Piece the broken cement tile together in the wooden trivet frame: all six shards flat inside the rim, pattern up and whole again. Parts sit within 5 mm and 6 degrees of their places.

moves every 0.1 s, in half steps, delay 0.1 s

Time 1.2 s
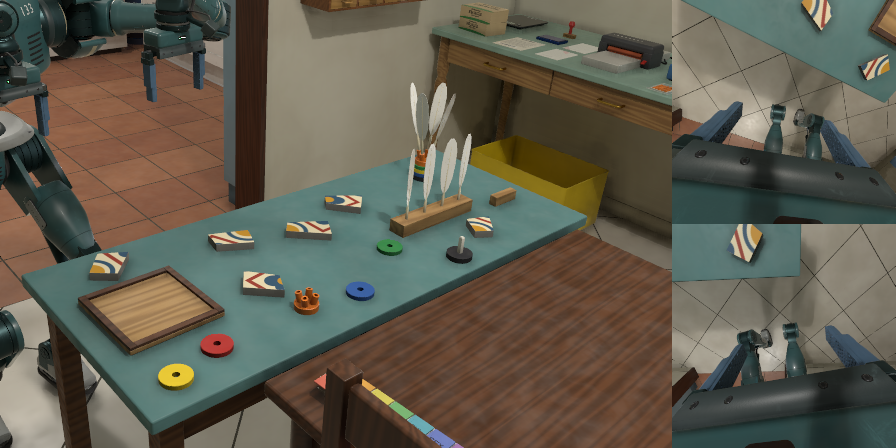C528 R368628556502600498438500421110e310606519 L428620609502600499439500421110e436596677

hold
B501501498
B502504493
B505509485
B507513476
B510517469
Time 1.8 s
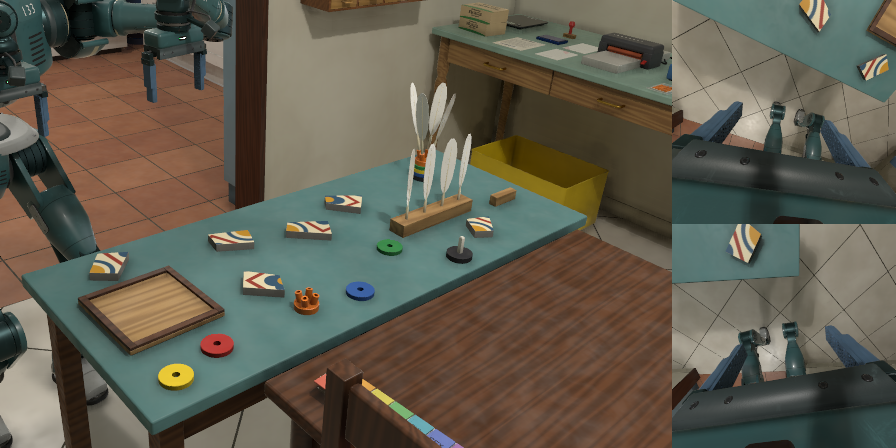C528 R368628556502600498437500422110e309606520 L429620607502600499437500422110e438596675

B512521462
B515525455
B517528449
B519531444
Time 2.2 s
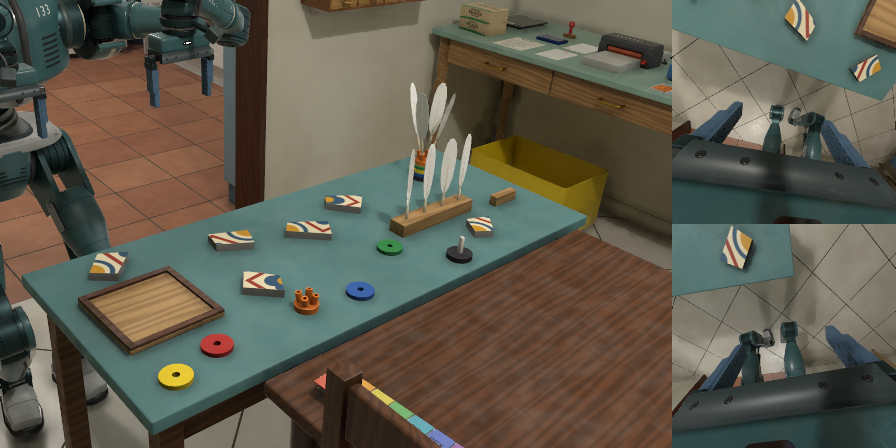C528 R367628554501600498429500430110e305606525 L433620598502600498429500430110e450596665

B520533440
B522535436
B523536433
B524538431
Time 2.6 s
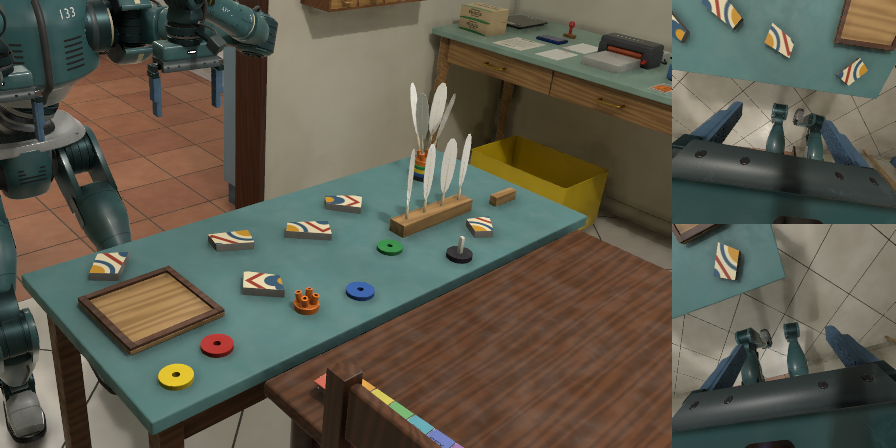C528 R365628551501600498418500443110e299606533 L438620584502600498418500443110e466596646

B524538430
B524538430
B524537430
B523537432
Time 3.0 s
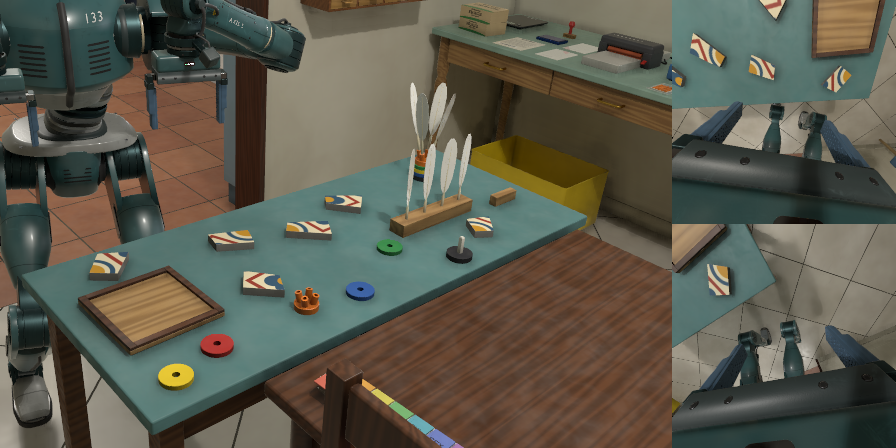C528 R363628548501600498408500461110e294606544 L441620566501600498408500460110e481596621

B522536434
B521534438
B520531442
B518529448
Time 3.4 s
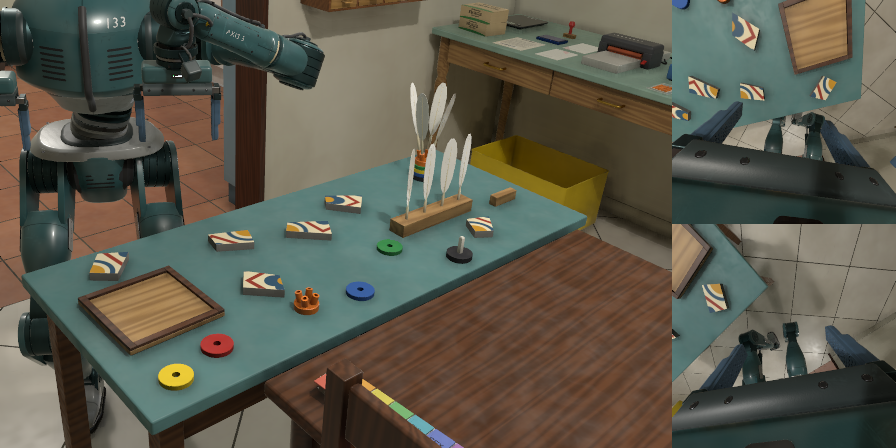C528 R360628546500600498402500479110e292606555 L440620548501600498402500479110e490596595

B515526453
B513522459
B511518466
B508515474
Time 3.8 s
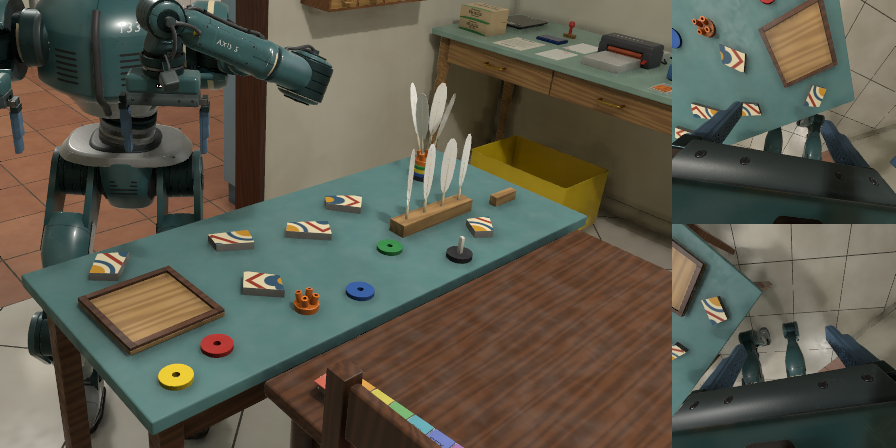C528 R358628545500600498400500493110e292606563 L437620536500600498400500493110e493596575

B506511481
B503506489
hold
hold
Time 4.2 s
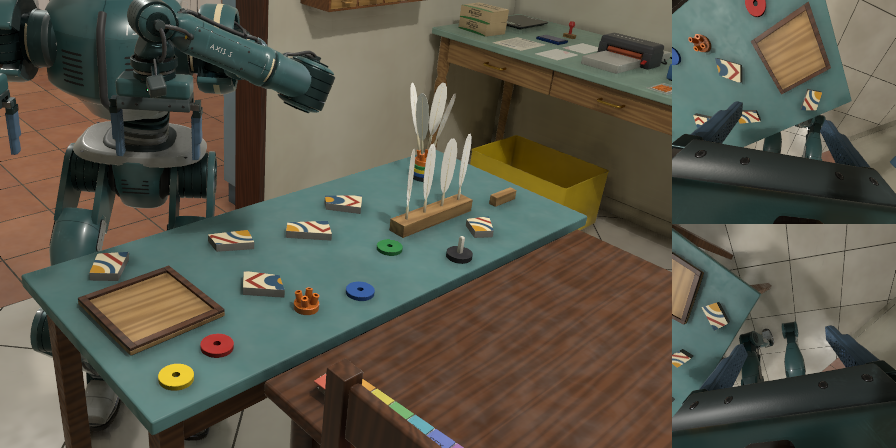C528 R357628545500600498400500499110e292606567 L435620531500600498400500499110e493596567

hold
hold
R491500502 L510506510500500500486e517494512
R478500505e477488516 L523512522e532486523
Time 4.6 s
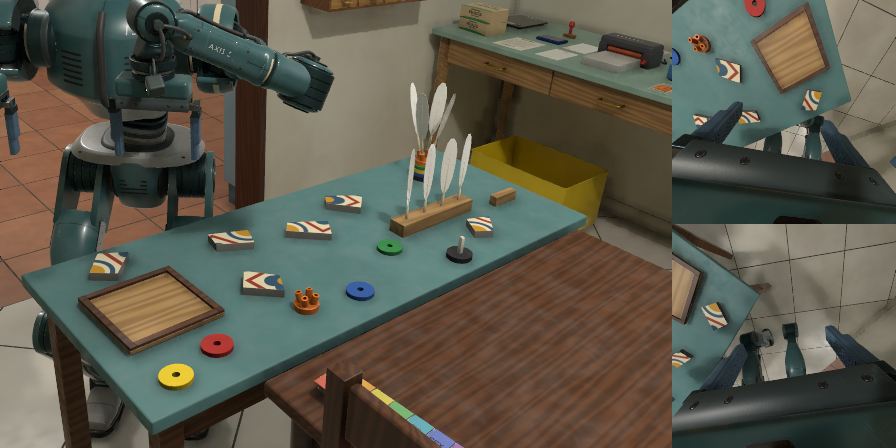C528 R357628545500600498400500499110e292606567 L435620531500600498400500499110e493596567

R462500508e457474533 L544522544e557490544
R451502509e449468542 L560532564e574508561
R455500508e458474540 L575538578e581520576
R468500505e472484528 L580542585e581524589
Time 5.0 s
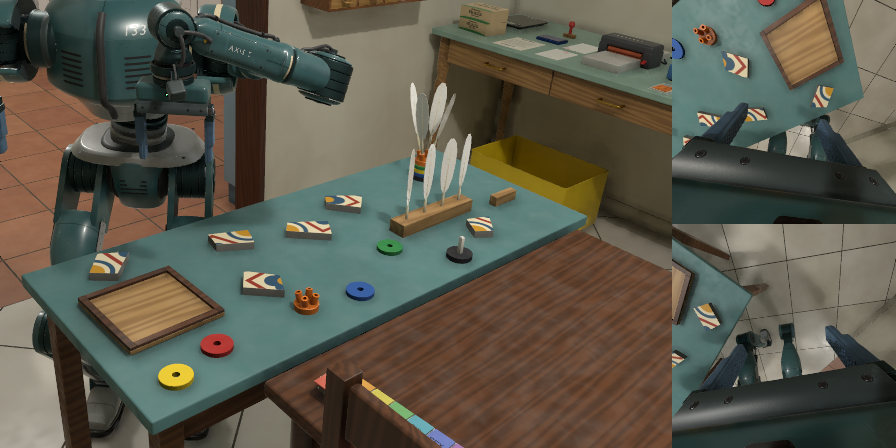C528 R350629546500600498400500499110e284601573 L443624539500600497400500499096e504596575

Re487492513 L583542585
R496500501 L581542586
L580544585
R500500500 L580544582502502499500
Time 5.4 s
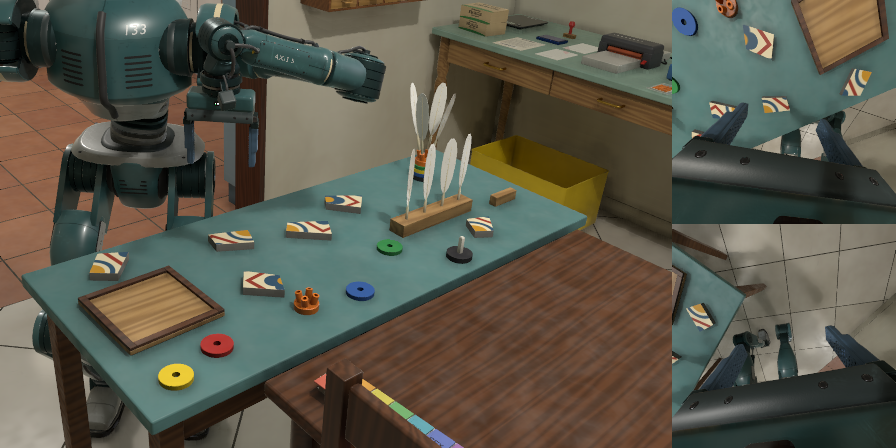C528 R345629547500600498400500499110e280599577 L460633557500600497400500499096e520600597

L581544583
L583542585
L583542585
L583542585e486478669
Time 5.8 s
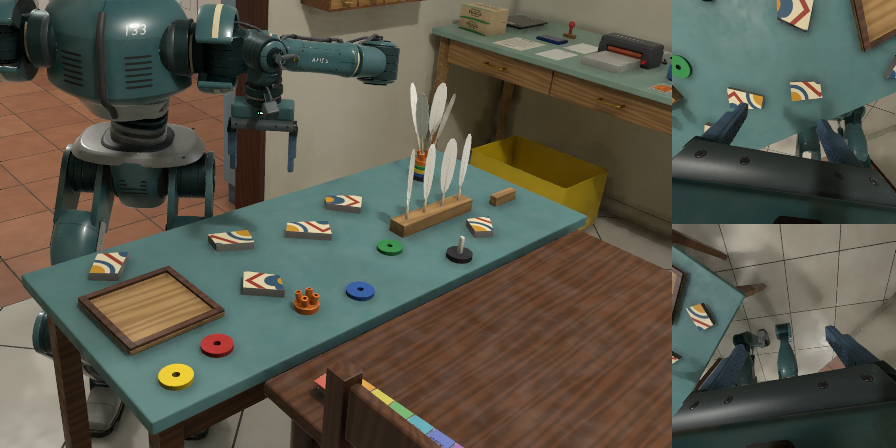C528 R345629546500600498400500499110e280599577 L474641572500600497400500500096e528600628

L581542586e467480664
L578540586
L578540586
L581542586
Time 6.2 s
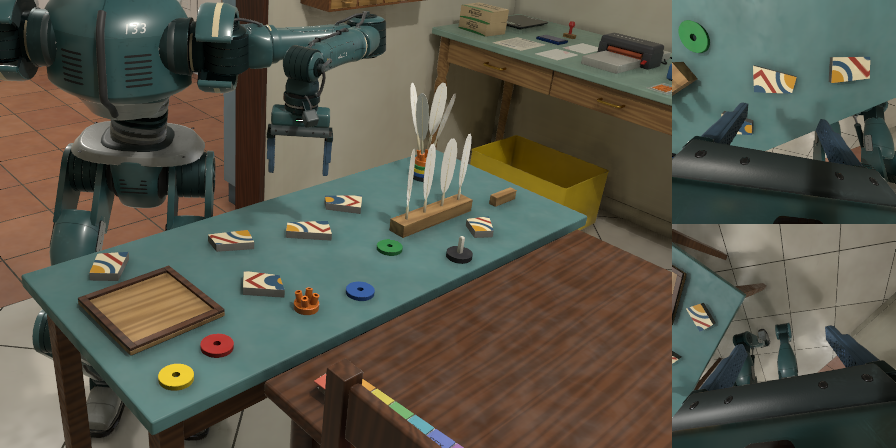C528 R345629547500600498400500499110e280599577 L493651592500600497400500500096e522595662

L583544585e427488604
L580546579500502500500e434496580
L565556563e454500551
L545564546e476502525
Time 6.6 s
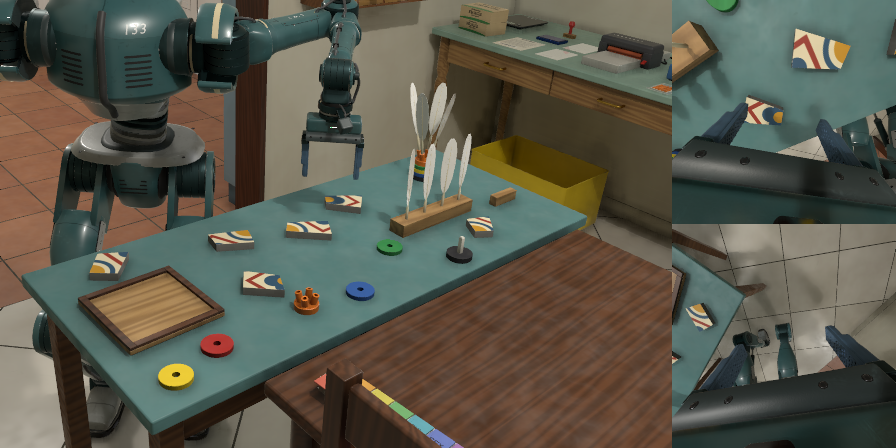C528 R345629547500600498400500499110e280599577 L509660610500600497400500500096e507592685

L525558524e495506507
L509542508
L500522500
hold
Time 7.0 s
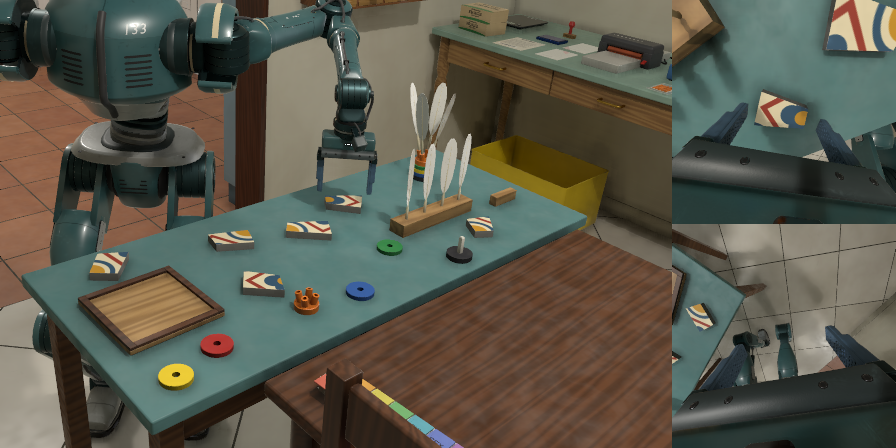C528 R346629547500600498400500499110e280599577 L516672616500600497400500501096e504593687

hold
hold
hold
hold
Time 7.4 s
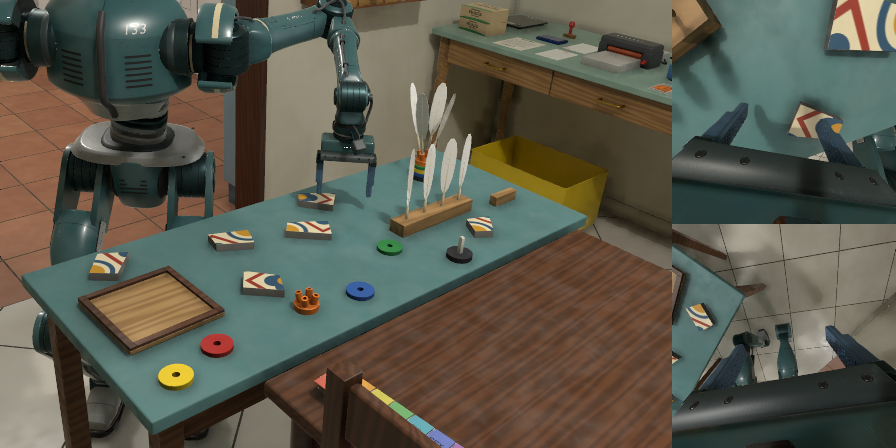C528 R345629547500600498400500499110e280599577 L515673616500600497400500500096e505593687

L491504502502500499500
L483510504
L480520504
L486526501
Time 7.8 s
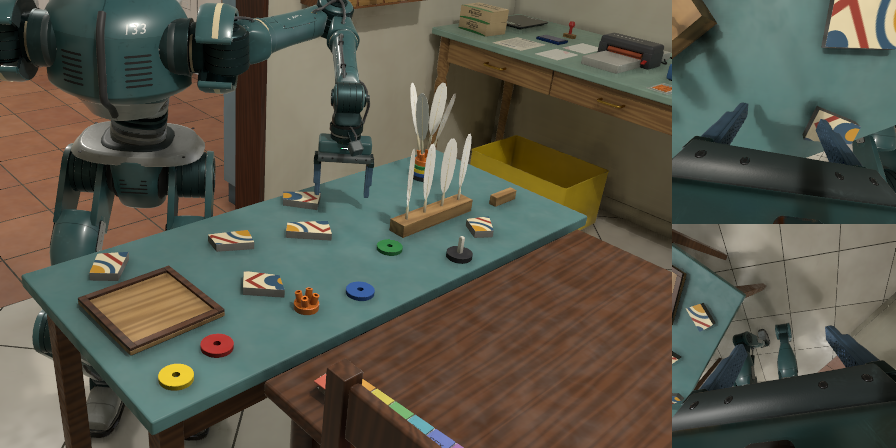C528 R345629547500600498400500499110e280599577 L514674617500600498400500500096e505593687

L493526501
L498520501500500500482
L501512502
hold
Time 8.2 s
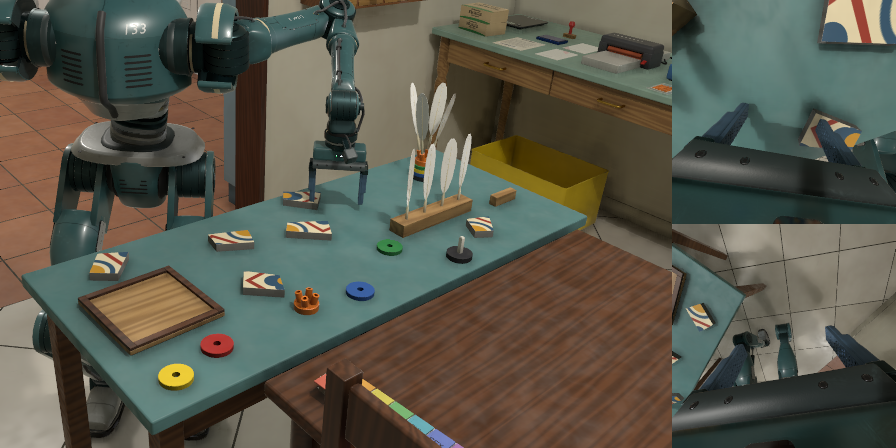C528 R345629547500600498400500499110e280599577 L511678617500600498400500501095e506593686

hold
hold
hold
R502494499 L504506502
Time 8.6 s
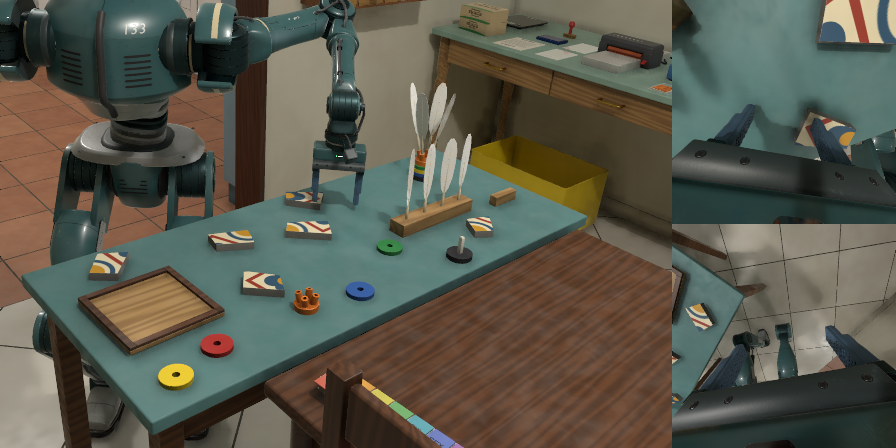C528 R345629547500600498400500499110e280599577 L511678617498600498400498501078e506593686

R502484499e500486500 L504496502e500492500
R500468500e500470500 L504478502e498478501
R500454500e502460499 L503456500e497464503
R500456500e502460499 L501454502e497460503
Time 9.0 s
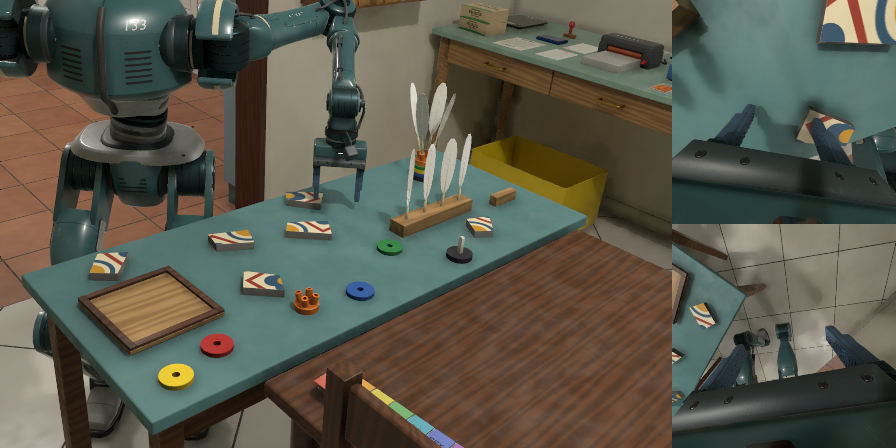C528 R345625546500600498400500499110e281596576 L511676617500600498400500501078e506592686

R500458500e502460499 L500456500e498458501
R500462500e500462500 L502462499e500462500
R500468500e500466500 L500468500e502466499
R500464500e500462500 L500464500e502464499
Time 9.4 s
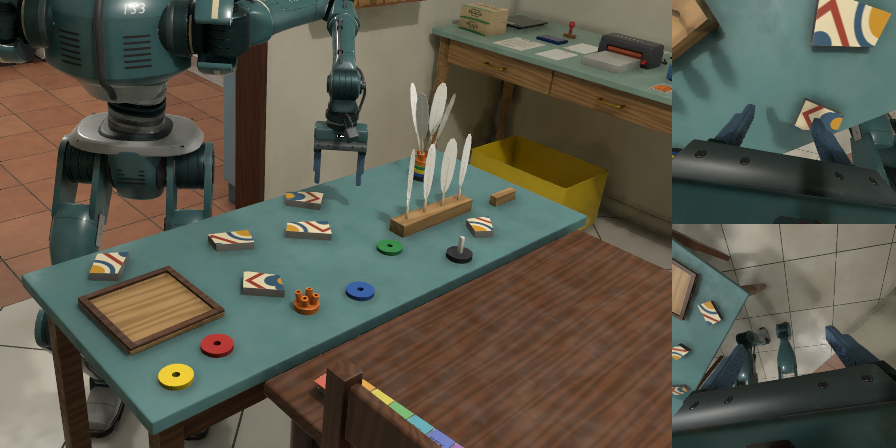C528 R345615546500600498400500499110e281588576 L512666617501600498400501500078e505583686

R500458500e500458500 L500458500e500458500
R500458500e500458500 L500458500e500458500
R500460500e500460500 L500460500e500458500
R500468500e498464501 L500468500e502464499
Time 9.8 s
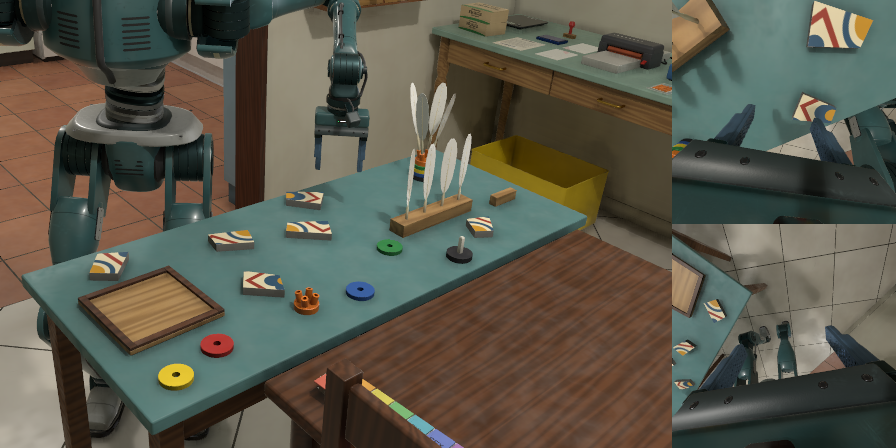C528 R345608546500600498400500499110e281580576 L512659617501600498400501500078e505575687

R500482500e497474503 L500482500e505472496
hold
hold
hold
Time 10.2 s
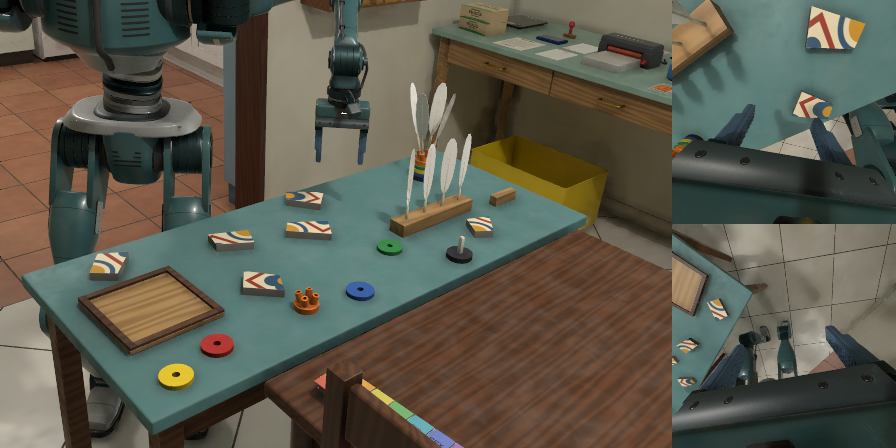C528 R345604547500600498400500499110e280574577 L512655617501600498400501500078e506569686

hold
L487504503500500500518
L470512504
L444528507e508492491
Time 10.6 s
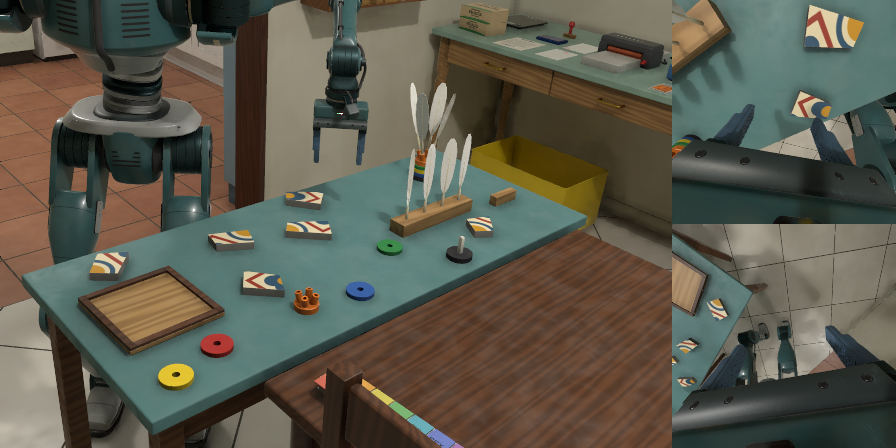C528 R345604546500600498400500499110e280574577 L510655617500600498400500501084e506569686

L425544510e519490476
L430560509e535494458
L445568506e544506446
L468560503
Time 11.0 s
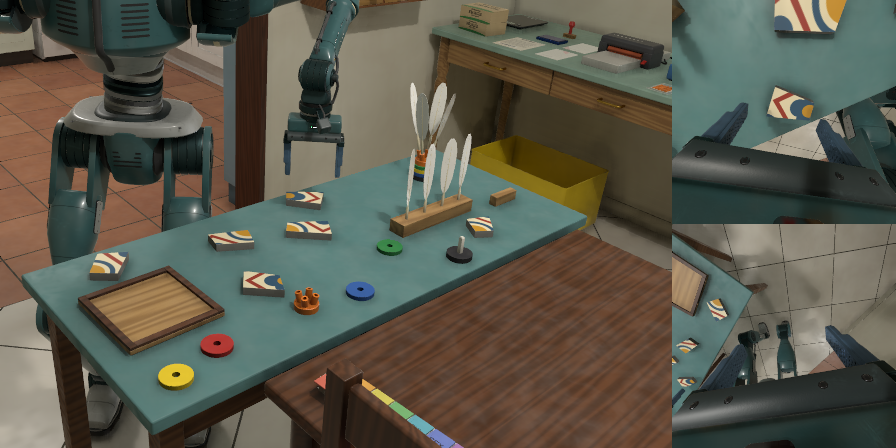C528 R345604546500600498400500499110e280574577 L496665619501600498400501500096e510568681

L488544502
L497522500
hold
hold
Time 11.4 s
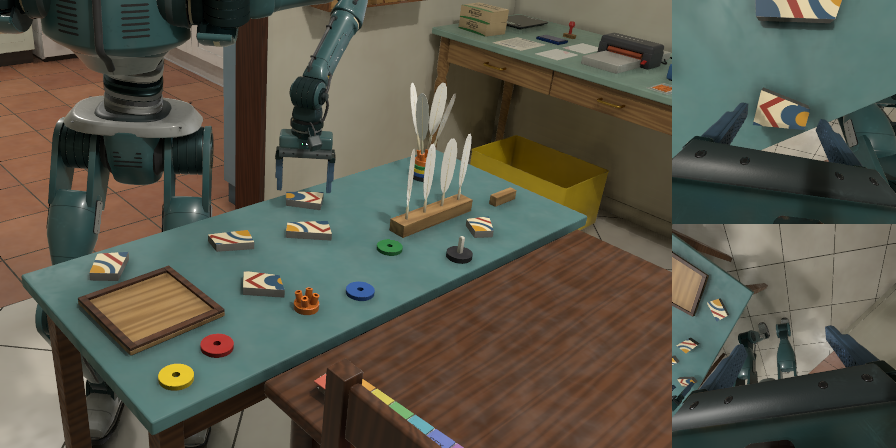C528 R345604546500600498400500499110e280574576 L494673619501600498400501500096e516571674

L503498500500502500500
hold
L500500500
hold
L499506498
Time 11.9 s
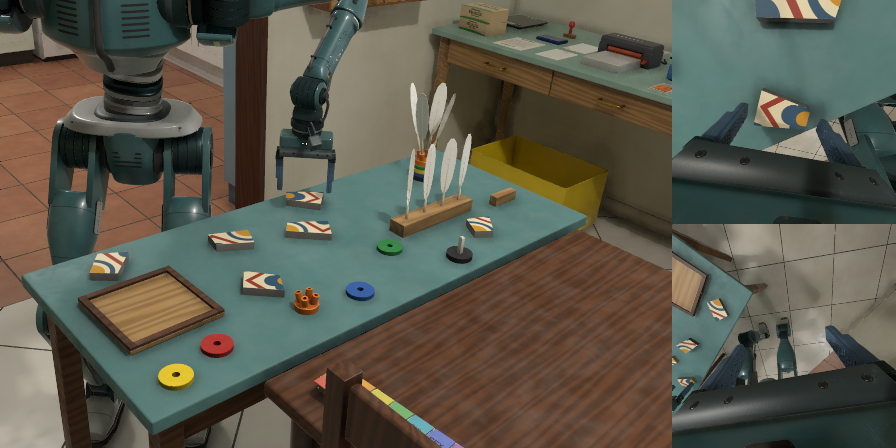C528 R345604546500600498400500499110e280574576 L494673619501600498400501501096e516571674

L500514500498500501500e509498485
L502522499e514500476
L502524499e517500470
L499522498e516504472
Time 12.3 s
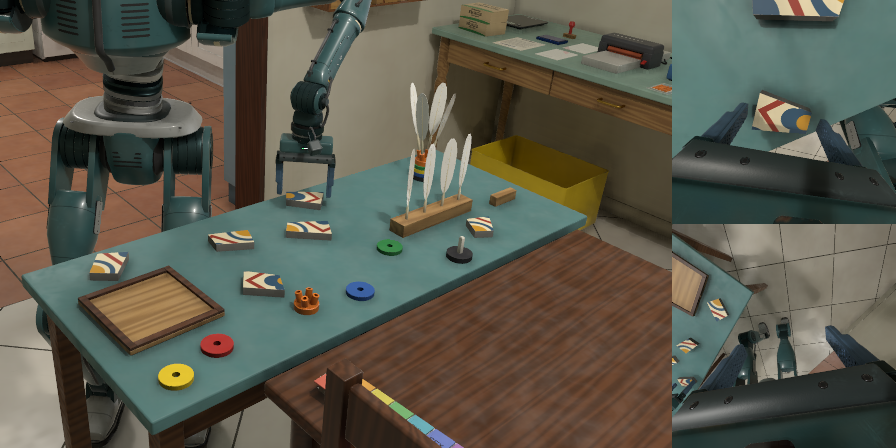C528 R345604546500600498400500499110e280574576 L494676619500600497400500501096e517571671

L500516500500500500482e511502478
L500508500e507498486
Le502500493
L500500500
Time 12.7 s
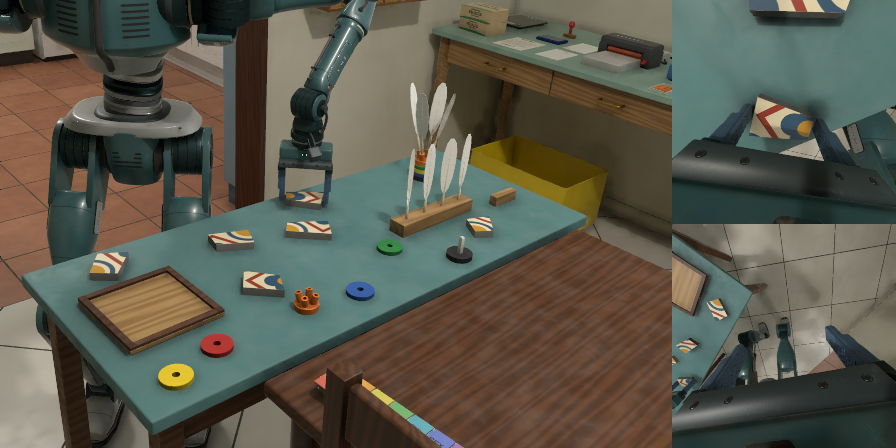C528 R345604546500600498400500499110e280574577 L494679619500600497400500501081e520571667

hold
hold
hold
L500486500e499486498
L499466498503500500500e497470503
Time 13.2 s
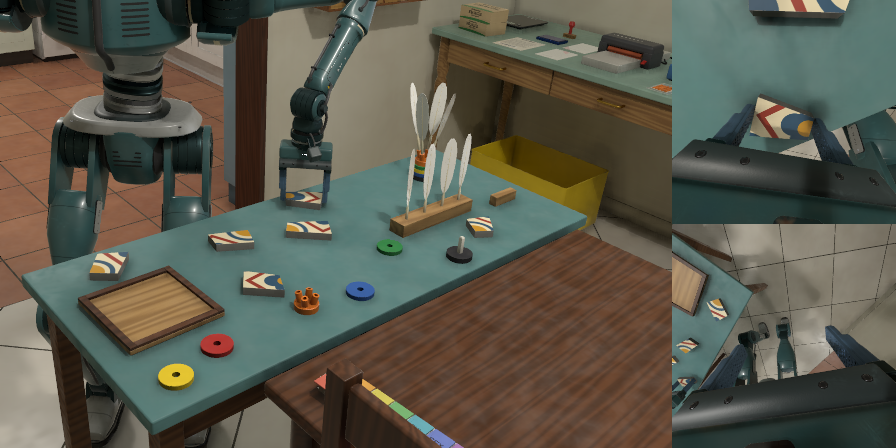C528 R345604546500600498400500499110e280574577 L494679619500600497400500501080e520571667

L493436485503502500500
L489420465500506500500
L483434429500512500500
L476464395500518500500
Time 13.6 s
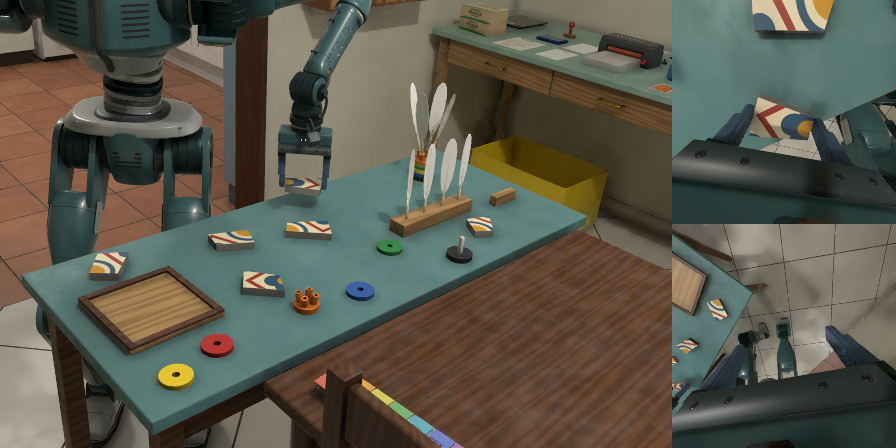C528 R345604546500600498400500499110e280574576 L493668615500600498400500503080e518565668

L470488375500520500500
L467498372500520500500
L467498375500520500500
L470498375498520501500
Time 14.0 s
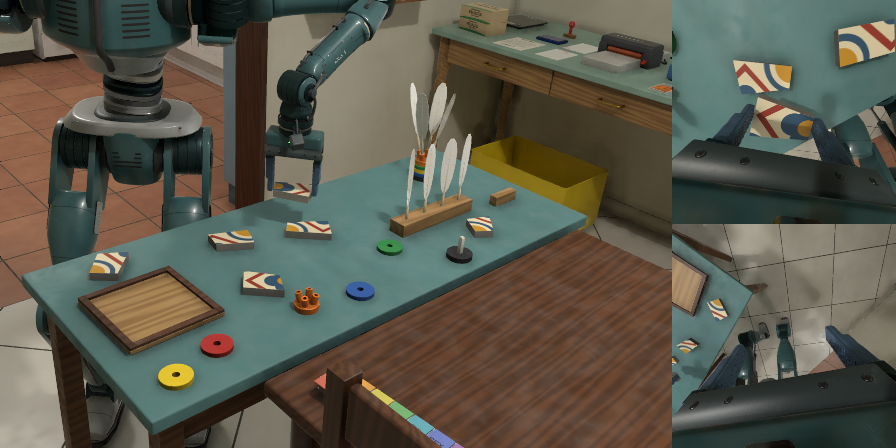C528 R345604546500600498400500499110e280574576 L487663592500600499401500516080e527573646

L468498376498520501500
L467500377499522498500e487524374
L461498380499522498500
L454496380499520498500
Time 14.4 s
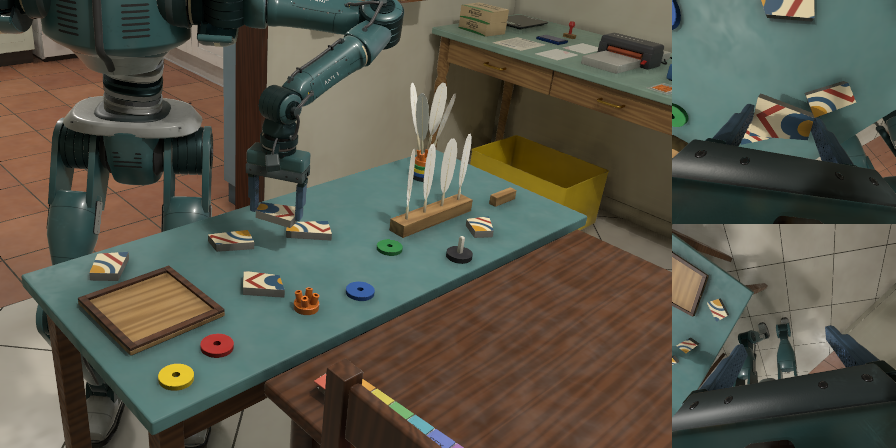C528 R345604546500600498400500499110e280574576 L481663566499600499405499531080e527580619

L442496388500520500500
L434496391498522501500
L428498396498522501500e438508396
L425500399499520498500
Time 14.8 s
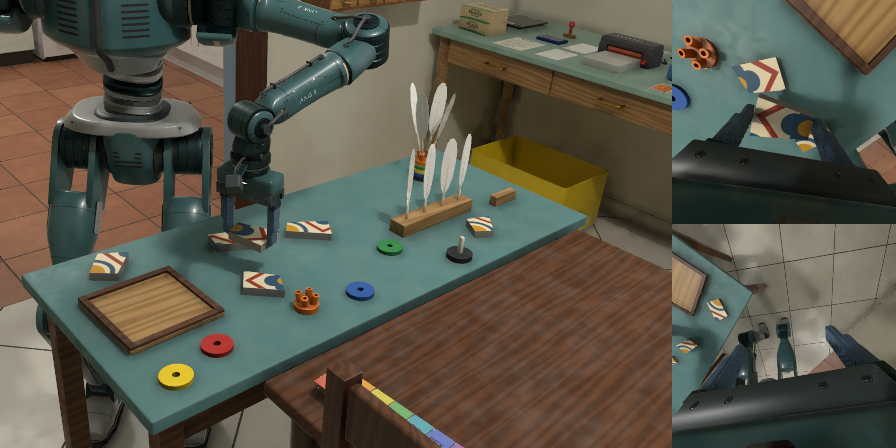C528 R345604546500600498400500499110e280574576 L471663545499600499410500543080e518584594

L422500398499520498500
L420500400498520501500
L422502401498520501500
L424504404497520500500
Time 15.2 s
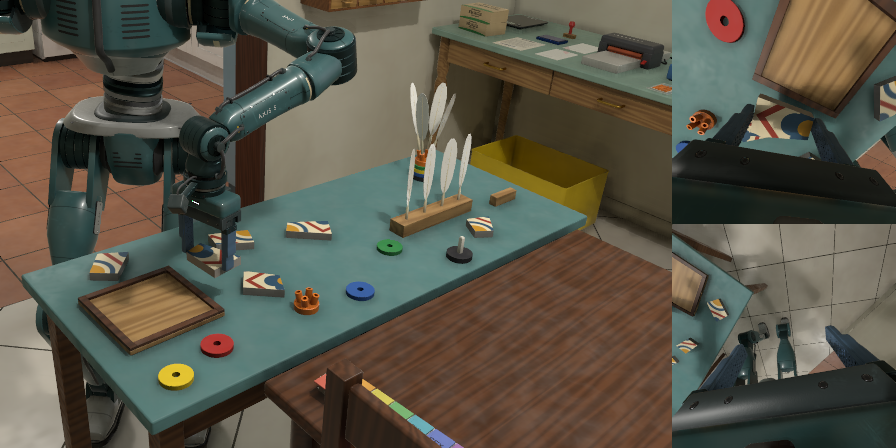C528 R345604546500600498400500499110e281574576 L454663521499600499418500558080e502586574

L439524423499516498500
L457542445500512500500e424522467
L480548472
L494540489497502500500
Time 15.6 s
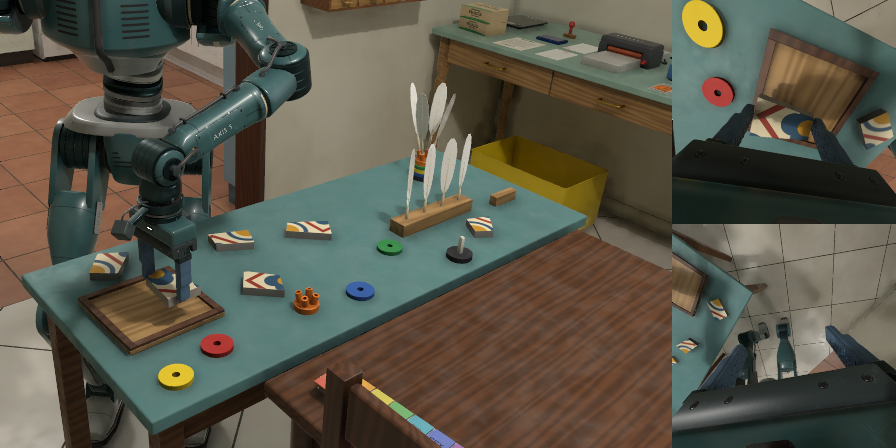C528 R345604546500600498400500499110e280574576 L441667505499600500426499567080e483590562

L503526500
hold
hold
hold
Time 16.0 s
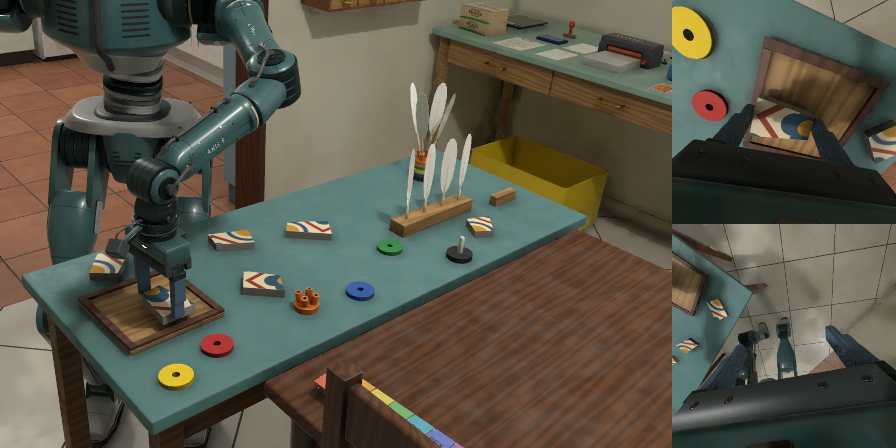C528 R345604546500600498400500499110e280574577 L440673503499600499427500568080e480593562

hold
L497502500
L493506501500498500500
L493508501
L498510501
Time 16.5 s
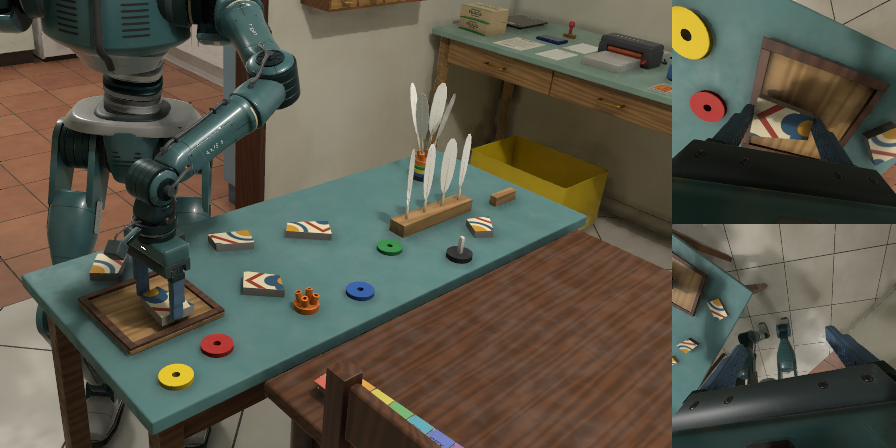C528 R345604546500600498400500499110e280574577 L439674504499600499426500567080e480594562

L501512502
L500512500
L502510499
L502506499
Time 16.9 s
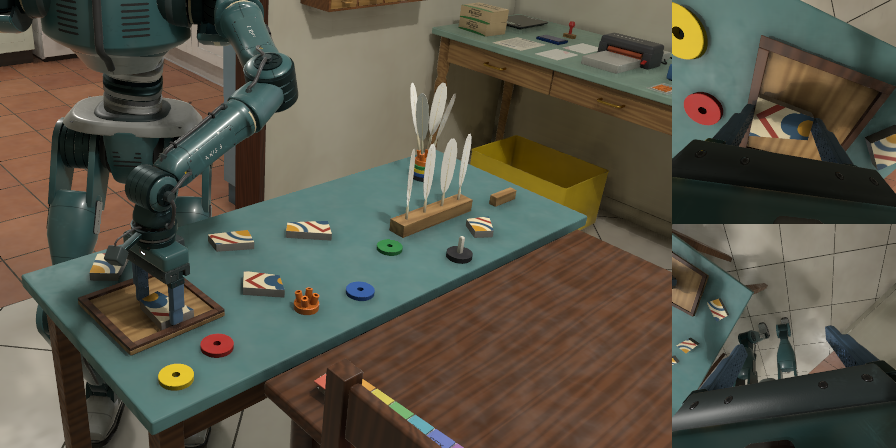C528 R345604546500600498400500499110e280574577 L439676504499600499426500567080e479595562

L502502499
hold
hold
L500502500500500500508
hold
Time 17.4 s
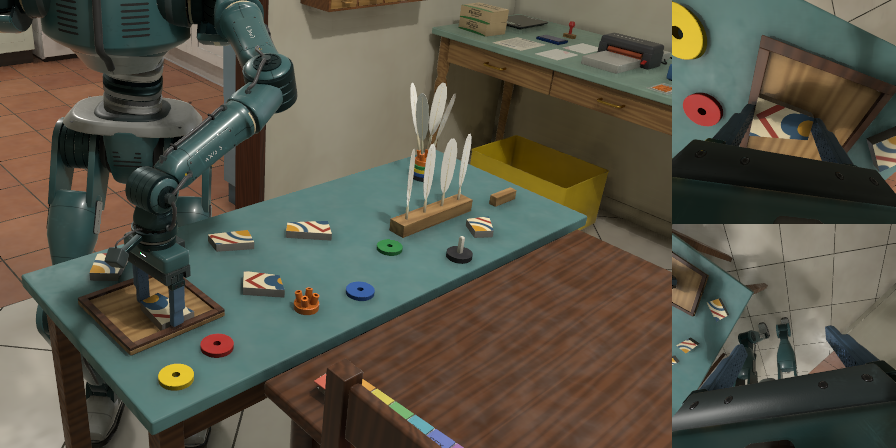C528 R345604547500600498400500499110e280574577 L439677503499600499426500567080e479595562

hold
hold
L500496500
L499484498
L496464501498502501500
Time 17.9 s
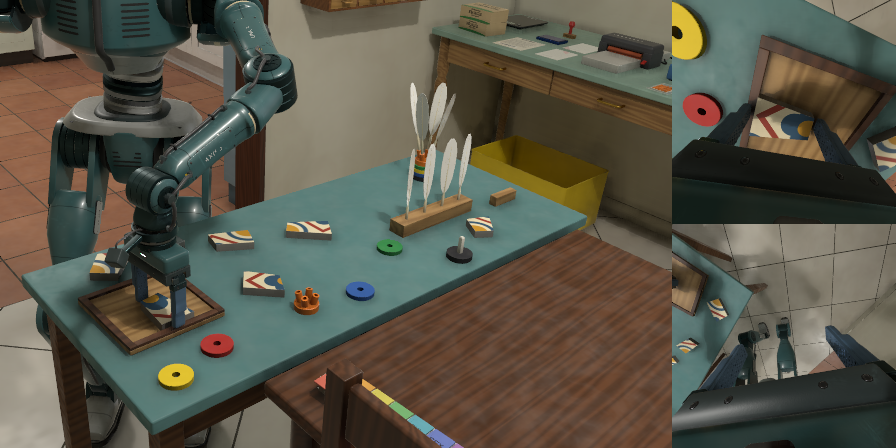C528 R345604546500600498400500499110e280574577 L439676503499600499426500567088e479595562

L486438514498508501500
L471430534500518500500e527458501
L444450561500532500500e518466500
L425480585500544500500
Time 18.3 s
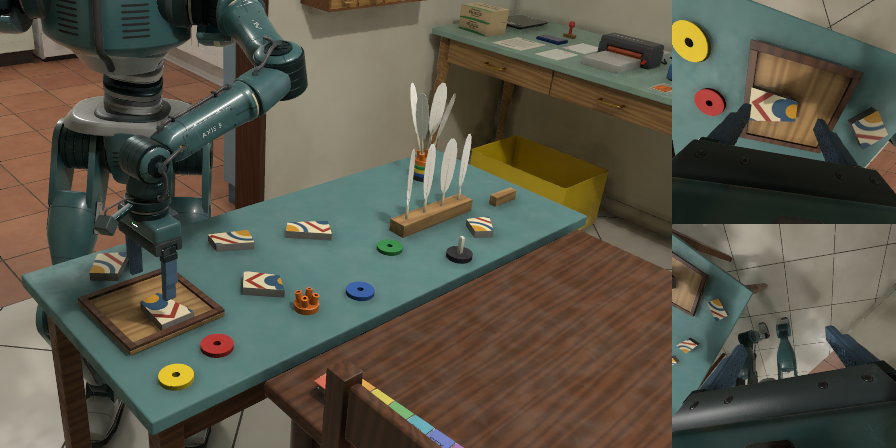C528 R345604547500600498400500499110e280574576 L435664508498600498432501574088e483590562

L418498593502548499500
L420504592503550500500
L421506590503550500500
L428512585500546500500e471504490
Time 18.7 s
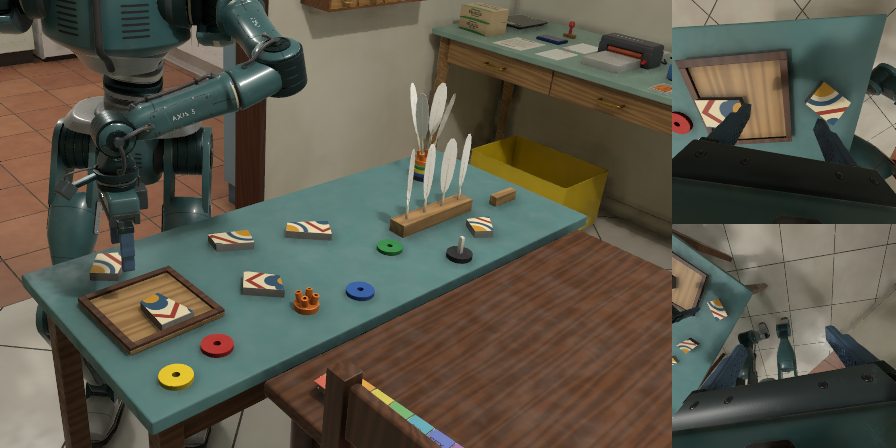C528 R345604546500600498400500499110e281574576 L418664527498600499462500592088e482588562

L441534569500536500500e467514491
L457550548501526502500
L480550526
L495534509500504500500
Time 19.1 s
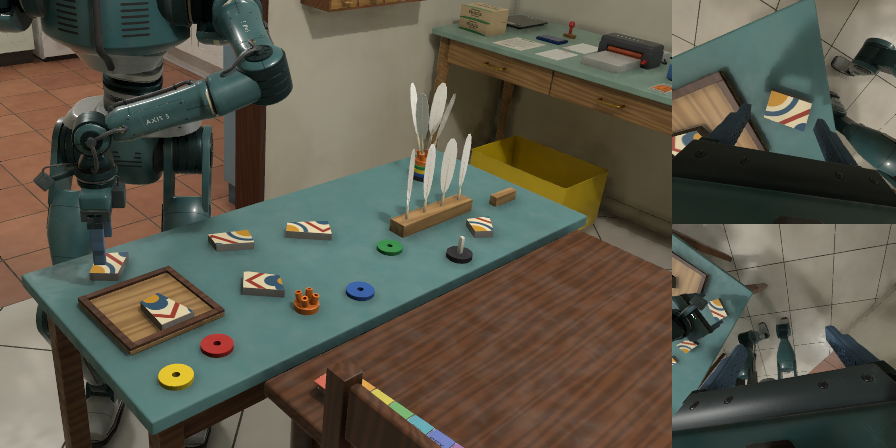C528 R345604547500600498400500499110e280574577 L407671540498600500485500599088e476591560

hold
L500504500
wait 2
L500504500
L500510503
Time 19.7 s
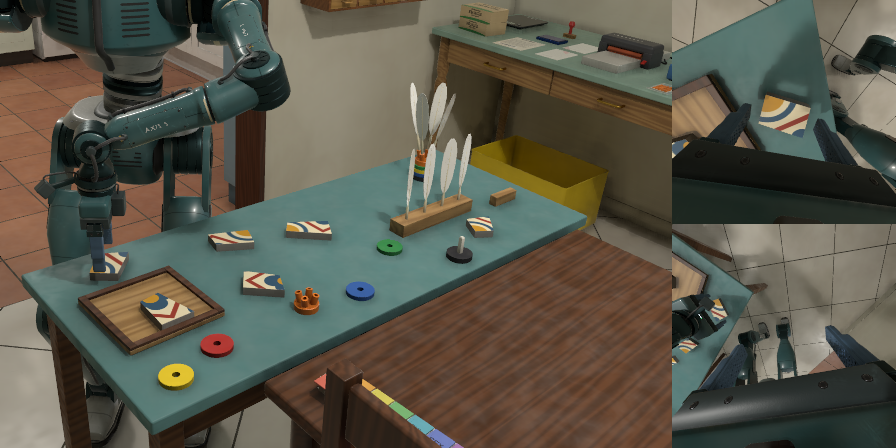C528 R345604546500600498400500499110e280574577 L407674540498600499485500599088e475594560

L500518503
L501522502
L501520502
L498516501501500502481
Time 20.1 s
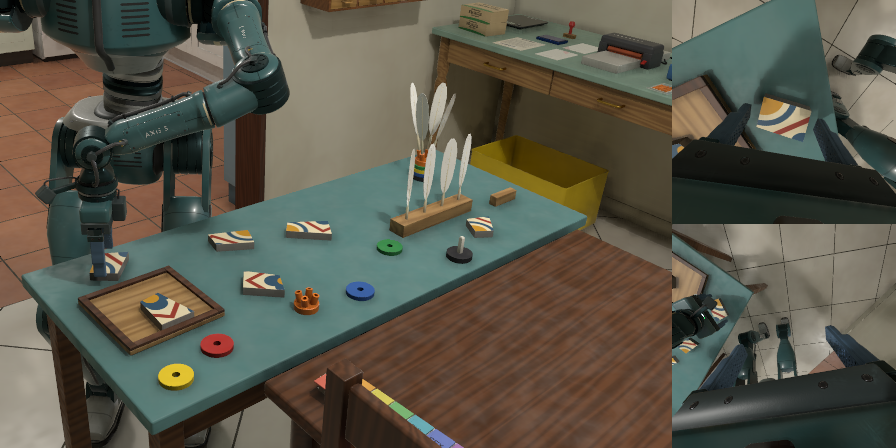C528 R345604546500600498400500499110e280574577 L407677541498600499485500599088e474596560

hold
L500502500
hold
hold
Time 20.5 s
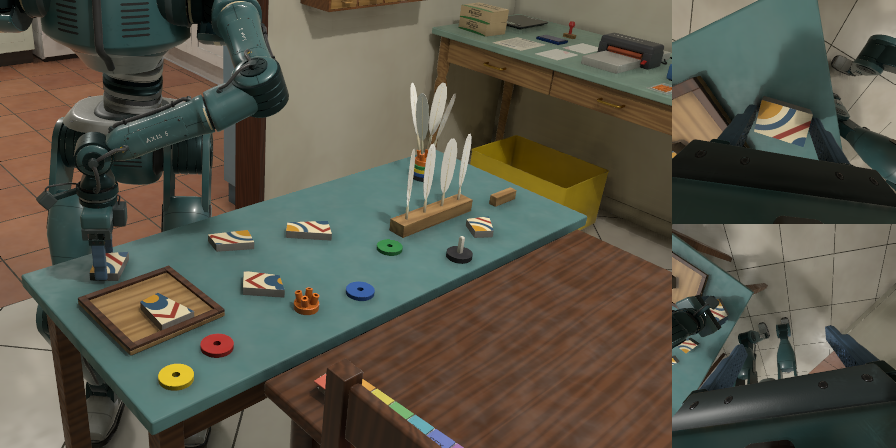C528 R345604546500600498400500499110e280574577 L407679541497600500485500599071e474597561

hold
L502484499499500498500
L502464496499498498500
L504434483499494498500
L513416466500486500500e516452494
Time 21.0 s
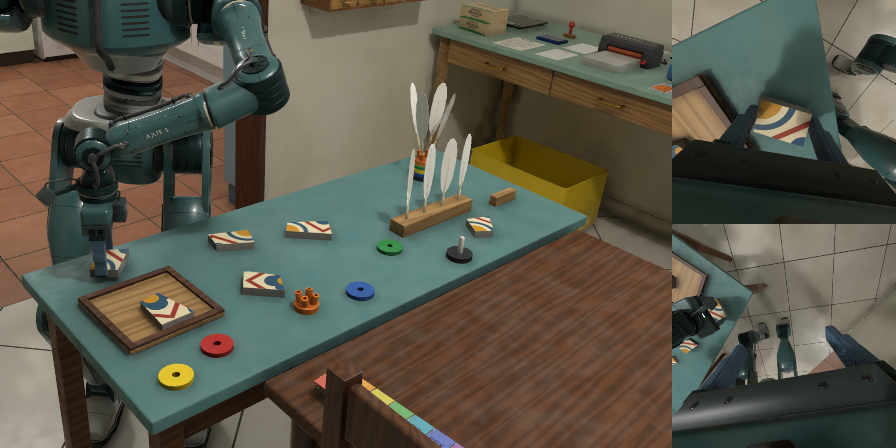C528 R345604546500600498400500499110e280574577 L407676540498600499485500599071e475595560

L532434432500472500500e517460496
L548466404500460500500e510480500
L555490388500454500500e499496498
L553496384500452500500e486500496
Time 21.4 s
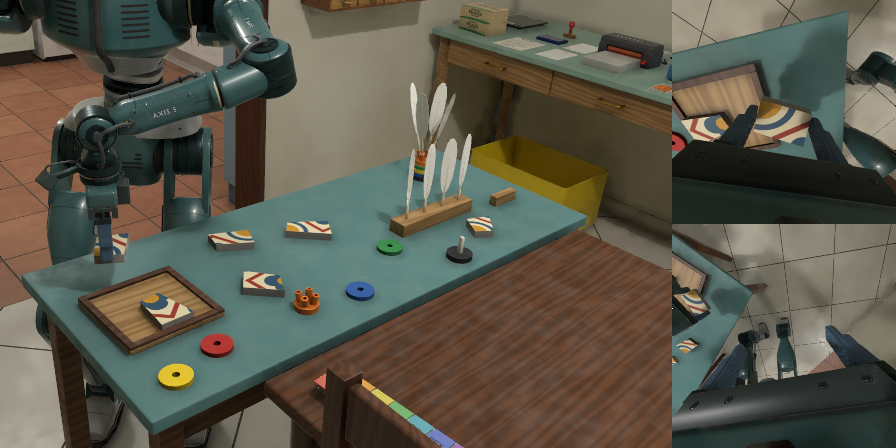C528 R345604547500600498400500499110e280574576 L413664528498600499467500594071e478588560

L554500386500452500500e472506492
L555500390500454500500e463508489
L549518405499460498500e451516491
L539536424499468498500e444526492
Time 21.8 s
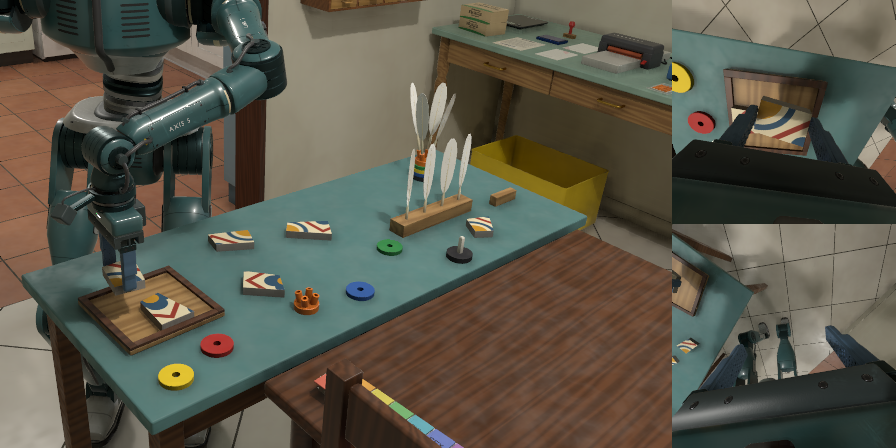C528 R345604546500600498400500499110e280574576 L424663504498600499437500578071e473589558

L520542455497482500500e455526496
L508538481
L500522497
L500510500499500498500
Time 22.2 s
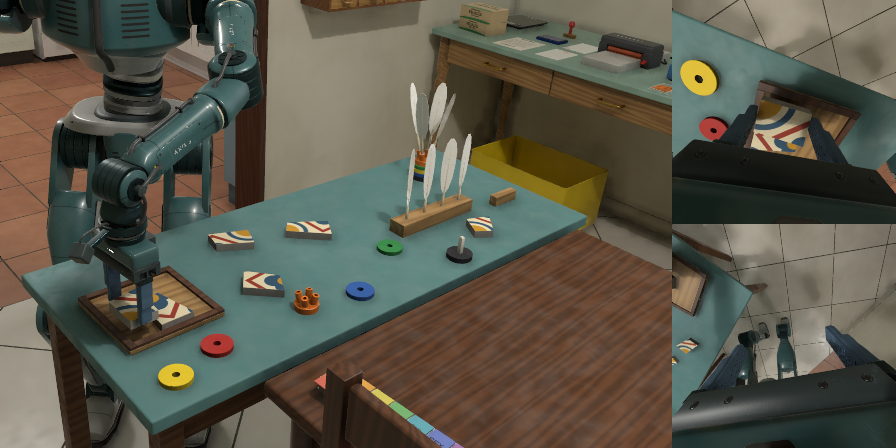C528 R345604546500600498400500499110e280574576 L430670493498600498426500567071e464594557

hold
hold
hold
L498502501498500501500
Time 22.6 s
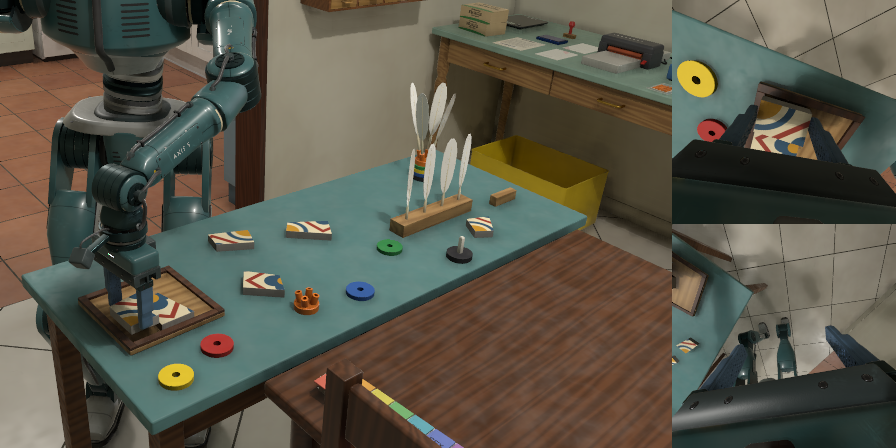C528 R345604546500600498400500499110e280574577 L430672493499600498426501567071e463595557

L498504501
L498508501
L500510503
L501510504
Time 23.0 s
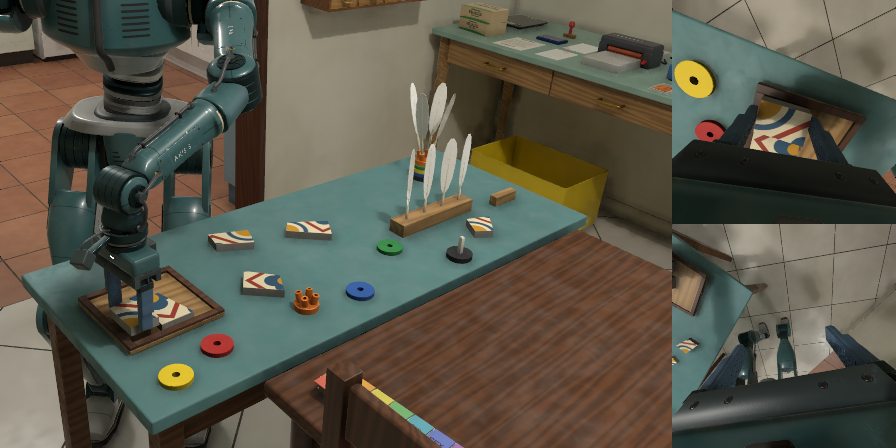C528 R345604546500600498400500499110e280574577 L430673493498600497426501567071e464595558

L504510505
L503510503
L500510500
L500510497
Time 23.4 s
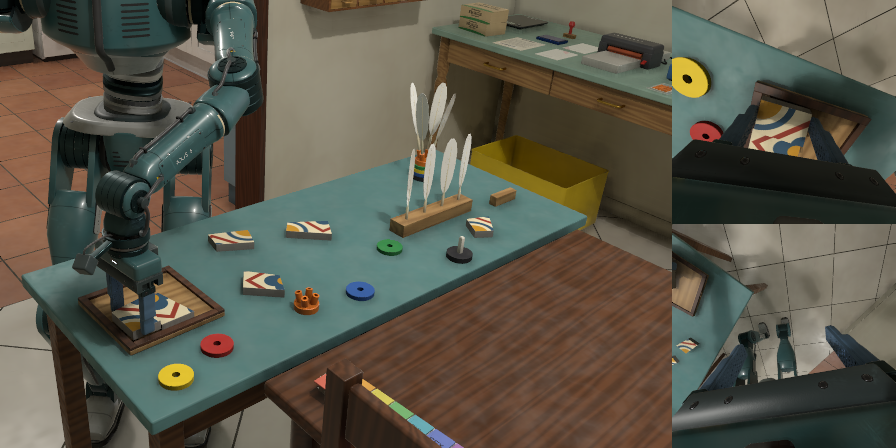C528 R345604546500600498400500499110e280574577 L430675494498600497426501567071e464596558

L500508497
L500506497
hold
hold
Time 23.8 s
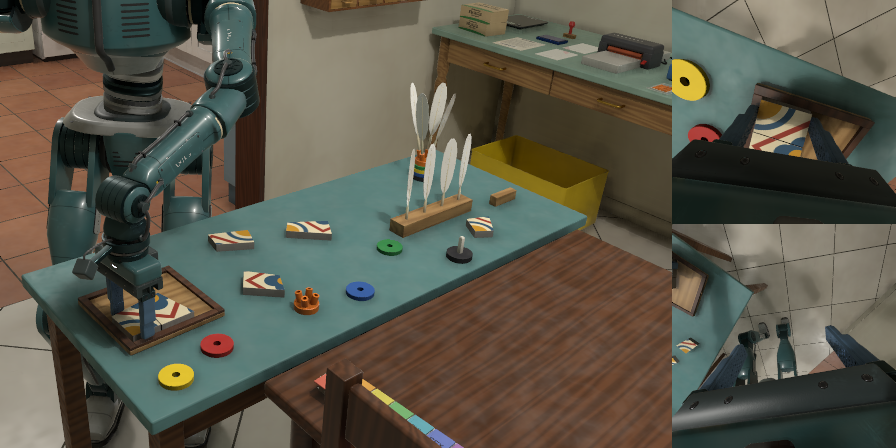C528 R345604547500600498400500499110e280574577 L430677494498600497426501567071e462597558

L500502500500500500508
hold
hold
hold
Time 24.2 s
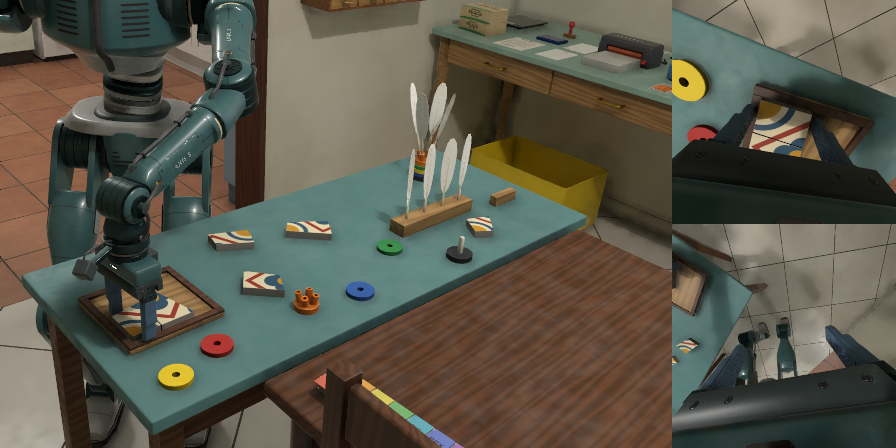C528 R345604546500600498400500499110e280574577 L430677494498600497426500567079e462598558

L500496500
L502482499
L503464500500502500500
L512440518500514500500
L526426541501528502525e587450509
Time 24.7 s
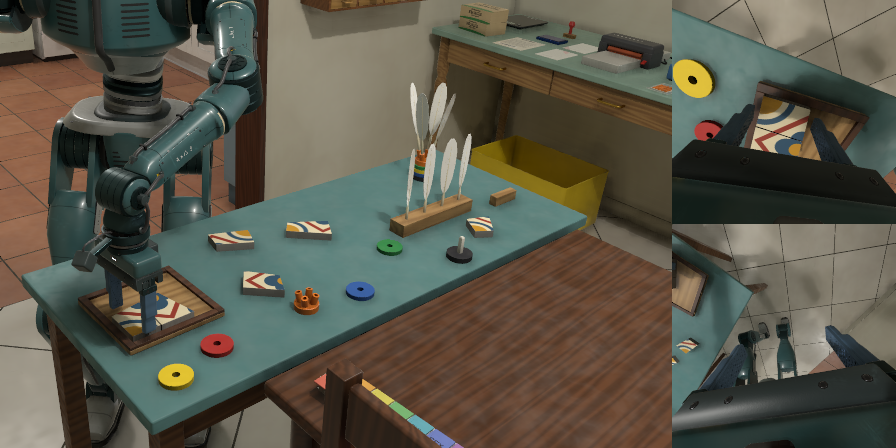C528 R345604546500600498400500499110e280574577 L430672494498600497427501569079e464596558

L549444569501546502500
L565476589502562499500
L573498598502570499500
L573502598503572500500
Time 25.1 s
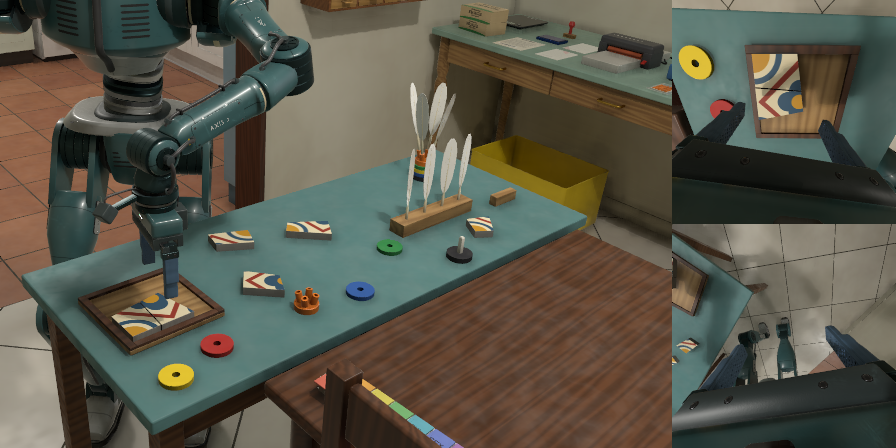C528 R345604546500600498400500499110e280574576 L441663509498600498456501590104e485588563

L571502599503572500500
L570500598502572499500e587480571
L570500598502572499500
L571500599503572500500
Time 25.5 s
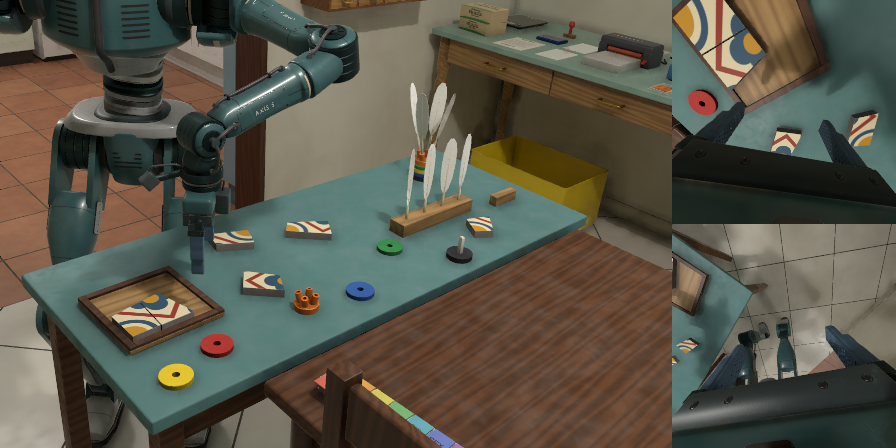C528 R345604546500600498400500499110e280575576 L455663529498600499506501600104e505585577

L575502601503572500500
L577502603500570500500
L575504601500570500500
L573504598502570499500
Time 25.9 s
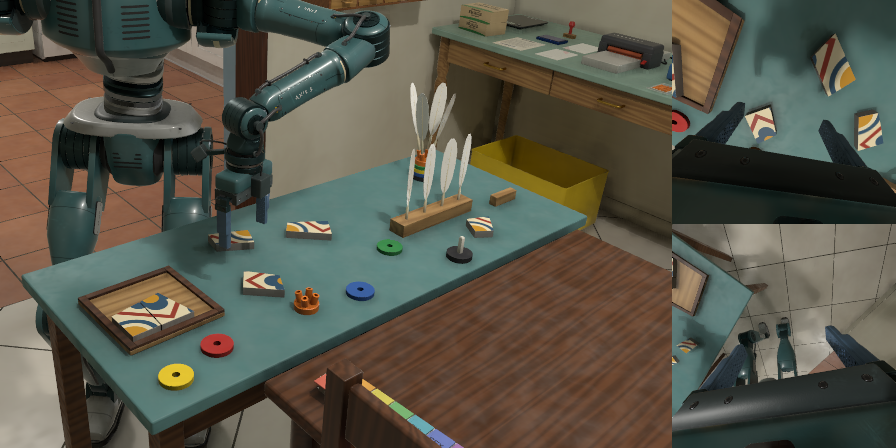C528 R345604546500600498400500499110e281575576 L471663551498600500554501584104e520582597

L573506598502570499500
L574506597503570500500
L574502597502572499500
L570504595502570499500
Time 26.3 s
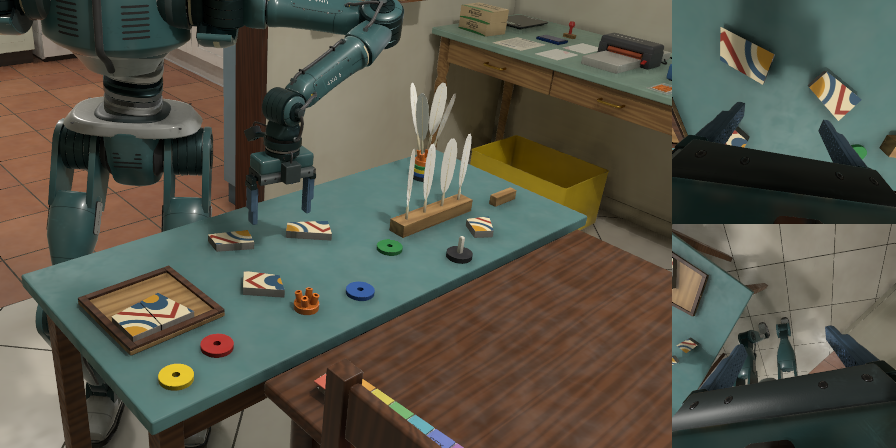C528 R345604546500600498400500499110e281575576 L487664571498600502588500548104e528580622

L559522581500560500500
L548544562500548500500
L529550536500528500500
L511544514502512499500
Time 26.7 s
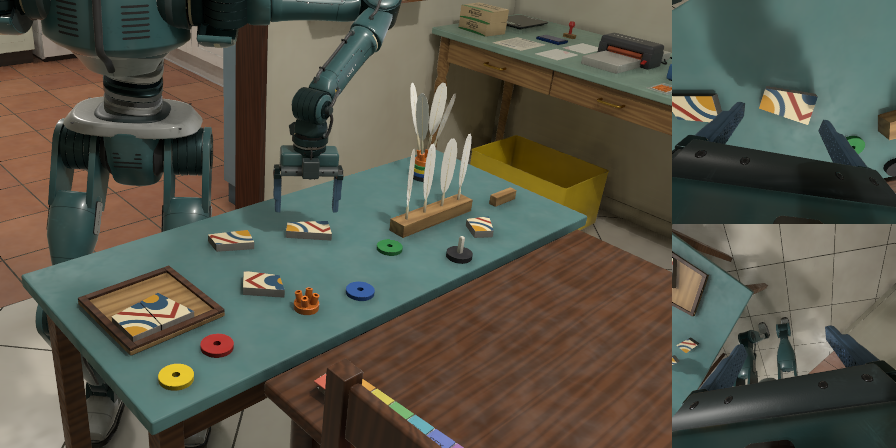C528 R345604547500600498400500499110e281575576 L498670586500600502600500509104e528576643

L501524502
L500508500
L500500500
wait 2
L498506501498500501500
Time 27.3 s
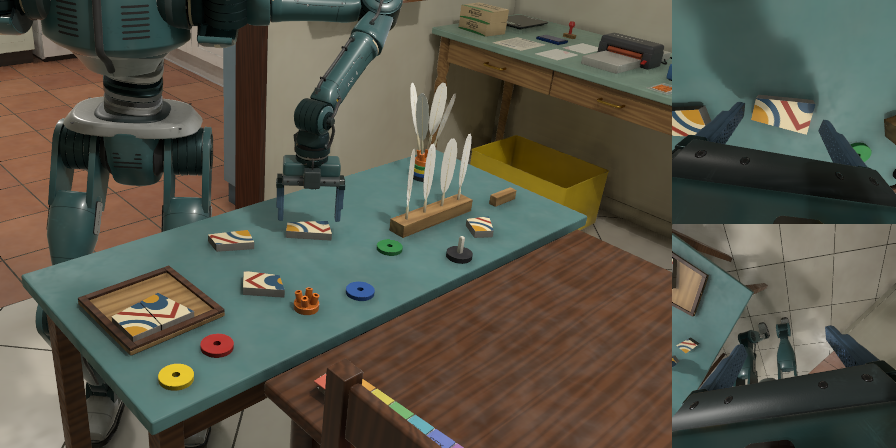C528 R345604546500600498400500499110e281575576 L499674587500600503600500507104e528576641

L500512503
L501518504
L498522504
L498520501
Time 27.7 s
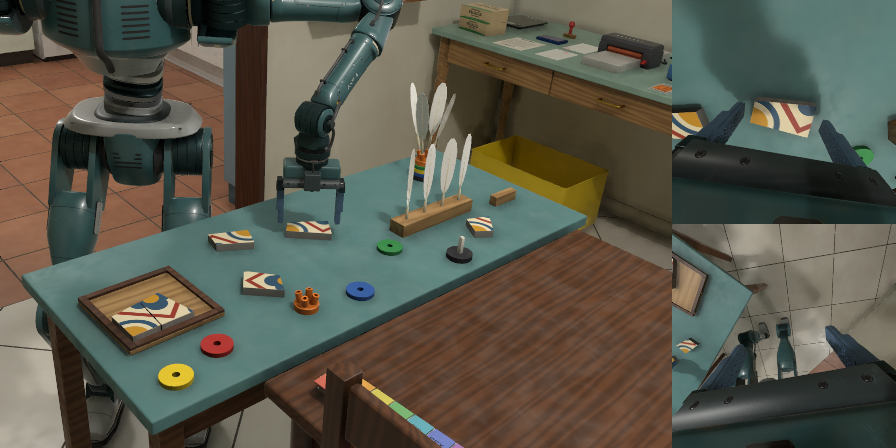C528 R345604546500600498400500499110e281575576 L499676588500600502600500507104e528576640

L500514500500500500482
hold
L500502500
hold
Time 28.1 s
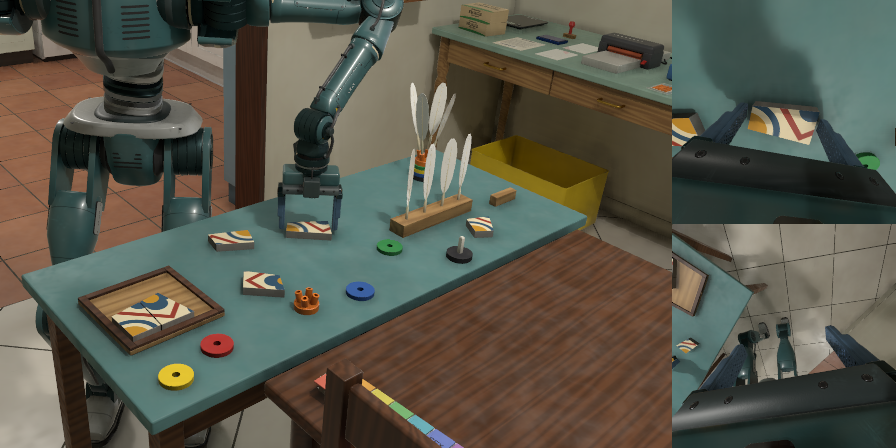C528 R345604546500600498400500499110e281575576 L498679588499600502600500507093e528577638

hold
hold
L501484502
L500462500500498500500
L491432486500488500500
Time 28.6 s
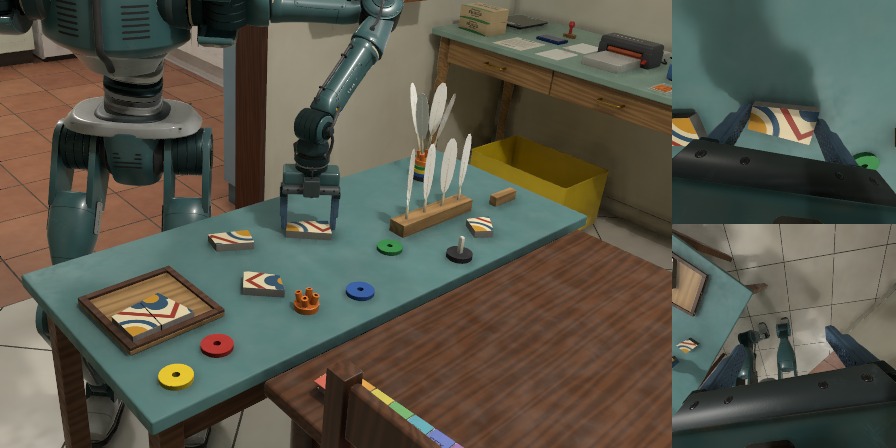C528 R345604546500600498400500499110e281575576 L498678588499600502600500507089e528577639

L480416470500474500500
L464434447500454500500
L453468430500438500500
L447492419500432500500
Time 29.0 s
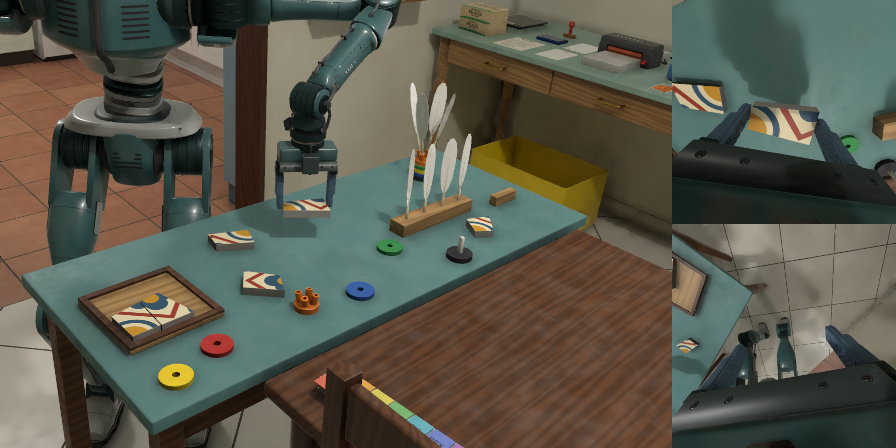C528 R345604547500600498400500499110e281575576 L495664582499600502597500525089e528576641

L446498418500430500500e495514390
L447500419500430500500e488508391
L448502421500430500500e480506397
L448502424500430500500e474512405
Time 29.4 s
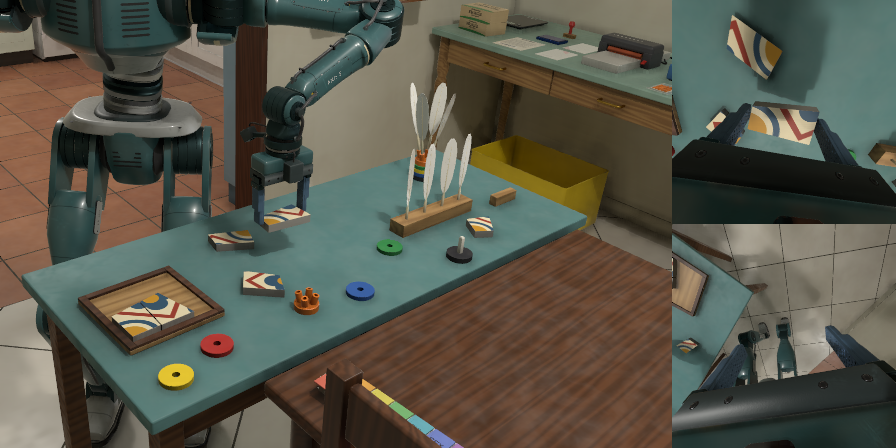C528 R345604546500600498400500499110e280574577 L483663566498600502573500569089e527579619

L446500425500430500500e469510409
L446500425498430501500
L448498424497430500500
L448496424500430500500
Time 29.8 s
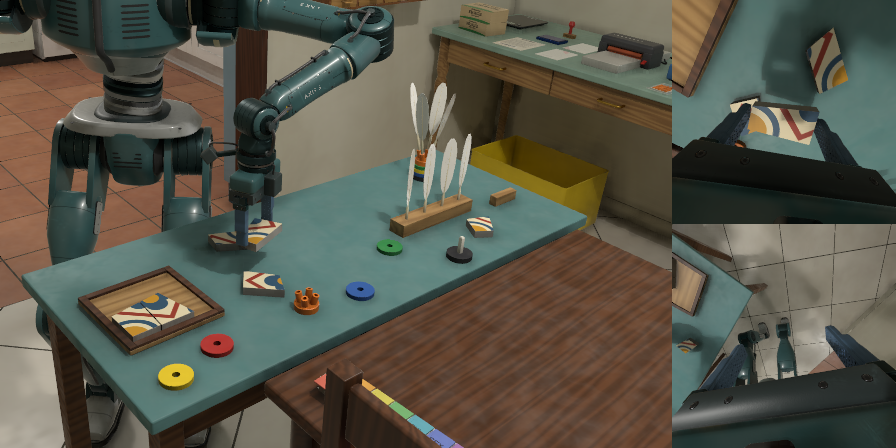C528 R345604546500600498400500499110e281575576 L472664550498600501531500595089e521582599

L446496425500430500500
L446496425500430500500
L448498424499430498500
L448498421499430498500e437506435
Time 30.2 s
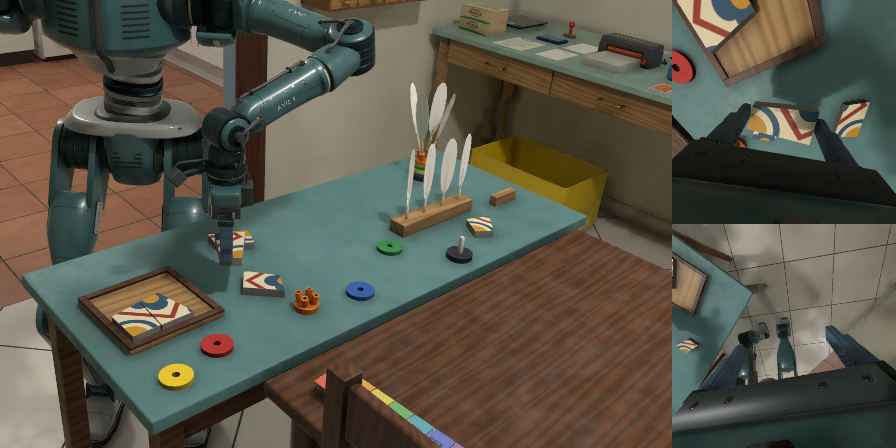C528 R345604546500600498400500499110e281575576 L461663534498600500480500598089e512584584

L448502421498432501500e435506440
L450518430498438501500
L460536442500448500500
L475540463499468498500
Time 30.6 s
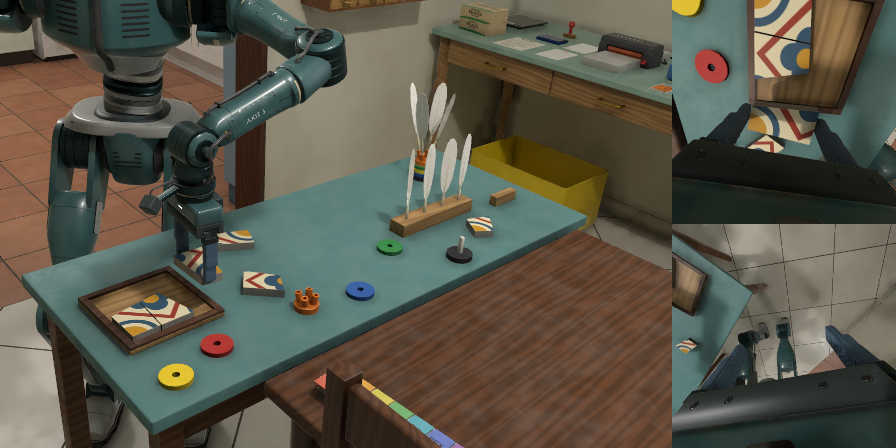C528 R345604547500600498400500499110e280575577 L450664517498600499437500578089e498587571

L491538486497486500500
L500524500
hold
hold
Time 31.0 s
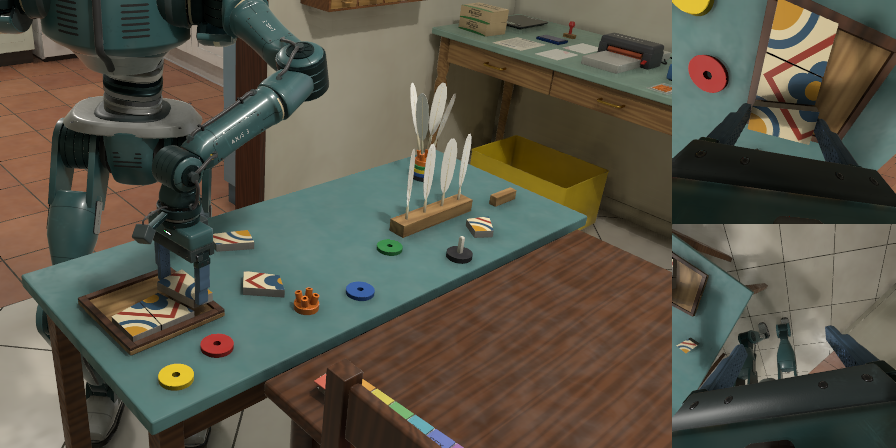C528 R345604546500600498400500499110e280574576 L447672513499600498426500567089e492591568

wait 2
L503502500
L504504502500502500500
L504506502
L498508501
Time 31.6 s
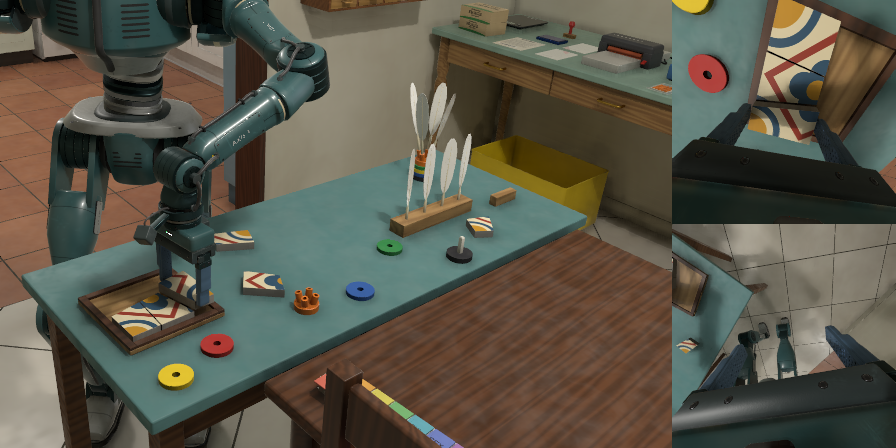C528 R345604546500600498400500499110e280574576 L448672513499600498426501568089e492591568

L496510501
L493510501
L497508500
L500510500
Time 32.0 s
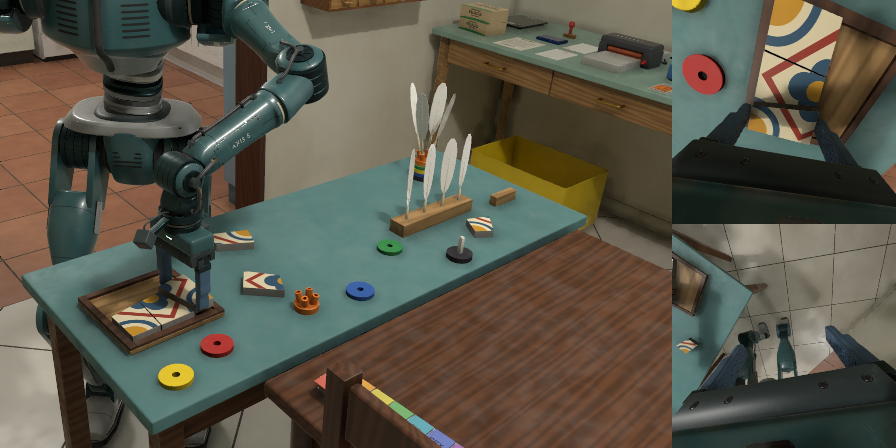C528 R345604546500600498400500499110e280574576 L447674513499600498427501568089e492592568

L504510502
L506510501
L506506501
L503504500
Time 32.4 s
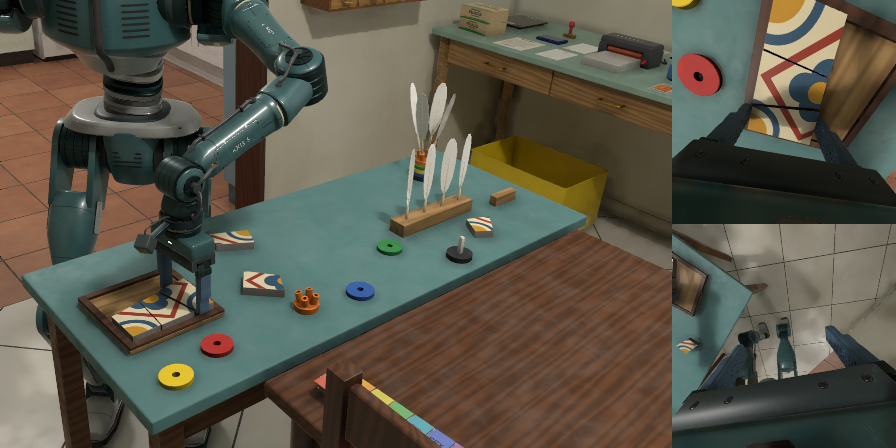C528 R345604546500600498400500499110e280574576 L447676513499600498427501568089e492593568

hold
hold
L503502500502500499507
hold
hold
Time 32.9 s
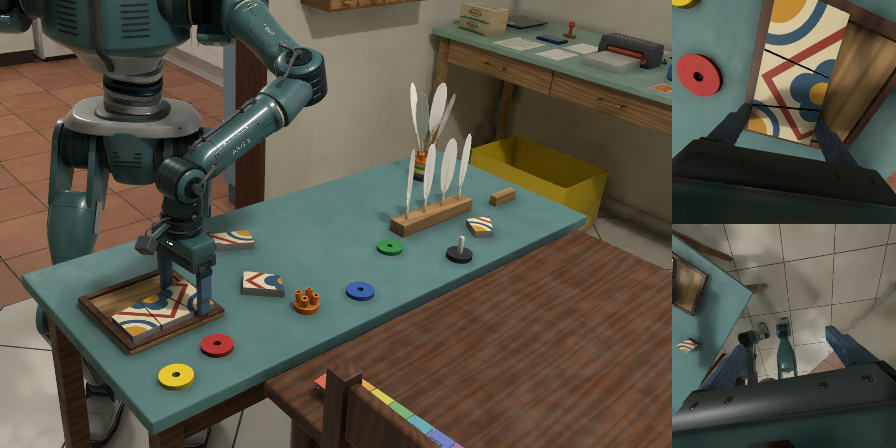C528 R345604546500600498400500499110e280574576 L448677513499600498426500568093e491594568

hold
L498494501
L500478500
L501456507500502500500
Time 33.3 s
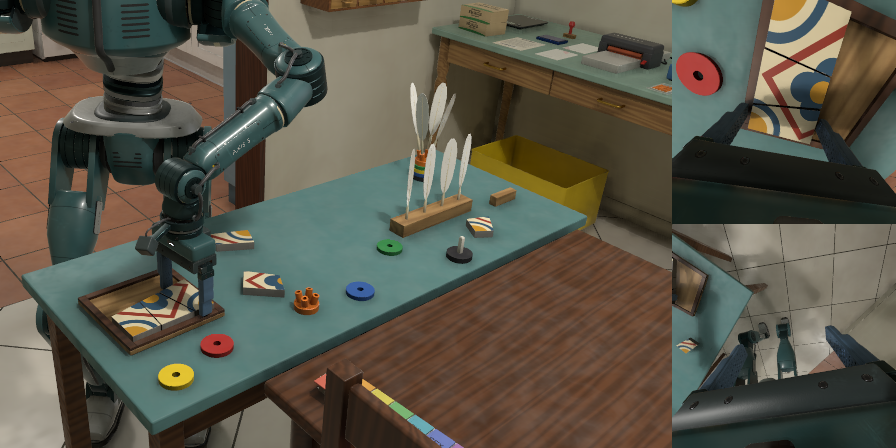C528 R345604546500600498400500499110e280574576 L448677513499600498426500568096e491594568

L504432530500508500500e535458515
L509428562500516500467
L520456597500526500500
L526490623500532500500
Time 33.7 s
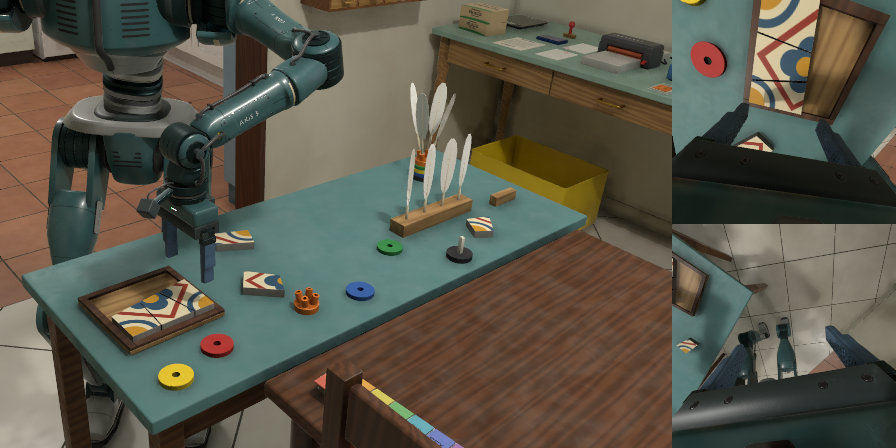C528 R345604546500600498400500499110e280574577 L449663522499600498432501573090e498586571

L528502632502536499500
L527500633503536500500e562490573
L527500633503536500500e558488577
L527510628501534502500e551492577
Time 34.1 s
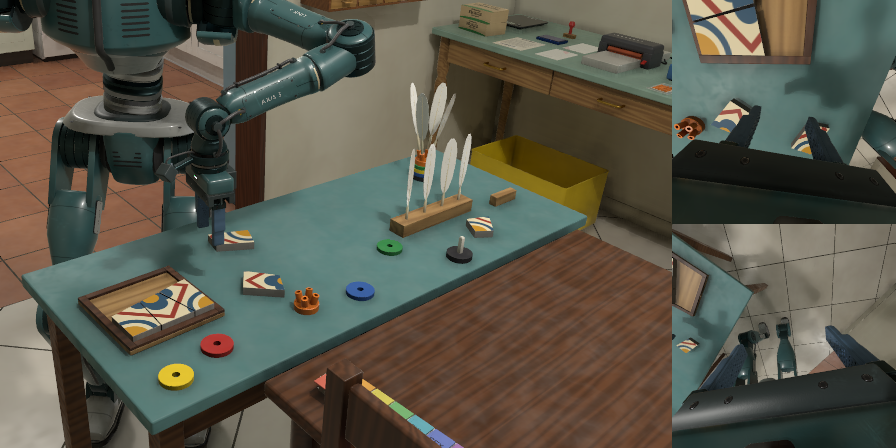C528 R345604546500600498400500499110e280574577 L454663549498600498452501588063e513584586

L526530611502530499500
L520546582502522499500
L513550544503512500500
L506542516
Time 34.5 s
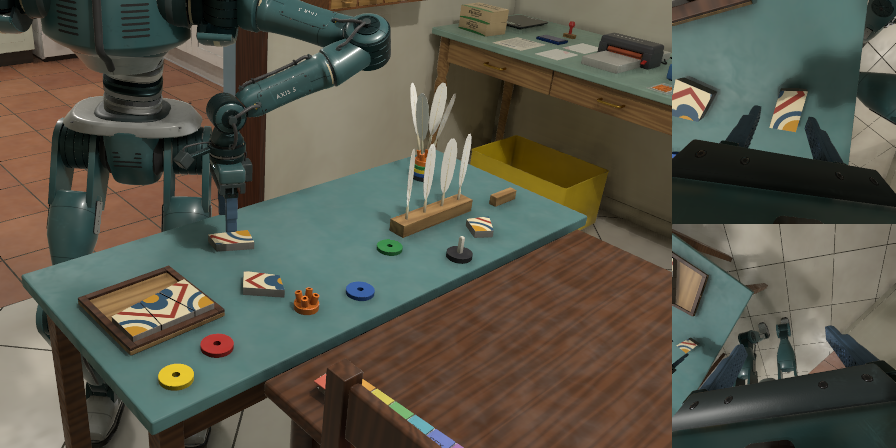C528 R345604547500600498400500499110e280574577 L459669569498600499470501595063e521584599

L503524503
L501508502500500500500
hold
hold
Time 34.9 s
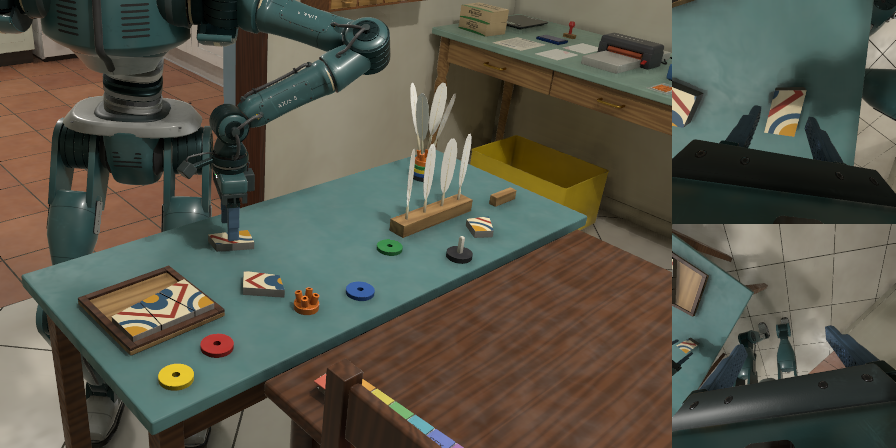C528 R345604546500600498400500499110e280574576 L460674570498600499471500596063e521586600

L498504501
L498512501
L500520503
L500522503
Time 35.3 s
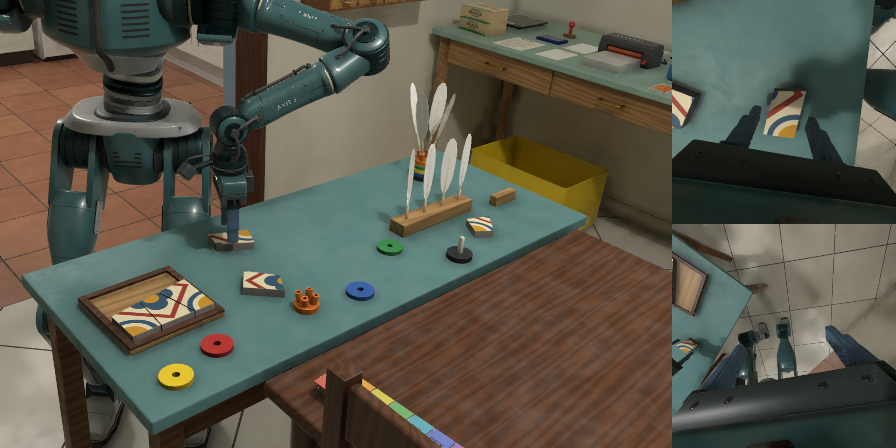C528 R345604546500600498400500499110e280574576 L459675570498600499471500596063e521587600

L500520503
L498516501500500500482
hold
L500504500
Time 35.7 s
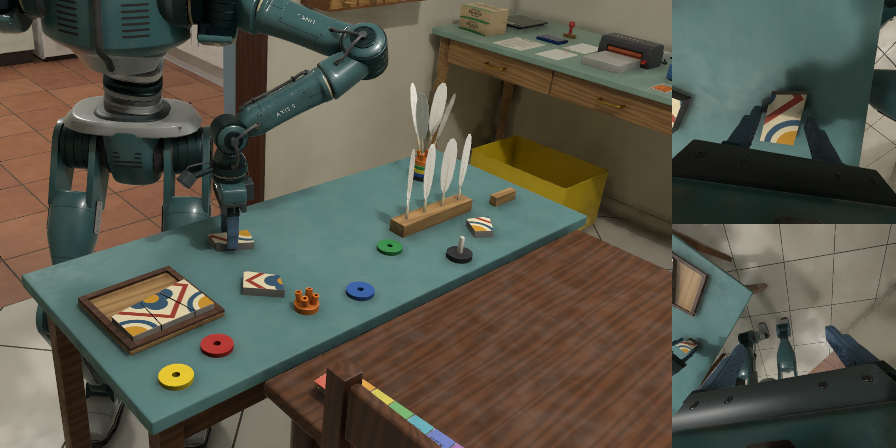C528 R345604546500600498400500499110e280574576 L459679571498600499471500596056e520589599

hold
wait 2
L502486499
L500468497499498498500
L493438488497490500500
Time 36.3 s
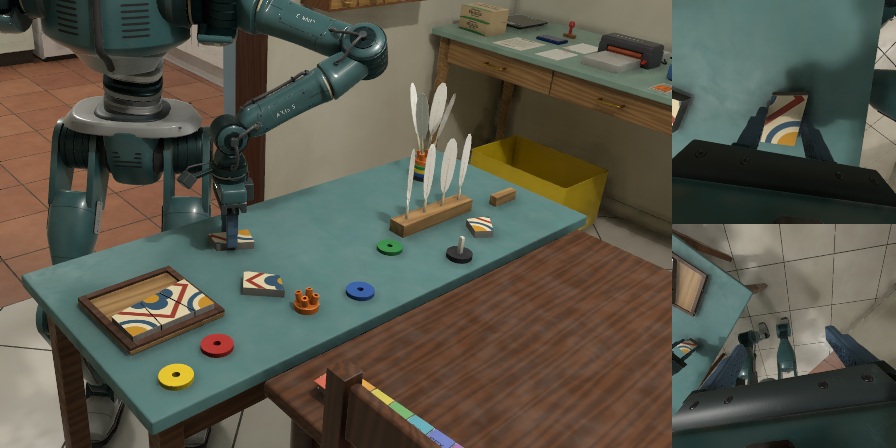C528 R345604546500600498400500499110e280574577 L459678571498600499471500596047e520588599

L484420474500478500500
L470434454500458500500e485480466
L456462437500442500500e468494439
L449486428500434500500e456506427
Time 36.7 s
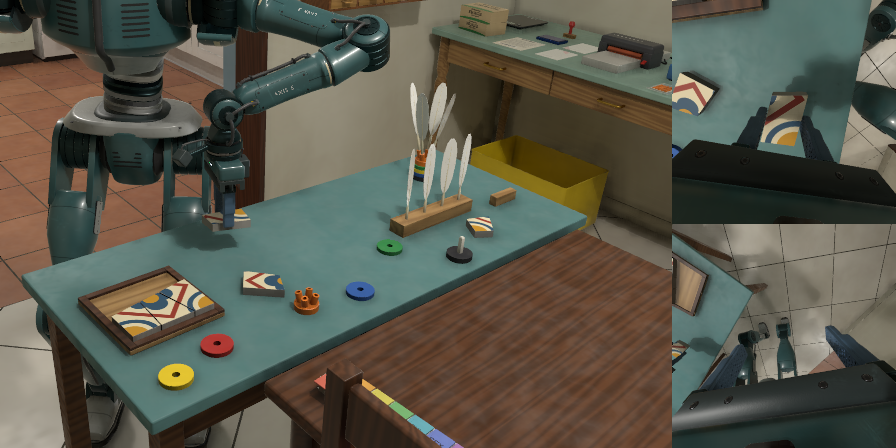C528 R345604547500600498400500499110e280574577 L456665565498600498456501590047e520584597

L448496424500434500500e450512430
L448498424500434500500e447512435
L450500427500434500500e447512442
L452500428500434500500e447512448
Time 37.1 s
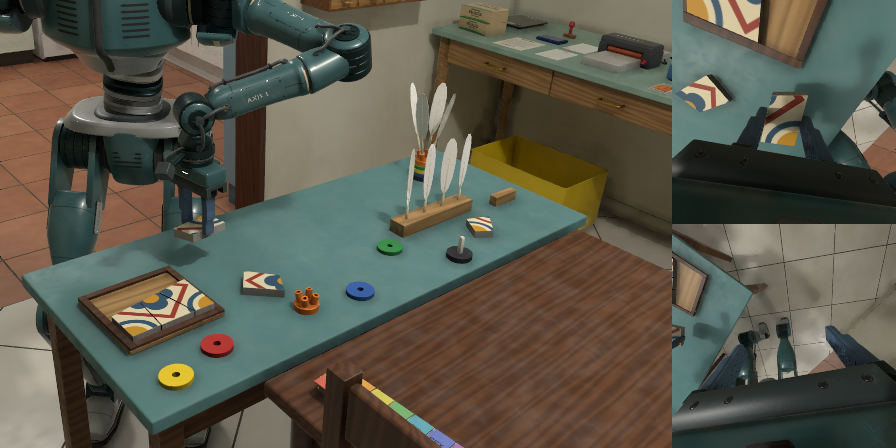C528 R345604546500600498400500499110e280574576 L446663549500600498419501559047e510586582

L452498426498434501500e444512450
L452498426498434501500e442512454
L452500426498434501500e439512457
L452500428500434500500e437510458
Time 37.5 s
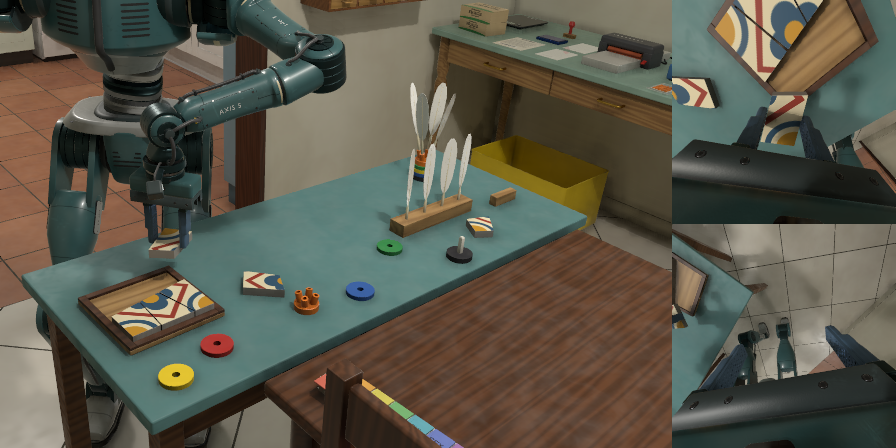C528 R345604546500600498400500499110e280574577 L436663534500600498401501515047e498589572

L453500430499434498500
L453498430497434500500
L454502432498434501500
L458518439500440500500
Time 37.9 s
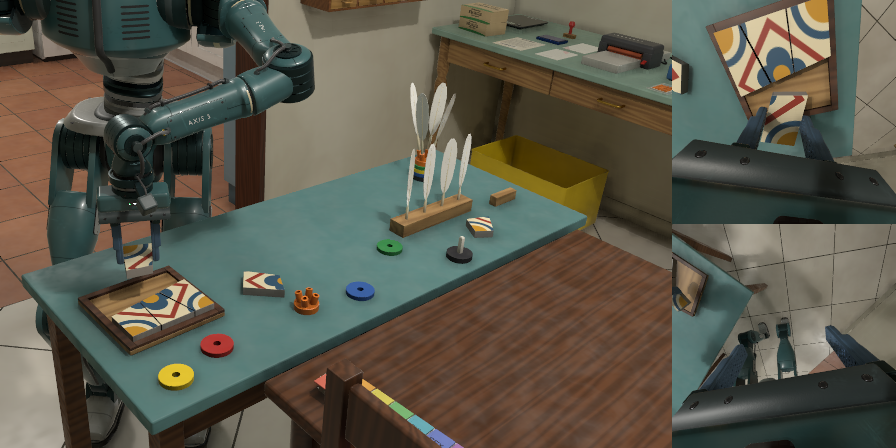C528 R345604546500600498400500499110e281575576 L426663518502600498405501468047e484591563

L464532447500452500500
L479538465497472500500
L493536485497488500500
L502524499
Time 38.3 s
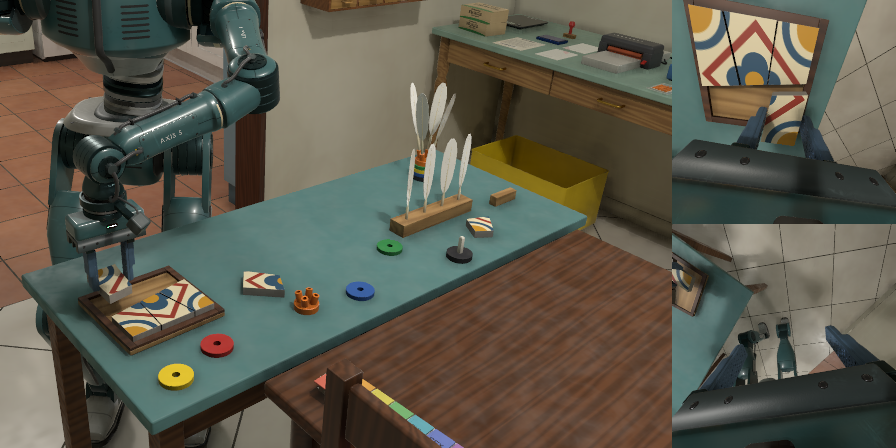C528 R345604546500600498400500499110e281575576 L419668507502600499422501437047e471596559

hold
hold
hold
L500500500
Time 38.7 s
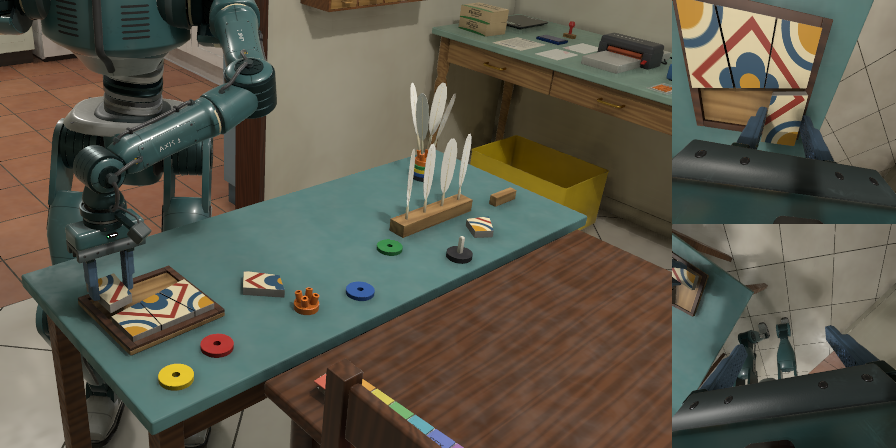C528 R345604546500600498400500499110e281575576 L419672507502600499423501436047e470597559

hold
L500504500501502502500
L501506502
L503510500
L504510499
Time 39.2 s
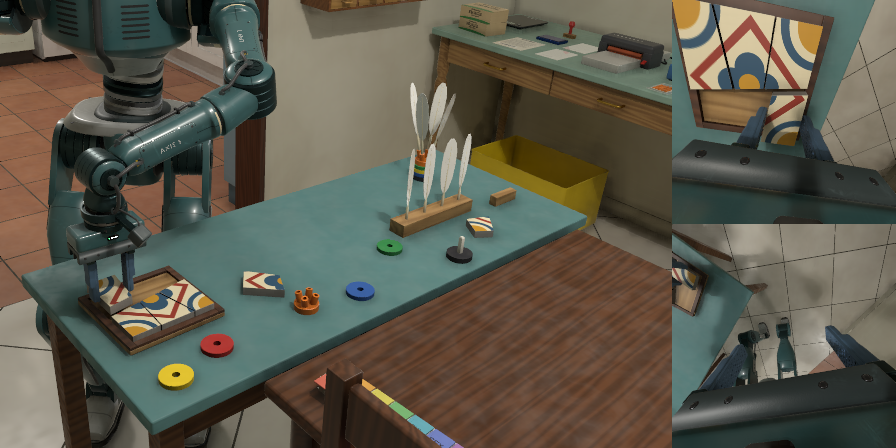C528 R345604546500600498400500499110e281575576 L419673507501600499422500437047e470598560

L504510499
L503510500e498498501
L500510500
L497510500
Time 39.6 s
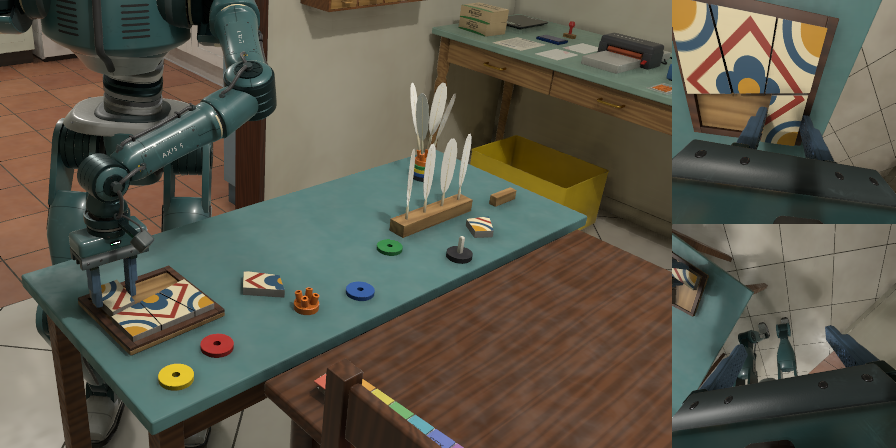C528 R345604546500600498400500499110e281574576 L420675507501600499422501437047e470598560

L497510500
L497506500
hold
hold
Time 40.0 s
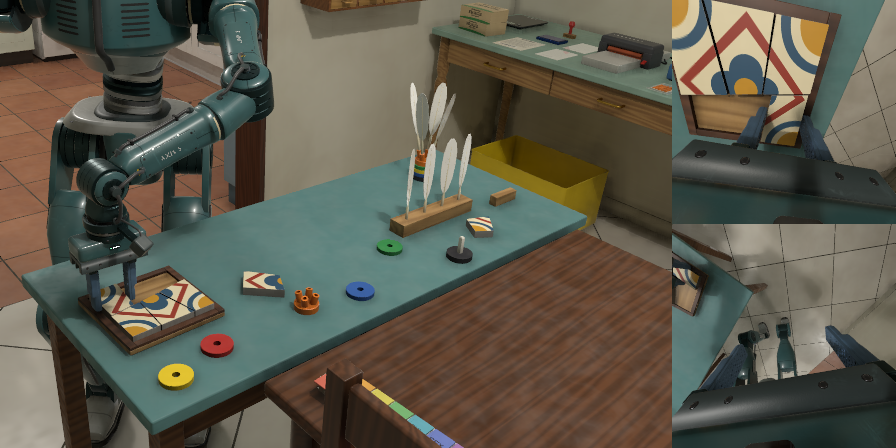C528 R345604546500600498400500499110e280574577 L419677507501600499422501437047e469599560

L497502500
hold
L497502500
L497502500500500500508
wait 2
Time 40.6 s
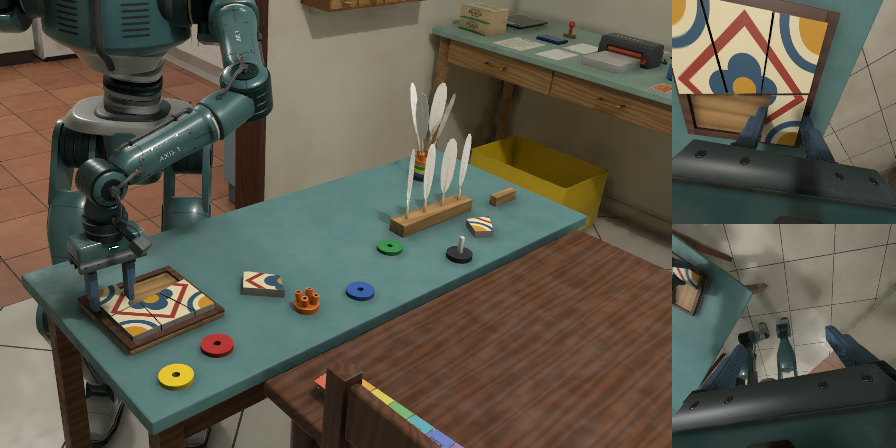C528 R345604547500600498400500499110e280574577 L419677507501600499422500437048e469599560

hold
L500498500
L500484500
L506466501498498501500
L521440503497492500500
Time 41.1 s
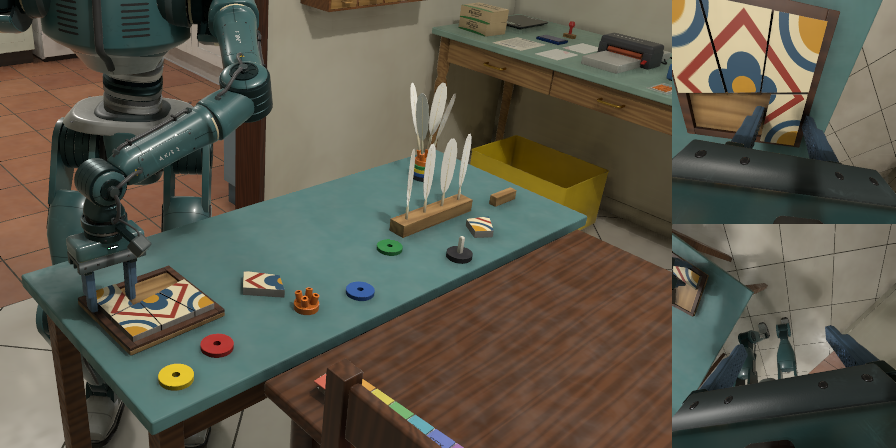C528 R345604546500600498400500499110e280574577 L419676507501600499422501437055e469599560

L544426510499484498507
L576444520500470500500e581464519
L605474527501460502500
L622494532503454500500
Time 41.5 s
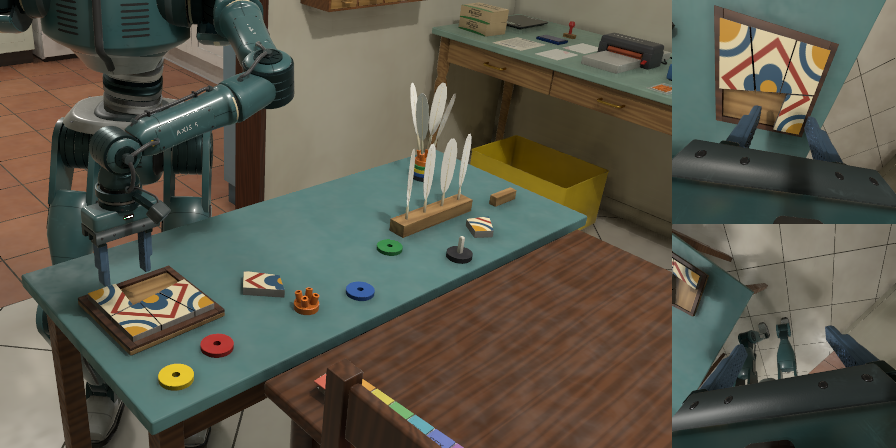C528 R345604546500600498400500499110e280574577 L427663509502600498430499428062e480592562

L628498533503454500500
L629498534500454500500
L629498537500454500500e584484568
L624500538502454499500
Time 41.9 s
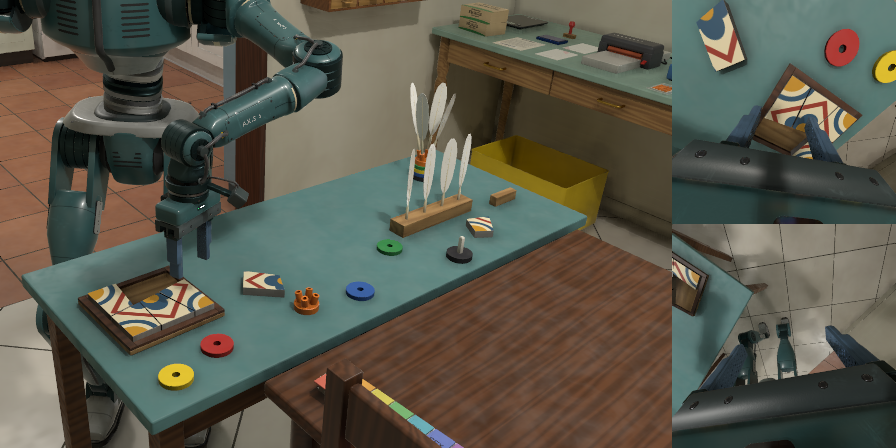C528 R345604546500600498400500499110e280574577 L454662516502600499457499410062e501591574

L622500535502454499500
L622502535500454500500
L624502535500454500500
L624504535500454500500
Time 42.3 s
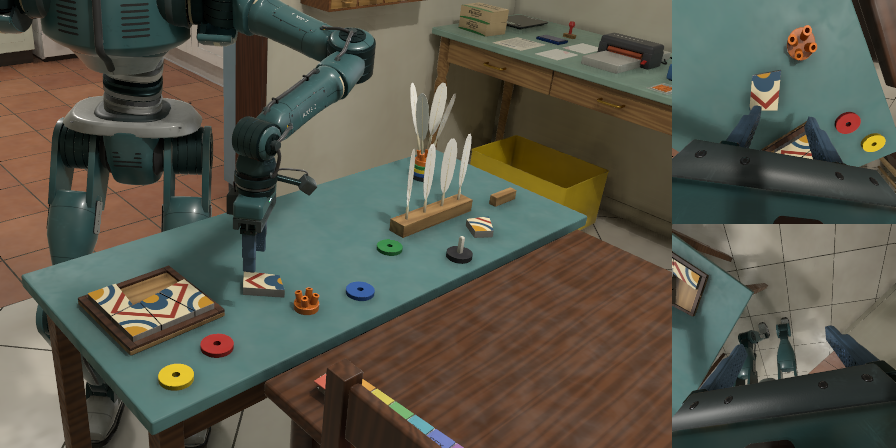C528 R345604546500600498400500499110e280574577 L476662523502600499486500401062e515588589

L623504536502454499500
L623504536502454499500e528482557
L622502535500454500500
L624500535500454500500
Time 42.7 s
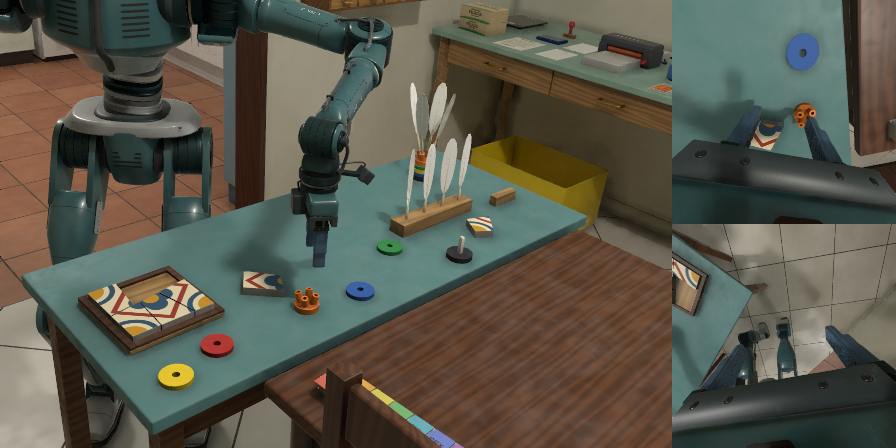C528 R345604546500600498400500499110e280574577 L502663531502600501519500402062e522585602

L624500538500454500500
L623498536500454500500
L621498540500454500500
L617498549500454500500
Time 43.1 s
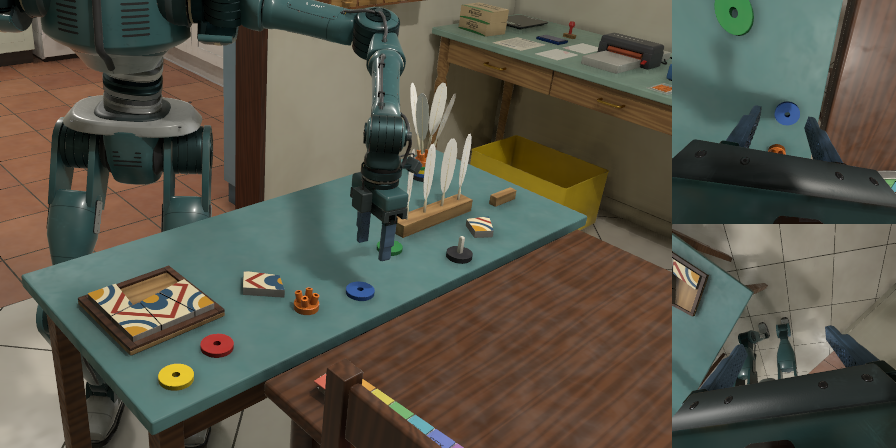C528 R345604546500600498400500499110e280574577 L528663539502600501550500414062e525583612

L612500558500452497500
L602502571500452497500
L593504584500452500500
L586504592500454500500
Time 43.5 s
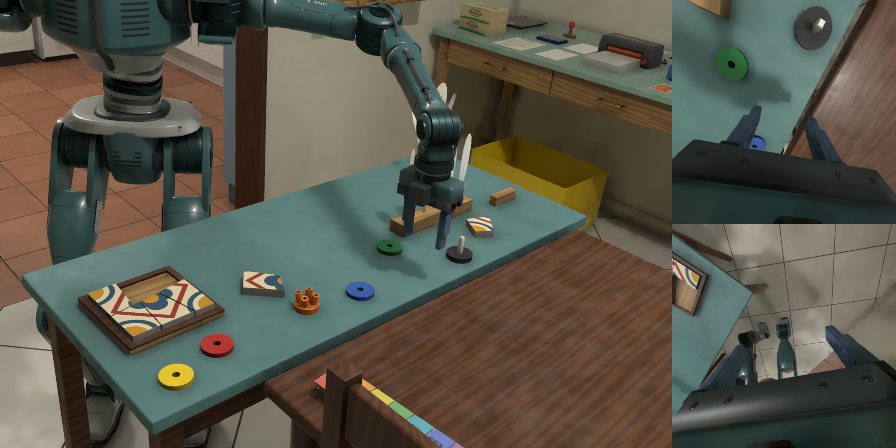C528 R345604546500600498400500499110e280574577 L554663552501600502579500439062e527582618

L583504598500454500500
L580500600500454500500
L577496603500454500500
L575496601502454499500
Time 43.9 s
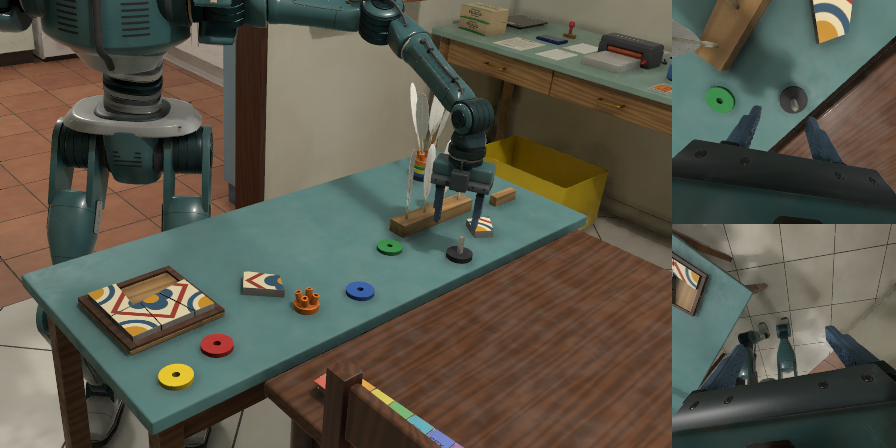C528 R345604546500600498400500499110e280574577 L572663573500600502595500469062e528578627

L574504597502456499500
L563526583500464500500
L546548566500472500500
L526552535500484500500
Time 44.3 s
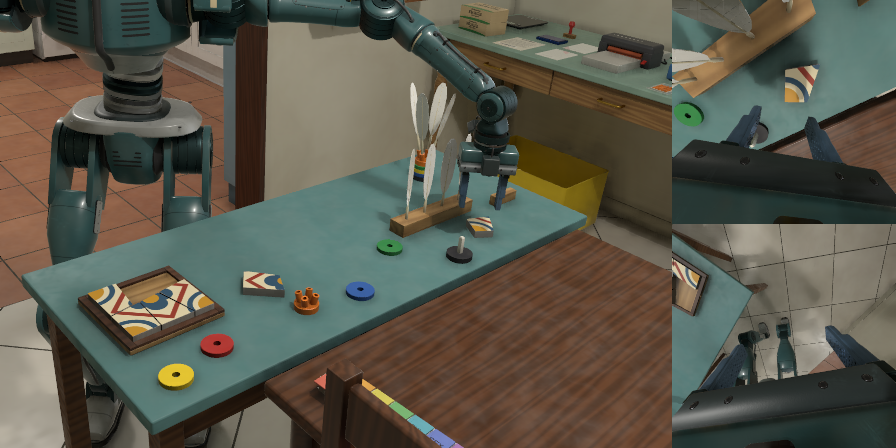C528 R345604547500600498400500499110e280574577 L586665593500600502600500500062e528578630

L511542514
L501524502
L500508500500500497500
hold
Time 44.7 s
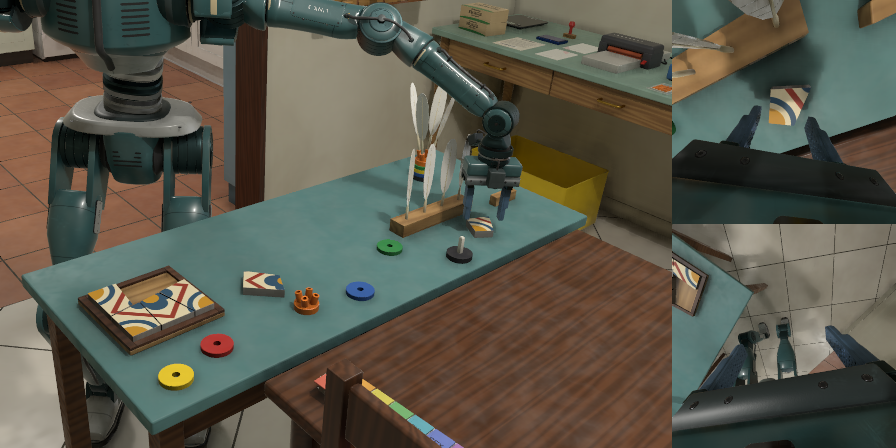C528 R345604546500600498400500499110e280574577 L590674598499600502600501507062e528584625

hold
L501506502
L501512504501500502500
L501520504501498502500
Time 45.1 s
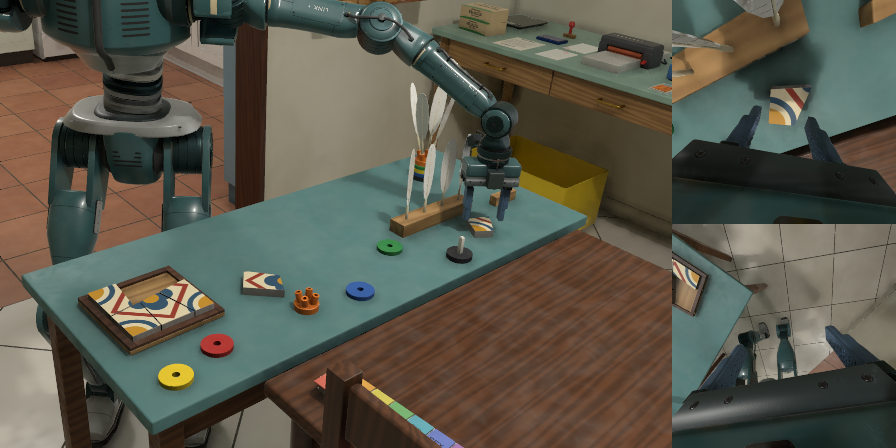C528 R345604546500600498400500499110e280574577 L590674598500600502600500507062e528584625

L500524503
L500522500
L499516498500500500484
L500508500
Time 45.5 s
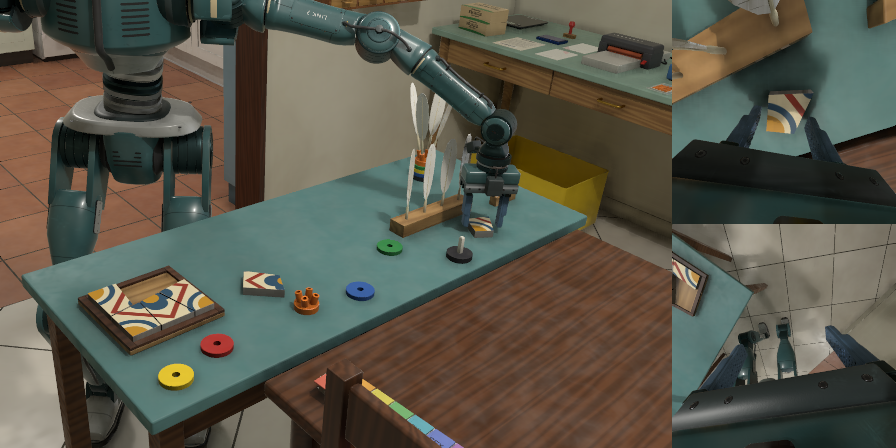C528 R345604546500600498400500499110e280574577 L590678599499600503600500508062e527588622

hold
hold
hold
hold
L500484500
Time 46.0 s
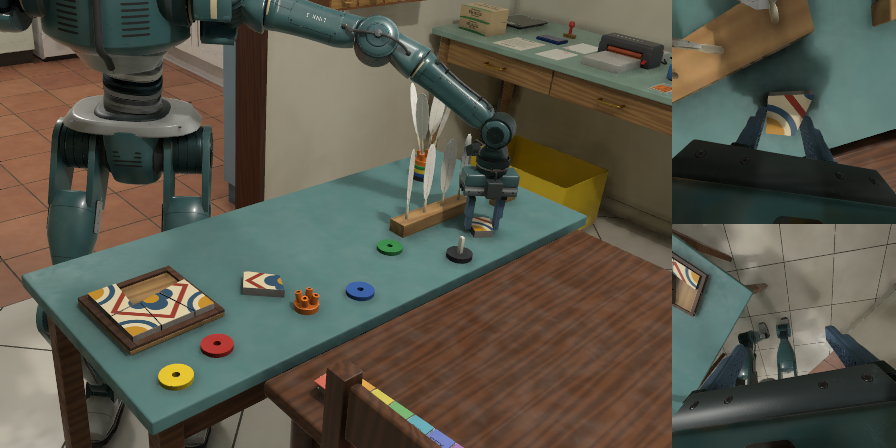C528 R345604546500600498400500499110e280574577 L590679599499600503600500508048e527589622

L499462498
L496426495499502498500
L489400486500508500500
L471400462500520500500
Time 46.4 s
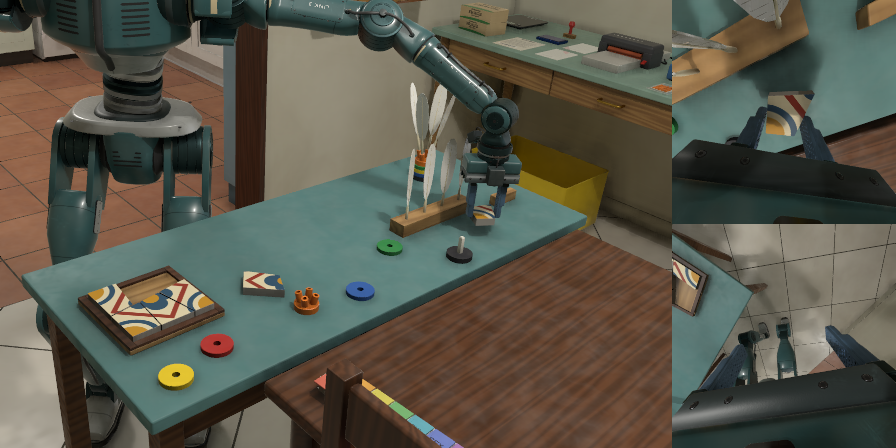C528 R345604546500600498400500499110e280574577 L589669598500600502600500506048e528582627

L451420434500534500500
L432454411500546500500
L422480401501554502500
L414498395500556503500
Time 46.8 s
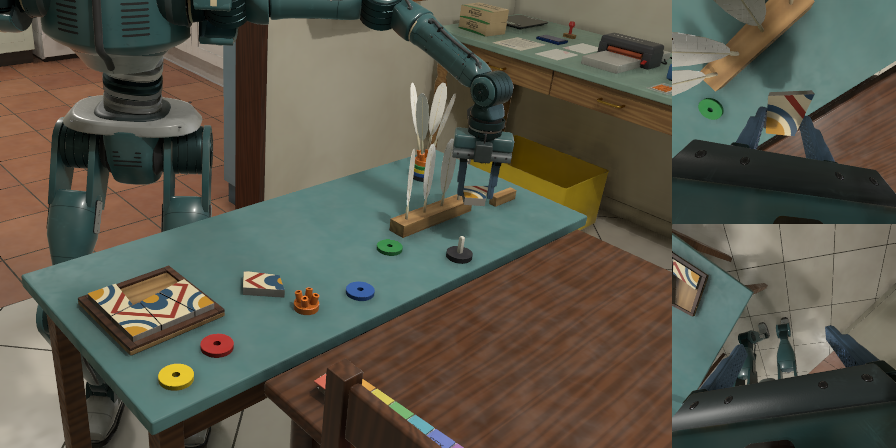C528 R345604547500600498400500499110e280574577 L578655583501600502598499480048e528573635

L415502396498556501500
L410500400500556500500
L404498408500556500500
L394498421500558500500
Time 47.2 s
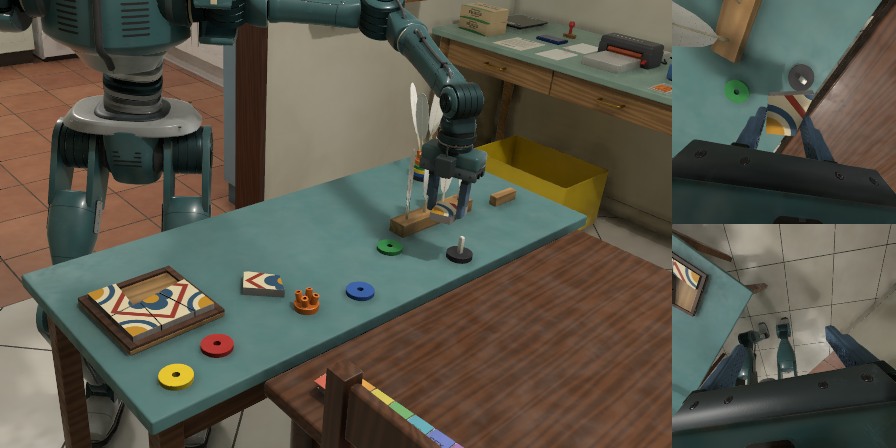C528 R345604546500600498400500499110e280574577 L560654562502600502582500443048e528577628

L386498436500558500500
L377498454498558501500
L373498465500556503500
L372498473501554502500
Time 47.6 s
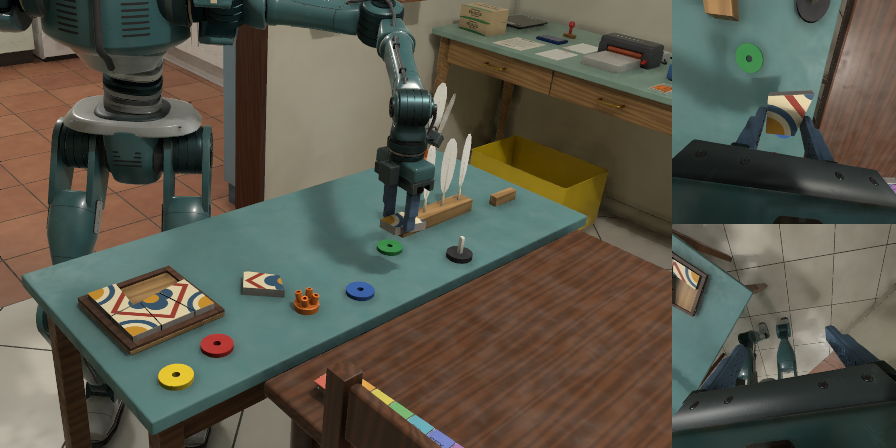C528 R345604546500600498400500499110e280574577 L536654549502600501551500414048e528580622

L370500474500554500500
L369502476500556500500e491512461
L366502475501556502500e487514449
L368498474501554502500e483518441
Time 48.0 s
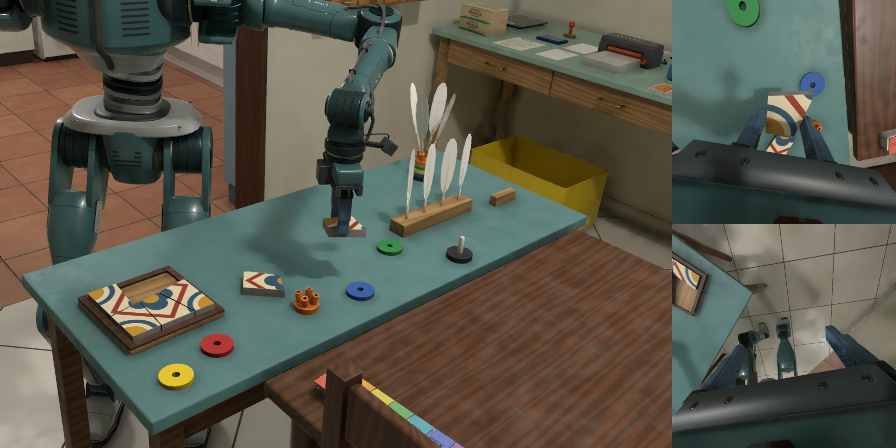C528 R345604546500600498400500499110e280574577 L509654543503600500513500401048e527583616

L370500477500554500500
L370498477498556501500
L370498477498556501500
L370498474500554500500
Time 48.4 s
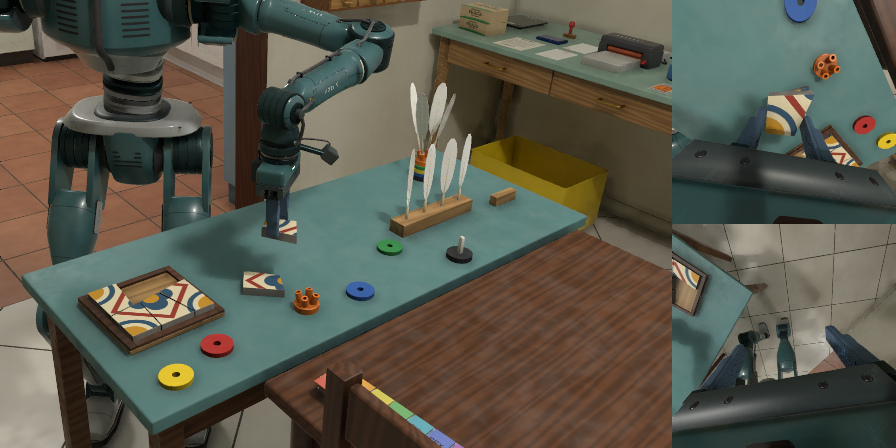C528 R345604546500600498400500499110e280574577 L481654538502600499474500404048e522587603

L369500473500554500500
L368502474501554502500e435520414
L373506477501554502500e430516418
L387522479500548500500e429520429
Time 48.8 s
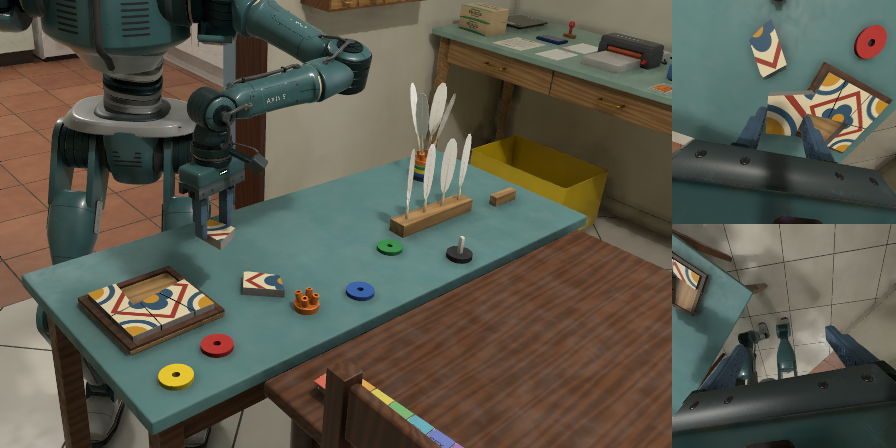C528 R345604546500600498400500499110e280574577 L457654533502600499443500418048e511593586

L405544482500540500500e433528446
L436558488498526501500
L464566494498516501500
L486560496
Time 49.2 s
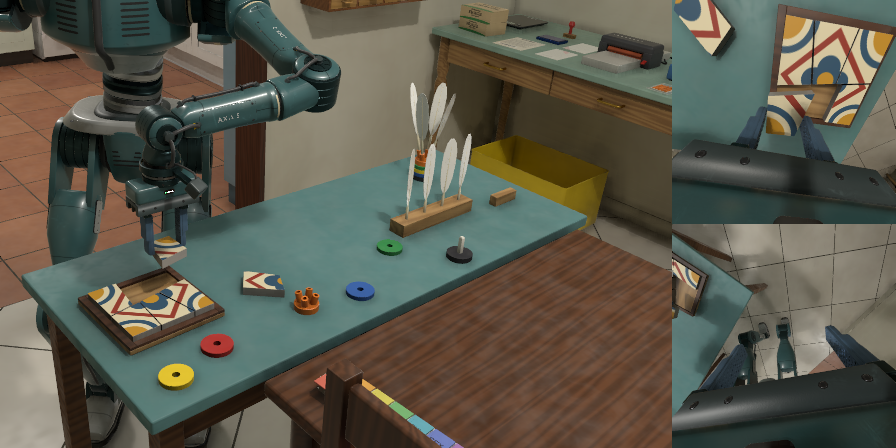C528 R345604546500600498400500499110e280574577 L437662529502600498421500438048e497598574

L496544498
L500524500
hold
hold
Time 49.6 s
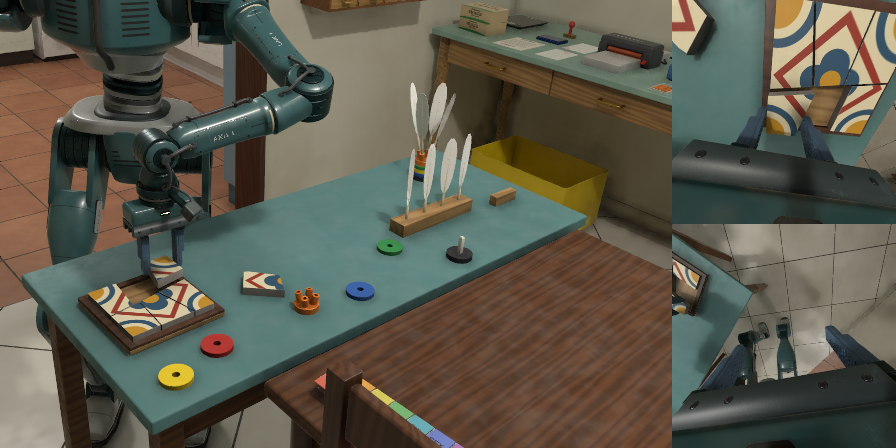C528 R345604546500600498400500499110e280574577 L435672528501600498420500441048e495602574

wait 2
L500500500
L500504500
L499510498
L500512497
L499510496
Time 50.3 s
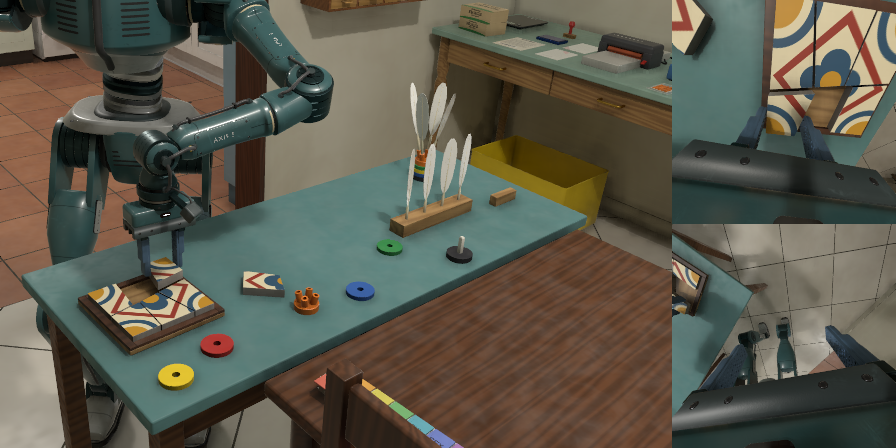C528 R345604546500600498400500499110e280574577 L435673528501600498420500440048e494603574

L499508496
L497508497
L500510500
L501510504
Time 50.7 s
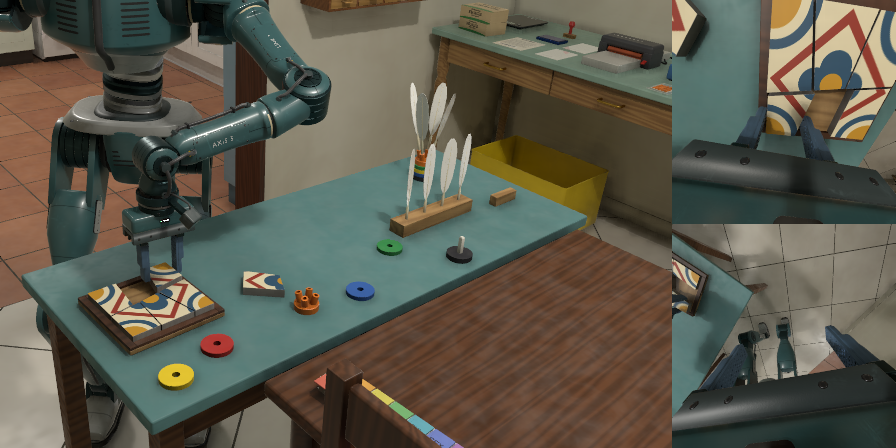C528 R345604546500600498400500499110e280574577 L435675527501600498420500440048e493604573

L502508506
L501504504
hold
hold
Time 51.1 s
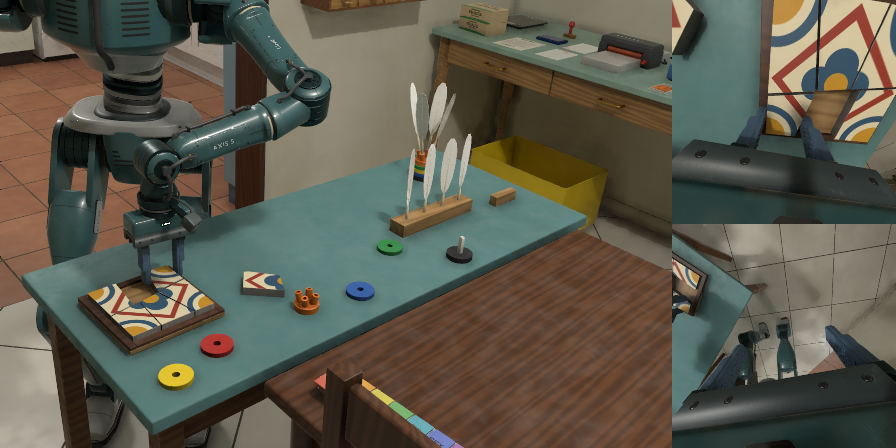C528 R345604546500600498400500499110e280574577 L435677528501600498420500440048e494605574

L500500500500500500507
hold
hold
hold
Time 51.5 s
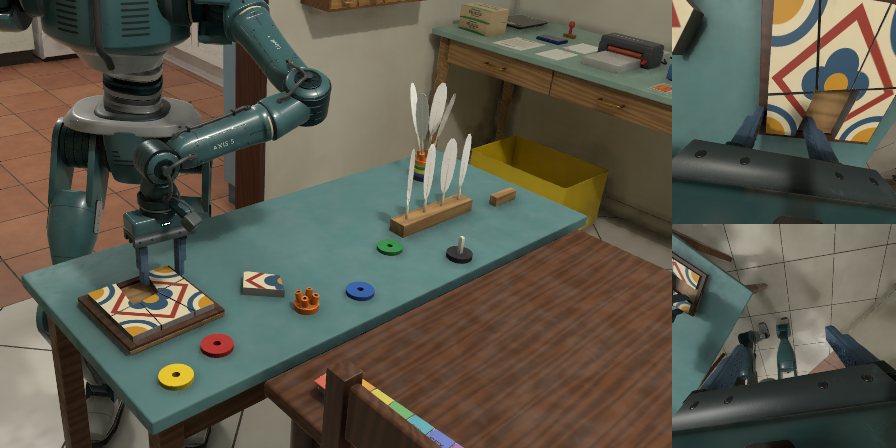C528 R345604546500600498400500499110e280574577 L435677528501600498420500440055e494605574

L500494500
L500482500
L507460499500496500500
L518438500502490499500
L544434503502476499511e537464514
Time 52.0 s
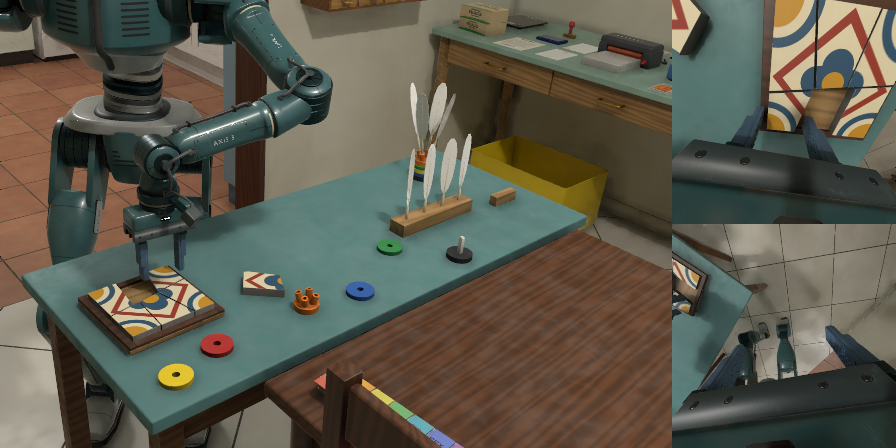C528 R345604546500600498400500499110e280574577 L435673528501600498420500440055e495603574

L578456503500458500500e556468534
L606482506500442500500e566478552
L614494507500436500500e564484559
L614494507500436500500e557482560
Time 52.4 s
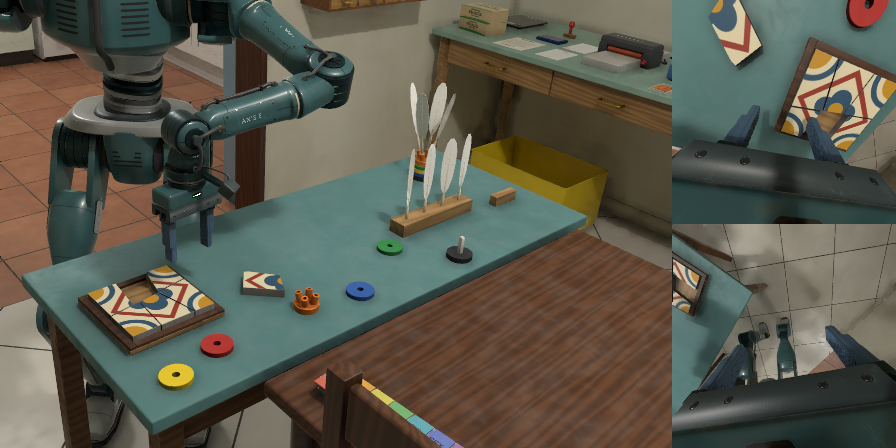C528 R345604546500600498400500499110e280574577 L447663529502600498435500424066e505597580

L613496506500438500500e550482558
L603514506500444500500e538488549
L579542505500456500500
L551554505502472499500
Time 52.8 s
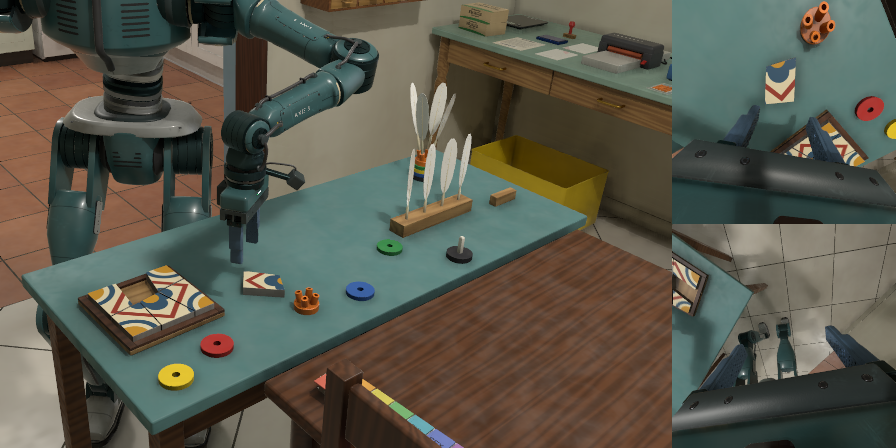C528 R345604547500600498400500499110e280574577 L474663531502600499480500402066e515594592

L524548501502488499500
L507530499
L500514500
hold
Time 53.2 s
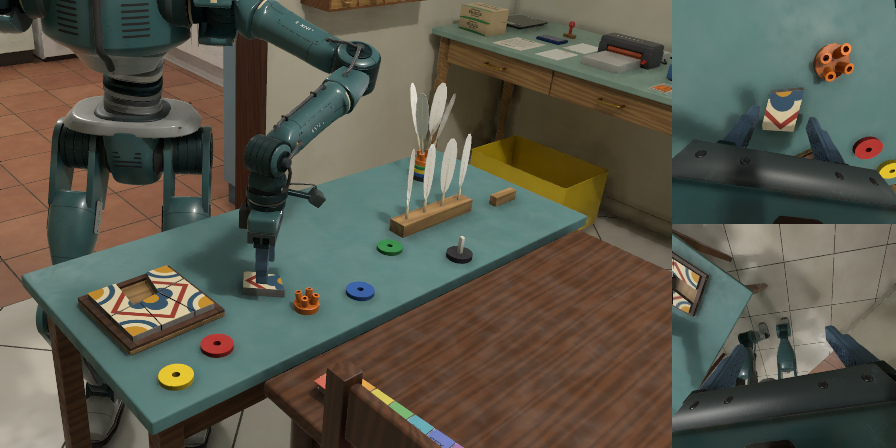C528 R345604546500600498400500499110e280574577 L480672531502600501493501400066e516596594

hold
L498508501498500501500
L500516503
L501520502
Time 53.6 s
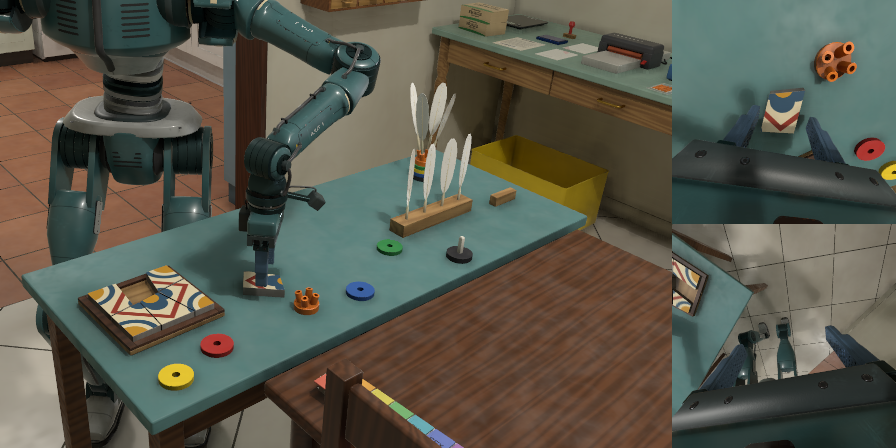C528 R345604546500600498400500499110e280574577 L480674531502600500492500400066e516597595

L501518502
L498516501
L500512500
L500508500
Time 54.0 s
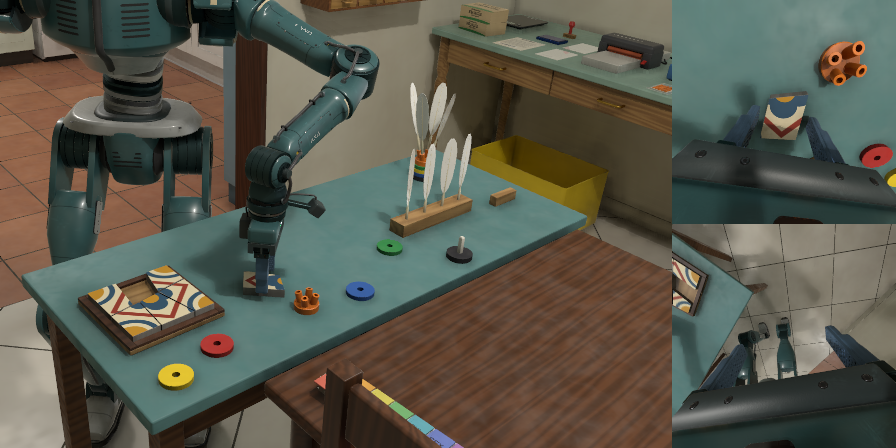C528 R345604546500600498400500499110e280574576 L480678532502600500493500400066e515598595

L500506500500500500482
hold
hold
hold
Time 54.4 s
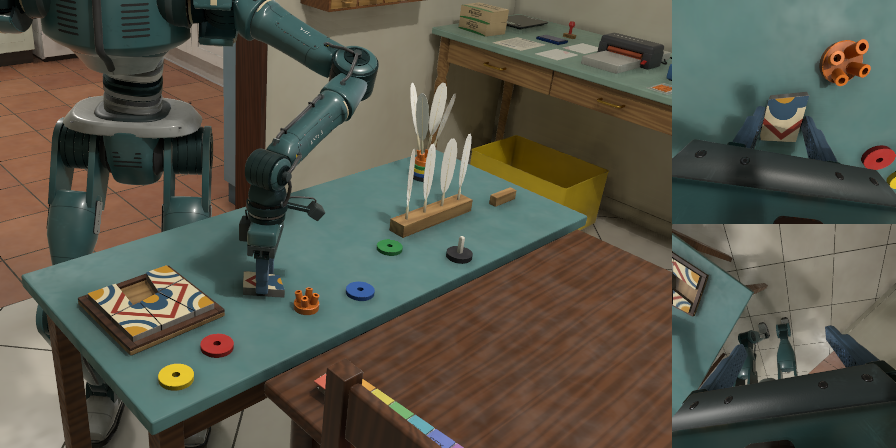C528 R345604546500600498400500499110e280574577 L480679532502600500492500400051e515599594

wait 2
L501484502
L498462501500502500500
L482432494499510498500
L461418488500520500500
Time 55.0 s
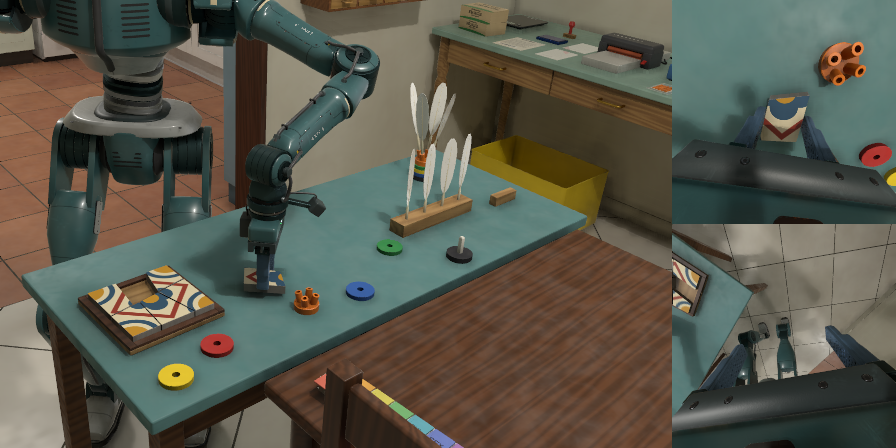C528 R345604546500600498400500499110e280574576 L481677532502600500492500400051e516597595

L426436476500536500500
L394468465502552499500e449502431
L376488459502562499500e431510419
L375494461500564500500e424510423
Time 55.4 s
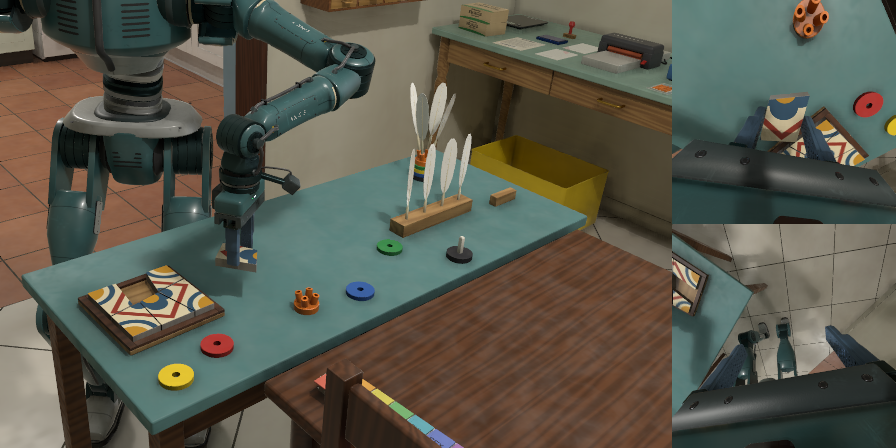C528 R345604547500600498400500499110e280574577 L466663527502600499468500405051e511596587

L374500463500564500500e418514428
L378504465500562500500e413510435
L395516470500552500500e418512448
L417528478498542501500e431514463
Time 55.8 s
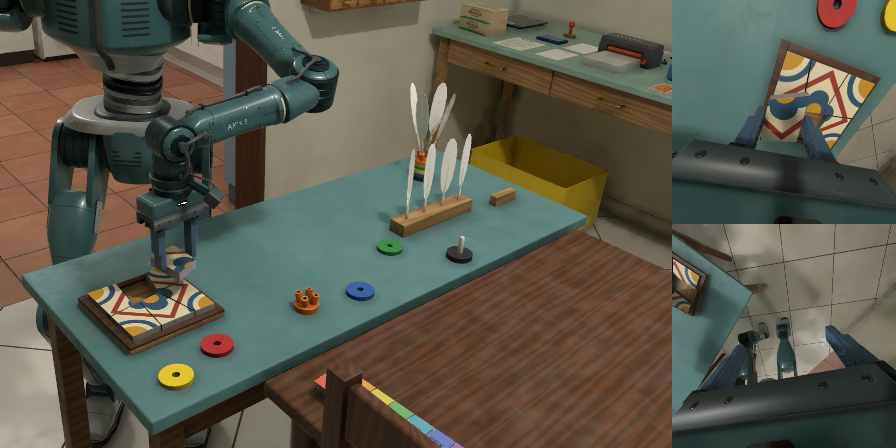C528 R345604547500600498400500499110e280574577 L440663519502600499429501429051e494598571

L453538487498524501500
L479536494498510501500
L497524500
hold
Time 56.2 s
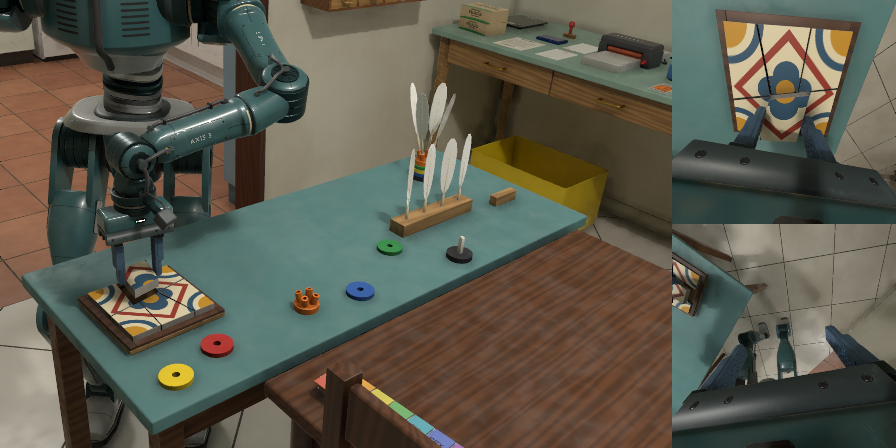C528 R345604546500600498400500499110e280574577 L428670516502600498416500445051e483601566

L502500499
hold
L500500500
L497500505
L494500508
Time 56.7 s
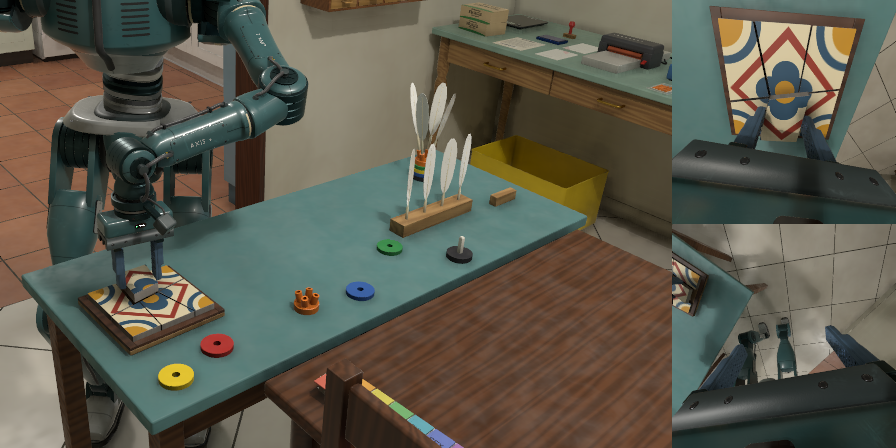C528 R345604546500600498400500499110e280574577 L428671516501600498416500445051e483602566

L497504505
L498508501
L500512500
L500512497
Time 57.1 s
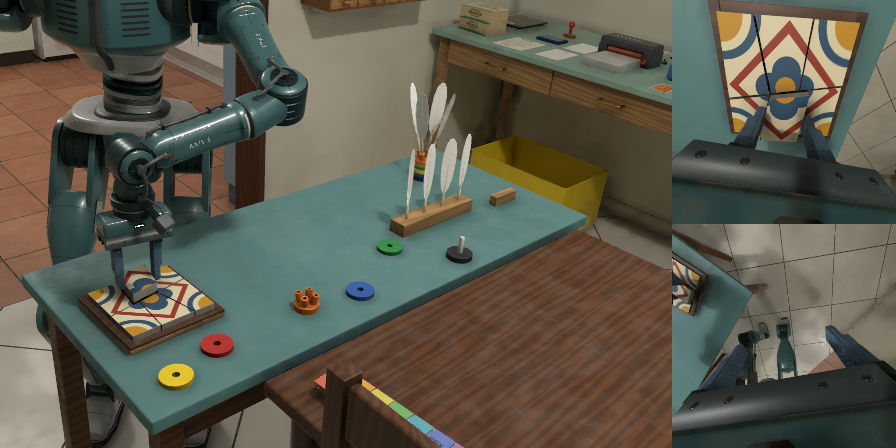C528 R345604546500600498400500499110e280574577 L428672516501600498416500445051e483603567

L502510496
L500508497
L499508498
L499506498
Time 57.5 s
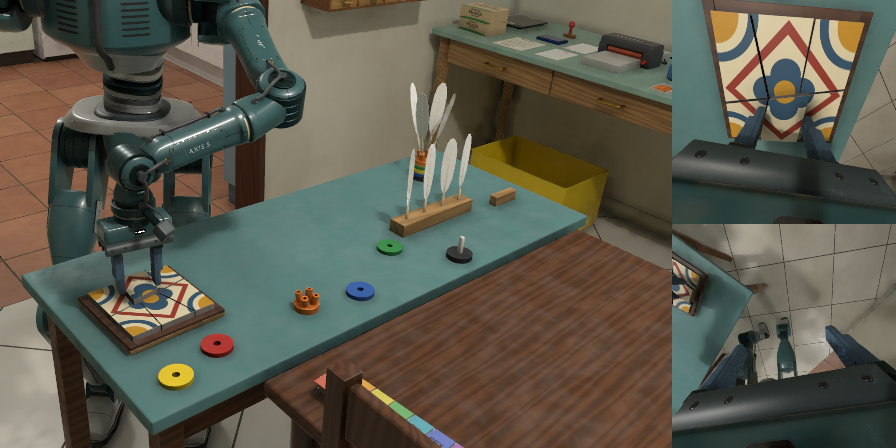C528 R345604546500600498400500499110e280574577 L428674516501600498416500445051e482604567

hold
hold
L500500500500500500507
hold
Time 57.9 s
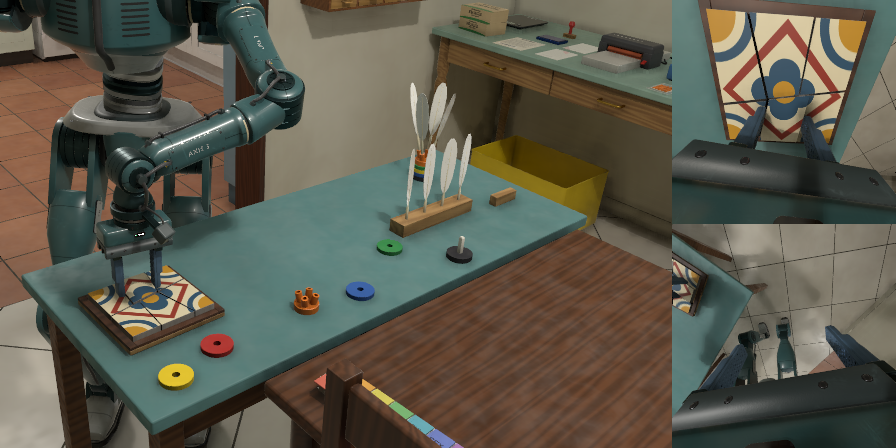C528 R345604546500600498400500499110e280574577 L428675516501600498416500445051e482604567

L500498500
L500486500
L500468500
L499442506
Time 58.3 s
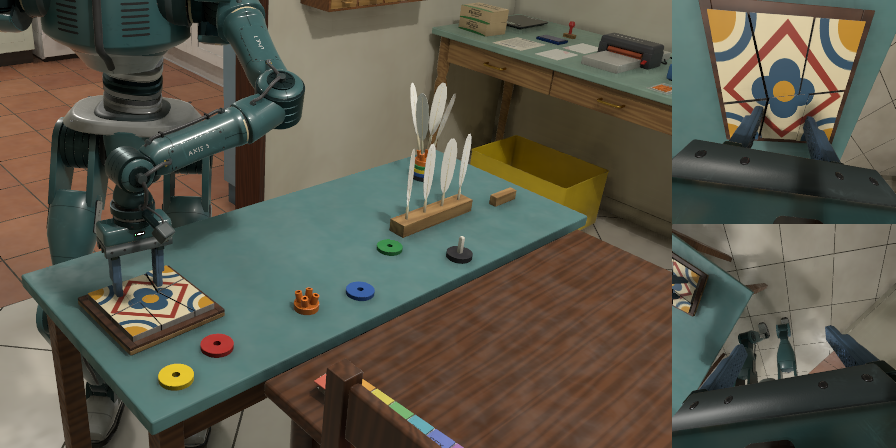C528 R345604546500600498400500499110e280574577 L428674516501600498416500445058e482604566

L497420515502500499500
L494410531e523460497
L488416546e526462500
L491436546
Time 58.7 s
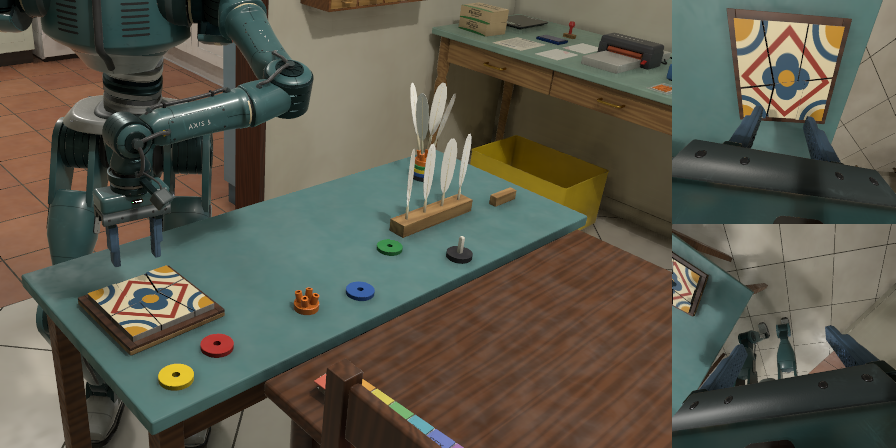C528 R345604546500600498400500499110e280574577 L427659519502600498416500445058e486597566

L492458538
L495480522
hold
hold
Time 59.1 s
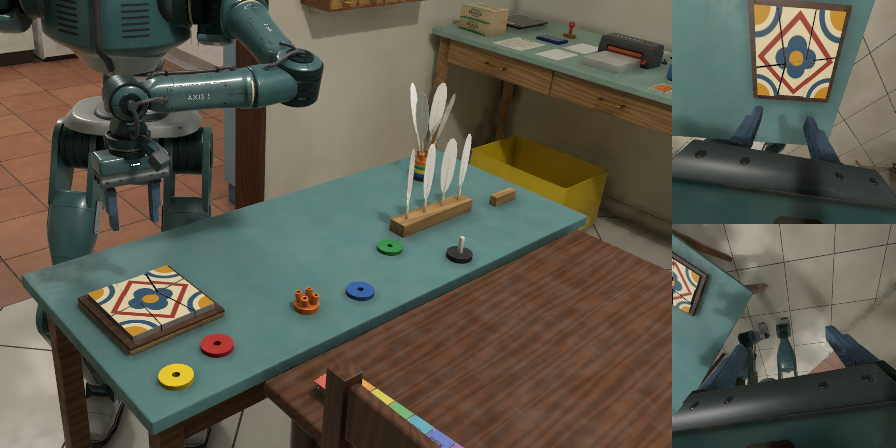C528 R345604546500600498400500499110e280574577 L425649527502600498416500445058e489594567

hold
hold
hold
hold
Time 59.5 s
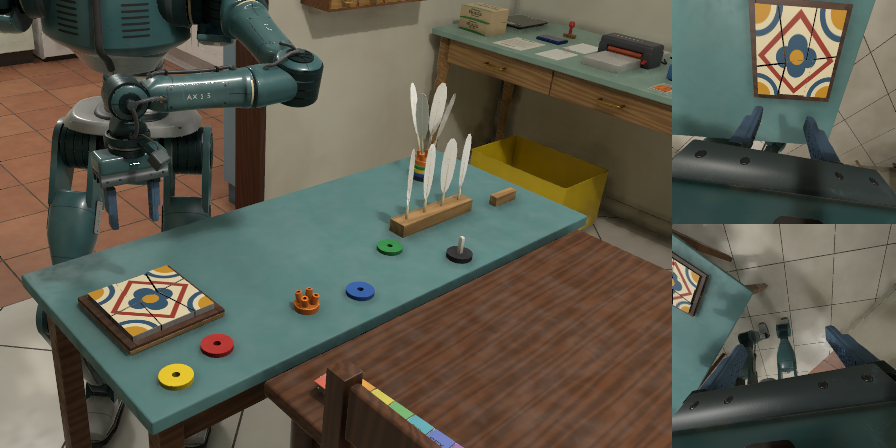C528 R345604546500600498400500499110e280574576 L425649527502600498416501445058e489594567

hold
hold
hold
hold
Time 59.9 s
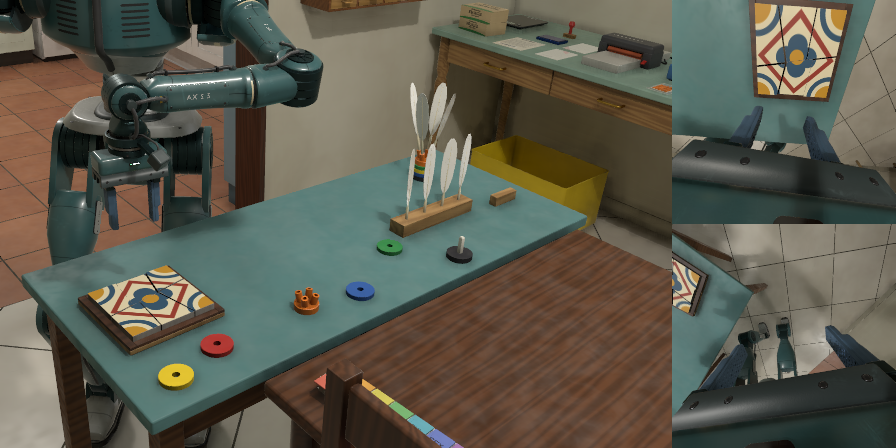C528 R345604546500600498400500499110e280574576 L425649527502600498416501445058e489594567

done
